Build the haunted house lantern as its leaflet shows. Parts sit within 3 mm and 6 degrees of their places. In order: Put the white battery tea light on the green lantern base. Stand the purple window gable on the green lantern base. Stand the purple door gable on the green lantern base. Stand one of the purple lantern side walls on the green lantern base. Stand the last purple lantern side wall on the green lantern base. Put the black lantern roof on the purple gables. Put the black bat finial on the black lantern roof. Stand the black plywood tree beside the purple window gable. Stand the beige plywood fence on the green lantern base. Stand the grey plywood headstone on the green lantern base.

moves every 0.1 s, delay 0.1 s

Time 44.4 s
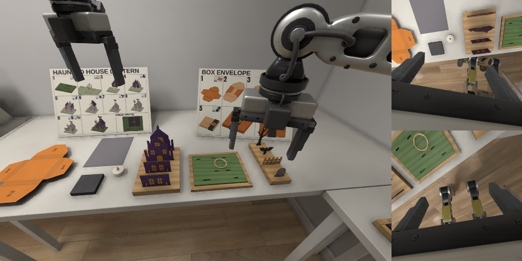C535 R535559306500600500596500472110e594513267 L442530335500600500596500472110e403486275 E516535

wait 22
L498500500
L493500500501501500500
L487500499
L481501498502501499500e489503490
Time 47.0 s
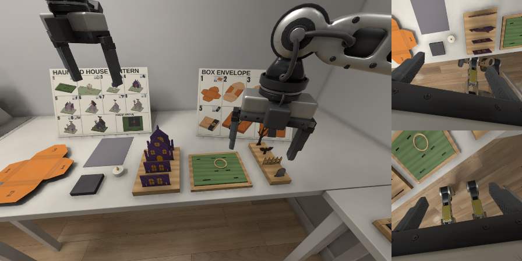C535 R535559306500600500596500472110e594513267 L439530335500600501596500471110e401487274 E516535

L476502498503502499500
L472503497503503499500e483508485
L469506496503504498500e481511483
L468509495504506498500e478515482
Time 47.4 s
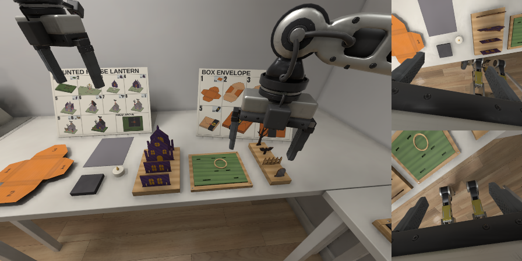C535 R535559306500600500596500472110e594513267 L427531334503600505594499467110e394491267 E516535

L468513494504507498500e477519483
L470518494503509497500e478523484
L473522494503511497500e479527485
L478526494503512497500e480530487
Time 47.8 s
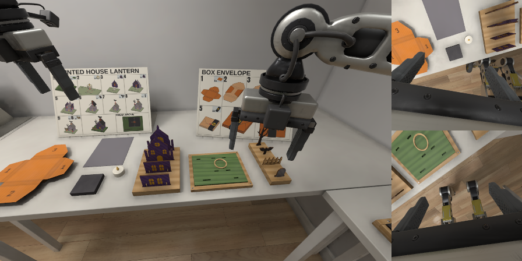C535 R535559306500600500596500472110e594513267 L414539331509599510589497454110e384501260 E516535

L484530494502513497500
L491533496502515497500e484534495
L497535497501516497500
L503536498500516498500e492533503
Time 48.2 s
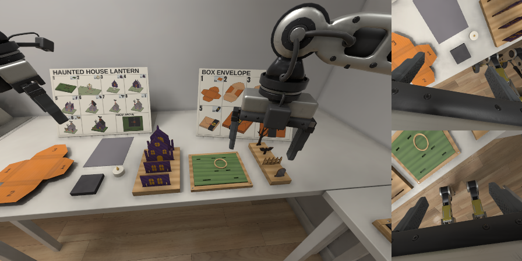C535 R535559306500600500596500472110e594513267 L409553329516598511576495436110e377516257 E516535

L508537498499516500500e494535507
L512535498499516501500e497532510
L515533498499516502500e500528513
L517531499498516503500
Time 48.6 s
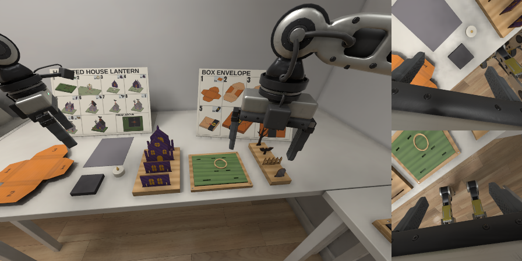C535 R535558306500600500596500472110e594512267 L415570328517598505556494417110e375529261 E516535

L519526500498516503500
L520522500499516504500e506517518
L520519501499516505500e507512518
Re500501500 L520516502500515505500e508508518
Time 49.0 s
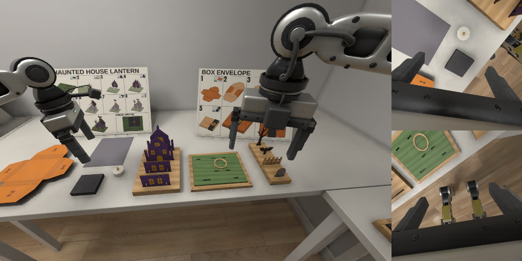C535 R535561306500600500596500472110e595514267 L424582328511599499534495406110e378540269 E516535

L519512503501514505500
L518507503501515505500e508504518
L515504502501512505500
L511505501501509504500e506500511
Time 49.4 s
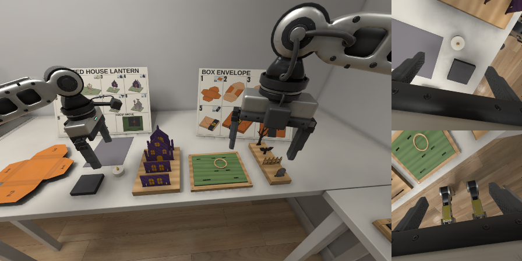C535 R535559306500600500596500472110e594513267 L430583329504600499518498402110e381540276 E516535

L509504501501508504500
L506502501501506503500
L504501501
L502500501500501500500
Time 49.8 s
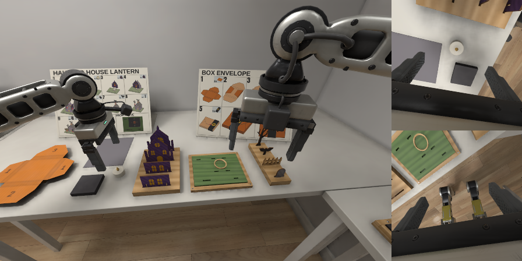C535 R535560306500600500596500472110e594513267 L433585330500600500509500400110e383541279 E516535

L501500500500501500500
L500500500
hold
R500500500500500500495 L500500500500500500494
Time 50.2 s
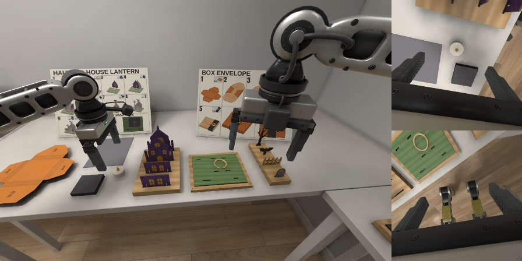C535 R535559306500600500596500472110e594513267 L433585330500600500508500400110e383541279 E516535

R503501502500500501500 L500501500
R507502504500500504491 L500504501500500500486
R511504506500501507500 L500508501
R515505508500501509490 L500510500500500500487
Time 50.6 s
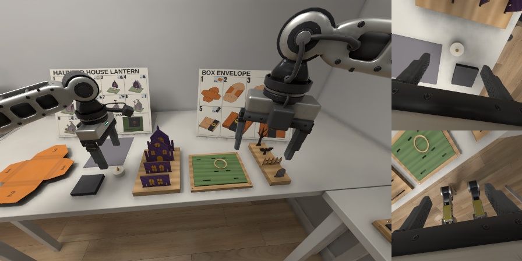C535 R537560307494600500596505471096e598515265 L433587330500600500508500400093e383542279 E516535

R518506510499501511500 L500512500
R519506511499501512491 L500513500500500500488
R519506512500501511500 L500514501
R520506511500501511490 L500513500501500500490
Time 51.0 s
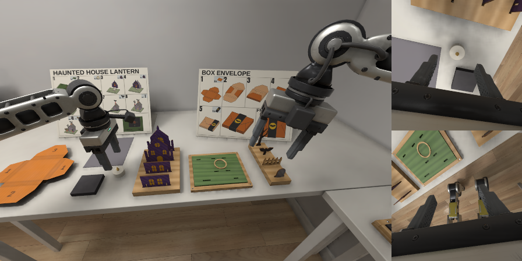C535 R546563312478597500593521470077e606522260 L433592330500600500508500400068e383543279 E516535

R520505511500501511500 L501513500
R520505511500501511491 L501512499
R519505511499501511500 L500513499e500499500
R518505510499502511490 L500513501500499500497
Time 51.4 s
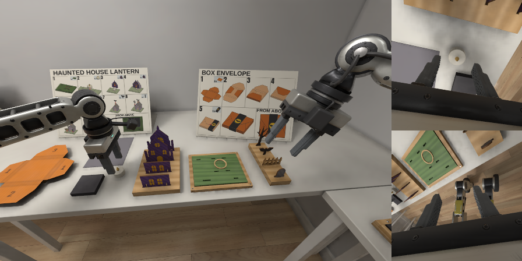C535 R555566318459591499587538468048e611528256 L433599330500600500508500400054e383543278 E516535

R518505510500501511500 L500513501
R519505510500501511493 L500514500
R517504510500501510500 L500512500
R515504509500501509500 L500510499
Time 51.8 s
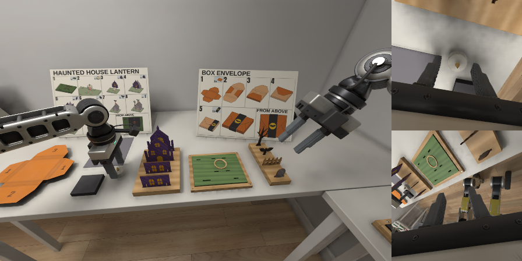C535 R562567321447585500580550467041e613534254 L433604330500600500509500400055e383544278 E516535

R511503507500501507500 L500508499
R507502505499501504500 L500505500500500500503
R503501503499500502500 L500503500
R501500501500500501503 L500501500500500500496
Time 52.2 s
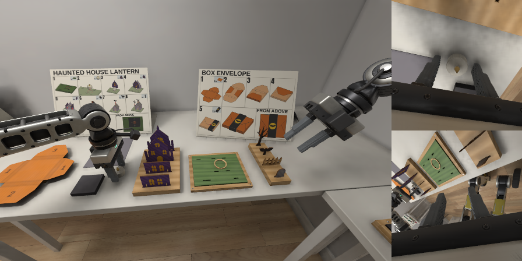C535 R566568324440580499575556465041e612536254 L433606330500600500509500400058e383545278 E516535

hold
R500500500500500500494
L500500500
hold
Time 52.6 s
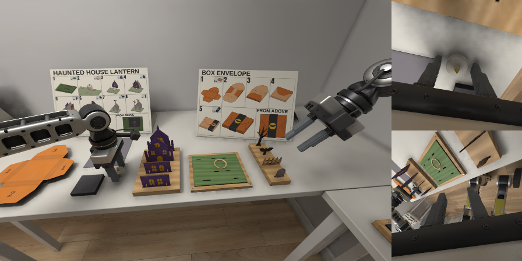C535 R566568324440580499575556465038e612536254 L433606330500600500509500400054e383545278 E516535

hold
L500500500500500500494
hold
L500500500500500500494
hold
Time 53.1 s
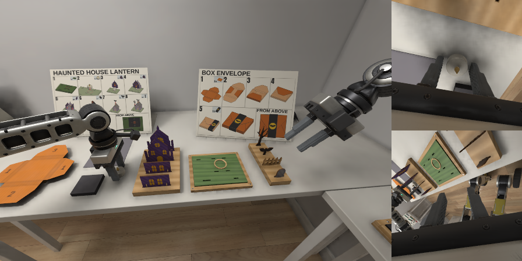C535 R566568324440580499575556465038e612536254 L433606330500600500509500400042e383545278 E516535

L500500500500500500494
hold
L500500500500500500494
hold
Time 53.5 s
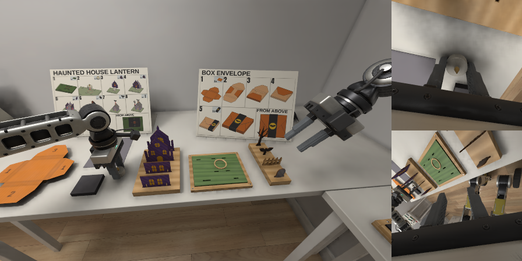C535 R566568324440580499575556465038e612536254 L433606330500600500509500400035e383545278 E516535

L500500500500500500494
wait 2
L500491500
L500481500
L500471500
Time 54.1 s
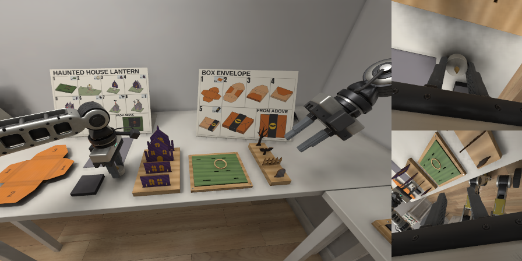C535 R566568324440580499575556465038e612536254 L433602330500600501509501400035e383544278 E516535

L500465499
L500462498
L500461498
L500460499
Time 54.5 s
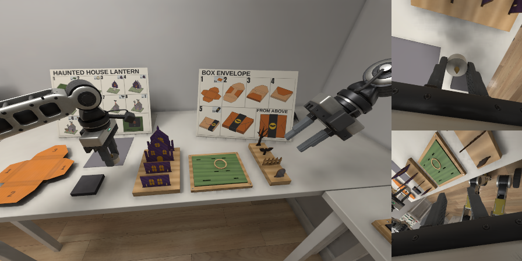C535 R566568324440580499575556465038e612536254 L433586329500600501509501400035e383541278 E516535

L501460500
L505465500
L511472501e509494514
L519480503
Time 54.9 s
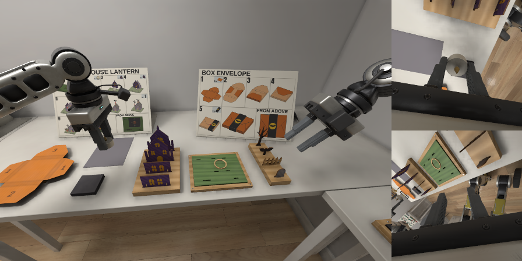C535 R566569324440580499575556465038e613536254 L436571329500600501509501400035e386539283 E516535

L527487504
L534494503e520499524
L538498503e521494523
L539500503e521490521
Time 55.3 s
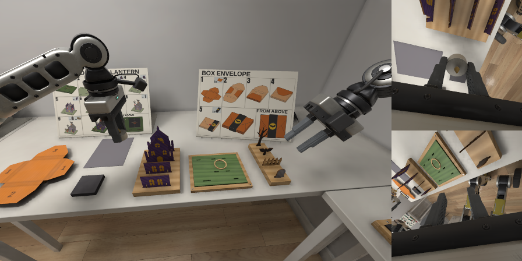C535 R566569324440580499575556465038e613536254 L449568331500600500509500400035e394538293 E516535

Re501501499 L539500504e522487520
L539501504e524487519
R500500500500500500500 L538499504
L539498504e529492518
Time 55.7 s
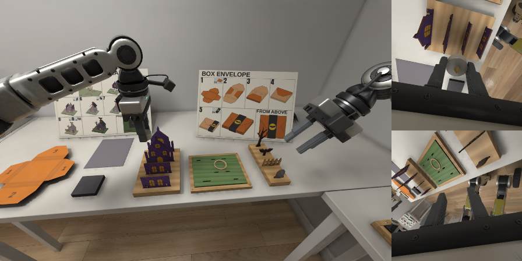C535 R566569324440580500575556466038e612537254 L466568333500600500509500400035e405534302 E516535

R500500500e501500499 L540500503e530489516
L540501503
L539501503
L538506503e531497513
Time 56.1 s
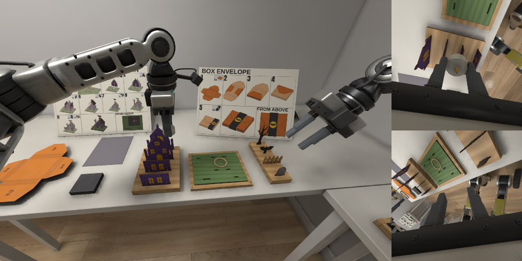C535 R566567324440580500575556466038e613534254 L484566334500600500509500400035e419528309 E516535

Re501501499 L538509503
L538512502
L537514503
L537513504
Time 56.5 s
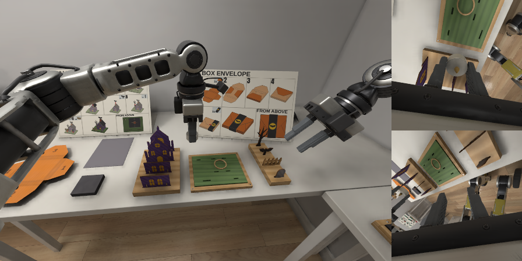C535 R566569324440580500575556466038e613536254 L500572335499600500509500400035e433530313 E516535

L537514504
L536514504
L535515505
L528521504
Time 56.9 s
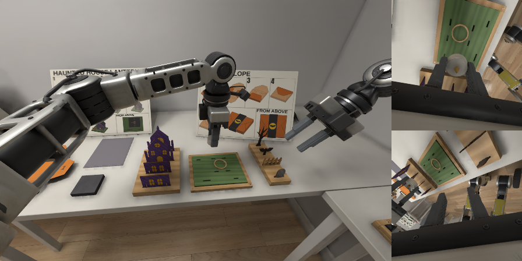C535 R566569324440580500575556466038e613536254 L518580337500600500509500400035e449533315 E516535

L520526502e518509499
L510527502
L502525501
L500520500
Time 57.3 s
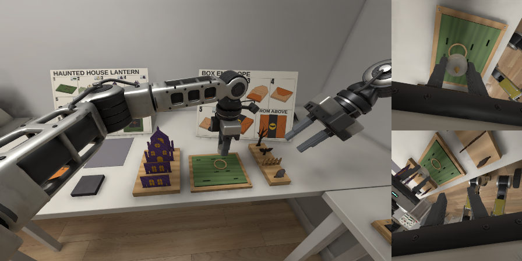C535 R566569324440580500575556466038e613536254 L522590338500600500509500400035e454538314 E516535

L499513500
L500506500
hold
hold
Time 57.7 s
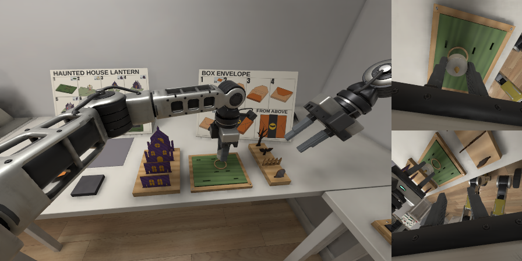C535 R566569324440580500575556466038e613536254 L522594338500600500509500400035e454540314 E516535

hold
L500501499
L499502499
L499503499
L499504499
L499506499
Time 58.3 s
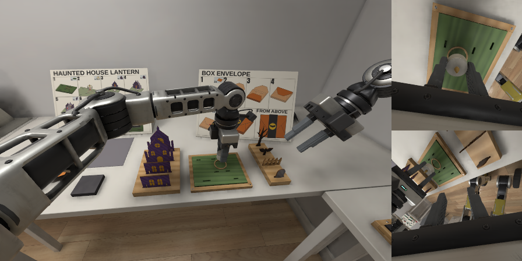C535 R566569324440580500575556466038e613536254 L522595338500600500509500400035e453541314 E516535

L499506499
L499506499
L499506499
L499505499
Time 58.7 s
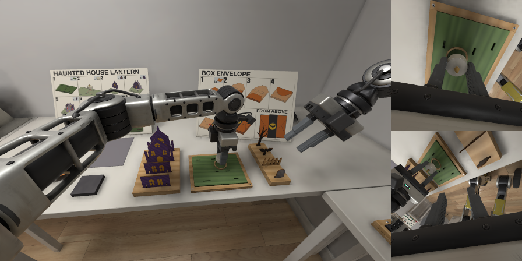C535 R566569324440580500575556466038e613536254 L521597337500600501509501400035e453542314 E516535

L500505499
L500506500
L500506500
L500505500
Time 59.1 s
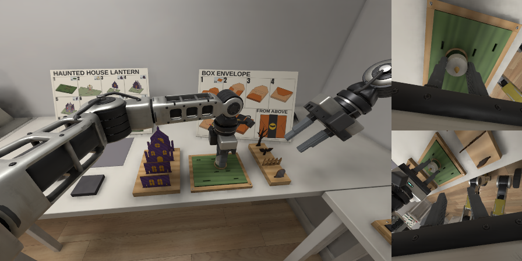C535 R566569324440580500575556466038e613536254 L521600337500600500509500400035e452543314 E516535

L500505500
L500506500
L500506500
L500505501
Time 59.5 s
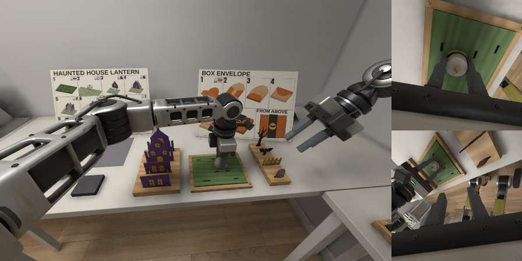C535 R566569324440580500575556466038e613536254 L521602337500600501509501400035e453545314 E516535

L500500500
hold
L500498500
hold
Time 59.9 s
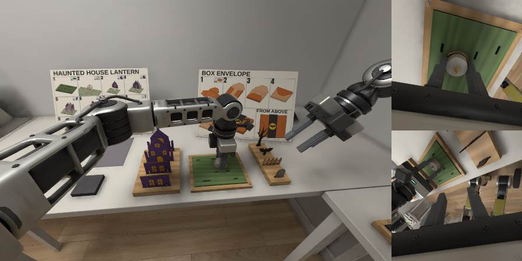C535 R566569324440580500575556466038e613536254 L521602337500600500509500400035e453545314 E516535

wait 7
L500501501
L500502501
L500502500
L500502499
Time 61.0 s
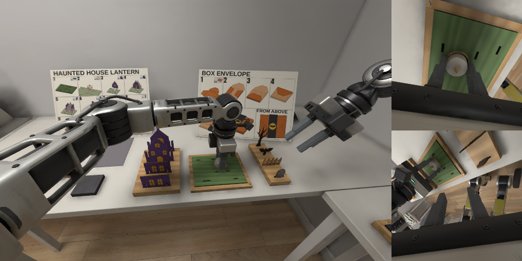C535 R566569324440580500575556466038e613536254 L521602337500600500509500400035e453545314 E516535

hold
L500501500
L500502500
hold
L500500500
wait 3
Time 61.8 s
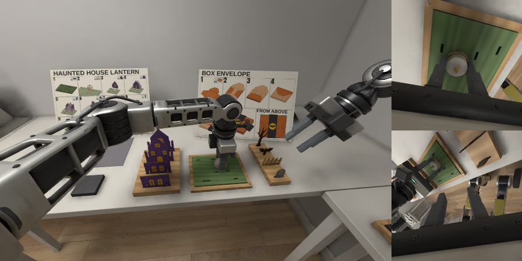C535 R566569324440580500575556466038e613536254 L521603337500600500509500400035e453545314 E516535

hold
hold
L500500500500500500515
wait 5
L500492499
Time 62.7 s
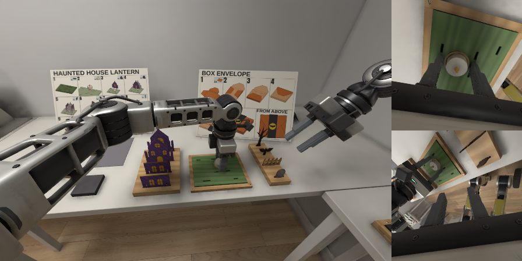C535 R566569324440580500575556466038e613536254 L521603337500600500509500400050e453545314 E516535

L500483499
L499474500
L497468502500500500503
L490469505
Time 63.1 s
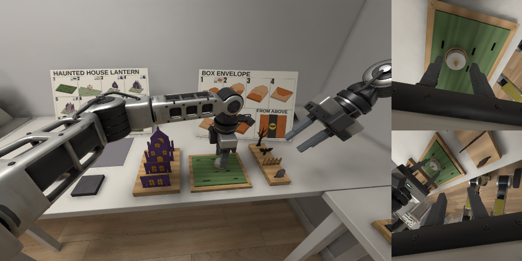C535 R566569324440580500575556466038e613536254 L520592337500600501509501400053e452540314 E516535

L484473508500500500493
L477478510
L472480511499501500500
L470483512
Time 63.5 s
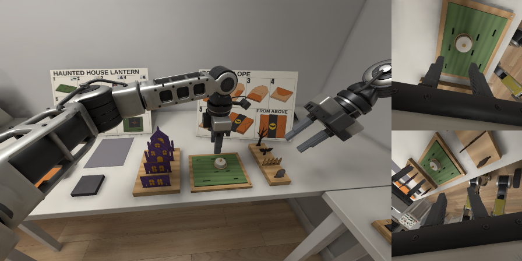C535 R566569324440580500575556466038e613536254 L512583341500600501509500400046e444536315 E516535

L471484513500500500496e479489498
Re500500500 L471484513
L470484514
L470485512
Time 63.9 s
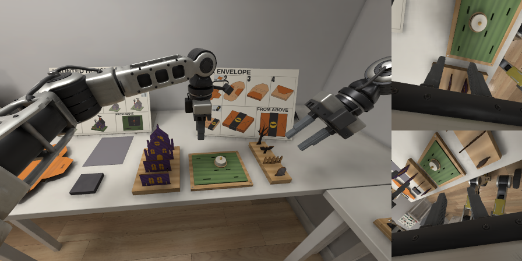C535 R566568324440580500575556466038e612535254 L499574346500600500509500400042e435530313 E516535

L469488511499500501496
L468489510
L466493509500500500500
L465497507
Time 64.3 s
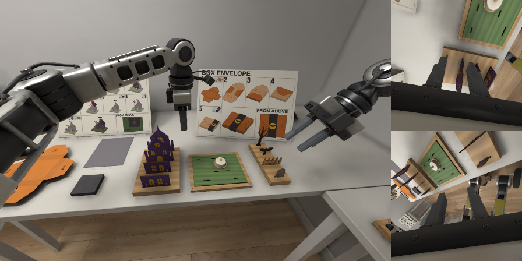C535 R566568324440580500575556466038e613536254 L484570351500600500508500400038e426529311 E516535

L465499506500500500496
L468500505
L474501504
L481501502
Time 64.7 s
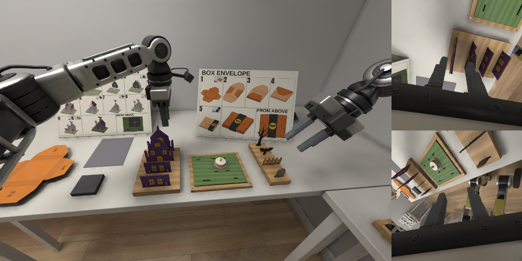C535 R566568324440580500575556466038e613536254 L470569354501600500508500400034e417531308 E516535

L487501501
L493501501
hold
L500500500
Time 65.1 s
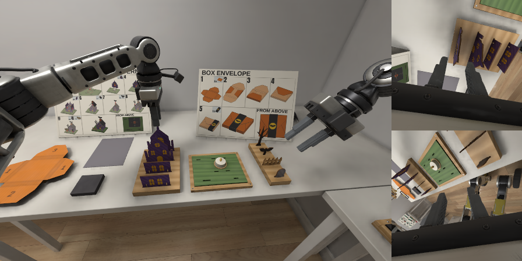C535 R566568324440580500575556466038e613536254 L466570354500600500508500400034e414531307 E516535

hold
L500500500500500500503
L500504500
L500509499500500500494
L500514498
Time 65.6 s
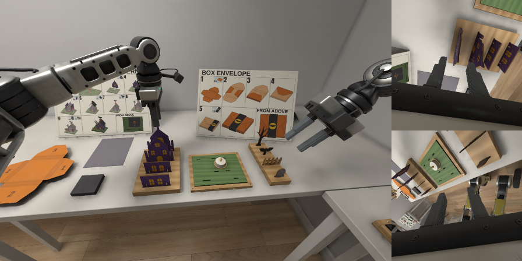C535 R566568324440580500575556466038e613536254 L466571354500600500508500400036e414532307 E516535

L500517498501500501494
L499519499
L499520499500499500497
L500519499
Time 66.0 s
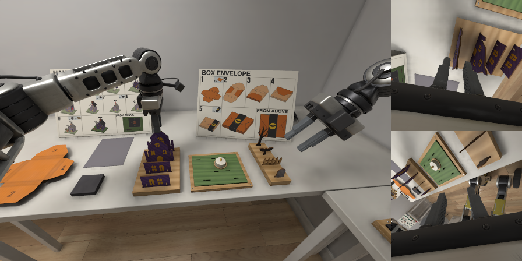C535 R566568324440580500575556466038e613536254 L466578353499600500509500400021e412535306 E516535

L500518499500500500497
L500516500
L500514500
L500510500
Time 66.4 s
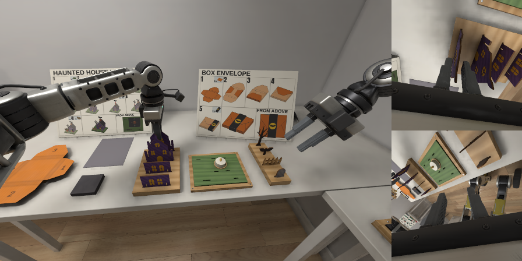C535 R566568324440580500575556466038e613536254 L466587353499600500509500400019e412538306 E516535

L500507500
hold
L500501500
hold
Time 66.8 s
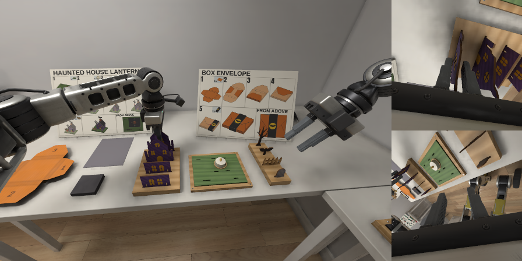C535 R566568324440580500575556466038e613536254 L466589353500600500509500400019e412539306 E516535

hold
L500500500500500500491
L500500501
hold
hold
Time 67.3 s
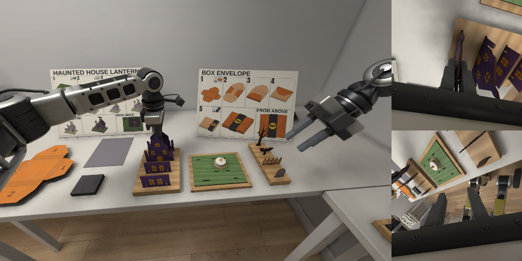C535 R566568324440580500575556466038e613536254 L466589353500600500509500400009e412539306 E516535

L500499500500500500491
hold
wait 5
L500499500
L500498500
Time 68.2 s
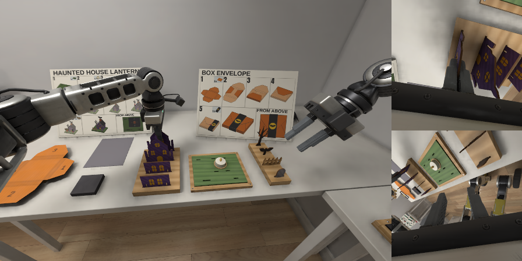C535 R566568324440580500575556466038e613536254 L466588353499600500509500400003e412539306 E516535

L500496500
L500494500
L500494500e500494500
L500495500
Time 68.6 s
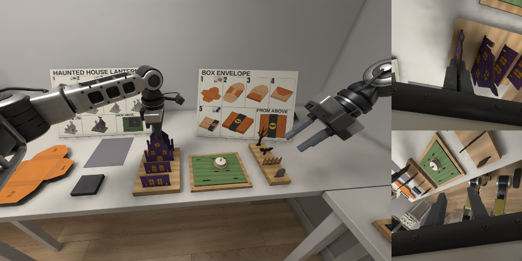C535 R566569324440580500575556466038e613536254 L466587353500600500509500400003e412538306 E516535

L500495500
L500495500
L501494500
L501495500
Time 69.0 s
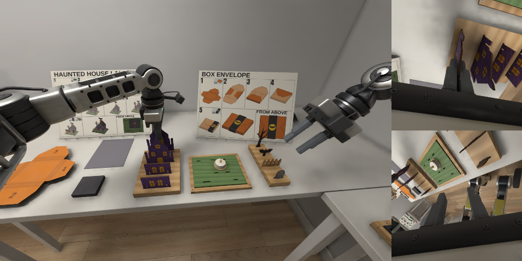C535 R566570324440580500575556466038e613536254 L466586353500600500509500400003e412538306 E516535

L500496500
L500497500
L500498500
hold
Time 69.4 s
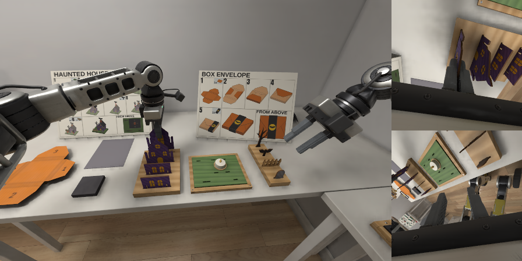C535 R566570324440580500575556466038e613536254 L466584353500600500509500400003e412538306 E516535

hold
Re499505501 L500494500e501502500
L501488500
L508488500
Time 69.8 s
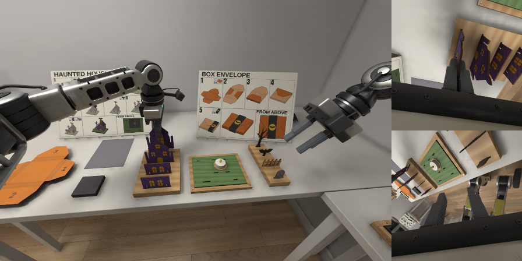C535 R566570324440580500575556466038e613537254 L466582353500600501509501400003e413537307 E516535

L517490501
L524494501
L529497501
L530499501
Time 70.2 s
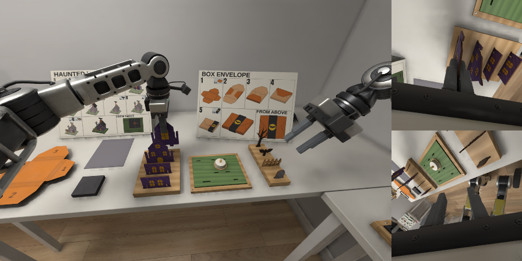C535 R566570324440580500575556466038e613537254 L474579353499600500509500400003e421536310 E516535

L529499500500500499500
L529499500
L529499501
L529499501
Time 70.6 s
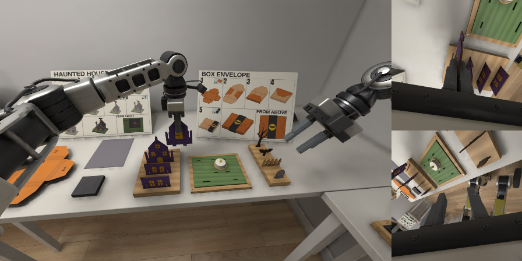C535 R566570324440580500575556466038e613537254 L487578354500600500509500400003e431536313 E516535

L529498499
L528498496e523495503
L528499493
L527500491
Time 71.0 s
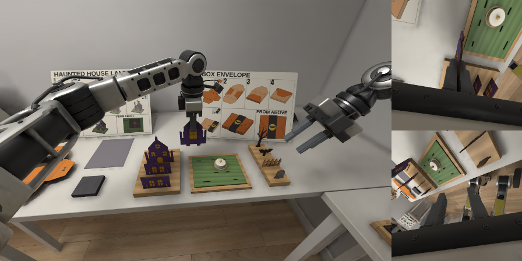C535 R566570324440580500575556466038e613538254 L500578353500600500509500400003e441535314 E516535

L526500490
L526499489
L527499489
L526501489
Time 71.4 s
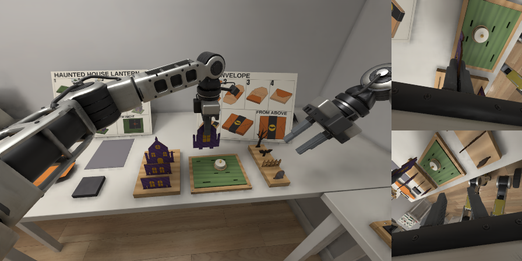C535 R566571324440580500575556466038e613538254 L512578348500600500509500400003e450536315 E516535

L523503490
L516507493
L508512496
L503512499e501503500
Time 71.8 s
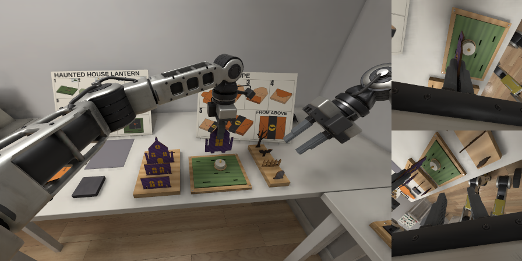C535 R566571324440580500575556466038e613538254 L520580345500600500509500400003e456537314 E516535

L501510499
L500505500
L500502500
hold
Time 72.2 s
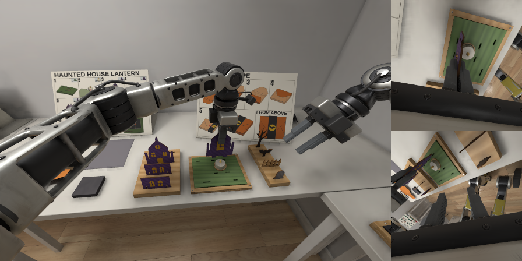C535 R566570324440580500575556466038e613538254 L521584344500600500509500400003e456538314 E516535

hold
L500501500
L500502501
L500503501499500501500
L500504501
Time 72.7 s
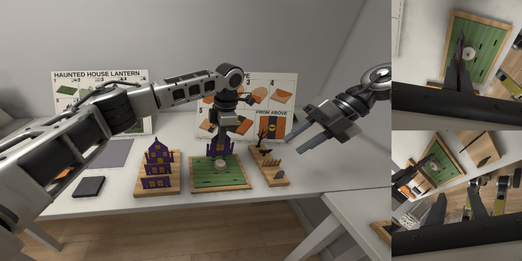C535 R566570324440580500575556466038e613538254 L521585345499600499509499400003e456538314 E516535

L500505501
L500505501
L500504501
L500504500
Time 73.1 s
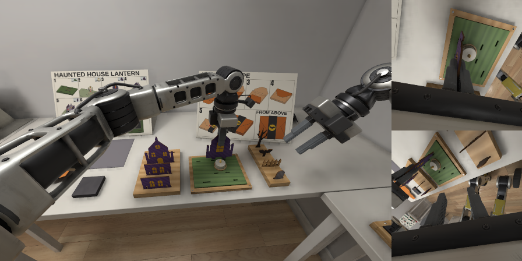C535 R566570324440580500575556466038e613538254 L521586345499600499509499400003e457539314 E516535

L500503500
L500502500
hold
hold
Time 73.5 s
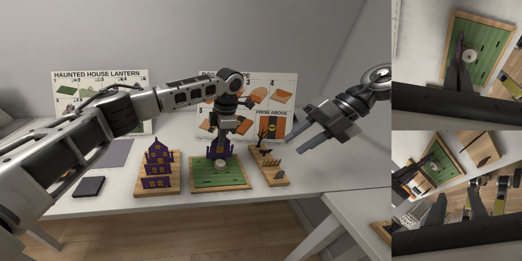C535 R566570324440580500575556466038e613538254 L521587345499600499509499400003e457539314 E516535

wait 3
L499501500
hold
L499501500
L499501500
L500502500
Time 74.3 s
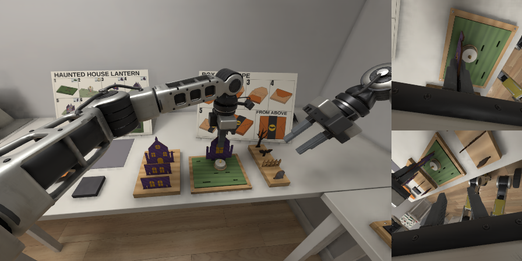C535 R566570324440580500575556466038e613538254 L520588345499600499509499400003e456540314 E516535

L500502500
L500503500
hold
L500502500
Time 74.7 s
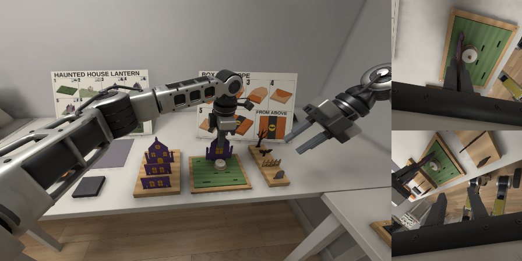C535 R566570324440580500575556466038e613538254 L520589345499600499509499400003e456540314 E516535

hold
L500502500
hold
L500502500
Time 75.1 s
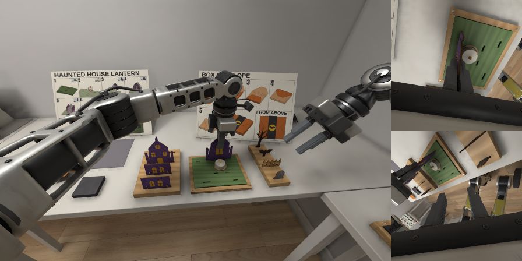C535 R566570324440580500575556466038e613538254 L520590345499600499509499400003e456541314 E516535

hold
L500501500
L500501500
L500502500
hold
L500503500
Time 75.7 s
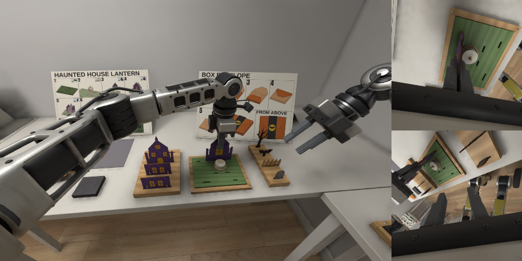C535 R566570324440580500575556466038e613538254 L520590345500600499509500400003e456541314 E516535

hold
hold
hold
hold
L500504500
hold
hold
L500505500
L500506500
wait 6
L500504500
L500503500500500500519
L500502500
hold
hold
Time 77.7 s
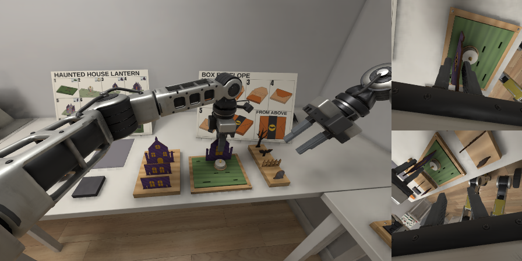C535 R566570324440580500575556466038e613538254 L520590345500600499509500400022e456541314 E516535

hold
hold
Re500505501 L500492500
L501483500500500500503
L501473500
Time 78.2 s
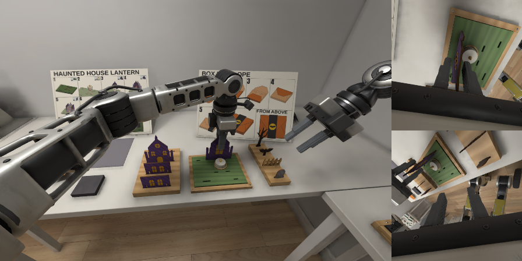C535 R566568324440580500575556466038e612536254 L521584345500600499509499400025e456538314 E516535

L501466500
L499466500
L496468500500500501503
L489475499
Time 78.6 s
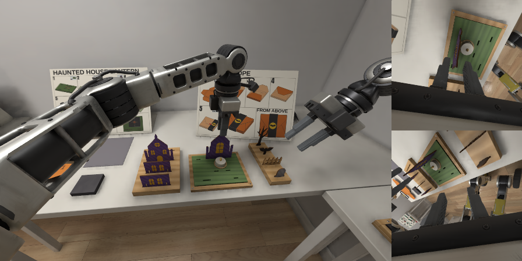C535 R566568324440580500575556466038e612536254 L520570345499600500509500400028e458531314 E516535

L481483499500500500500e482490501
L472491498e470489502
L467497497
L464499496e463498499
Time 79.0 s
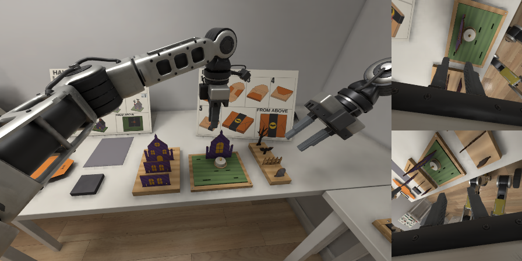C535 R566568324440580500575556466038e612537255 L509566344499600500509500400028e446528314 E516535

L463501496
L462500497e463499495
L463499497e463493493
L464499497
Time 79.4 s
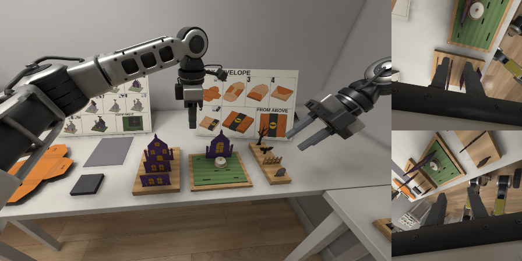C535 R566569324440580500575556466038e613537254 L491566342500600500509500400028e430528312 E516535

L464499497
L464500497
L464500497500500500500
L466503498
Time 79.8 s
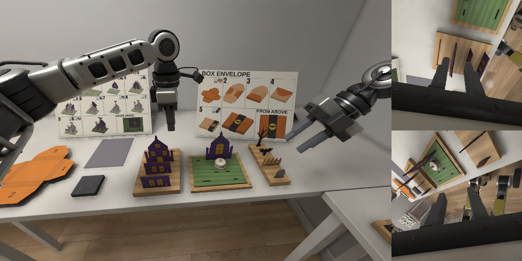C535 R566569324440580500575556466038e613537254 L477566341500600500509500400028e416529308 E516535

L471507498500500500503
L482517499e483505491
L491525499500500500494
L496527499
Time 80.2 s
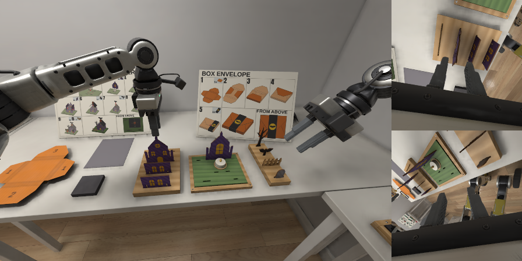C535 R566569324440580500575556466038e613537254 L468574340500600500509500400025e408532303 E516535

L498525499
L499519500
L500512500
L500506500
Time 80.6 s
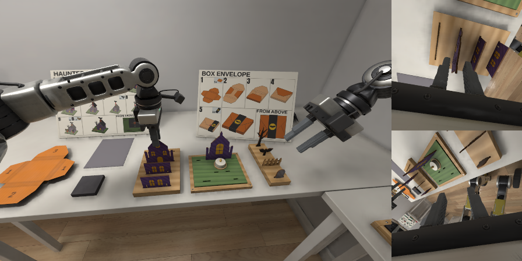C535 R566569324440580500575556466038e613537254 L467581340500600500509500400025e406535303 E516535

hold
hold
hold
L500503500500500500497
L500506501500500500490
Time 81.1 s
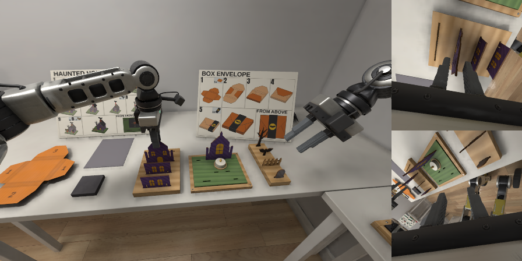C535 R566569324440580500575556466038e613537254 L467582340500600500509500400022e406536303 E516535

L500510501500500500496
L501512500
L501512500500500500497
L500510501500500500495
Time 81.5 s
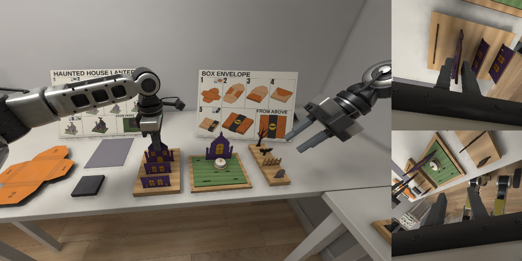C535 R566569324440580500575556466038e613537254 L468588340500600500509500400013e406537303 E516535

L500507501
L500505500
hold
L500501500
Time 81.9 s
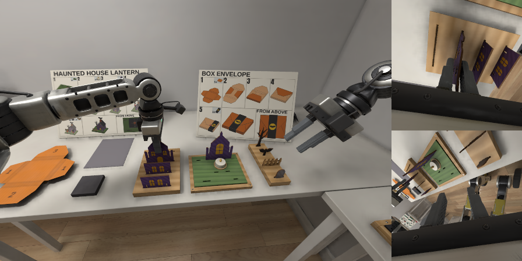C535 R566569324440580500575556466038e613537254 L468589341500600500509500400013e406538303 E516535

hold
hold
L500500500500500500487
hold
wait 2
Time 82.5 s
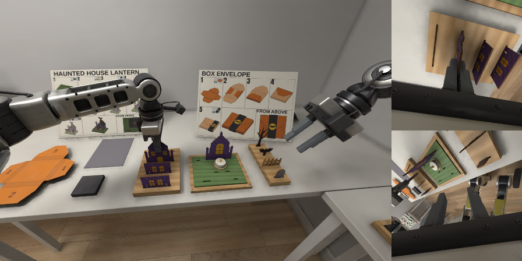C535 R566569324440580500575556466038e613537254 L468589340500600500509500400003e406538303 E516535

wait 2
L500495500
L500489500
L500481500
L500476500
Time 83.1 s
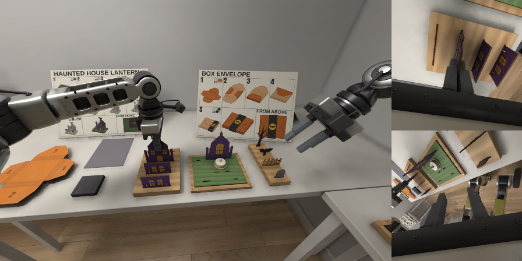C535 R566569324440580500575556466038e613537254 L467586340500600500509500400003e406537303 E516535

L500474500
L501475500e503487502
Re500502500 L503478499
L506482497e506491503
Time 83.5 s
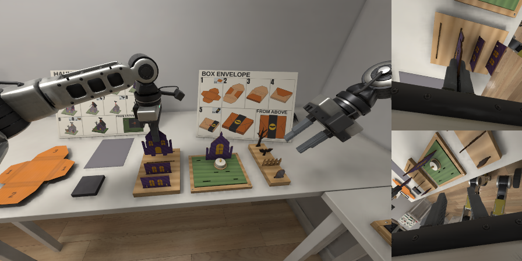C535 R566571324440580500575556466038e613538254 L468577340500600500509500400003e408535304 E516535

L511488495
L516492494
L520499492
L522500492
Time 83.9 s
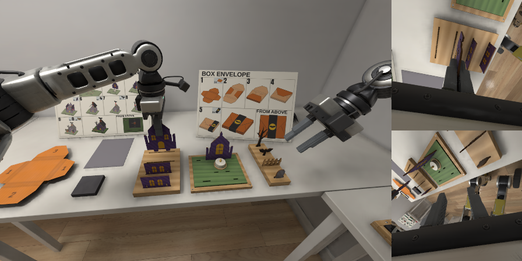C535 R566569324440580500575556466038e613537254 L473571338500600500509500400003e412531306 E516535

L523500491
L523501491
L523501491
L524501491
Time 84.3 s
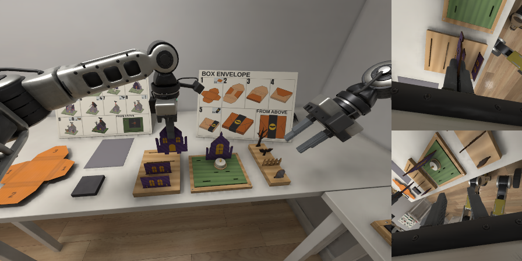C535 R566569324440580500575556466038e612537254 L485571334500600500509500400003e419531309 E516535

L524502491e518496506
L523503491
L523502493
L523502495
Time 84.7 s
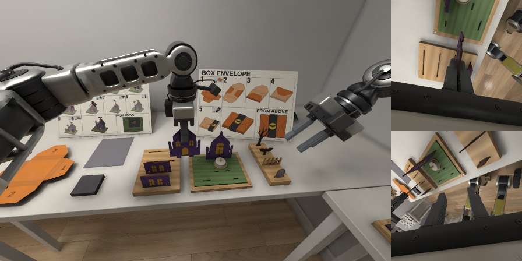C535 R566568324440580500575556466038e612537255 L495571330500600500509500400003e427529312 E516535

L524503497
L524503499
L523503501
L523504502
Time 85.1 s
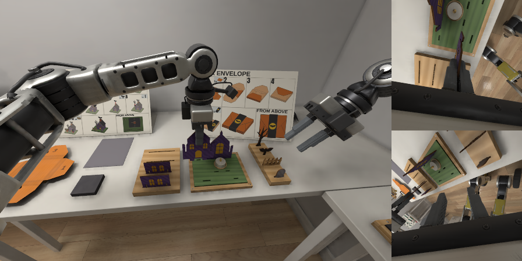C535 R566569324440580500575556466038e612537255 L504572329500600500509500400003e436529314 E516535

L524504501
L524504500
L523505500
L522506500
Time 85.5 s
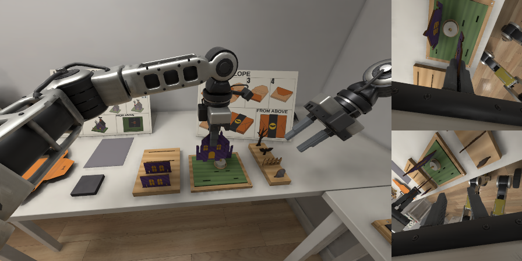C535 R566569324440580500575556466038e612537255 L514574330500600500509500400003e446530314 E516535

L517509500
L512513500e510503500
L506516500
L502517500
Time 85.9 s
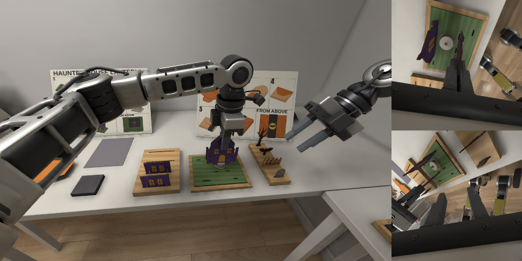C535 R566569324440580500575556466038e612537254 L521580330500600500509500400003e451533314 E516535

L500514500
L500508500
L500504500
hold
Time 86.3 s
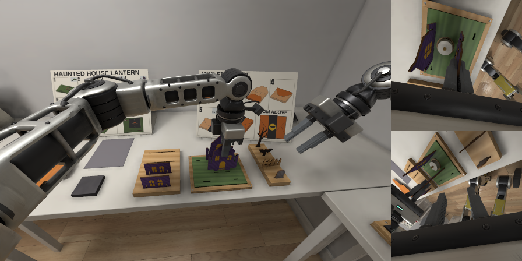C535 R566570324440580500575556466038e613537254 L521585330500600500509500400003e451535315 E516535

hold
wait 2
L501500500
L501501500
hold
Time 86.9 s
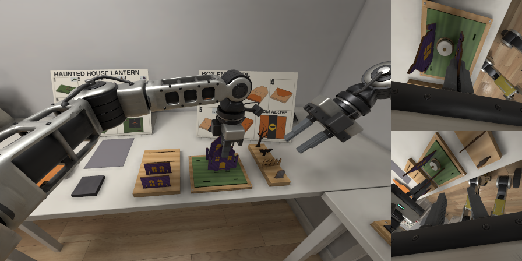C535 R566570324440580500575556466038e613537254 L522585330500600500509500400003e451535315 E516535

L501502500
L501502500499500501500
L501503500
hold
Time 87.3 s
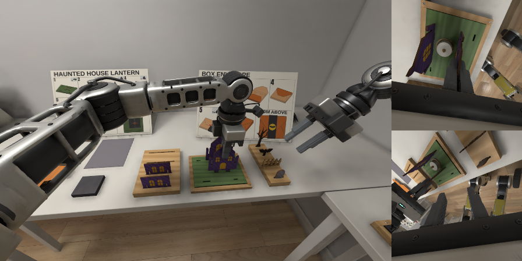C535 R566570324440580500575556466038e612537254 L522586330499600499509499400003e452536314 E516535

L500502500
L500502500
L500502500
L500502501
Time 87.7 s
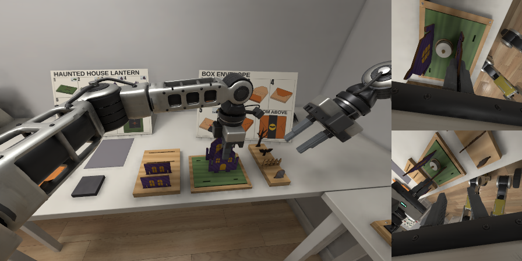C535 R566570324440580500575556466038e613537254 L522587330499600499509500400003e452536314 E516535

L500503500
L500503500
L500502500
L500502500
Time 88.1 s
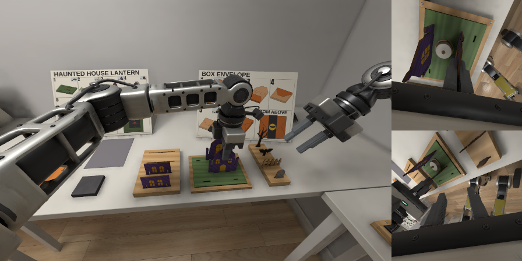C535 R566570324440580500575556466038e613537254 L522588330499600499509499400003e452537314 E516535

L500502500
L500502500
L500502500
L500502500
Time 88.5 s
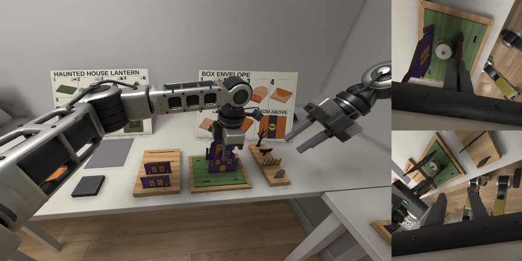C535 R566570324440580500575556466038e613537254 L522589330499600499509500400003e452537314 E516535

L500502500
L500503500
hold
hold
hold
hold
L500504500
hold
L500505500
hold
L500506500
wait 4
L500504500
L500502500500500501519
hold
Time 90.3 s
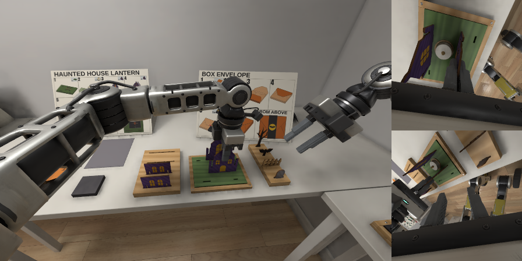C535 R566570324440580500575556466038e613537255 L522589330500600500509500400003e452537315 E516535

hold
hold
hold
hold
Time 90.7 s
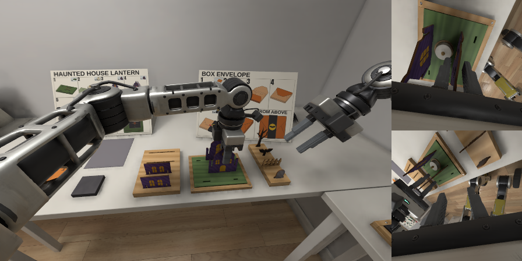C535 R566570324440580500575556466038e613537254 L522590330499600500509500400022e452537314 E516535

hold
Re500504501 L500491500500500500504
L500482500
L499472500
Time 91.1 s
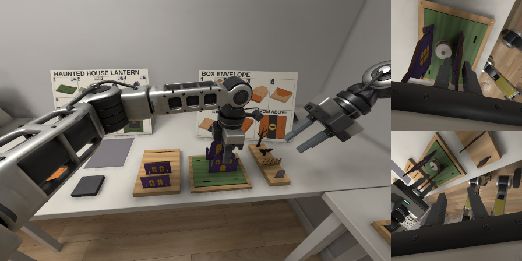C535 R566568324440580500575556466038e612536255 L522585330499600500509500400026e453535314 E516535

L498466500
L496467500
L492470500
L483480500
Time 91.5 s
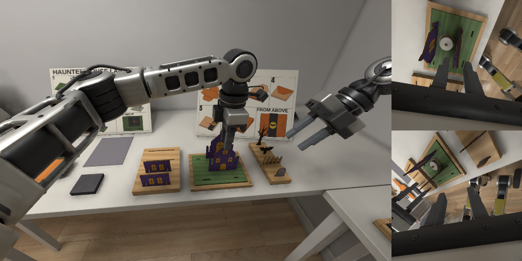C535 R566567324440580500575556466038e612536255 L521571330499600500509500400026e452528314 E516535

L473491499500500500505e473494500
L466498499
L462500499500500500497
L462500498
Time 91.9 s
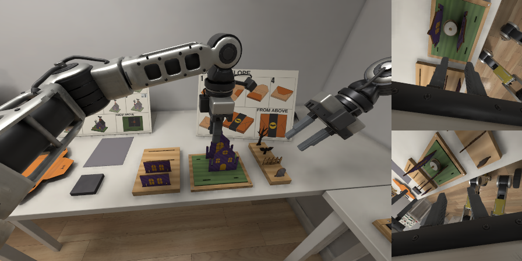C535 R566568324440580500575556466038e612536255 L509567330499600500509500400030e438528314 E516535

L462500498
L464501498500501500500
L465503498
L465506498
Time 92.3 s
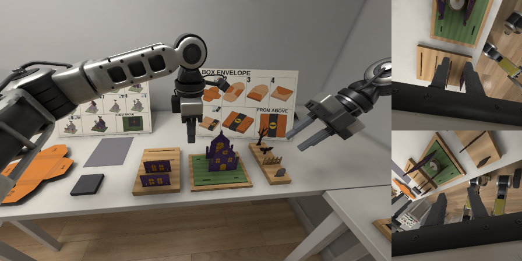C535 R566568324440580500575556466038e612536255 L490568329500600500508500400028e423530310 E516535

L464510499
L464514499e467505485
L466517499500500500503
L471520499
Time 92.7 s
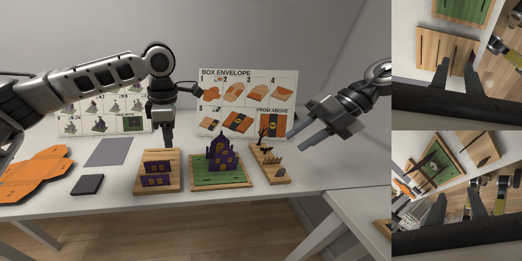C535 R566568324440580500575556466038e612537254 L477573328500600500508500400028e408533304 E516535

L477524499499500500494
L487525500
L495524500
L499520500
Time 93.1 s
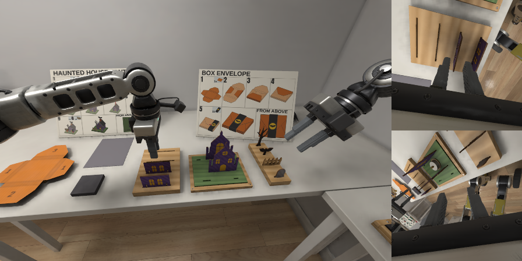C535 R566569324440580500575556466038e613537254 L468584328500600500508500400025e402538300 E516535

L500514500
L501507499
hold
L500500500
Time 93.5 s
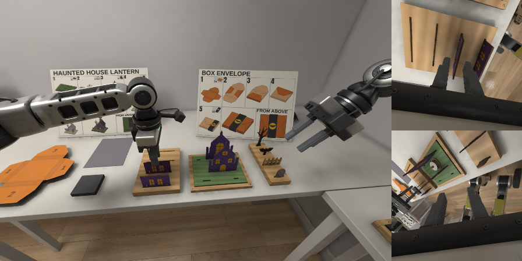C535 R566569324440580500575556466038e612537254 L468589328500600500508500400025e402539300 E516535

hold
L500500500500500500497
L500502500
L500505500500499500496
L500507500
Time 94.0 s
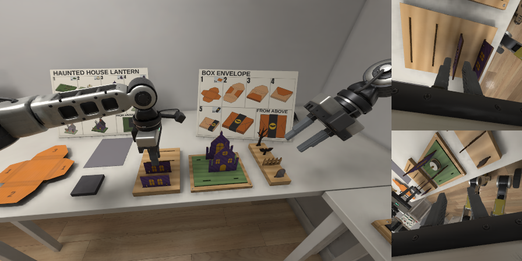C535 R566569324440580500575556466038e612537254 L468589328500600500508500400018e402540300 E516535

L501509500501500500497
L501509500
L501508500500500500500
L500506500
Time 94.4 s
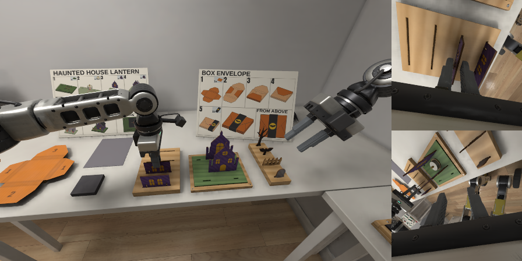C535 R566569324440580500575556466038e612537254 L469593328500600501509501400015e402541300 E516535

L500503500
L500501500
L500500500500500500503
hold
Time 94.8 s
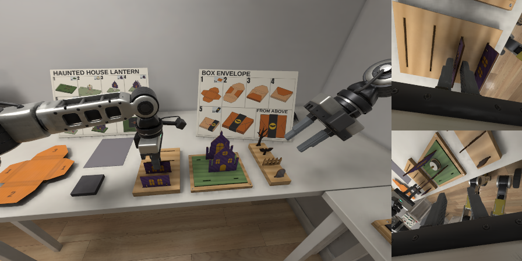C535 R566569324440580500575556466038e612537254 L469594328500600500509500400015e402541300 E516535

L500500500
L500500500500500500496
hold
hold
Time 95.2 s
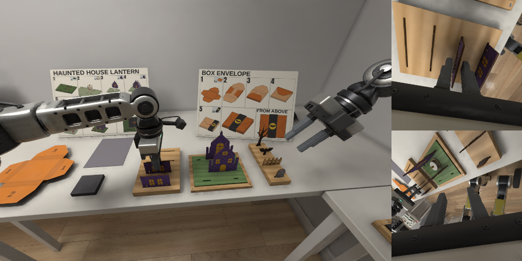C535 R566569324440580500575556466038e612537254 L469594328500600500509500400014e402541300 E516535

L500500500500500500486
hold
hold
hold
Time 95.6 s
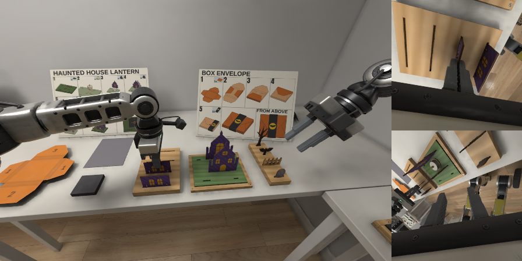C535 R566569324440580500575556466038e612537254 L469594327500600500509500400002e402541300 E516535

L500495500
L500489500
L501482501
L502480501500499500500
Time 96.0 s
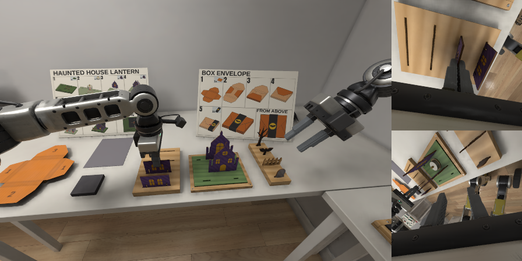C535 R566569324440580500575556466038e612537254 L469591327500600500509500400002e402540300 E516535

L504483502500494500500
L505489502500488500500
L507493502500485500500e506494504
Re500503500 L508495502500484500500
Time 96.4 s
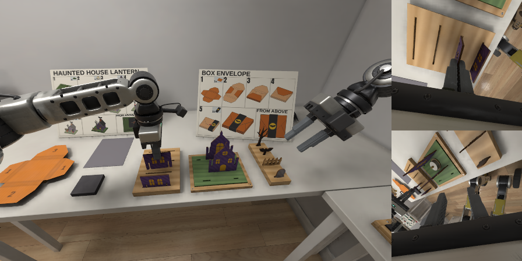C535 R566569324440580500575556466038e612536254 L470585328500600500521500402002e405538302 E516535

L509496502500484500500e507497505
L510496502500484500500
L510494502501484499500
L509497501500485500500
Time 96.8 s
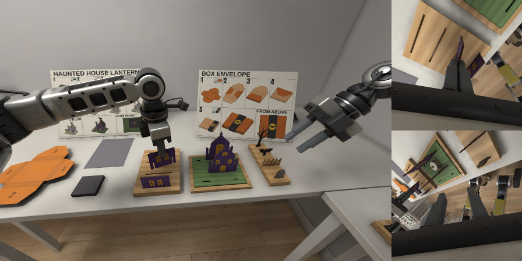C535 R566570324440580500575556466038e612538254 L475584329500600500544500410002e408538304 E516535

L509496502500484500500
L510495503500484500500
L509496503500484500500
L509496502500484500500
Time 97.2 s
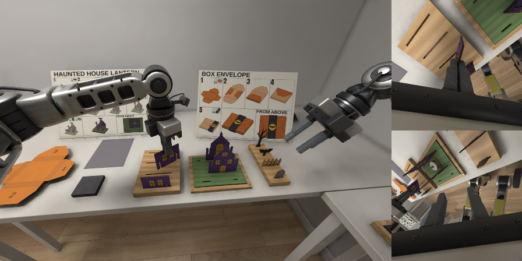C535 R566570324440580500575556466038e612538254 L479582330500600500564500423002e412537306 E516535

L509496502500484500500
L509496502500485499500e507495504
L508496503500484499500
L508495503500484500500
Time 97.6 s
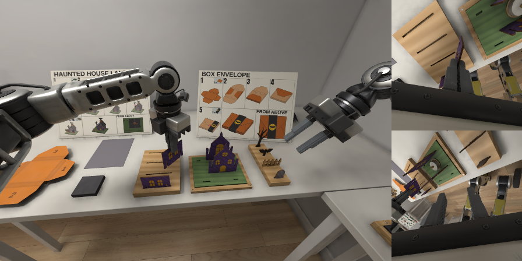C535 R566570324440580500575556466038e612538254 L483580331500600500581500441002e415536308 E516535

L509495502500484500500
L510495503500484500500
L510495503500485500500
L509495502500485500500
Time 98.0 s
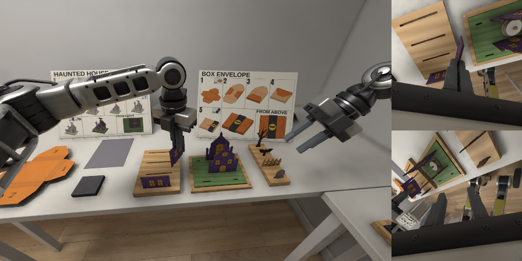C535 R566570324440580500575556466038e612538254 L487578333500600500594500466002e420535310 E516535

L509496502500484500500
L508496502500484500500
L508496502500484500500
L509495502500484500500e508494502
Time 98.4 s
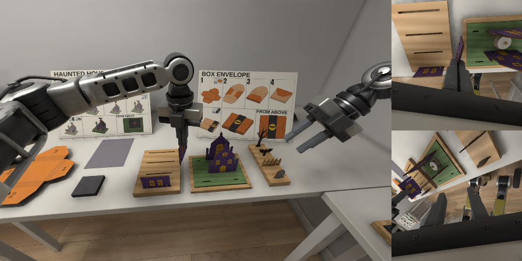C535 R566570324440580500575556466038e612538254 L491576334500600500599500486002e423534311 E516535

L511496502500485500500
L512496502500486500500
L516497503500491500500
L521499503
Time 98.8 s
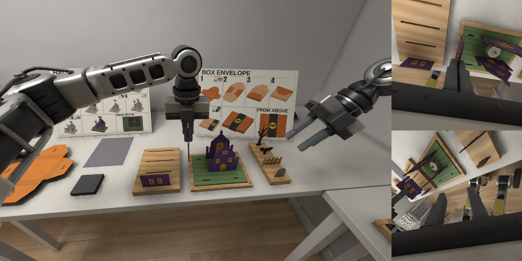C535 R566568324440580500575556466038e612537255 L496573335500600500600500508002e429531312 E516535

L524501503
L524501504
L521501504
L518501503
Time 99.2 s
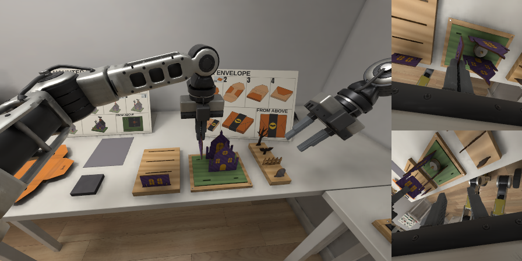C535 R566568324440580500575556466038e612537255 L506573336500600500600500509002e439530314 E516535

L513501502
L508501501
L504501500
hold
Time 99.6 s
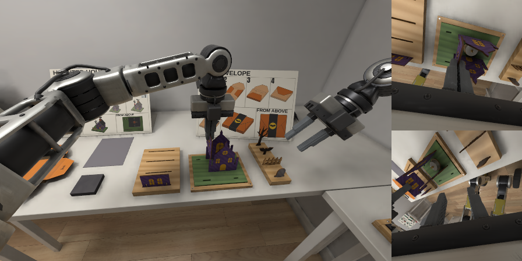C535 R566568324440580500575556466038e612537255 L511573337500600500600500509002e443531314 E516535

hold
hold
L501500500
L502501500
L502502500
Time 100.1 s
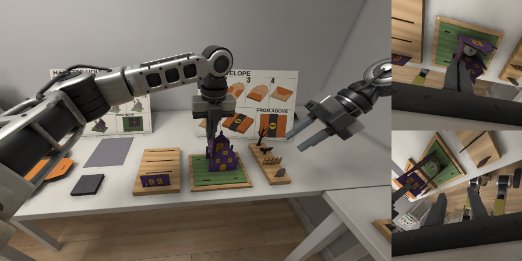C535 R566568324440580500575556466038e612537255 L511573337500600500600500509002e444531314 E516535

L502502500501501500500
L502503500
L502504500
L501504501
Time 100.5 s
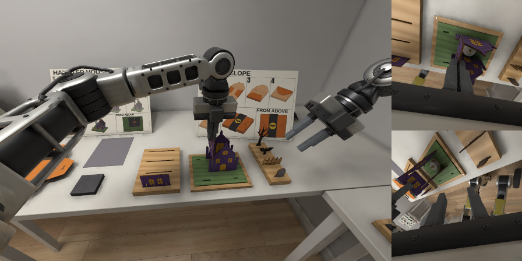C535 R566568324440580500575556466038e612537255 L512575337500600501600500508002e444531314 E516535

L500503501
L500502500
hold
hold
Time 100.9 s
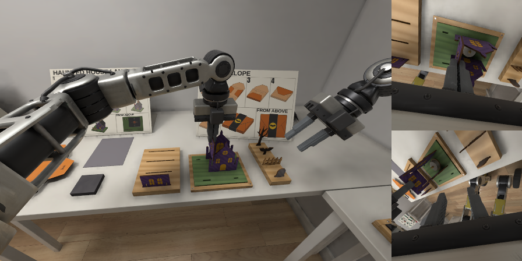C535 R566568324440580500575556466038e612537255 L512576337500600501600500508002e444532314 E516535

hold
L499501500
L499502500
L500503500
L500504500
L500504500
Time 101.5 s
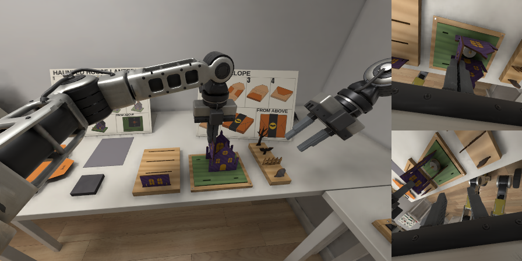C535 R566568324440580500575556466038e612537255 L512577337500600501600500508002e444532315 E516535

L500504499
L500505499
L499505500
L500504501
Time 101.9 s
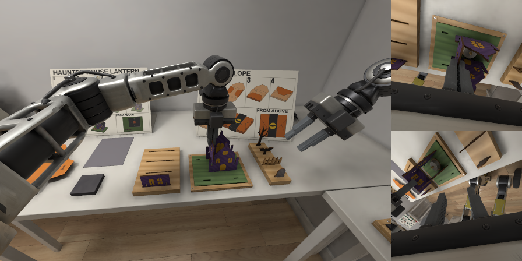C535 R566568324440580500575556466038e612537255 L512579337500600501600500508002e443533315 E516535

L500503500
L500504500
L500504500
L500504500
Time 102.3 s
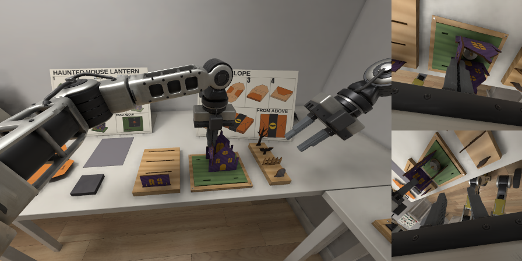C535 R566568324440580500575556466038e612537255 L512581337500600501600500508002e443534315 E516535

L500504500e500498500
L499505500
L499504501
L500505501
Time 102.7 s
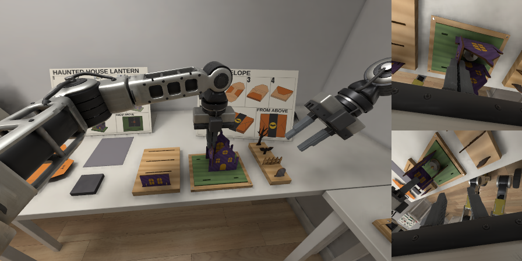C535 R566568324440580500575556466038e612537255 L512582337500600501600500508002e443534315 E516535

L500505500
L500505500500500501500
L500504500
L499504500
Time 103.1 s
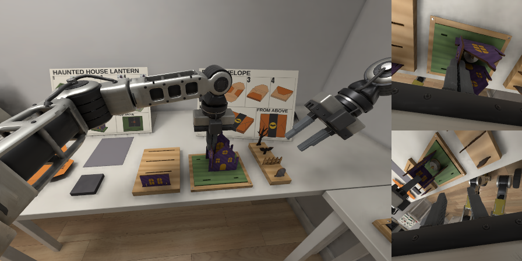C535 R566568324440580500575556466038e612537255 L512584337499600501600501508002e443535315 E516535

L499505500
L500505500
L500504500
L500504500
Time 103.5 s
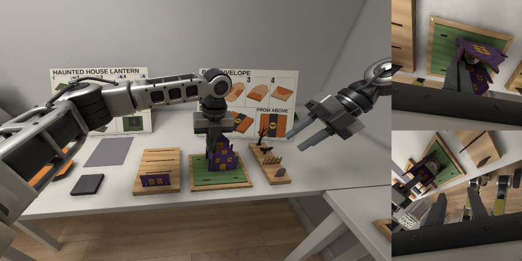C535 R566568324440580500575556466038e612537255 L512586337499600501600501508002e443536315 E516535

L500504500
L500504500
L500504500
L500505500
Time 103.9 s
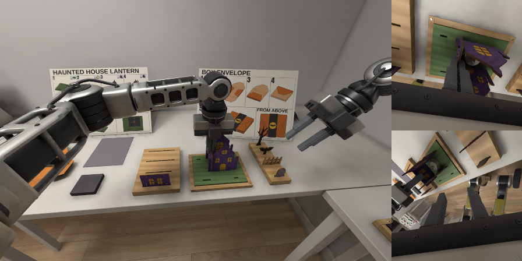C535 R566568324440580500575556466038e612537255 L512588337499600501600501508002e443537315 E516535

L500505500
L500504500
L500504500
L500504500
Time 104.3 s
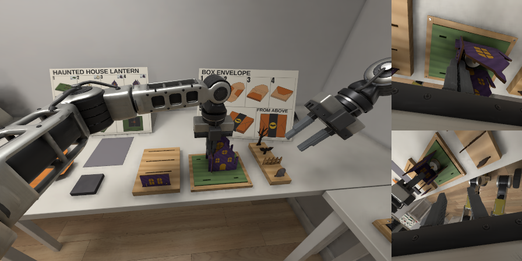C535 R566568324440580500575556466038e612537255 L512590337499600501600501508002e443538315 E516535

L500503501
L500502501
hold
L500502500
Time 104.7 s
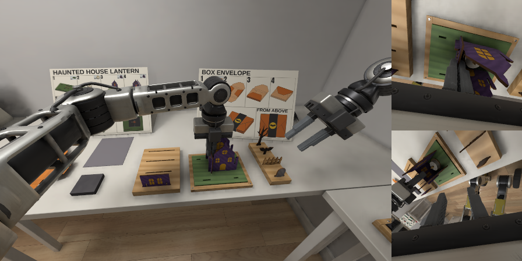C535 R566568324440580500575556466038e612537255 L512591337499600500600501508002e443538315 E516535

hold
hold
L500501500
L500500500501500500517
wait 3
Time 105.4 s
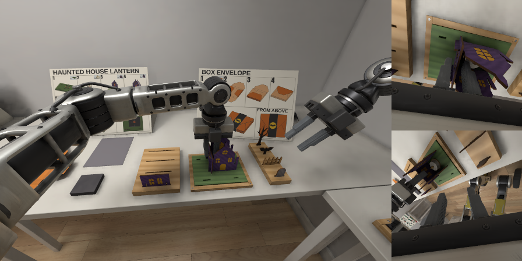C535 R566568324440580500575556466038e612537255 L512591337499600501600501508019e443538315 E516535

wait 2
L500493501
L500486501
L498480500
L494477499499500500505
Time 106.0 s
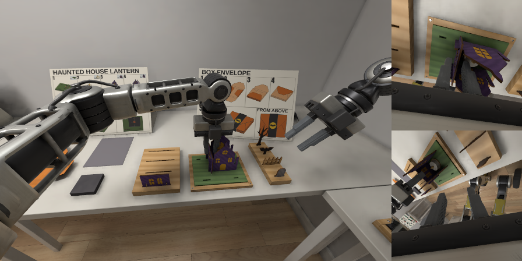C535 R566568324440580500575556466038e612537255 L512587337499600501600501508019e443536315 E516535

L487480497
L480487494
L478492493500504500500
L480496494500508500500e479496497
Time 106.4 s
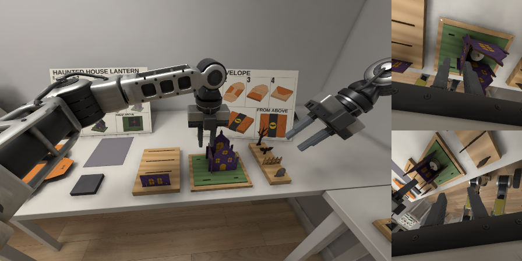C535 R566568324440580500575556466038e612537255 L505579336500600501600500507024e436533314 E516535

L484499494500512500500
L487501493500515500500
L488502492500517500500
L488501492500517500500
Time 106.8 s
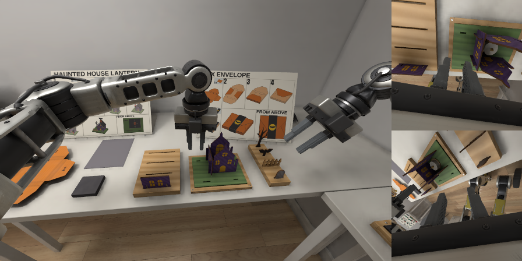C535 R566570324440580500575556466038e612538254 L498580333500600501599500488024e428535312 E516535

L488500492499516501500
L488500493499516501500
L488501493500516500500
L487501493500516500500
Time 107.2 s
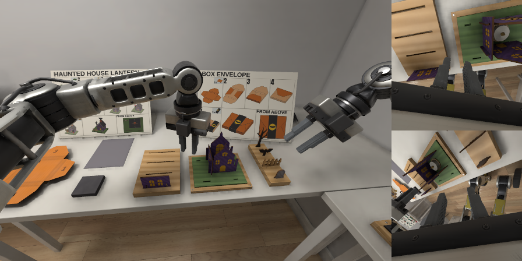C535 R566570324440580500575556466038e612538254 L493581329500600501593501463024e423536311 E516535

L488501492500516500500
L488501492500517500500
L488502492500517500500
L488502492500516501500
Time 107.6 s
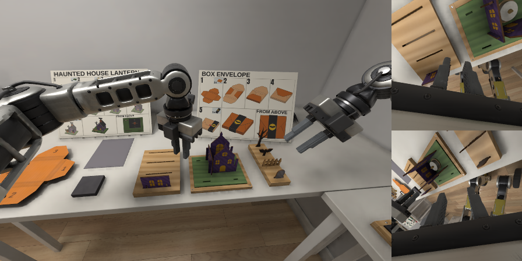C535 R566570324440580500575556466038e612538254 L488581326500600501581500441024e417537309 E516535

L488501493500516501500
L488501493499516500505
L488501492499516500500
L488501492500516500500
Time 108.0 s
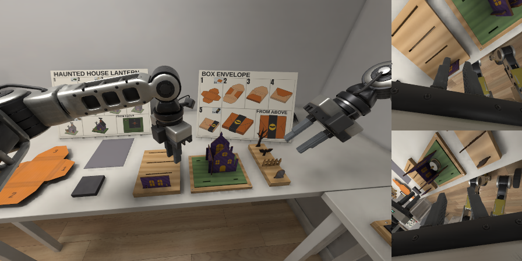C535 R566570324440580500575556466038e612538254 L482582322500600501564500423029e412537306 E516535

L489501493500516500497
L489501493500516500500
L488501493500516500500
L488500492500516500500
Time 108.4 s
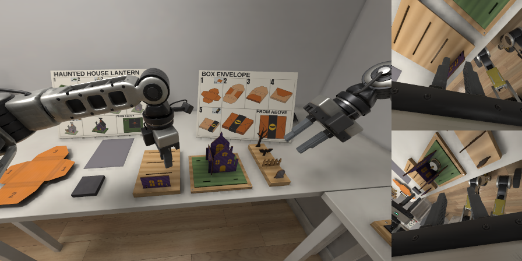C535 R566570324440580500575556466038e612538254 L477582319500600501543501410026e406538303 E516535

L488500492500517501500
L488501493499516501500
L489503494499515500504
L491506494500514500500
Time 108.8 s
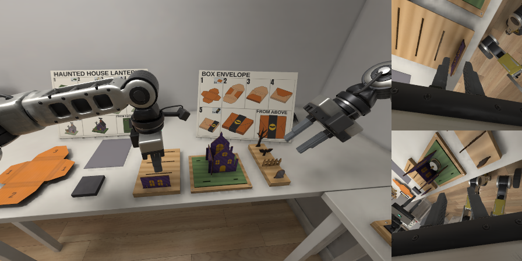C535 R566570324440580500575556466038e612538254 L471583315500600500517500401029e402538299 E516535

L495512496500508500496
L498516498500503500494
L499515500
L499511500e499500499
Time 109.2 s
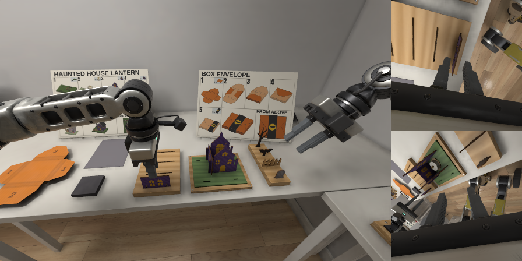C535 R566570324440580500575556466038e612538254 L470588314500600500509500400024e400540298 E516535

L500506500
hold
hold
L500502500500500500503
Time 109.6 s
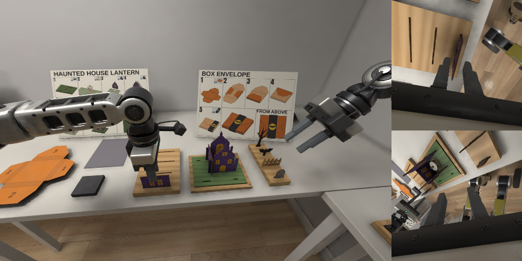C535 R566569324440580500575556466038e612538254 L470590314500600501509501400024e399540298 E516535

L500505500500500500494
L500507500
L500508500499499500496
L500508501
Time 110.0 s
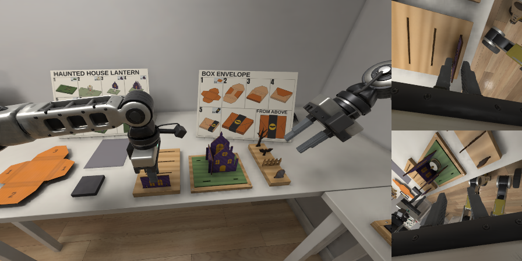C535 R566569324440580500575556466038e612538254 L470593314500600500510500400015e399541298 E516535

L500507501
L500505500
L500503500
hold
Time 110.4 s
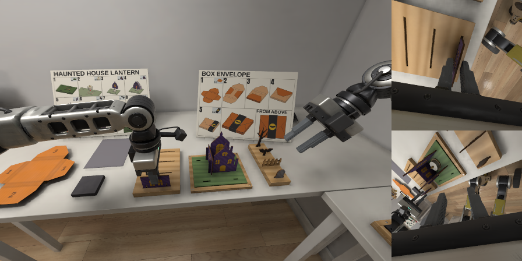C535 R566569324440580500575556466038e612538254 L470595315500600500510500400015e400542298 E516535

L500500500500500500503
hold
L500500500500500500496
hold
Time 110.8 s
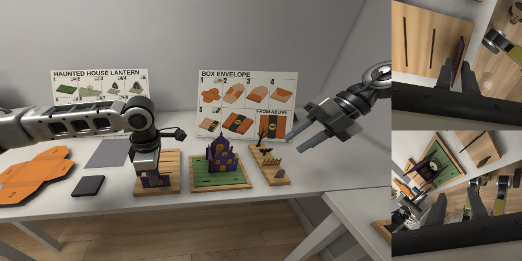C535 R566569324440580500575556466038e612538254 L470595315500600500510500400014e400542298 E516535

hold
L500500500500500500486
hold
hold
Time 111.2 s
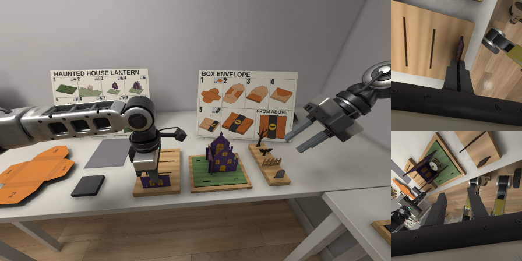C535 R566569324440580500575556466038e612538254 L470595315500600500509500400002e400542298 E516535

hold
L500494500e500502501
L500487500
L501480501
L502476502
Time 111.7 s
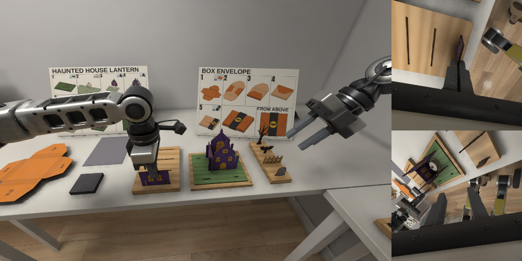C535 R566567324440580500575556466038e612536255 L470587315500600500510500400002e400539298 E516535

L505479502500494500500
L508484504500488500500
L511488506500485500500
L513490506500484500500
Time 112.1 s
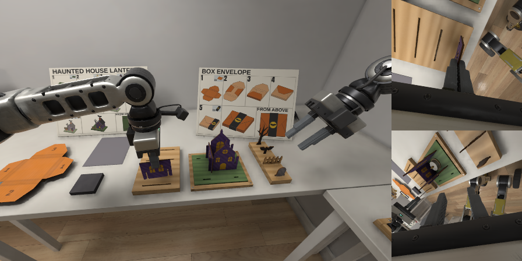C535 R566567324440580500575556466038e612537255 L474579317500600500527500404002e403536301 E516535

L513491507500484500500
L513491508500485500500
L513490508500485500500
L513490507500484500500
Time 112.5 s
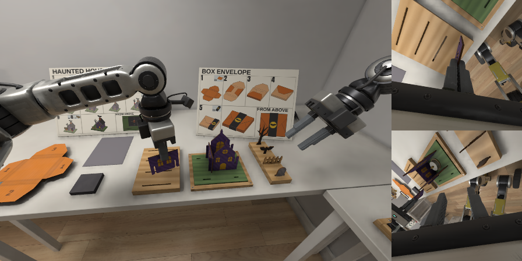C535 R566567324440580500575556466038e612537255 L479575320500600500546500411002e410534305 E516535

L514490507500484500500
L513490507500484500500
L513490507501484500500
L513490508501485500500
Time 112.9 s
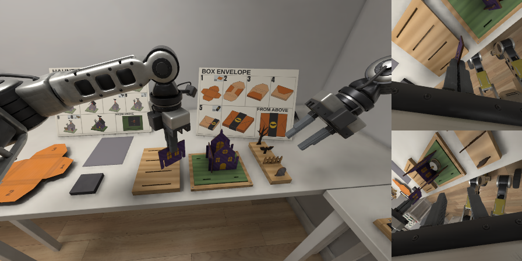C535 R566567324440580500575556466038e612537255 L486571323500600500569500428002e416532308 E516535

L513490508500485500500
L513490507500484500500
L513490507500484500500e513490504
L513490507500484499500
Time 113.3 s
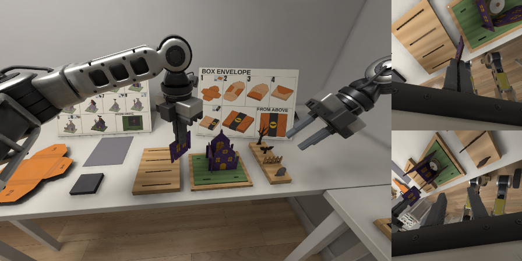C535 R566567324440580500575556466038e612537255 L491566327500600500584500446002e422529310 E516535

L513490507500484499500e512487503
L513491507500485500500e513484502
L513491507501485500500
L513491507501484500500
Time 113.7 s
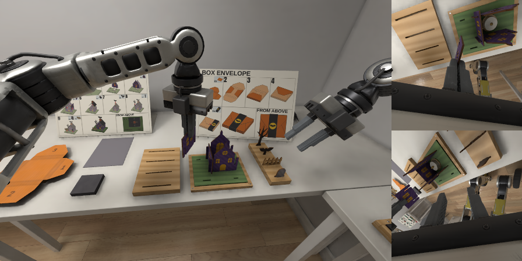C535 R566568324440580500575556466038e612537255 L496563329500600500594500465002e428524311 E516535

L513490507500484500500
L513490507500484500500
L513490507500484500500
L514490506500485500500
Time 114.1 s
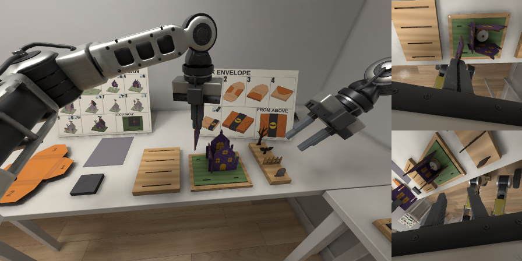C535 R566568324440580500575556466038e612537255 L502559333500600500599500489002e435521312 E516535

L515492505501485500500
L517493505501486500500
L520495505500491500500
L523497505e523494500
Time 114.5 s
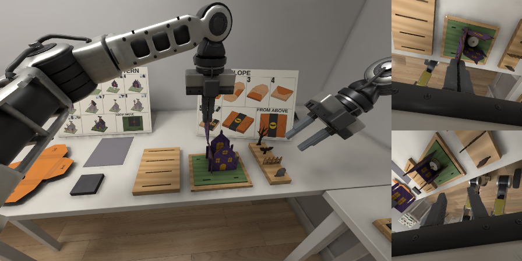C535 R566568324440580500575556466038e612537255 L510556335500600500600500508002e444519313 E516535

L526498504
L528499504
L529500504
L528500505
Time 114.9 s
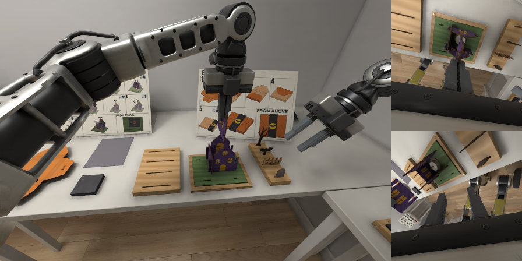C535 R566568324440580500575556466038e612537255 L523556337499600500600501508002e456518312 E516535

L526501504
L522505504
L516512503
L510518502
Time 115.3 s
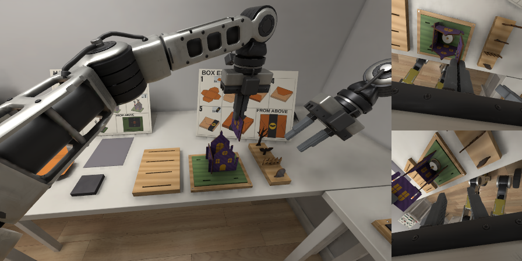C535 R566568324440580500575556466038e612537255 L532559338500600500600500508002e467519310 E516535

L505523501
L502526500
L500525500e495510503
L500520500
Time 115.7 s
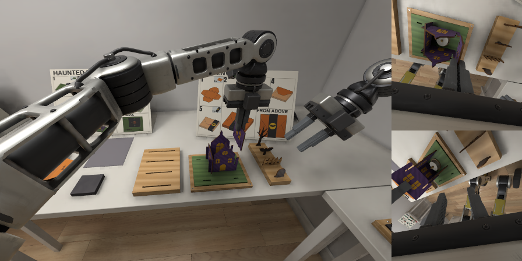C535 R566568324440580500575556466038e612537255 L533569339500600500600500508002e467524311 E516535

L500514501
L500510501
L500505500
hold
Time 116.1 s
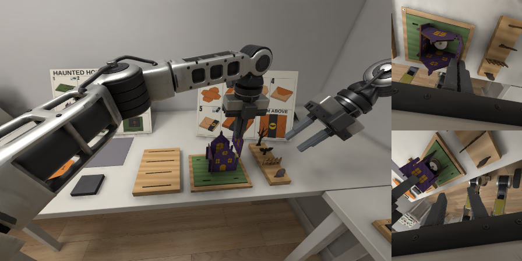C535 R566568324440580500575556466038e612537255 L533574339500600500600500508002e466527311 E516535

L500500500
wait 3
L499501500
L497501500
L496501499500499500500
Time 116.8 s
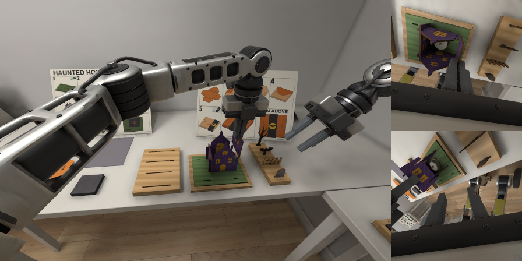C535 R566568324440580500575556466038e612537255 L532574339500600500600500508002e465527312 E516535

L497502499
L498502500
L499503500
L500503500
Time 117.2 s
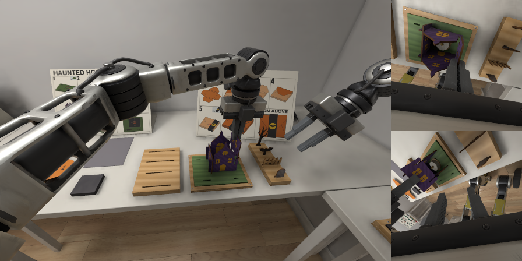C535 R566568324440580500575556466038e612537255 L531575338500600500600500509002e464527312 E516535

L500503500
L500503500
hold
L500501500
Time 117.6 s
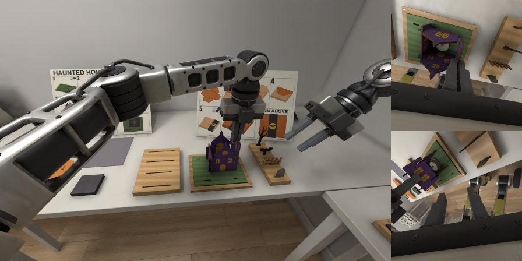C535 R566568324440580500575556466038e612537255 L531576338500600500600500509002e464528312 E516535

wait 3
L500501500
L499502501
L499503501
L500504500
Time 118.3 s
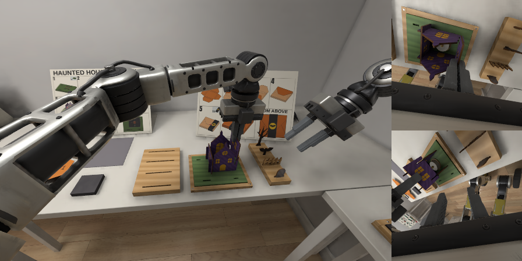C535 R566568324440580500575556466038e612537255 L531577339500600500600500509002e464528312 E516535

L500505500
L500505500
L500504501
L500504501
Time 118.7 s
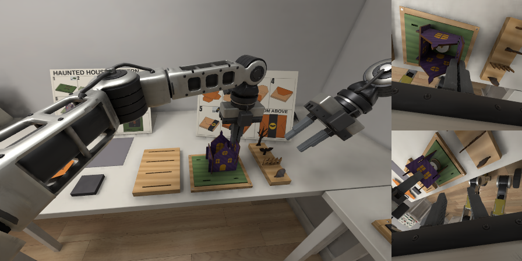C535 R566568324440580500575556466038e612537255 L531579339500600500600500509002e464530312 E516535

L500504500
L500504500
L500504500
L500504500
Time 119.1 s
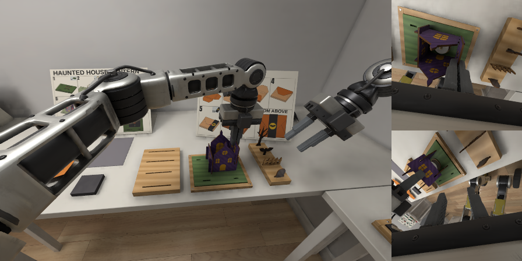C535 R566568324440580500575556466038e612537255 L531581339500600500600500509002e464530312 E516535

L500504500
L500505500
L500505499
L500505500
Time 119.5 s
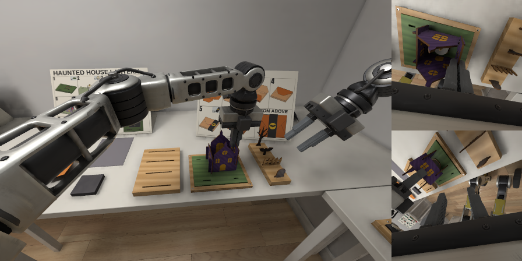C535 R566568324440580500575556466038e612537255 L531583339500600500600500509002e464532313 E516535

L500504500
L500504500
L500505500
L500504500
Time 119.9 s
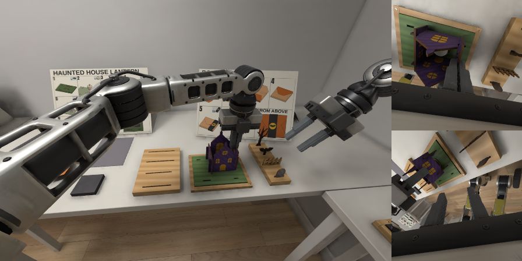C535 R566568324440580500575556466038e612537255 L531585339500600500600500509002e464533313 E516535

L500504500
L500504500
L500505500
L500505500
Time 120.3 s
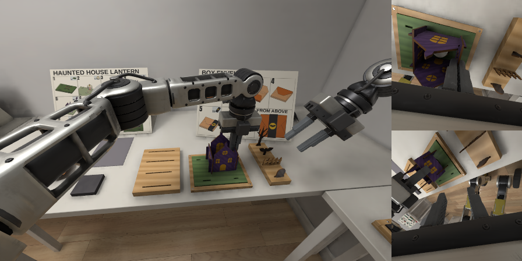C535 R566568324440580500575556466038e612537255 L531587339500600500600500509002e464534313 E516535

L500504500
L499504499
L499504499
L500504500
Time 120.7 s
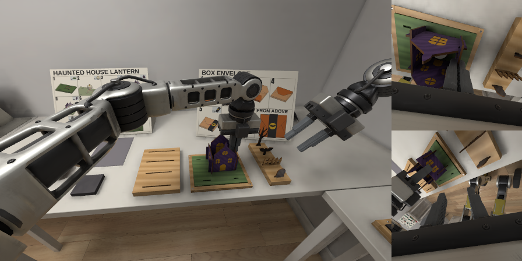C535 R566568324440580500575556466038e612537255 L531589339500600500600500509002e463535313 E516535

L500504500
L500505500e501498500
L500505500
L500504500
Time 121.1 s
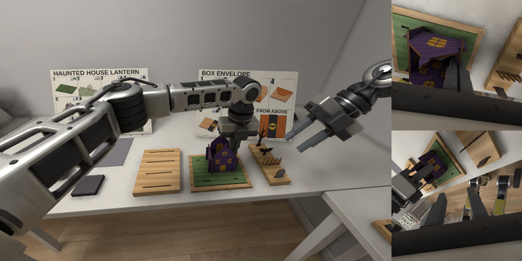C535 R566569324440580500575556466038e612538255 L531591339500600500600500509002e463536313 E516535

L499504500
L499503500
hold
L500504500
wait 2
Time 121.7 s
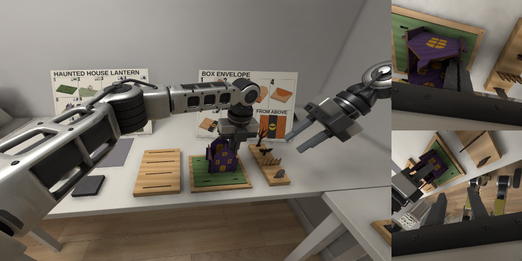C535 R566569324440580500575556466038e612538255 L531592339500600500600500509002e463536313 E516535

L500502500
L500501500500500501517
L500500500
hold
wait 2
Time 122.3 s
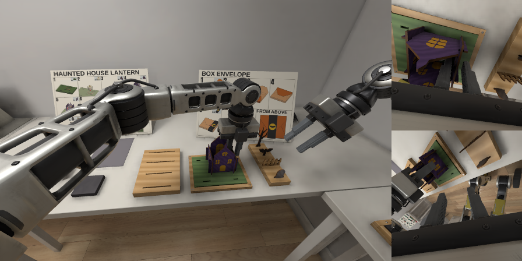C535 R566569324440580500575556466038e612538254 L531592339499600500600501509019e464536313 E516535

L500500500
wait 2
E493500
E472499
E442497
E409495
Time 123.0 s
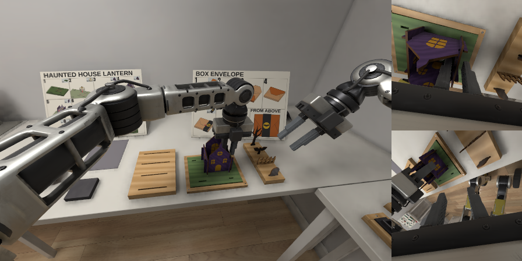C535 R555569330440580494578556473038e609538266 L519592341499600500598501519019e455536309 E510535

E381494
E362493
E356493
E362493
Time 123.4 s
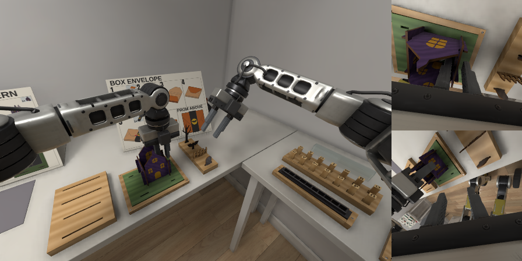C533 R481570342456580460579556525038e562539322 L445593330499600500568501573019e412537265 E474533

E381494
E409495
E445497
hold
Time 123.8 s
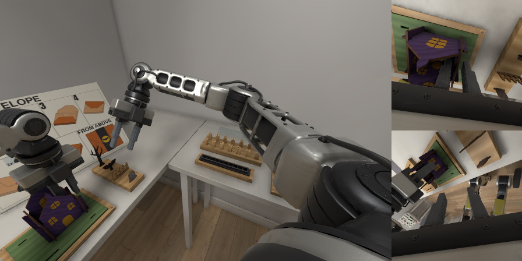C532 R439571327473580446565556551038e522539337 L410594303500600499537501593019e402537231 E453532

hold
hold
hold
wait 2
R502499501500503498500 L500495500
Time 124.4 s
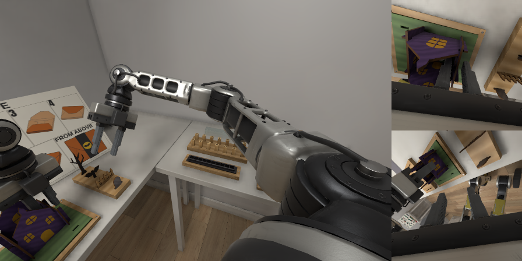C532 R436571325475580446563556553038e518539338 L407594300500600499534501594019e402537228 E451532

R504498502500507496500 L499488500
R507498503500512495500 L500481501
R510498503500515493500 L500476500500500500504
R511498503500516492500 L501474500
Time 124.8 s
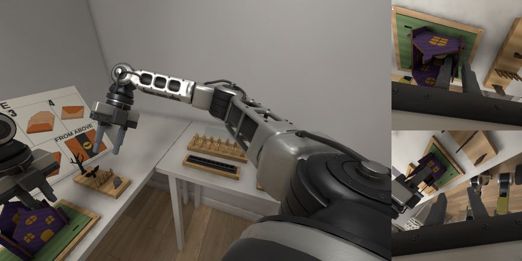C532 R439570326473582450575551542038e523538339 L407586300500600499534501594021e402534228 E451532

R511497503500516492500 L501474500
R511497504500516493500 L501474500
R511497503500516493504 L501475500
R511498503499516492500 L500475500
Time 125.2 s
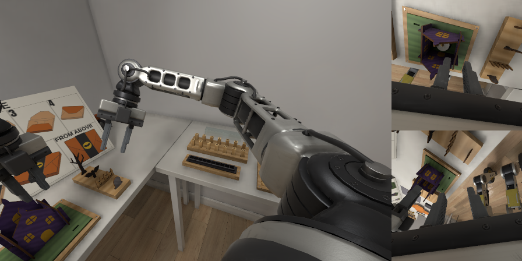C532 R443569327471585456587543524038e529536340 L408576300500600499534501594023e403529229 E451532

R511498503499516492500 L500477499
R511498503500516492497 L499481496502503501500e498487494
R511497503500516492500e510492500 L499487493503506501500
R511497503500516492500 L498492490503507501500
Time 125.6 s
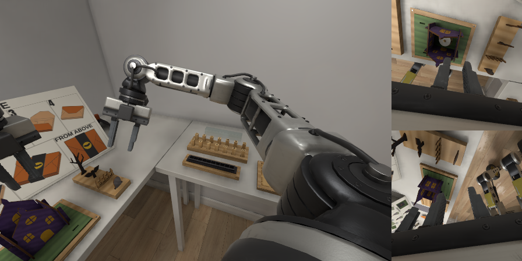C532 R448568329471588463595532502039e534533340 L407566299499600501537499593023e402523226 E451532

R511497503500516492500 L498496489504508502500
R511499503500516492500 L497499488504509502500
R511497504500516492500 L497498488504510501500
R512497504500515492500 L497498488504510501500
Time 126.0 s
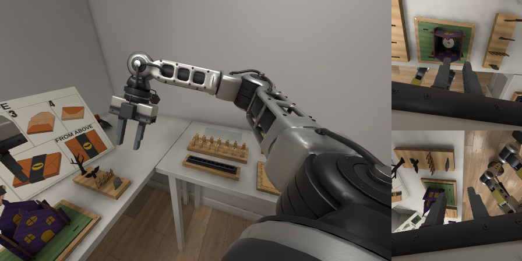C532 R453567330474592470595519475039e537532340 L406565293497600508550495586023e397524218 E451532

R512498504500515493500 L497498488505509502504
R511498503500516494500 L497498488505509502500
R511498503500517495500 L498498488504509501497
R510499503501517496500 L498498488504509501500
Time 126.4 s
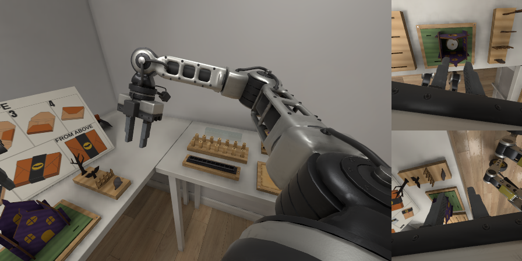C532 R457566331476594476589511455039e541530339 L405565289496599515561491579025e393525210 E451532

R510499503501517496500 L498498488504509502500
R510499503501518496500 L498498488504509502500
R511499503502518496500 L498498488504509502500
R511499503501517496500 L497498488504509501500
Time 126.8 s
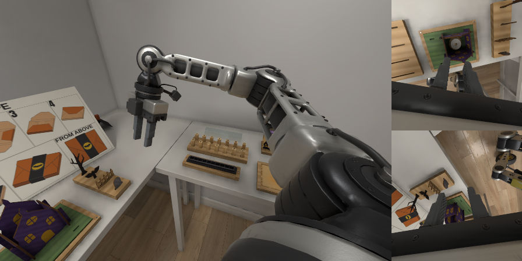C532 R462566333477596484574507433039e545530338 L404564283496597522571488569024e390526202 E451532

R510499503501517497500 L498498489504509501505
R510500503501517497500e508495498 L498498489504509502500
R510500503501517496500 L498497488504509502500
R510499503501517496500 L498498487504509501500
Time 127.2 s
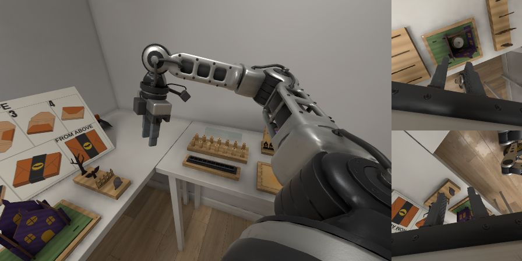C532 R467566334478597491554505416039e549528338 L403563278496596529581486557029e388528193 E451532

R511499504502517496500 L498499487504509501500
R512499504502518496500 L498498488504509502500
R512499503501518496500 L498497488504510502503
R512499503501517497500 L498497488504510502500
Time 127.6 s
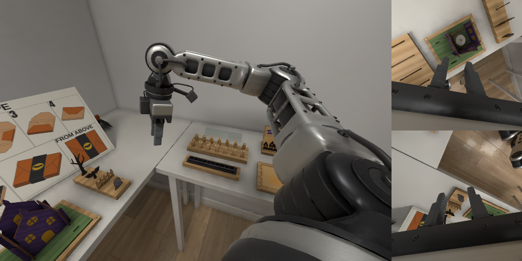C532 R471566335483598499530504405039e551528337 L403562273499594535588485544029e386530185 E451532

R511499503501517497500 L497497488504509502500
R512499503501517496500 L498498488504509501496
R511500503501517496500 L498498488504509501500
R511500503501517497500 L499498488505509502500
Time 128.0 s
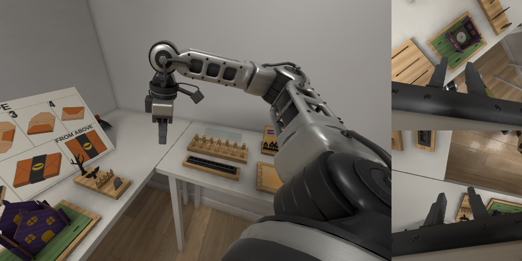C532 R476565337488599504505505400039e553528337 L402561267502591541594484530028e387532176 E451532

R511499503502517498500 L499498488505509502500
R511498503502518500500 L499497488504509501500
R511499503501518502500 L499497488504509501500
R511499503501517503500 L499498487504509502500
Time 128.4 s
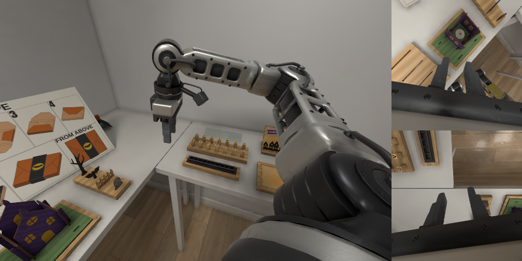C532 R481565338491599509478507403039e557528336 L401560262506588547598485516028e388535167 E451532

R510499503501517503500 L500498487504509502505
R510499503501517502500 L499498488504509502500
R511499503501518502500 L499498488504509501500
R510498503501518503500 L499497488504509501497
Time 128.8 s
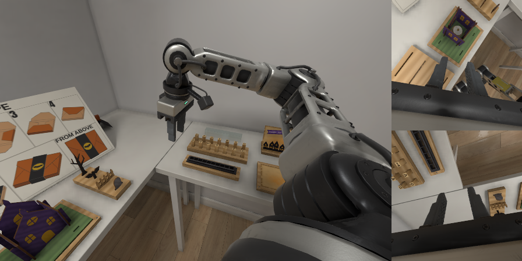C532 R486564340490599514450507414039e562529334 L401559256511585552599488500033e390536159 E451532

R510498503501517503500 L499497487504509502500
R510498502502517503500 L499497487504509502500
R511499502502517503500 L499498487504510502500
R511499503501517502500 L499498487505510502500
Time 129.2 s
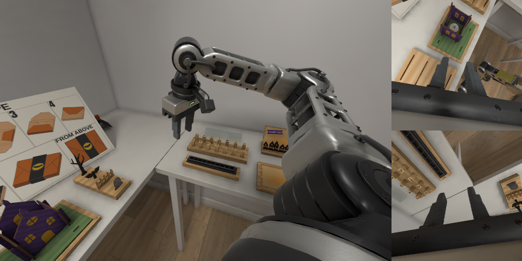C532 R490564341489598518431506428039e566531332 L400558251515582555599491487030e392537152 E451532

R511499503501518502500 L499498487505509501500
R511499502501518503500 L499498487504509501504
R511499502501517503500 L499497487504509502500
R511499503501517502500 L499497487504509502500
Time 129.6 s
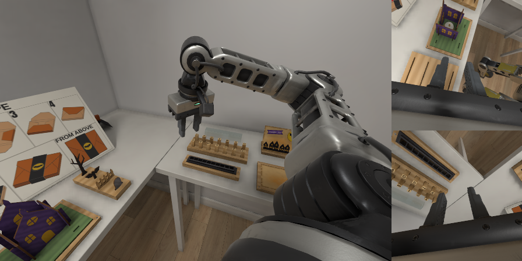C532 R495563342491597522414504449039e570532331 L400557245521579558596494472034e396538145 E451532

R511499503501517502500 L499497487504509502500
R510499502501515502500 L498498489504508501500
R508500502501513502500 L499498490503507501500
R506500502501510501500 L499499493502505501500
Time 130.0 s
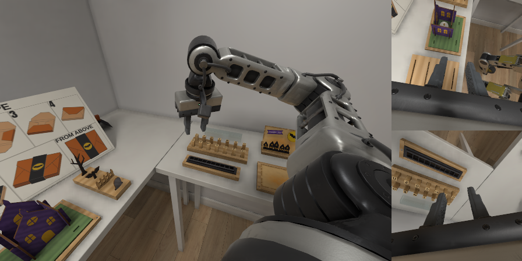C532 R500563343494596526403501474039e572533329 L399555239528575560591499459034e399538140 E451532

R504500501500506501500 L499499495501503501503
hold
R500500500500501500500 L500500499500500500495
R500500500
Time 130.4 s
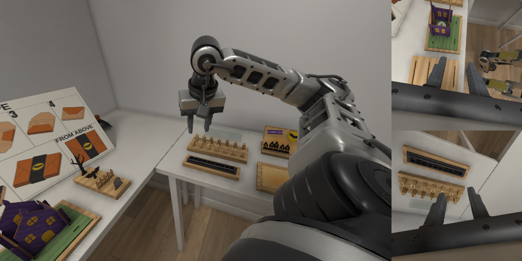C532 R501563343494596527402500479039e573533329 L399555238529575560590501456037e400538139 E451532

hold
hold
hold
B500500496
B500500486
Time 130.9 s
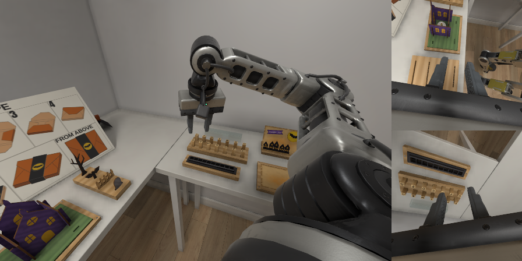C532 R501563343495596527402500480039e573533329 L399555238529575560590501456032e400538139 E451532

B500500471
R501500500 L501500501 B500500456
L501500502 B500500445
R501500500 B500500436
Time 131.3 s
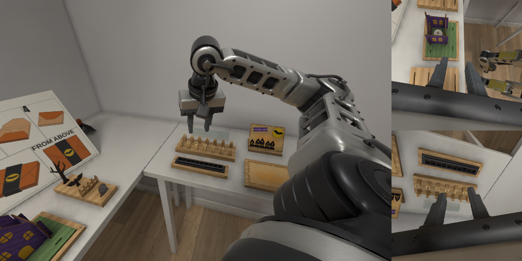C532 R501563343495596527402500480039e570533330 L399555238529575560590501456032e402538136 E451532

B500500431
R501500500 B500500430
B500500432
R500500500 B500500438
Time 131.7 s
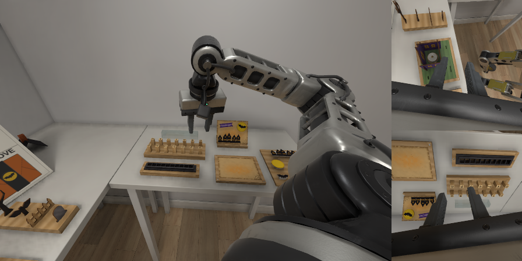C532 R501563343494596527402500480039e573533328 L399555238529575560590501456032e400538139 E451532

B500500447
B500500459
R499500500 B500500474
L499500499 B501500489
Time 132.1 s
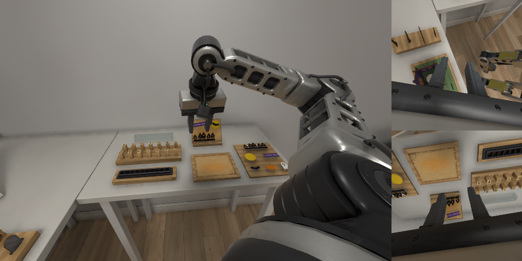C532 R501563343494596527402500480039e573533329 L399555238529575560590501456032e399538139 E451532

R498500500 B507500498
B520500501
B535500500
B547500499
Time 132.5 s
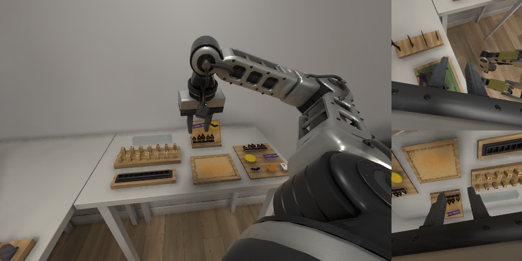C532 R501563344494596527402500480039e572533329 L399555238528575560590501456032e399538139 E451532

B555500499
R500500500 B557500499
L500500500 B554500499
B546500499
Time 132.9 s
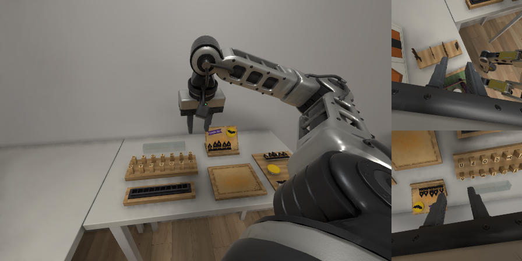C532 R501563343495596527402500480039e573533329 L399555238529575560590500456032e400538139 E451532

B535500500
B520500500
B507500501
B500500507
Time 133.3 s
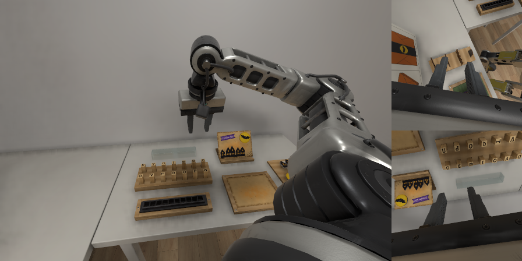C532 R501563343495596527402500480039e573533329 L399555238529575560590500456032e400538139 E451532

B500500516
B503500526
L499501500 B505500534
R499500500 B507500543
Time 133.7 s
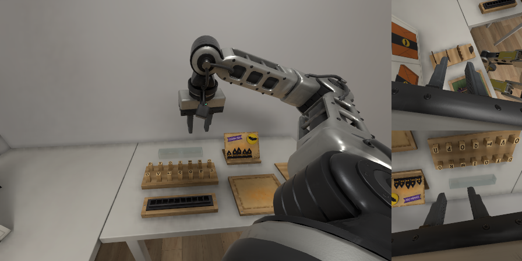C532 R501563343494596527402500480039e573533329 L399555238528575560590501456032e400538139 E451532

R499500500 L500500499 B508500551
B509500558
B509501564
L500500499 B510501569
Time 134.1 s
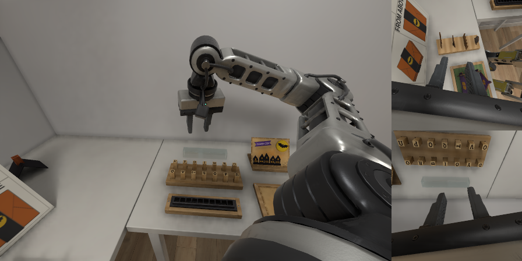C532 R501563344494596527402500480039e572533329 L399555237528575560590501456032e400538138 E451532

R499500499 B510501573
B511501577
R500500500500499500500 B511501580
B511501581
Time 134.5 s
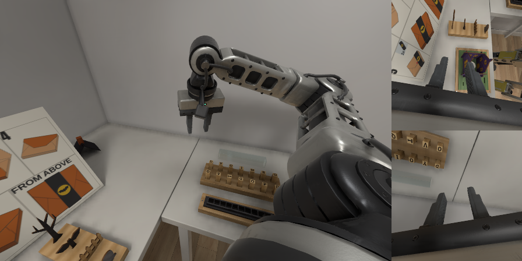C532 R500563343494596527402500479039e576533326 L399555237528575560590501456032e398538141 E451532

B511500580
B511500579
R500500500 B511501577
B510501573
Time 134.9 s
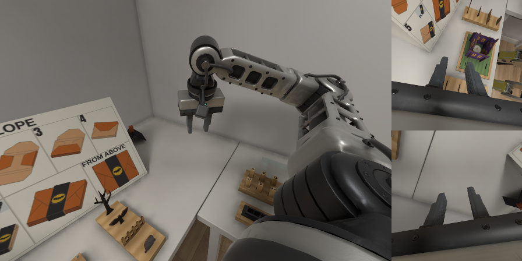C532 R500563343494596526402500479039e576533327 L399555237528575560590501456032e398538141 E451532

B509501569
B509501564
B508500558
R500500500 B507500550
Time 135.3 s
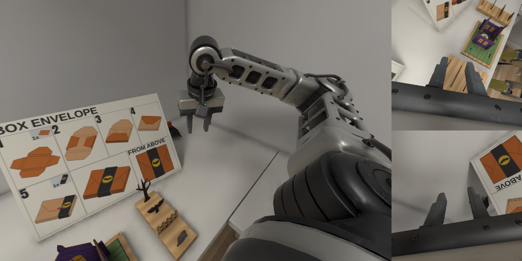C532 R500563343495596527402500479039e573533329 L399555237529575560590501456032e400538138 E451532

B506500542
R501500500 L500500501 B505500534
B503500526
R501500500 B502500516
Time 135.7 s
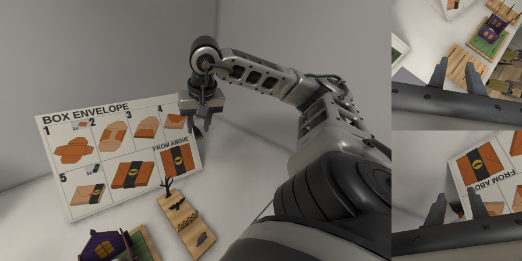C532 R501563343495596527402500479039e573533329 L399555237529575560590501456032e400538139 E451532

L501500500 B501500507
R501500500500501500500
hold
hold
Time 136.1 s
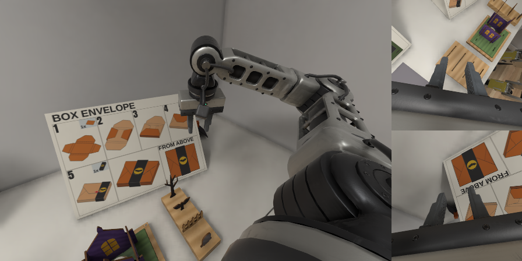C532 R501563343495596527402500480039e573533329 L399555238528575560590501456032e400538139 E451532

hold
R504502504e502508499 Le498507502
R508503510500500500504
R514504516
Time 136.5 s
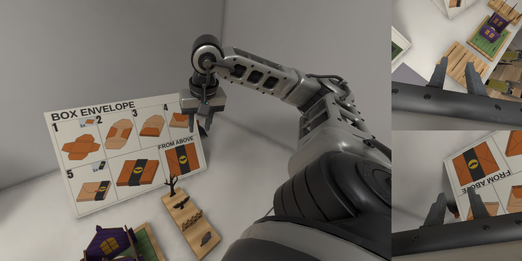C532 R503562345495596527402500480043e574533328 L399553237528575560590501456032e400538139 E451532

R518505521500500500497
R519507523
R519507522
R519505521
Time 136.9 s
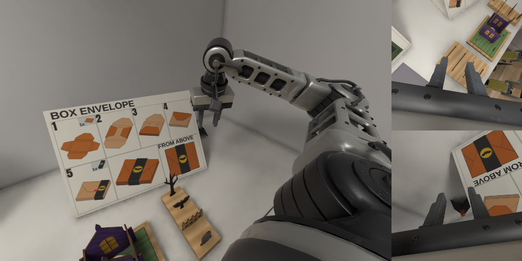C532 R512565356495596526402500480040e580536324 L399553238529575560590501456032e399538139 E451532

R519504521
R519504522501501500500
R519504523501501500505
R517505524
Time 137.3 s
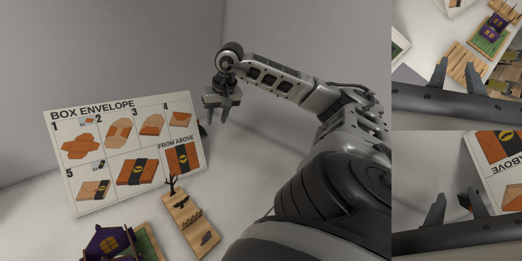C532 R519566364495596527402500480041e584537321 L399553238529575560590501456032e399538139 E451532

R514505524
R509506525500500500497
R504507526
R500508528
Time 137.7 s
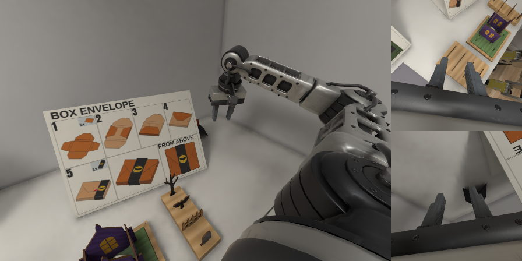C532 R523569376495596526402500480042e583537321 L399553238528575560590501456032e399538139 E451532

R497507529
R496507529
R496507529
R496507529
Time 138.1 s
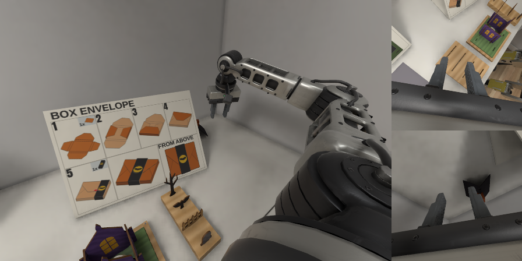C532 R522572390495596526402500480042e577536326 L399553238528575560590501456032e399538139 E451532

R496507528501500500504
R495507528
R495507528e480495511
R494507527
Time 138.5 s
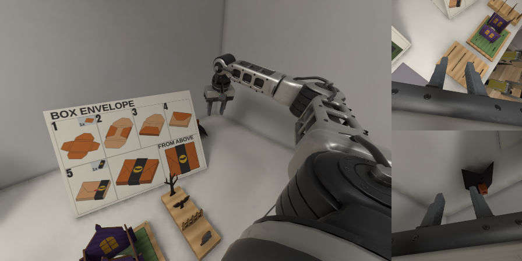C532 R520576401495596526402500480046e568535331 L399554238528575560590501456032e400538139 E451532

R491506524
R487508519
R482509515
R478509510500500500503
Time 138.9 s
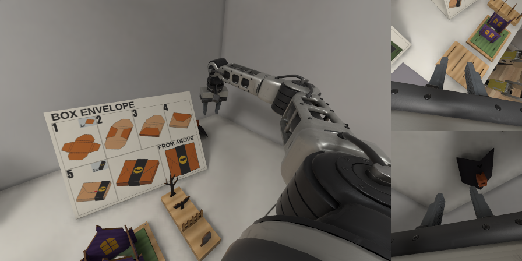C532 R514580410495596527402500480046e558535336 L399554238529575560590501456032e400538139 E451532

R475509507
R476509505501500500496
R479507503
R485505502e487497502
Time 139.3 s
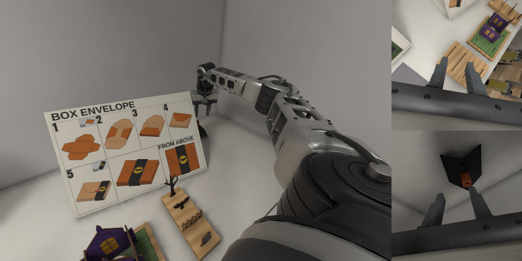C532 R504583412495596527402500480044e549536338 L399554238528575560590501456032e400538139 E451532

R490504501
hold
R499500500
hold
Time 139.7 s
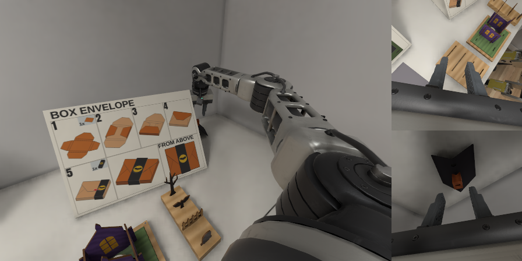C532 R502583412495596527402500480044e547534339 L399553238528575560590501456032e399538139 E451532

hold
R500500500500500500503
R500502500
R499505500499500500495
R499506500
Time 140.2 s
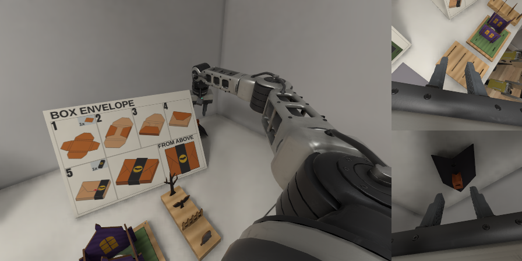C532 R502584412495596527402500480047e546534339 L399553238529575560590501456032e399538139 E451532

R499505501
R499505501500500500504
R499506500500500500490
R499506500
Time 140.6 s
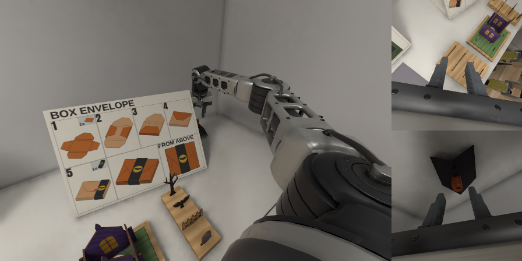C532 R501586413495596526402500480037e546535339 L399553238529575560590501456032e399538139 E451532

R499505500
R499505500
R499505500
R499506500
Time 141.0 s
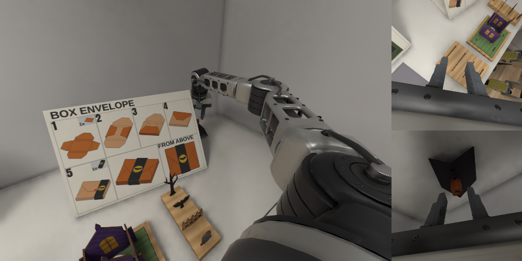C532 R501589413495596526402500480037e545536339 L399553238529575560590501456032e399538139 E451532

R499506500
R500506500500500500503
R500506500
R500506500500500500495
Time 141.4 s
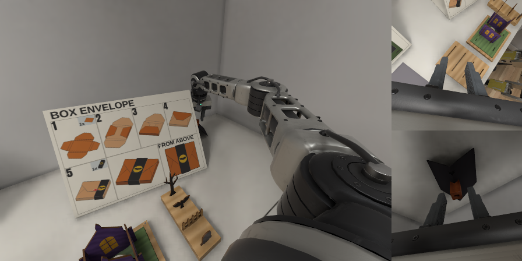C532 R501592413495596526402500480040e545537339 L399553238529575560590501456032e399538139 E451532

R499506500
R499505500
R500505500
R500506500
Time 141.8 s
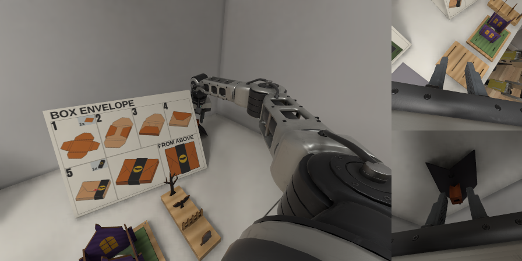C532 R500594413495596527402500480035e545538339 L399553238529575560590501456032e399538139 E451532

R500505500
R500504500500500500503
R500503500
hold
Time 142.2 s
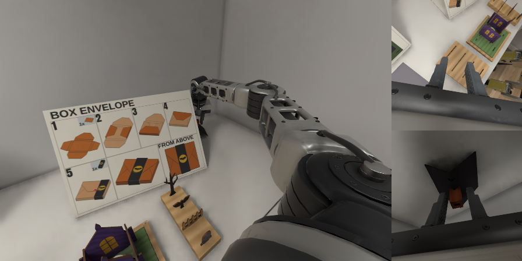C532 R500596413495596526402500480038e545539339 L399553238529575560590501456032e399538139 E451532

R500500500500500500495
hold
hold
hold
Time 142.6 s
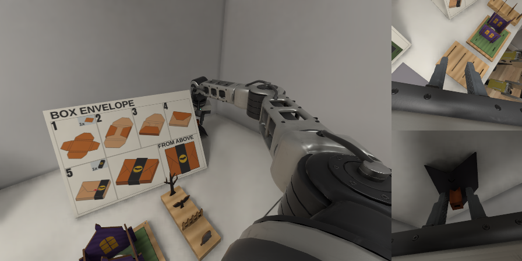C532 R500596413495596526402500480033e545539339 L399553238529575560590501456032e399538139 E451532

R500500500500500500467
hold
R500500500
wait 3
R501494500
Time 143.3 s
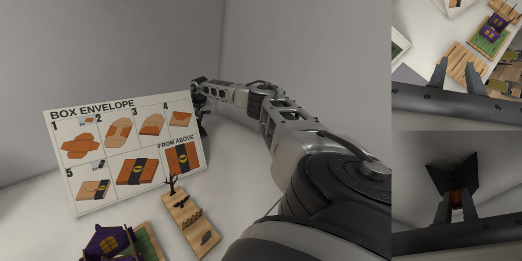C532 R500596413495596526402500480018e545539339 L399553238529575560590501456032e399538139 E451532

R503488500
R506483499
R510481498
R516481498
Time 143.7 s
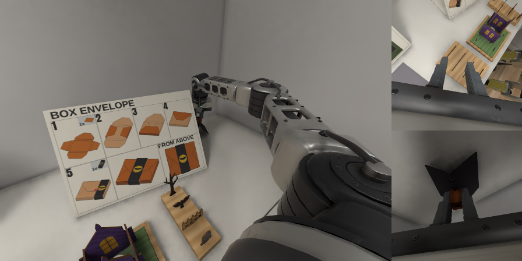C532 R503589412495596527402500480018e548536338 L399553238529575560590501456032e399538139 E451532

R520484497
R522486496
R522487495
R522487495
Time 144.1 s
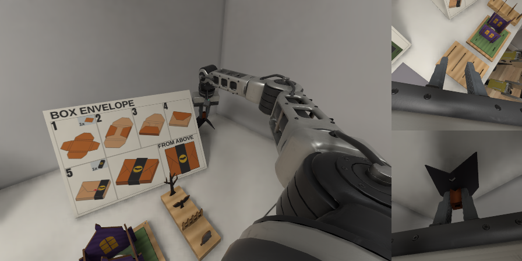C532 R511583411495596527402500480018e556535336 L399553238529575560590501456032e399538139 E451532

R521487494
R518487492500499500500
R515487489
R511488484500498500500
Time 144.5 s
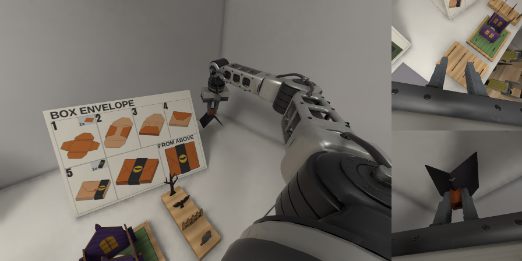C532 R520577407494596527402500479018e564534333 L399553238529575560590501456032e399538139 E451532

R508488480500497500500
R506488477500497500500
R505488476500497500500
R504489476499497500500
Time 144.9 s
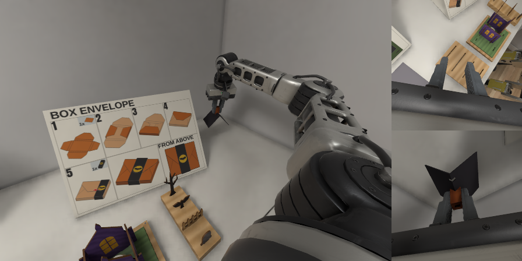C532 R523572399493596527403500476018e573535329 L399553238529575560590501456032e399538139 E451532

R504490475499497500500
R503490476500497500500
R503490476500497500500
R503490477499497500500
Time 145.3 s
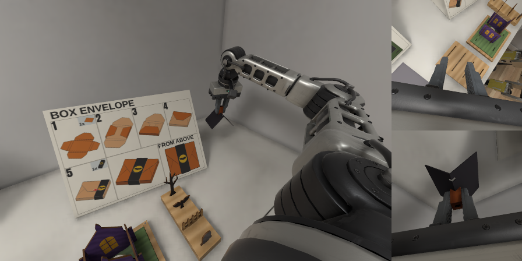C532 R525568388492596527404500471018e579536324 L399553238529575560590501456032e399538139 E451532

R504490477499497500500
R503491477500497500500
R502491476500497500500
R500491476499496500500
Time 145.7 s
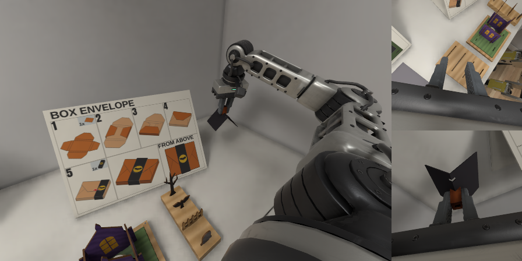C532 R526563378491596527406500467018e584537320 L399553238529575560590501456032e399538139 E451532

R496492477499496500500
R492493478500495500500
R489494479500494500500
R486494479500494500500
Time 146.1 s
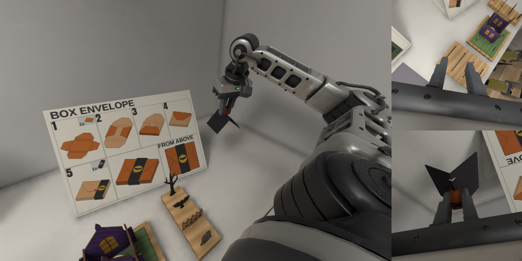C532 R523560366489596526409500459018e586538319 L399553238529575560590501456032e399538139 E451532

R484495479499494500500
R483494480499494500500
R483494481500493500500
R483494481500493500500
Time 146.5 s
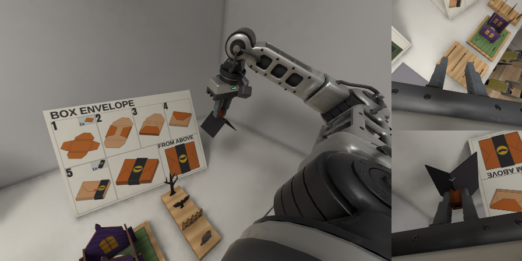C532 R517557358487596524412500452018e584537321 L399553238529575560590501456032e399538139 E451532

R484493480500494500500
R484494480500494500500
R483496479500494501500
R483496479499493501500
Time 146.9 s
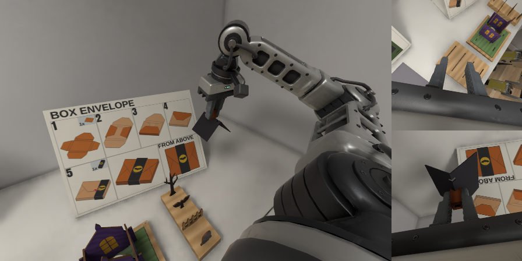C532 R510555350485596524417501444018e581535323 L399553238528575560590501456032e399538139 E451532

R483495480499493500500
R483495480500494500500
R484495480500494500500
R486496482500494500500e491492506
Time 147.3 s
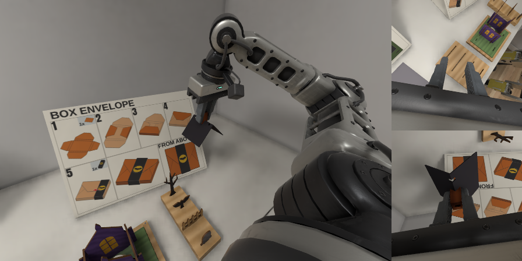C532 R501552340482596521424500435018e576533327 L399553238528575560590501456032e399538139 E451532

R489497485500495500500
R492498488499497500500
R494498492499498500500
R497499497500499500500
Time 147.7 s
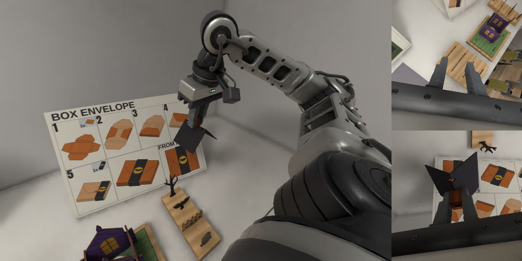C532 R498553334481596520428500431018e573532329 L399555238529575560590501456032e400538139 E451532

hold
hold
B496500496
B484500486
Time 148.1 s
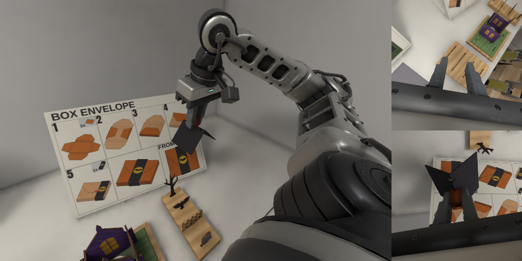C532 R497553334481596520428500431018e573532328 L399554238529575560590501456032e400538139 E451532

B468501472
B454502461
L502499500 B449502456
R501499500 B452501458
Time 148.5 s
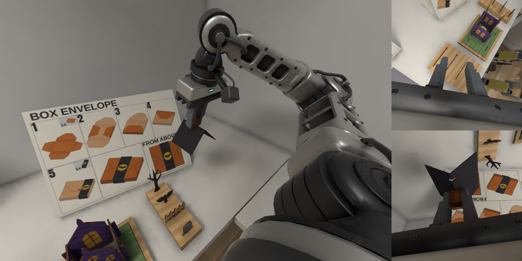C532 R497553334481596520428500431018e572532329 L399554238529575560590501456032e399538139 E451532

B461501466
B476501479
R498500500 L498501499
hold
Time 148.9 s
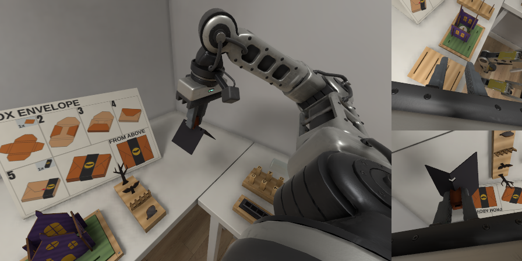C532 R497552334480596520428500431018e572532329 L399554238528575560590501456032e399538139 E451532

R498501501
hold
hold
L500500500
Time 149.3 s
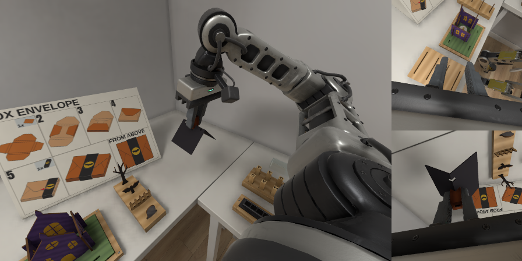C532 R497552334481596520428500431018e572532329 L399554238529575560590501456032e400538139 E451532

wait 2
E505501
E525506
E557515
E591524
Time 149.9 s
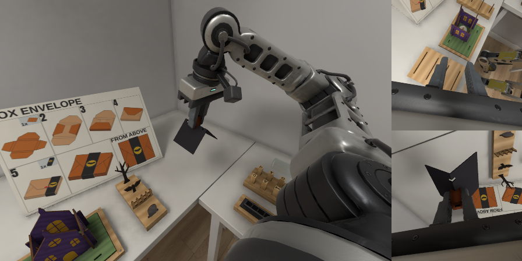C533 R504552334482596521424500435018e578532325 L400554243532575558587501451032e395537145 E455532

E615530
E625533
E617531
E592524
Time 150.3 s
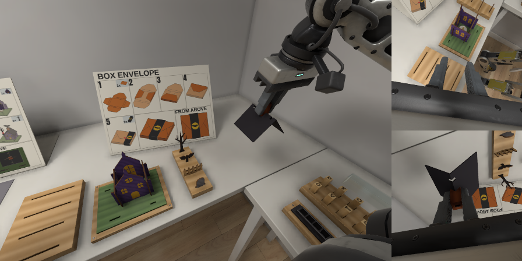C541 R561548317496596527401500483018e620528270 L426550292557575533550501413032e370533211 E486541

E557515
hold
hold
hold
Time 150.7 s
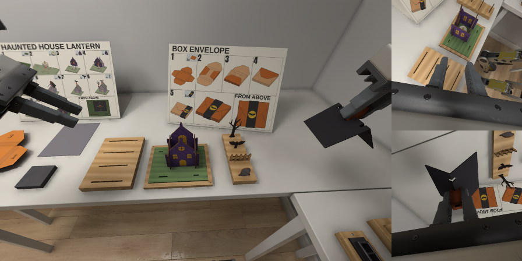C544 R578547303501596528400500503018e627526246 L440549306563575522532501405032e370532236 E497544

hold
hold
hold
R493500501e498503508 Le500506502
R486501503
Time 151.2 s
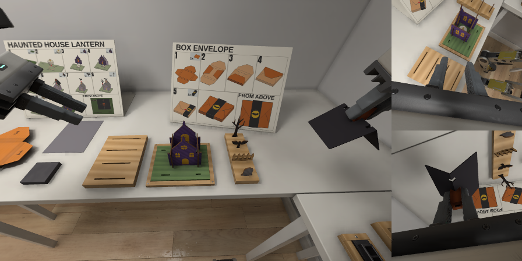C544 R577546303501596528400500503018e627526247 L441548306563575522532501405032e370532237 E497544

R478501504
R473500504500499500500
R471502504
R471503505
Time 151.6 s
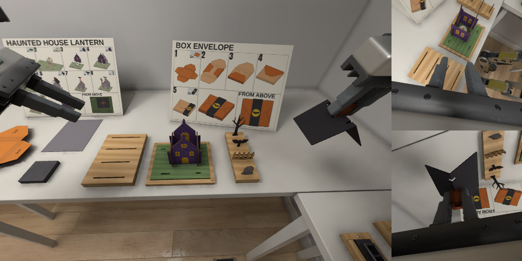C544 R565546305501596528400500502018e623523257 L441547306563575521532501405032e371532237 E497544

R471503505
R470502505500499500500
R469502506
R469502506
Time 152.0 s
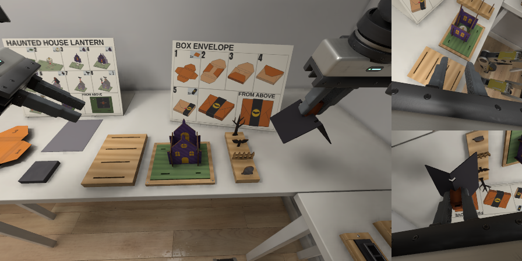C544 R553547307501596528400501502018e616520269 L441547306563575521532501405032e370532237 E497544

R470501506500499501500
R470500506e480491522
R470501505
R470501505
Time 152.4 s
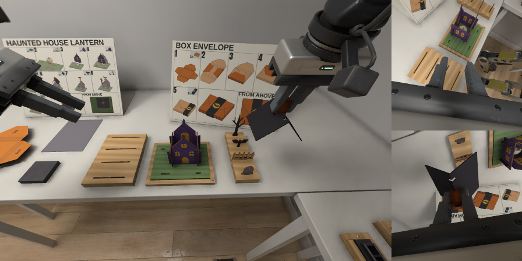C544 R540547310500596527400500501018e607516280 L441547306563575521532501405032e370532237 E497544

R470501505500499500500
R470501506
R470502506
R470502505
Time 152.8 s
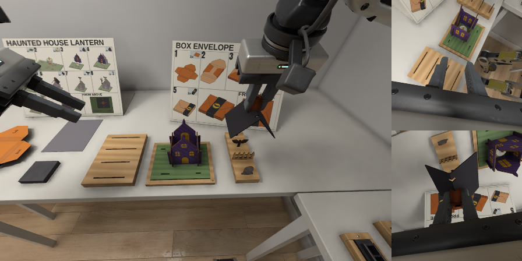C544 R527548312500596527400500500018e596514288 L441547306563575521532501405032e371532237 E497544

R470501505
R470501505500499500500
R471501504
R471501504
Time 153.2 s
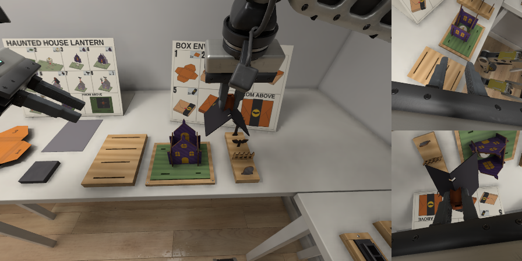C544 R514549314501596527400501499018e584512295 L441547306563575521532501405032e371532237 E497544

R471501505500499501500e474494508
R471501506
R471502505
R471503505
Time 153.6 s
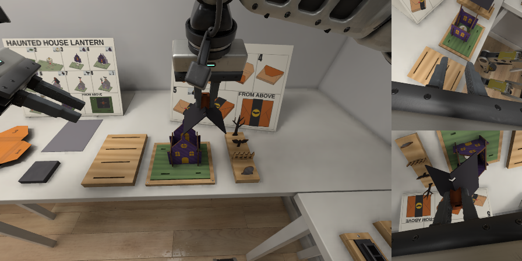C544 R499549317500596527400500498018e572510298 L441547306563575521532501405032e370532237 E497544

R473504504
R477507503500499500500
R486517502
R495526501
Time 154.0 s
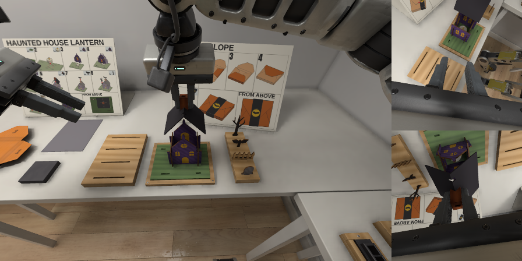C544 R491553318500596526400501498018e563512300 L441547306563575521532501405032e371532237 E497544

R500526500
R501521499
R500515500
R500511500
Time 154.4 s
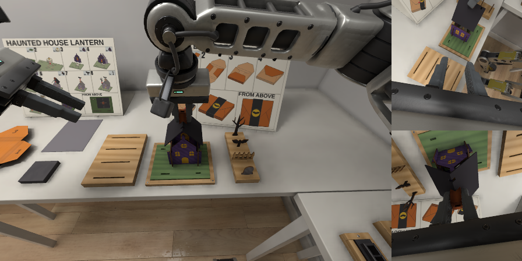C544 R491563318500596527400500497018e563517301 L441547306563575521532501405032e371532237 E497544

hold
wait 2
R500500500
R500501500
hold
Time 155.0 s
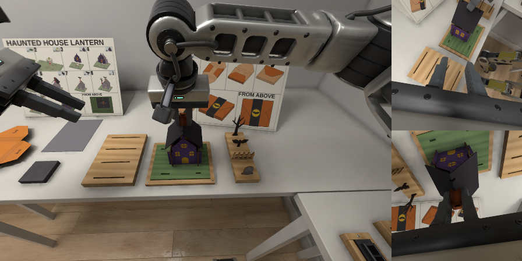C544 R491564318500596527400500497018e563517301 L441547306563575521532501405032e371532237 E497544

R500502500
R500502500
R500503501
R500503501
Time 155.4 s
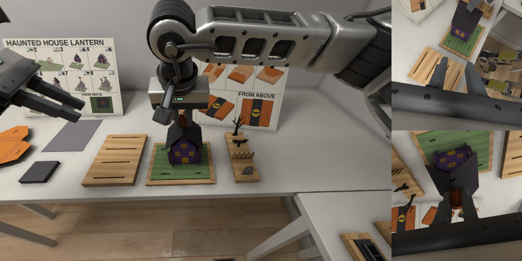C544 R491565318499596527400500497018e563518301 L441547306563575521532501405032e371532237 E497544

R500502501
hold
R500501500
hold
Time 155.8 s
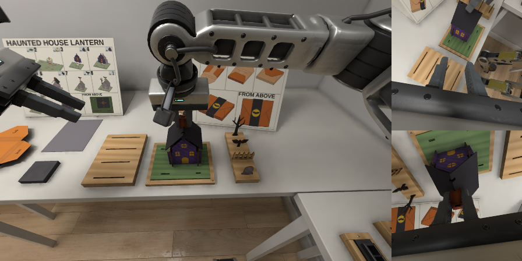C544 R491566318500596527400500498018e563518302 L441547306563575521532501405032e371532237 E497544

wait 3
R500500501
R500501501
R500502500
R500503500
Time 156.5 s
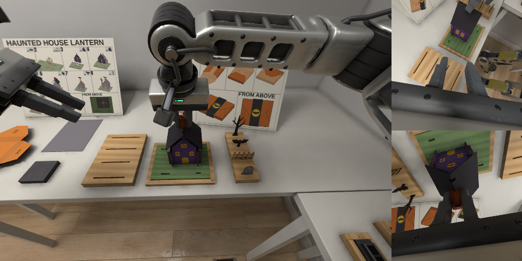C544 R491566319500596527400500497018e563518302 L441547306563575521532501405032e371532237 E497544

R500503500
R500503500
R500503499
R500503499
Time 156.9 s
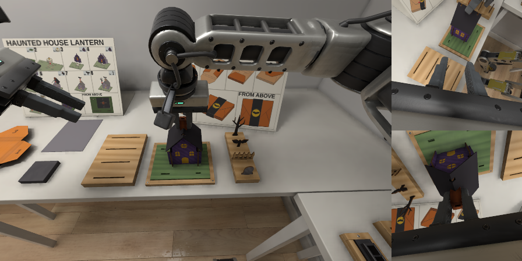C544 R491568318500596527400500498018e563519302 L441547306563575521532501405032e371532237 E497544

R500503500
R500503500
R500503500
R501503500
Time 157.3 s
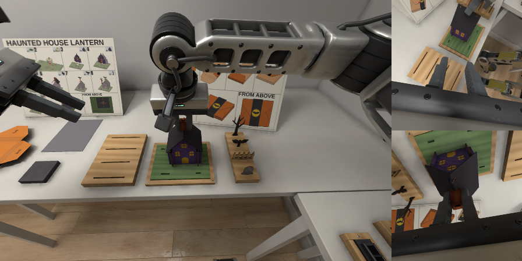C544 R491569318500596527400500498018e564520302 L441547306563575521532501405032e371532237 E497544

R501503500
R500502500
R499502500
R499503500
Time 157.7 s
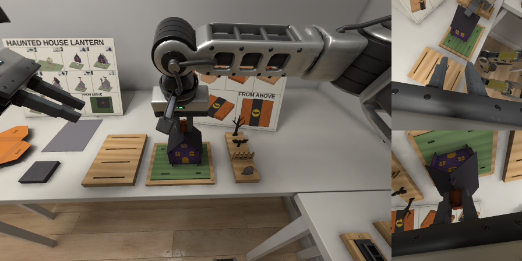C544 R491570318499596527400500497018e564520302 L441547306563575521532501405032e371532237 E497544

R500503500
hold
R500500500
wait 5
R500500500500500500515
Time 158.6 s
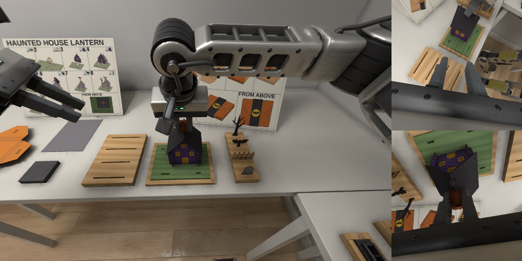C544 R491570318500596527400500498018e564520302 L441547306563575521532501405032e371532237 E497544

R500500500500500500514
hold
hold
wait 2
R500493500
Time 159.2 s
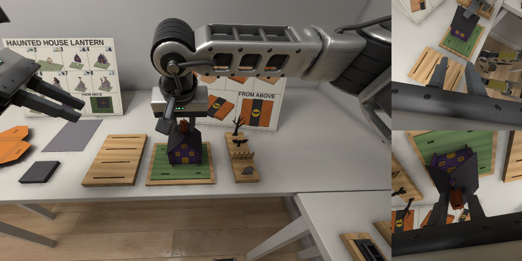C544 R491570318500596527400500498032e564520302 L441547306563575521532501405032e371532237 E497544

R500485501
R501477501
R502473501500499500500
R506479501499494499500
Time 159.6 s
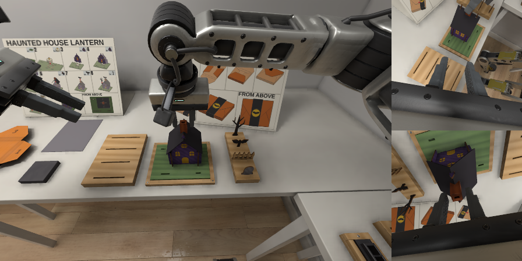C544 R491563319499596527400500497032e564516301 L441547306563575521532501405032e371532237 E497544

R510489502499489498503
R513497502498486498500
R515502503498484498497
R516504503498483498500
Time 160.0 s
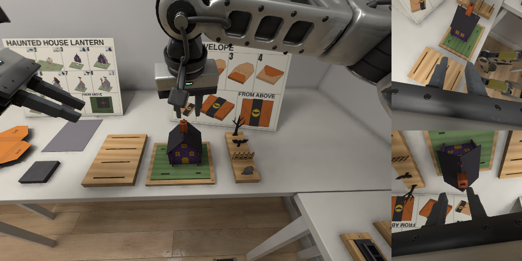C544 R496558319497597524402502480033e570516300 L441547306563575521532501405032e371532237 E497544

R516504503498483498500
R516504503497483497500
R516503503497483497500
R516503504498483498500
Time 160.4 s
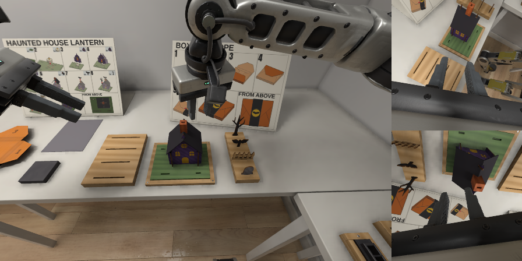C544 R503560321495598520411505455030e577519299 L441547306563575521532501405032e370532237 E497544

R516503503498483498497
R516503503498483497500
R517503503498483497500
R517503504498483497500
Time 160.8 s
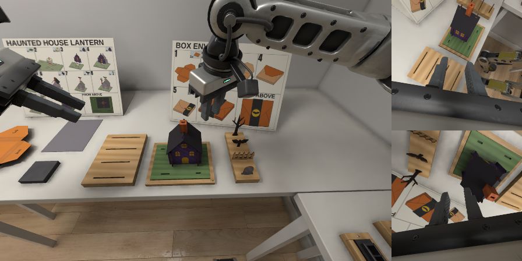C544 R511562322494599515428506431027e583521297 L441547306563575521532501405032e371532237 E497544

R517504504497483498500
R517504503497483498500
R516504503498483497500
R516503503498483497503
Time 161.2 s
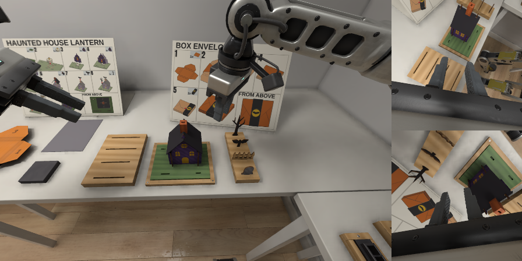C544 R517563324494599510446505416027e588523295 L441547306563575521532501405032e370532237 E497544

R517503503498483497497
R517503503498483498500
R517503502498483498495
R517503502498483497500
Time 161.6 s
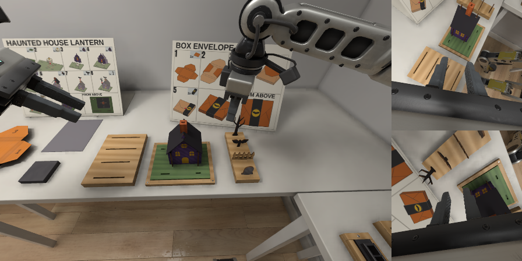C544 R526565325496600505472504404023e592525293 L441547306563575521532501405032e370532237 E497544

R517503502497483497500
R517504503497483497500
R516507503498484498500
R512514502499489499503
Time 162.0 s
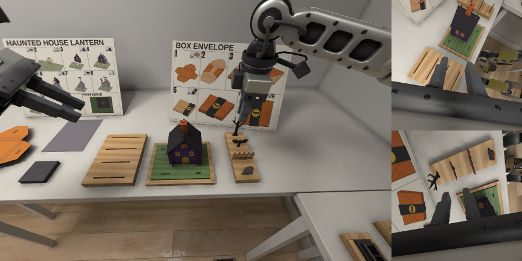C544 R533567326499600501498501400023e595526291 L441547306563575521532501405032e371532237 E497544

R507522501499494499497
R503529500
R500532500
R499530500
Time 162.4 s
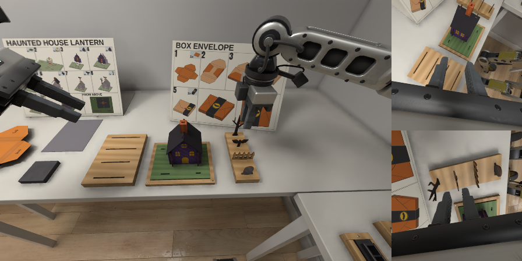C544 R535577326500600500503500400020e597531290 L441547306563575521532501405032e371532237 E497544

R499525501
R500517501e501504499
R500511501 Le500500500
R500506500
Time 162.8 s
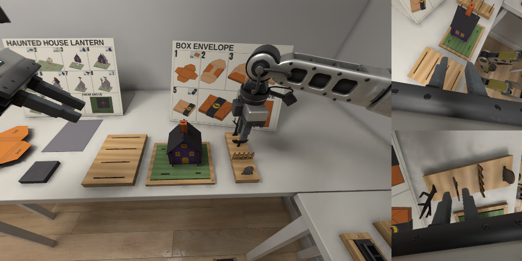C544 R535587327500600500503500400020e597535290 L441548306563575521532501405032e370532237 E497544

hold
hold
hold
R500500500500500500503
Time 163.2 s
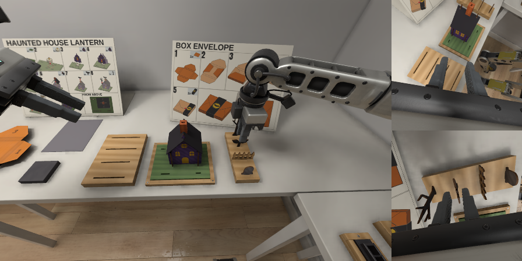C544 R535587327500600500503500400020e597535290 L441547306563575521532501405032e370532237 E497544

R500502500
R500503500500500500493
R500505500
R500505500
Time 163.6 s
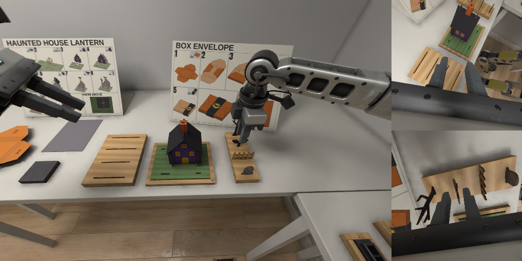C544 R535588327500600500503500400016e597536290 L441547306563575521532501405032e370532237 E497544

R500505500
R500505500
R500506500
R500506500500500500496
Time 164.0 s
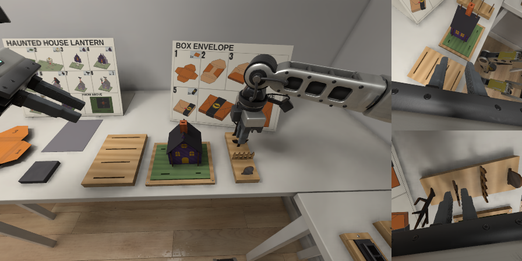C544 R535591327500600500503500400016e597537290 L441547306563575521532501405032e371532237 E497544

R500506500
R500506500
R500504500
R500502500
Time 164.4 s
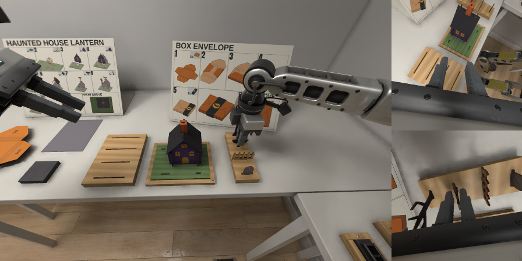C544 R535593327500600500503500400012e597538290 L441547306563575521532501405032e370532237 E497544

R500501500
hold
hold
R500500500500500500488
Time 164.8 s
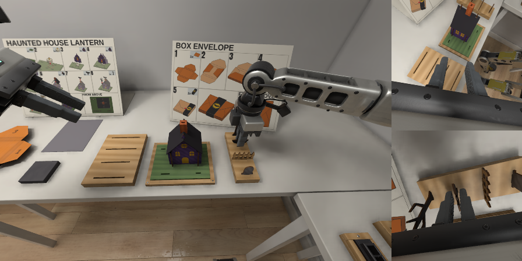C544 R535593327500600500503500400012e597538290 L441547306563575521532501405032e371532237 E497544

hold
hold
hold
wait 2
R500495500
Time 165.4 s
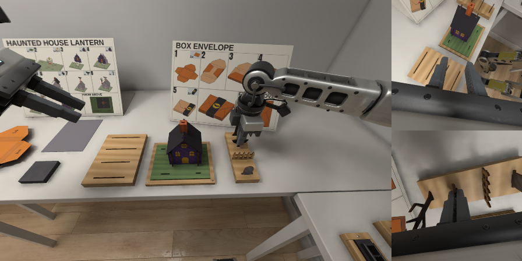C544 R535593327500600500503500400003e597538290 L441547306563575521532501405032e371532237 E497544

R500488500
R499481501
R498478500e499487502
R495478499 Le500500500
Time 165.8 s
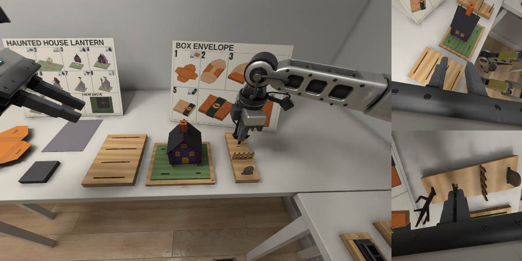C544 R534584327500600500503500400003e597533290 L441546306563575521532501405032e371531238 E497544

R492479498
R489479497
R487481495
R485480495
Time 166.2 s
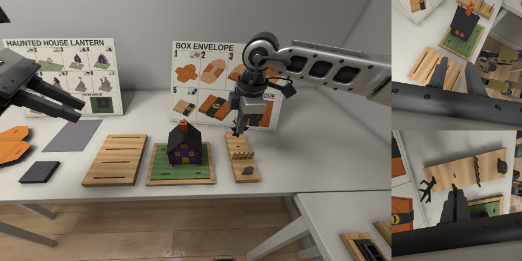C544 R530577325500600500503500400003e594529292 L441547306563575521532501405032e370532237 E497544

R486481496
R485481496
R485480496
R486480496
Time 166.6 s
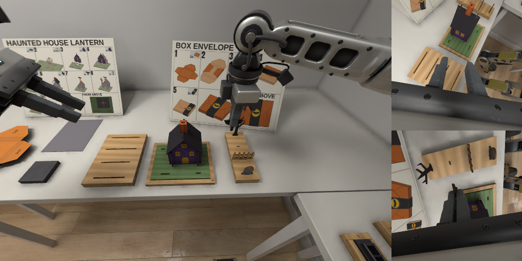C544 R523567323500600500503500400003e589525295 L441547306563575521532501405032e371532237 E497544

R486481496
R486481496
R486481497e488486503
R486481497e488481501
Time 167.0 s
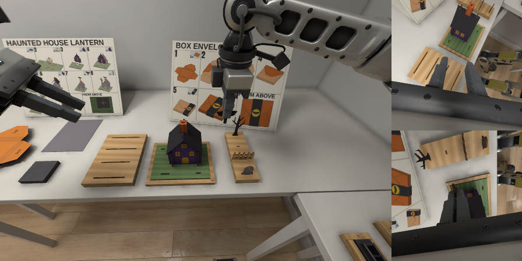C544 R517559322500600500503500400003e583520297 L441547306563575521532501405032e370532237 E497544

R486481497
R484483497
R483486497
R480491496
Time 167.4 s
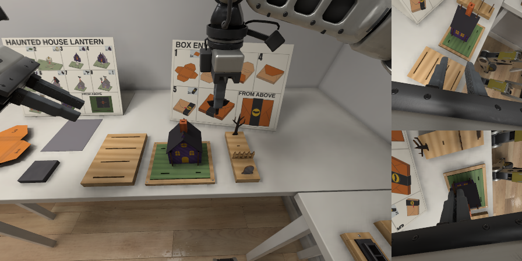C544 R509551320500600500503500400003e577514298 L441546306563575521532501405032e371532238 E497544

R477496496
R476499496
R476500497
R476500497
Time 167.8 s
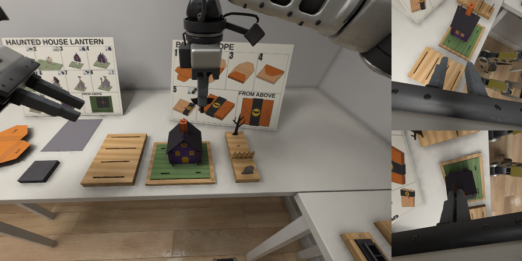C544 R500551319500600500503500400003e568512299 L441546306563575521532501405032e371532238 E497544

R477500498
R481501499
R487503499
R493505499
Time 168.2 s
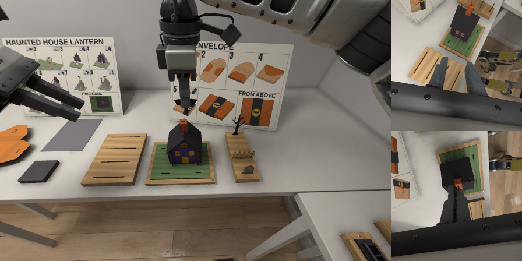C544 R492551318500600500503500400003e560512300 L441546306563575521532501405032e371532238 E497544

R498506499
R500504499
R500502500
hold
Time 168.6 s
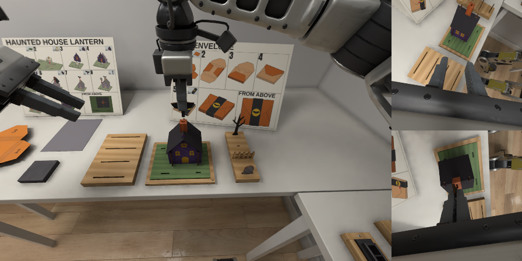C544 R491553318500600500503500400003e560513301 L441546306563575521532501405032e371532238 E497544

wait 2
R500501500
R500503500
R500504500
R500504499
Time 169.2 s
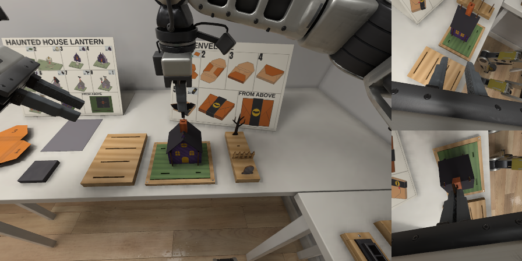C544 R491554318500600500503500400003e560513301 L441546306563575521532501405032e371532238 E497544

R500504499
R500503500
R500502500
R499502500
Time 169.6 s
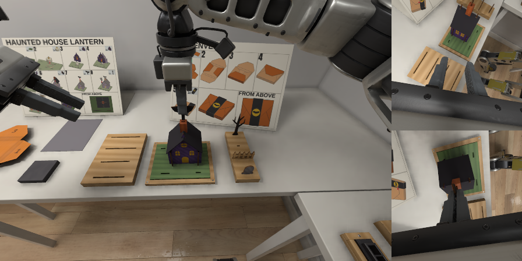C544 R491555317500600500503500400003e560514301 L441546306563575521532501405032e371532238 E497544

hold
R500501499
hold
R500500500
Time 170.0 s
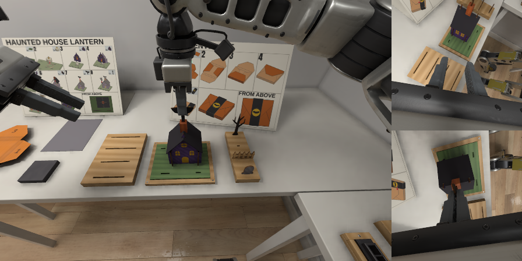C544 R491556317500600500503500400003e560514301 L441546306563575521532501405032e371532238 E497544

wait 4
R499501501
R499502501
R500503500
R500502500
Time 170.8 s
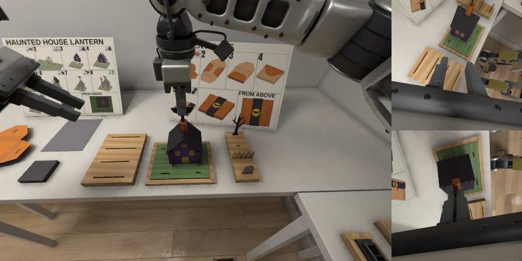C544 R491557318500600500503500400003e560514301 L441546306563575521532501405032e371532238 E497544

R500502500
R500502500
R500502500
R500503500
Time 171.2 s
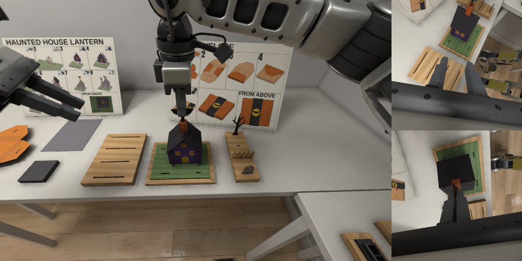C544 R491557318500600500503500400003e560515301 L441546306563575521532501405032e371532238 E497544

hold
R500502500
R500502500
R500502500
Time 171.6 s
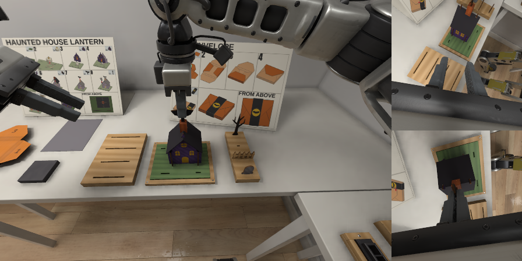C544 R491558318500600500503500400003e560515301 L441546306563575521532501405032e371532238 E497544

R500502500
R500502500
R500502500
R500503500
hold
R500500500
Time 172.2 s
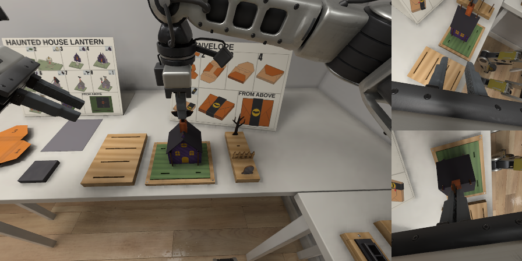C544 R491559317500600500503500400003e560515301 L441546306563575521532501405032e371532238 E497544

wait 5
R500500500500500500516
hold
hold
hold
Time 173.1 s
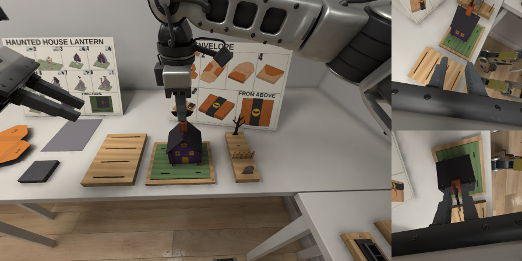C544 R491559317500600500503500400019e560515301 L441546306563575521532501405032e371532238 E497544

hold
hold
R500494501501500500504
R500487501
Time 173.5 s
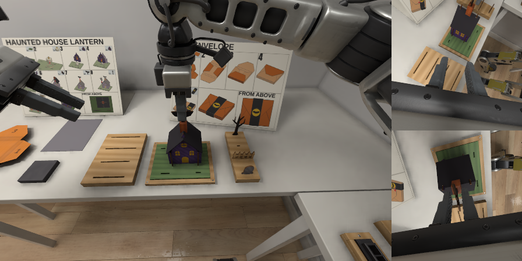C544 R491557318500600501503501400023e560515301 L441546306563575521532501405032e371532237 E497544

R504482501500500500500
R510481502
R519486503500500498500e514485494
R527494504500500497500
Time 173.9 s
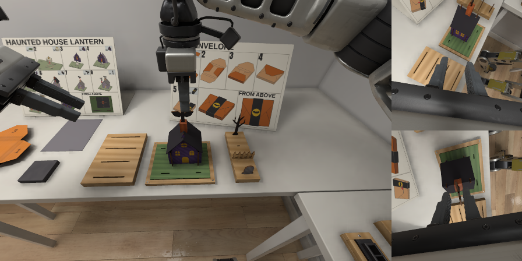C544 R495551318501600501503501400023e563510300 L441546306563575521532501405032e371532237 E497544

R530499507
R530503510500500498500e521499496
R528506513500500497500
R525508516500500497500
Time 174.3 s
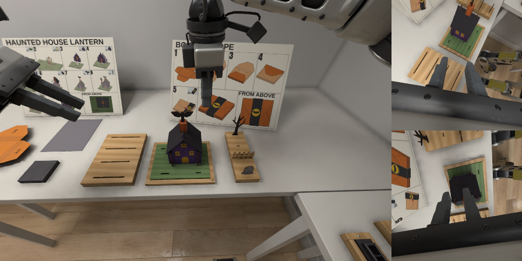C544 R509552324505600501503501400023e572510298 L441547306563575521532501405032e371532238 E497544

R525510517500501497500
R525509517500501496500
R525508517500500496500
R526509517500500497500
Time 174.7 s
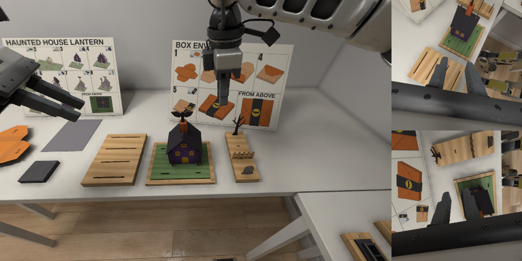C544 R519555330510600501502500400023e577512297 L441547306563575521532501405032e371532237 E497544

R526509517500500497500
R525510517500500497500
R521514515
R516518511500500499500
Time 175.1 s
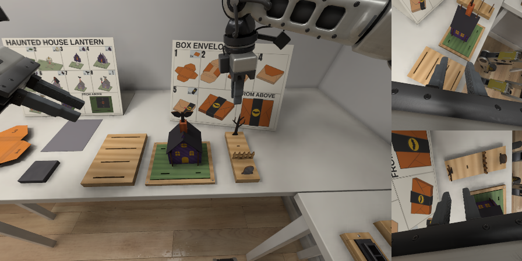C544 R530561338513599500502500400023e581515296 L441547306563575521532501405032e371532237 E497544

R511520507
R506520504
R503516502
R502510501
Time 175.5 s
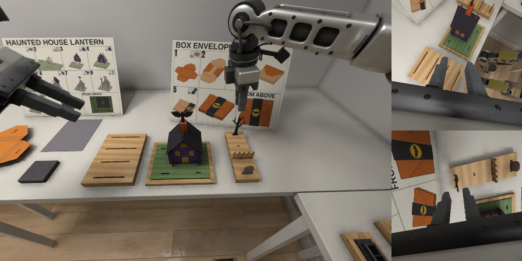C544 R533569339514599500503500400023e583519296 L441547306563575521532501405032e371532237 E497544

R501505500
hold
hold
hold
R500503501501500500503
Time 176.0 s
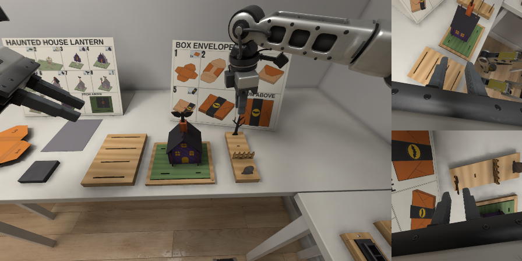C544 R533570339514599500503500400023e584520296 L441547306563575521532501405032e371532237 E497544

R501507501
R502512500500500500494
R502515499500500500493
R501516499
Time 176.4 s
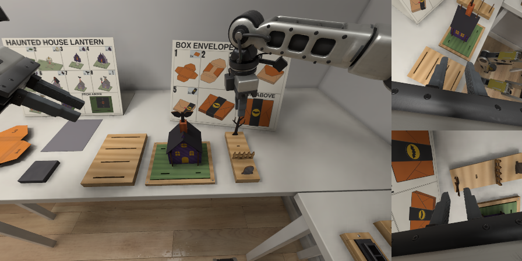C544 R534574340514599501503501400018e584522296 L441547306563575521532501405032e371532237 E497544

R501516499
R501516500
R501515500
R502514500
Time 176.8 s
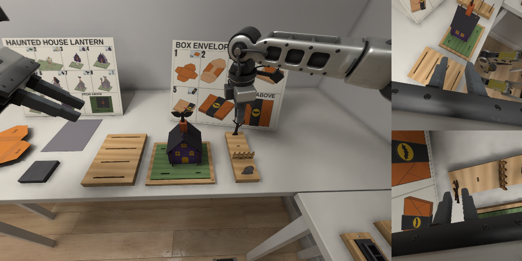C544 R534581339514599501503501400019e585525297 L441547306563575521532501405032e371532237 E497544

R502511500500500500503
R501508500
R500505500500500500495
R500503500
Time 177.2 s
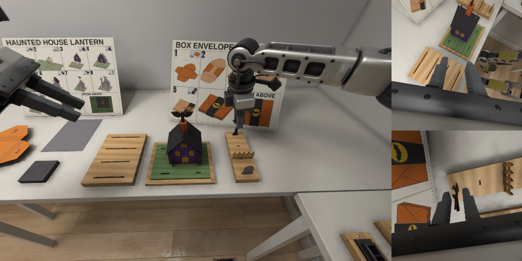C544 R535585339514599501503501400022e585527297 L441547306563575521532501405032e371532237 E497544

hold
R500500500500500500505
hold
hold
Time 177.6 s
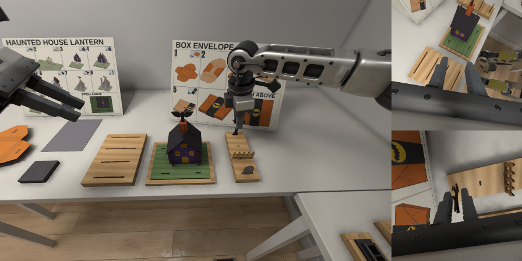C544 R535586339514599501503501400017e585527296 L441547306563575521532501405032e371532237 E497544

hold
R500500500500500500495
R500500501
R500500501500500500497
hold
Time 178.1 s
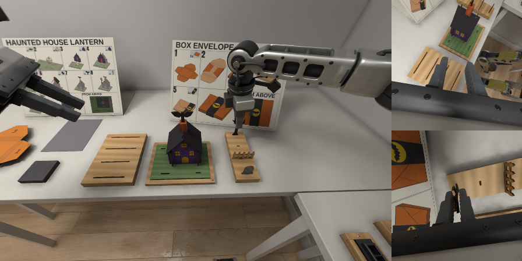C544 R535586340514599501503501400007e585527297 L441547306563575521532501405032e371532237 E497544

hold
hold
R500500500500500500493
hold
hold
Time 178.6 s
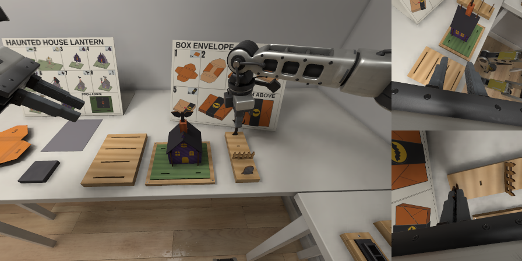C544 R535586340514599501503501400003e585527297 L441547306563575521532501405032e371532237 E497544

hold
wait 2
R501494501
R501487501
R498482500
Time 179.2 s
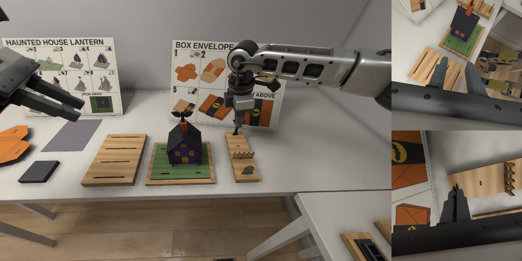C544 R535584340514599501503500400003e585526296 L441547306563575521532501405032e371532237 E497544

R493481499
R486482499
R480484500
R478486500
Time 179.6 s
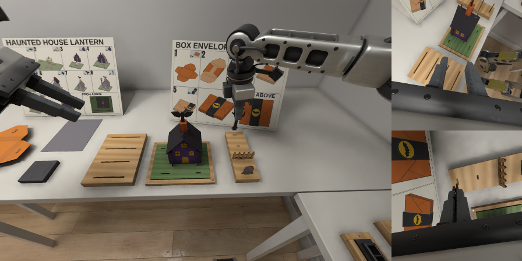C544 R531576340514599501503501400003e581522298 L441547306563575521532501405032e370532237 E497544

R477487500
R475490499
R474493499
R474497499
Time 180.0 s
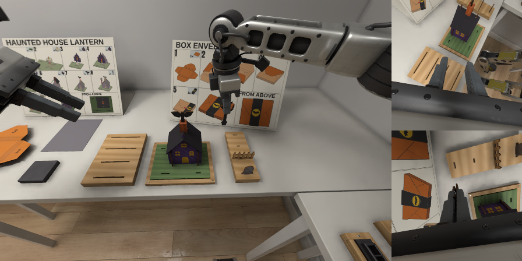C544 R520571339514599501503501400003e572520300 L441547306563575521532501405032e371532237 E497544

R473499499
R473501499e475496503
R472501500
R472500500
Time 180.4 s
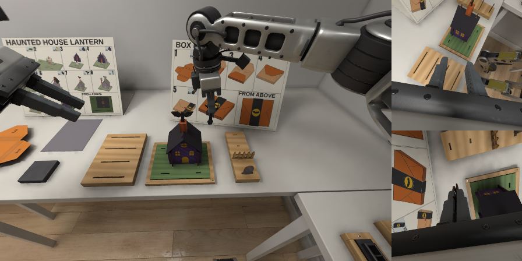C544 R508570339514599501503501400003e561518302 L441546306563575521532501405032e371532238 E497544

R473500499
R473500499
R473500500
R473501500
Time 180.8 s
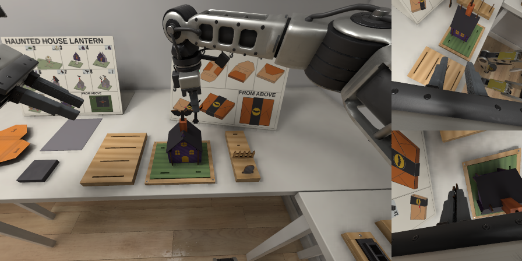C544 R496569339514599501502501400003e549518302 L441546306563575521532501405032e371532238 E497544

R474501499
R473501499
R473501500
R473500500
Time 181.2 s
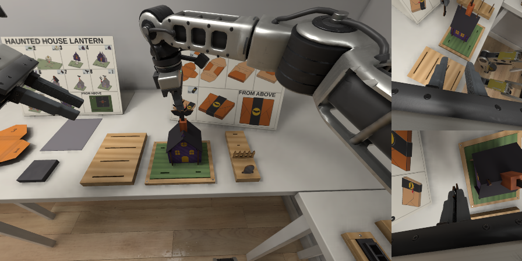C544 R484570338514599501503500400003e536519300 L441546306563575521532501405032e371532238 E497544

R473500499
R477502495
R482504491
R489507484
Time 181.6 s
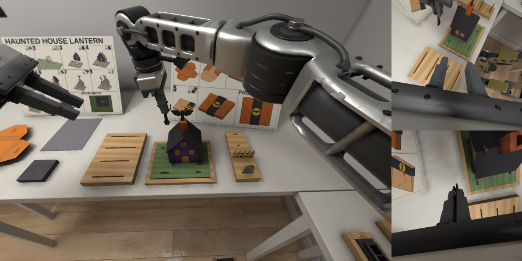C544 R473571336514599501503501400003e526520296 L441546306563575521532501405032e371532238 E497544

R495510478
R499512478
R500514480
R501515486
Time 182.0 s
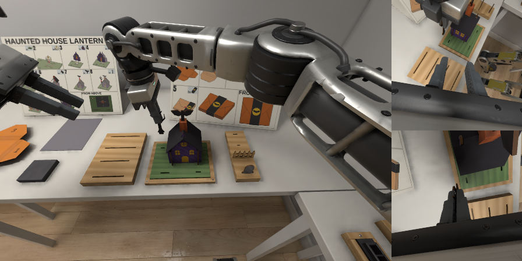C544 R472575328514599502503501400003e531522299 L441546306563575521532501405032e371532238 E497544

R502515492
R503513496
R502509498
R501504499
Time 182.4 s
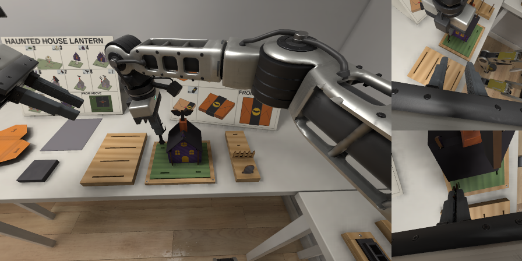C544 R473581325514599501503501400003e533524300 L441546306563575521532501405032e371532238 E497544

hold
hold
R500501500
hold
R499502499
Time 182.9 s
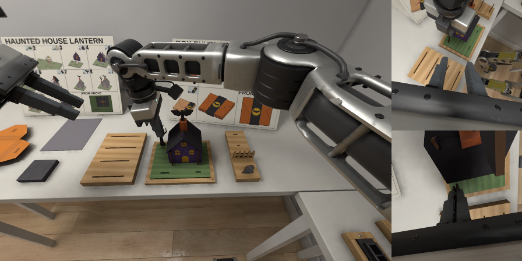C544 R473582325514599501503501400003e533525300 L441546306563575521532501405032e371532238 E497544

R499503499
R500503499
R500503500
hold
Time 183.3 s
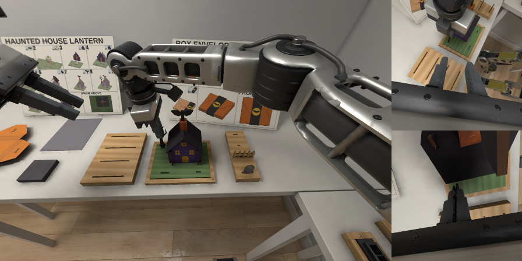C544 R473583324514599501503501400003e533525300 L441546306563575521532501405032e371532238 E497544

R499501500
hold
hold
hold
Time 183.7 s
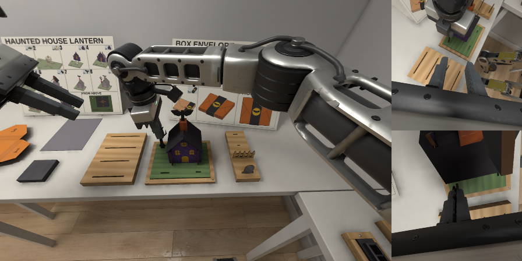C544 R472583324514599501503501400003e533525300 L441546306563575521532501405032e371532238 E497544

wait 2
R500501499
R501502499
R501503500
R501503500
R500503500
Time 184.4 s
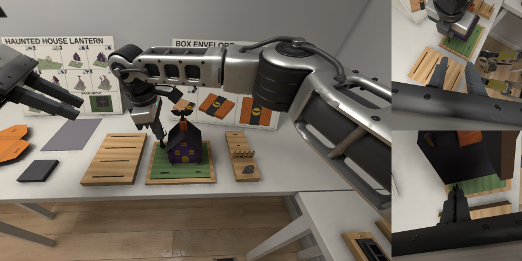C544 R473584324514599501503501400003e533526300 L441546306563575521532501405032e371532238 E497544

R499502500
R499502500
R500502500
R500502500
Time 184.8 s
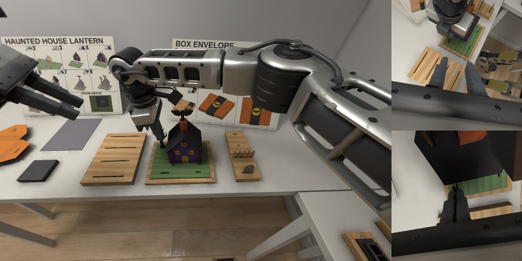C544 R472585324514599501503501400003e533526300 L441546306563575521532501405032e371532238 E497544

R500502500
R499502500
R499502500
R499503500
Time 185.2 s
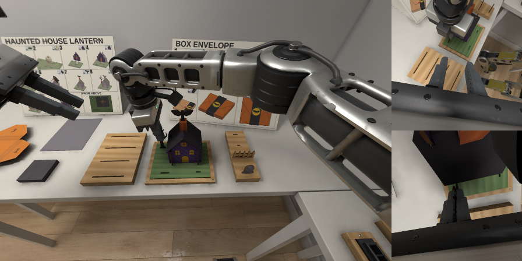C544 R472586324514599501502501400003e532527300 L441546306563575521532501405032e371532238 E497544

R499504500
R500500500
hold
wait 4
R499500500500500500516
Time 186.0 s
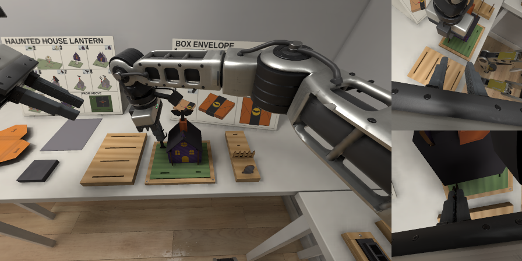C544 R472586324514599501503501400003e533527300 L441546306563575521532501405032e371532238 E497544

hold
hold
hold
hold
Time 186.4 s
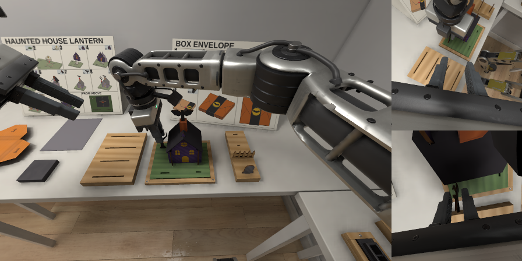C544 R472586324514599501503501400019e532527300 L441546306563575521532501405032e371532238 E497544

hold
R500494500
R499488500500500500504
R498481500
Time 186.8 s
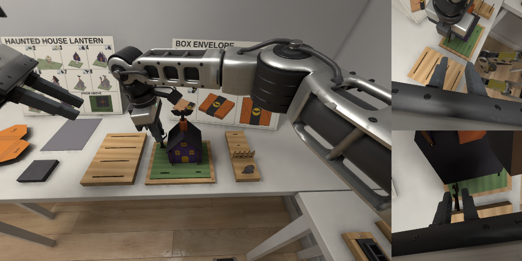C544 R472583324514599501503501400023e532525300 L441546306563575521532501405032e371532238 E497544

R497476500
R497473500499499500500
R498473501
R503474503
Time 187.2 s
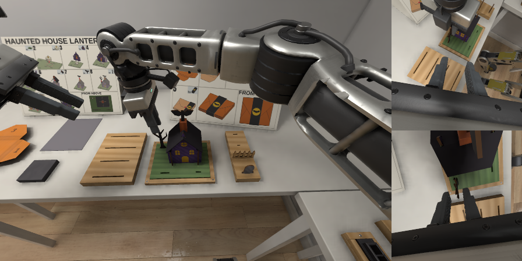C544 R471572324514599500503500400023e531520298 L441546306563575521532501405032e371532238 E497544

R508475505500500500503
R512477507
R515480508500500500497
R518484507
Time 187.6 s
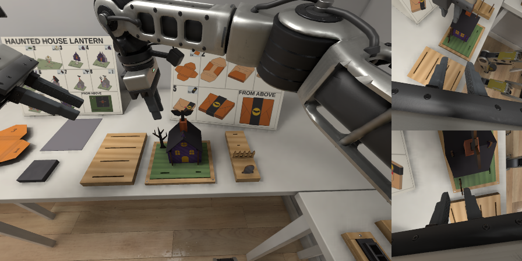C544 R477561327514599501504500400021e534515298 L441546306563575521532501405032e371532238 E497544

R521488505
R524494502
R526498500
R527499500e527494502
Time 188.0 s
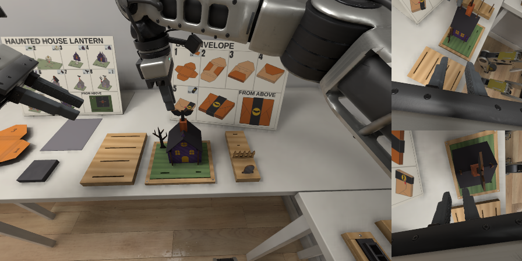C544 R487558328514599501504500400021e544513300 L441546306563575521532501405032e371532238 E497544

R527498500e526489499
R527498499
R527499499
R528499500
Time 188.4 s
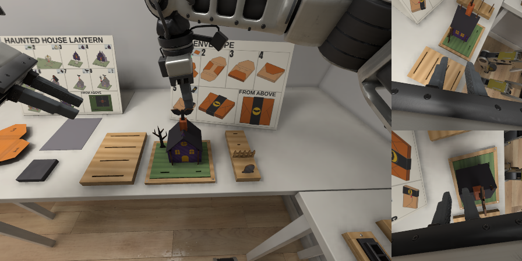C544 R499557328514599501504500400021e556509300 L441545306563575521532501405032e371532238 E497544

R528499501
R527501500
R526503498
R525506494
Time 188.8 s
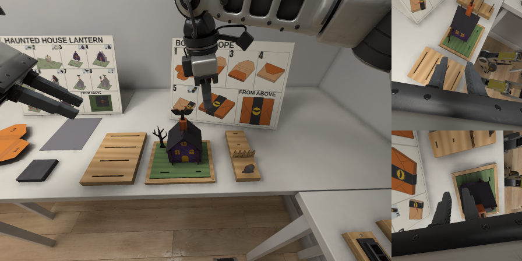C544 R510558328514599501504500400021e568510299 L441545306563575521532501405032e371532238 E497544

R523508491
R522509489
R522510488
R523511488
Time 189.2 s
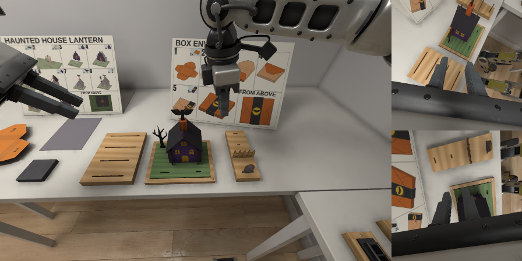C544 R520562323514599501504500400021e579512296 L441545306563575521532501405032e371532238 E497544

R523511488
R523510488
R523510488
R522511489e520502490
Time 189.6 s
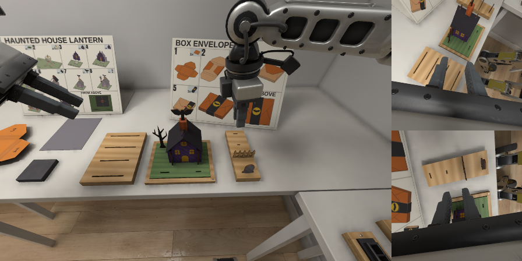C544 R530566318514599501504500400021e590515292 L441545306563575521532501405032e371532238 E497544

R518513491
R510518493
R503524495
R498525497
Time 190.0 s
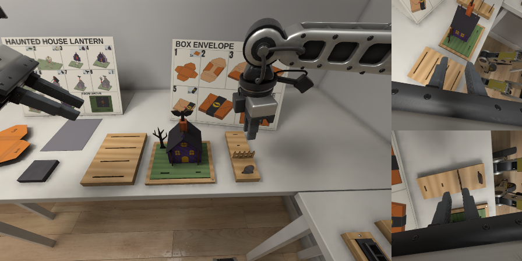C544 R535575315514599501504500400021e595518290 L441546306563575521532501405032e371532238 E497544

R497526497
R498527497
R499527498
R499524500
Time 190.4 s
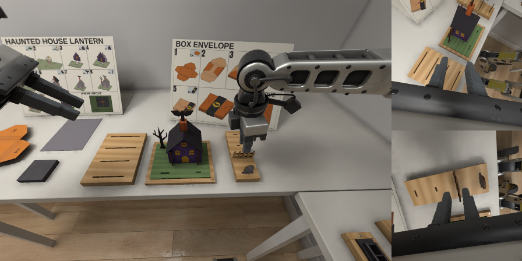C544 R534587314514599500504500400021e595524291 L441546306563575521532501405032e371532238 E497544

R500520500
R501514500
R500509500
R500505501
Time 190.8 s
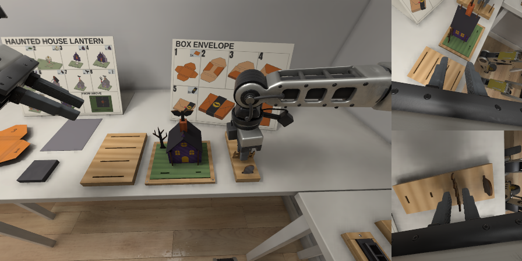C544 R534593314514599501503500400021e594527292 L441546306563575521532501405032e371532238 E497544

hold
hold
hold
R499499499500501499493
R499499499500501499488
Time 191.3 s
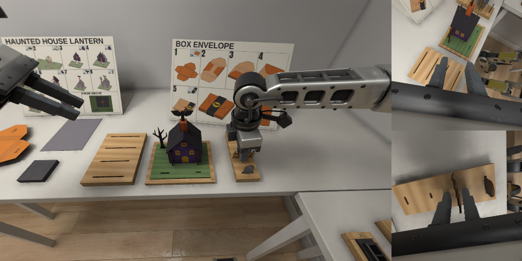C544 R534594314514599501503500400021e594527292 L441546306563575521532501405032e371532238 E497544

R499500499
R499500499
hold
hold
hold
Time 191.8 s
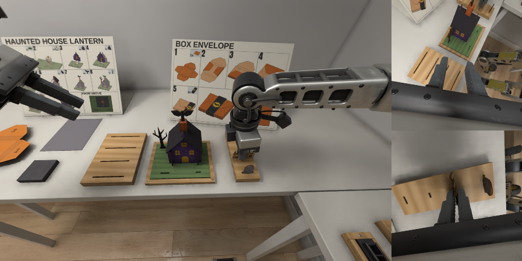C544 R534594313515599500503500400008e594527292 L441546306563575521532501405032e371532238 E497544

R500500500500501500492
hold
hold
hold
hold
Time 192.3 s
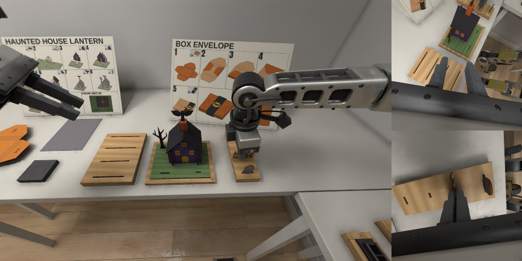C544 R534594313515599500502500400002e593527292 L441546306563575521532501405032e371532238 E497544

hold
R500495500
R500489499
R501482499
R502477500
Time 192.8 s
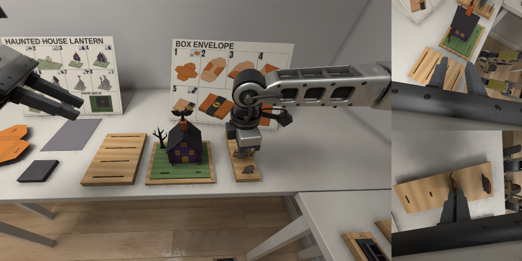C544 R534590313515599500502500400002e594525292 L441546306563575521532501405032e371532238 E497544

R502476500
R501479498e502487497
R499484492
R496489485
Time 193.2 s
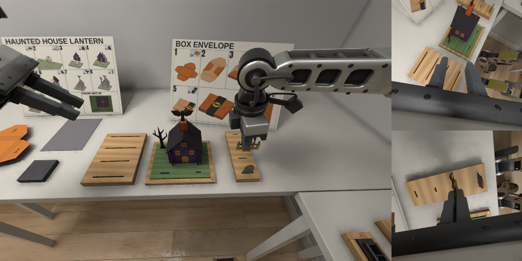C544 R534581313515599501502500400002e595520291 L441546306563575521532501405032e371532238 E497544

R493494480500499500500
R492497478
R492498478
R491498479
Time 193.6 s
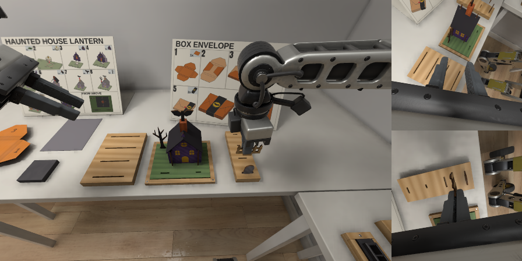C544 R531578303515599501503501400002e594519291 L441546306563575521532501405032e371532238 E497544

R488499481
R485501485
R481502489
R478503492
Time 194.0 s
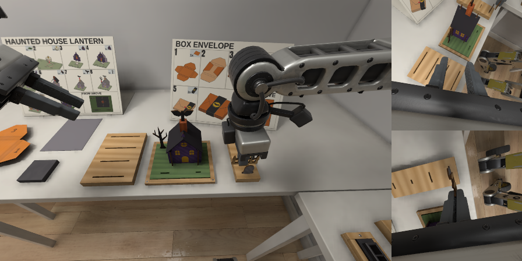C544 R524578296515599501503500400002e588518294 L441546306563575521532501405032e371532238 E497544

R476503494
R476503495e475497509
R476503495
R475503495
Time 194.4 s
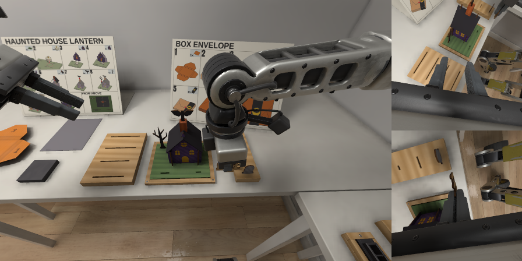C544 R515579294515599501503500400002e577517298 L441545306563575521532501405032e371532238 E497544

R475502495
R476502497
R477503499
R477503499
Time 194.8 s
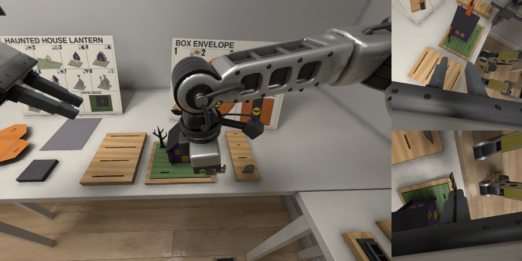C544 R505580292515599500503500400002e566518301 L441545306563575521532501405032e371532238 E497544

R477503499
R477502499
R476503500
R476503500
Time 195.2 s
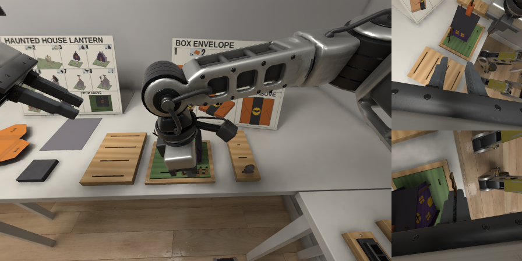C544 R494581292515599501503500400002e556519302 L441545306563575521532501405032e371532238 E497544

R477504501
R478505502
R479507505
R480509508
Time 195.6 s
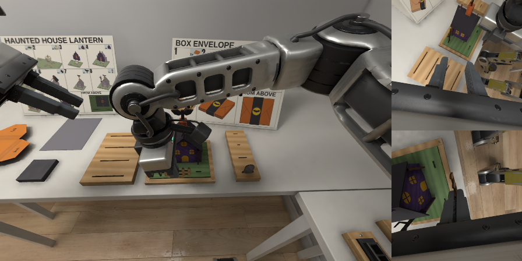C544 R483583293515599500503500400002e546520302 L441545306563575521532501405032e371532238 E497544

R482510511
R484510513
R489510513
R494509511
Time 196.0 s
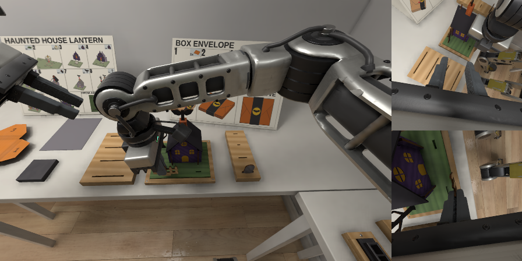C544 R477587297515599500503500400002e540524301 L441545306563575521532501405032e371532238 E497544

R498507509
R499504506
R499502503
hold
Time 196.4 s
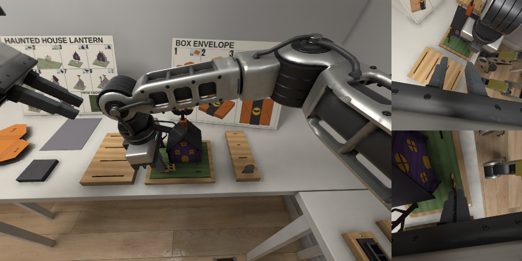C544 R476590301515599501503500400002e539525301 L441545306563575521532501405032e371532238 E497544

hold
R500500500
R500501501
R500502501
R500503501
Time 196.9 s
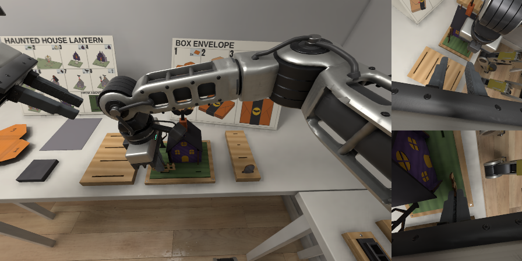C544 R476591301515599501503500400002e539525301 L441545306563575521532501405032e371532238 E497544

R500503501500499500500
R501502501
hold
R500501501
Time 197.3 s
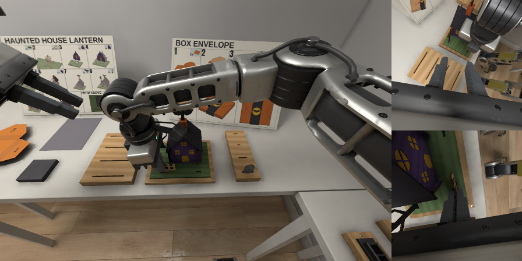C544 R476591301515599501503500400002e539526301 L441545306563575521532501405032e371532238 E497544

hold
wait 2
R500500499
hold
R500501499
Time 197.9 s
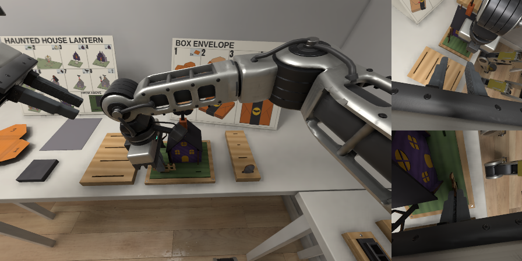C544 R476592301515599501503500400002e539526301 L441545306563575521532501405032e371532238 E497544

R500502499
R500503500
R499503500
R499503500
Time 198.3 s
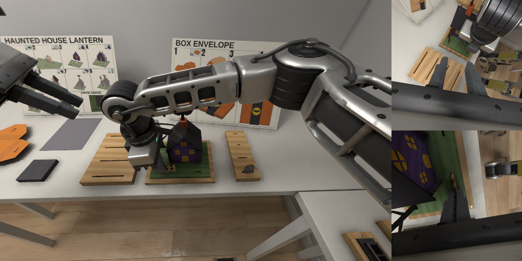C544 R476592301515599501503500400002e539526301 L441545306563575521532501405032e371532238 E497544

R500502500
R500502500
R500502500
R500502500
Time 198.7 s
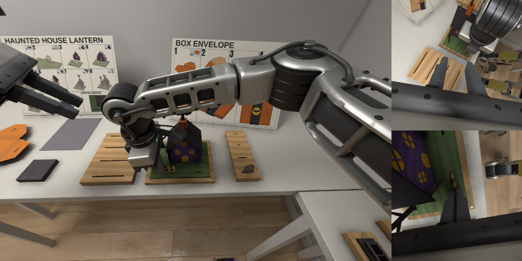C544 R475594301515599501503500400002e539527301 L441545306563575521532501405032e371532238 E497544

R500502500
R500502500
R500502500
R500503500
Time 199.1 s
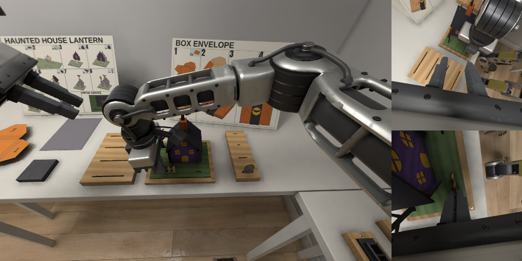C544 R475594301515599501503500400002e538527301 L441545306563575521532501405032e371532238 E497544

hold
R500500500
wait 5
R500500500500500500514
hold
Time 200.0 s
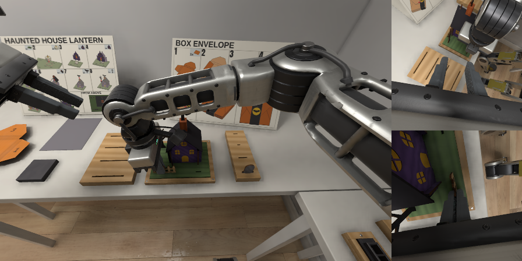C544 R475594301515599501503500400016e538527301 L441545306563575521532501405032e371532238 E497544

hold
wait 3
R500495500500500501500 Le499493497
R500489500
R500484500500501502500
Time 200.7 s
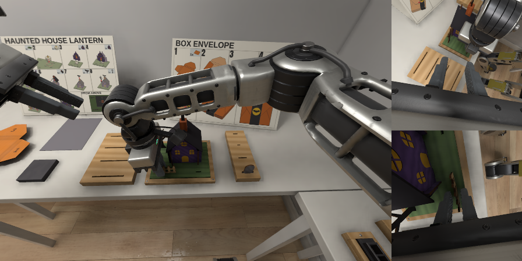C544 R475594301514599501503500400016e539527301 L441547306563575521532501405032e371532237 E497544

R500481498500501503500
R502482493500500503500
R505488487500500503500
R507493482500500503500
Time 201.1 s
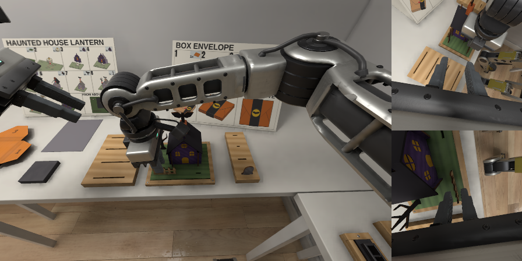C544 R476587299510600501503500400016e543523302 L441547306563575521532501405032e370532237 E497544

R509496480499500503500
R510496480499500503500
R512496484500500503505
R516497490500500504500
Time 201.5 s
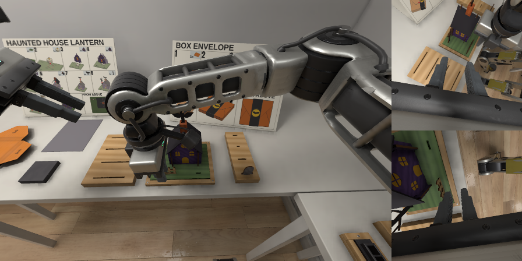C544 R480585291505600500503500400016e549522302 L441547306563575521532501405032e370532237 E497544

R519498496499500506497
R521497500499500506500
R522497501500500506500
R522498500500500506500
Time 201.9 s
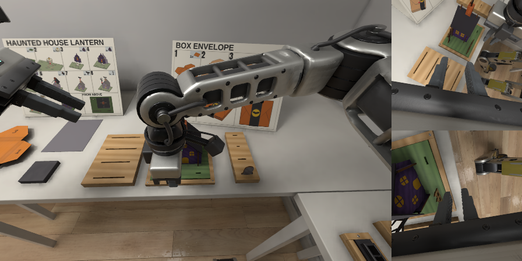C544 R490583289495600500503501400018e563523302 L441547306563575521532501405032e370532237 E497544

R522498501499500506500
R522497501499500506500
R523497501500500506505
R523496501500500506500
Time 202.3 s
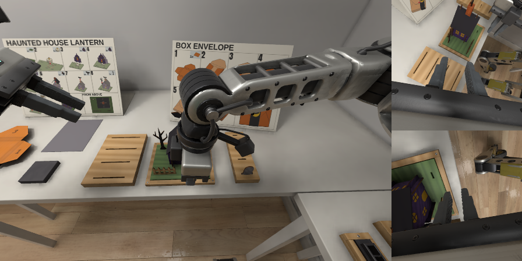C544 R498583289487599500503500400018e579525299 L441547306563575521532501405032e370532237 E497544

R523497501499500506496
R522498502499500506500
R521499503500500506500
R521499505500500507500
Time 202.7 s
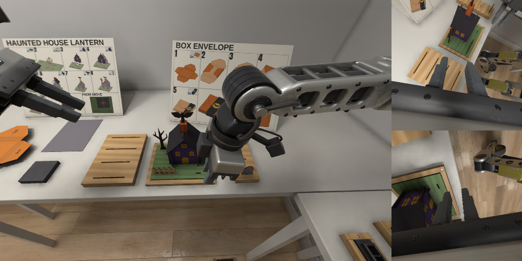C544 R508581290477597499503500400019e595527291 L441547306563575521532501405032e370532237 E497544

R522500507500500507500
R522500507500500506500
R521500506500500506504
R520500505499500507500
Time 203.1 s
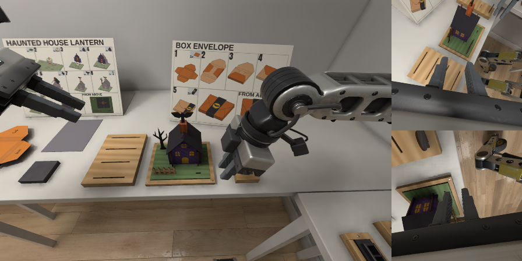C544 R518581293467595500503500400019e608531280 L441547306563575521532501405032e370532237 E497544

R520500505499500507500
R520500506500500506497
R521499507500500506500
R521499507500500507500
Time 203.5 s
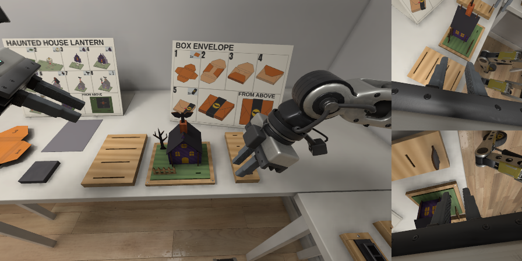C544 R528581296457590499503500400020e618533268 L441547306563575521532501405032e371532237 E497544

R521500507500500507500
R521502507499500506500
R519503507499500506500
R515509507500500507500
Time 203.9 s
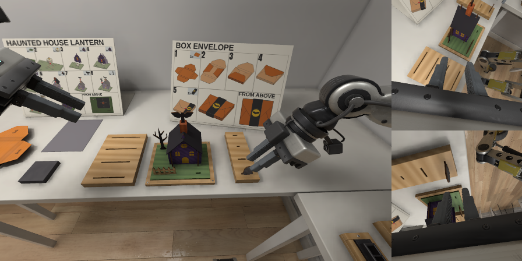C544 R537581299448585498503500400020e624534257 L441547306563575521532501405032e370532237 E497544

R511514506500500507500
R505518503500500505500
R499519502
R494518501500500501500
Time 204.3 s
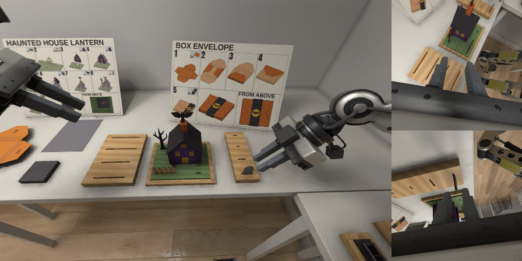C544 R540588300442581498503500400020e625536254 L441547306563575521532501405032e370532237 E497544

R492515500
R494511500
R496507500e498499505
R498504500
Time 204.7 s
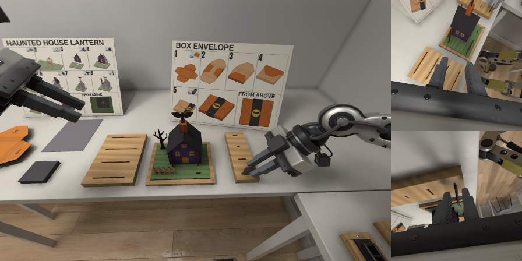C544 R537594301441581498503500400020e624537256 L441547306563575521532501405032e370532237 E497544

hold
hold
hold
R500500500500500500480
hold
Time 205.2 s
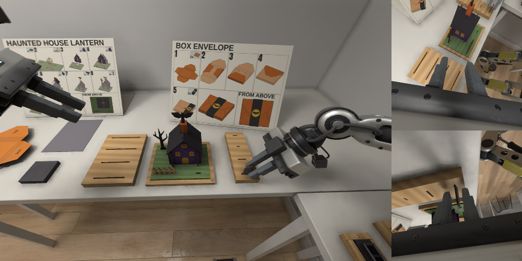C544 R536594301441581498503500400020e624537257 L441547306563575521532501405032e370532237 E497544

hold
hold
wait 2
R500496500
R500491500
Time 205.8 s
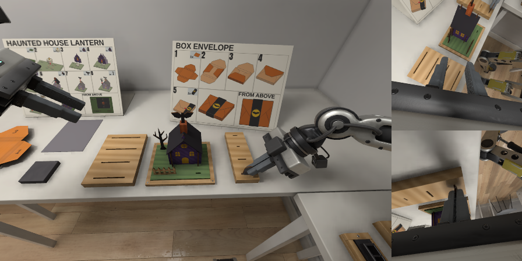C544 R536594301441581498503500400002e624537257 L441547306563575521532501405032e370532237 E497544

R500486500
R498485500
R492489499
R485494499
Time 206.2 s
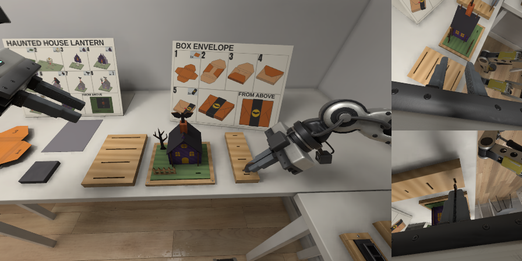C544 R535588300441581498503500400002e623536257 L441547306563575521532501405032e370532237 E497544

R482498499
R480499499
R480500499
R480501499
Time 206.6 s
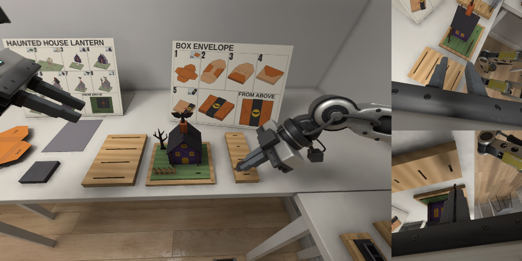C544 R528588300441581498503500400002e620537264 L441547306563575521532501405032e370532237 E497544

R480501500
R480501500e489499518
R480501500500501500500
R480502500
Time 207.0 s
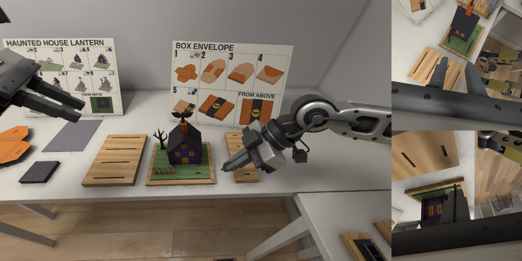C544 R519587300441581498503500400002e616537271 L441547306563575521532501405032e371532237 E497544

R480503501
R481504501
R480504501
R480504502
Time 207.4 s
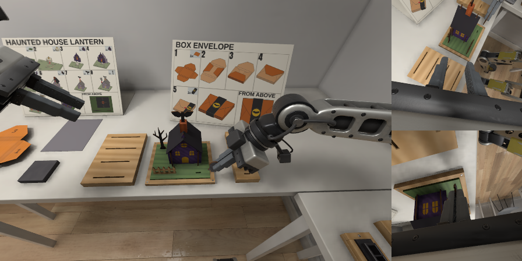C544 R510589300441581499502500400002e609538279 L441546306563575521532501405032e371532238 E497544

R483505503
R486505503
R490504502
R493502501
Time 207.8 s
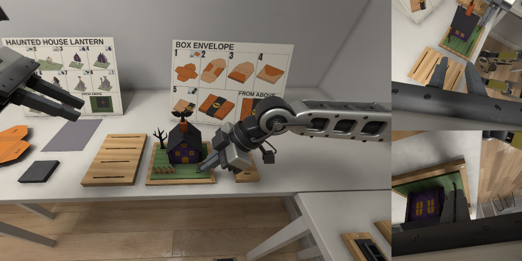C544 R503591301441581499502500400002e604540284 L441546306563575521532501405032e371532237 E497544

hold
hold
hold
R500501501
R501502501
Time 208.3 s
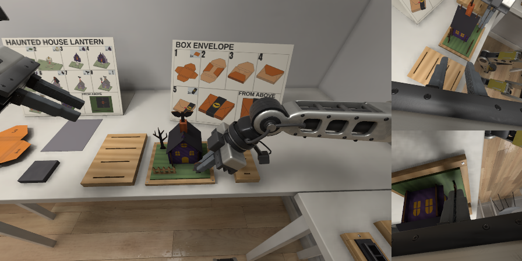C544 R502591301441581499502500400002e604540284 L441546306563575521532501405032e371532237 E497544

hold
R500501500
R500501500
R501502501
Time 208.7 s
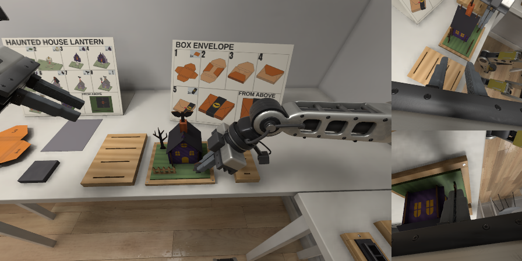C544 R502592302441581499502500400002e604540284 L441547306563575521532501405032e371532237 E497544

R501501501
hold
hold
R499500500500499500500
R499500499
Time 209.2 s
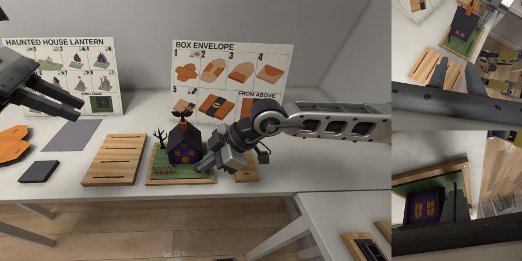C544 R502592302441581498503500400002e604540284 L441546306563575521532501405032e371532237 E497544

R499501499
hold
R500501500
R500502501
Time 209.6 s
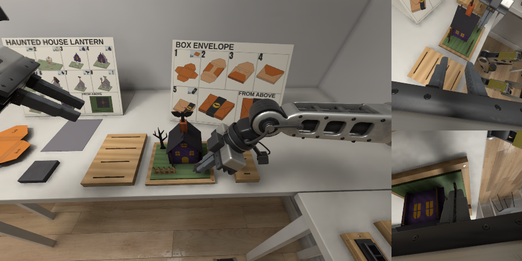C544 R502593302441581498503500400002e603541285 L441546306563575521532501405032e371532237 E497544

R500502500
R500502500
R501502500
R500502500
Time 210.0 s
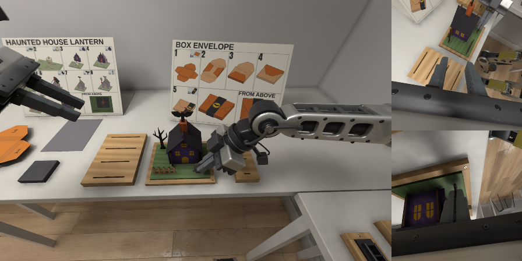C544 R502593302441581498503500400002e603541284 L441546306563575521532501405032e371532237 E497544

R500503500
R500503500
R500502500
R500502500
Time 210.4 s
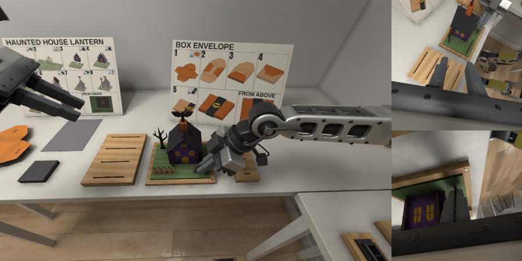C544 R502594302441581498503500400002e603542284 L441546306563575521532501405032e371532237 E497544

R500502500
R500502500
R500502500
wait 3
R500501500500500500515
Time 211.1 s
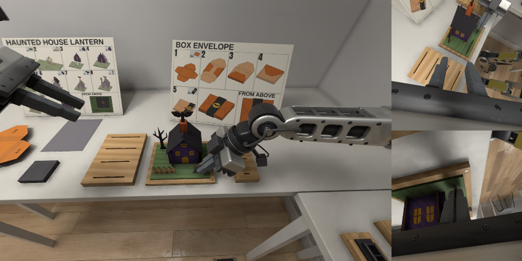C544 R502595302441581498503500400002e603542284 L441547306563575521532501405032e371532238 E497544

R500500500500500500509
hold
hold
hold
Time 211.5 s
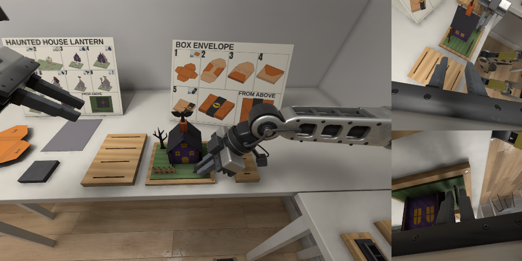C544 R502595302441581498503500400011e603542284 L441546306563575521532501405032e371532237 E497544

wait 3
R505498500
R510496500
R514494500
R517493500500500500504
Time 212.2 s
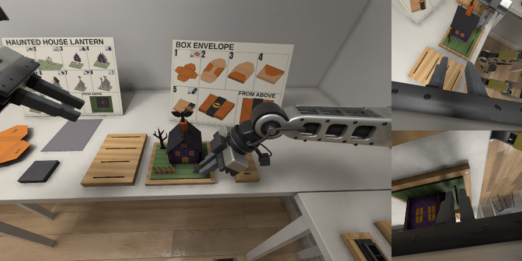C544 R505594302441581498503500400011e606541282 L441546306563575521532501405032e370532237 E497544

R518490499500500499500
R516487498500500498505
R514485497500500498500
R513484496499500498505e508487492
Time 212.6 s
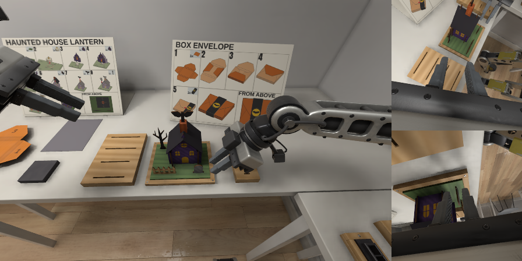C544 R513588301443582499503500400020e612538276 L441546306563575521532501405032e371532237 E497544

R513482496499500497500
R514483496500500497508
R514483497500500498500
R513483497500500498508
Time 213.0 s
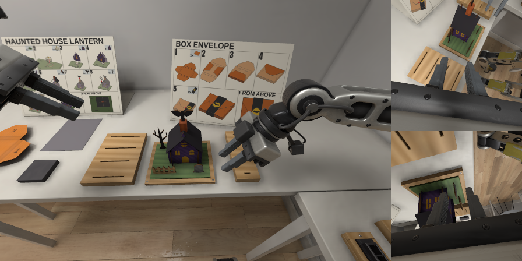C544 R518581300445584498503500400033e615533272 L441546306563575521532501405032e371532238 E497544

R512482498500500497500
R511482498500500497508
R510482498500500498500
R511482498500500498509
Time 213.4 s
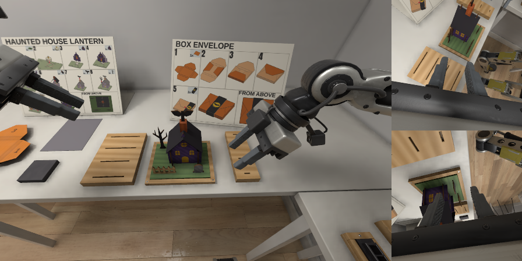C544 R523573299449586499502500400049e617530269 L441546306563575521532501405032e371532238 E497544

R512482498500500497500
R511483498500500497505
R509485499500500498500
R508488499499500498503
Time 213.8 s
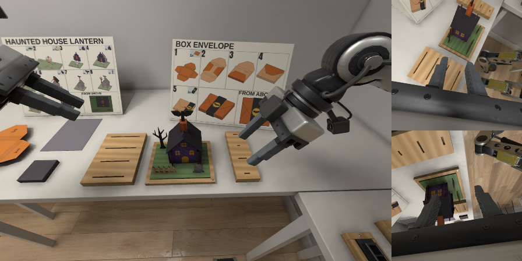C544 R528565298452588499502500400063e619527267 L441546306563575521532501405032e371532238 E497544

R506491499
R504494499500500499500
R502497500
hold
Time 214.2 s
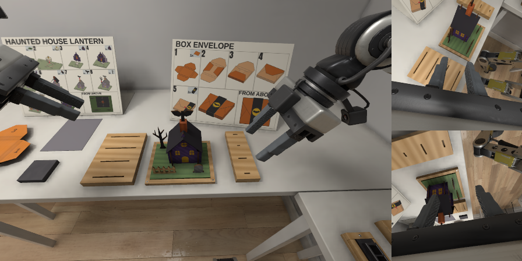C544 R531561297453588499502500400066e619526266 L441546306563575521532501405032e371532238 E497544

R500500500
hold
hold
hold
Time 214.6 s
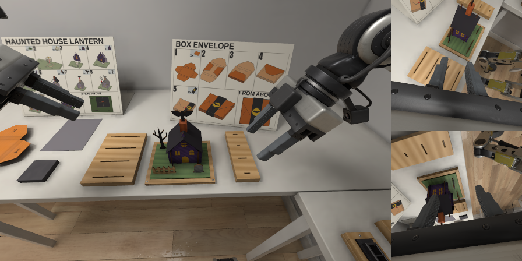C544 R531561297453588499502500400066e619526266 L441546306563575521532501405032e371532238 E497544

hold
hold
hold
hold
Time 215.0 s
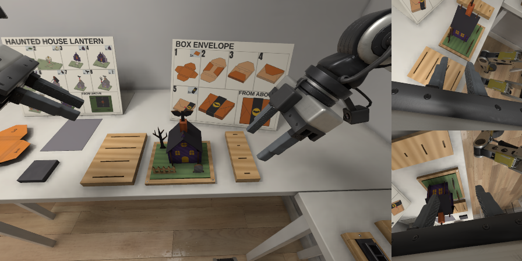C544 R531561297453588499502500400066e619526266 L441546306563575521532501405032e371532238 E497544

done
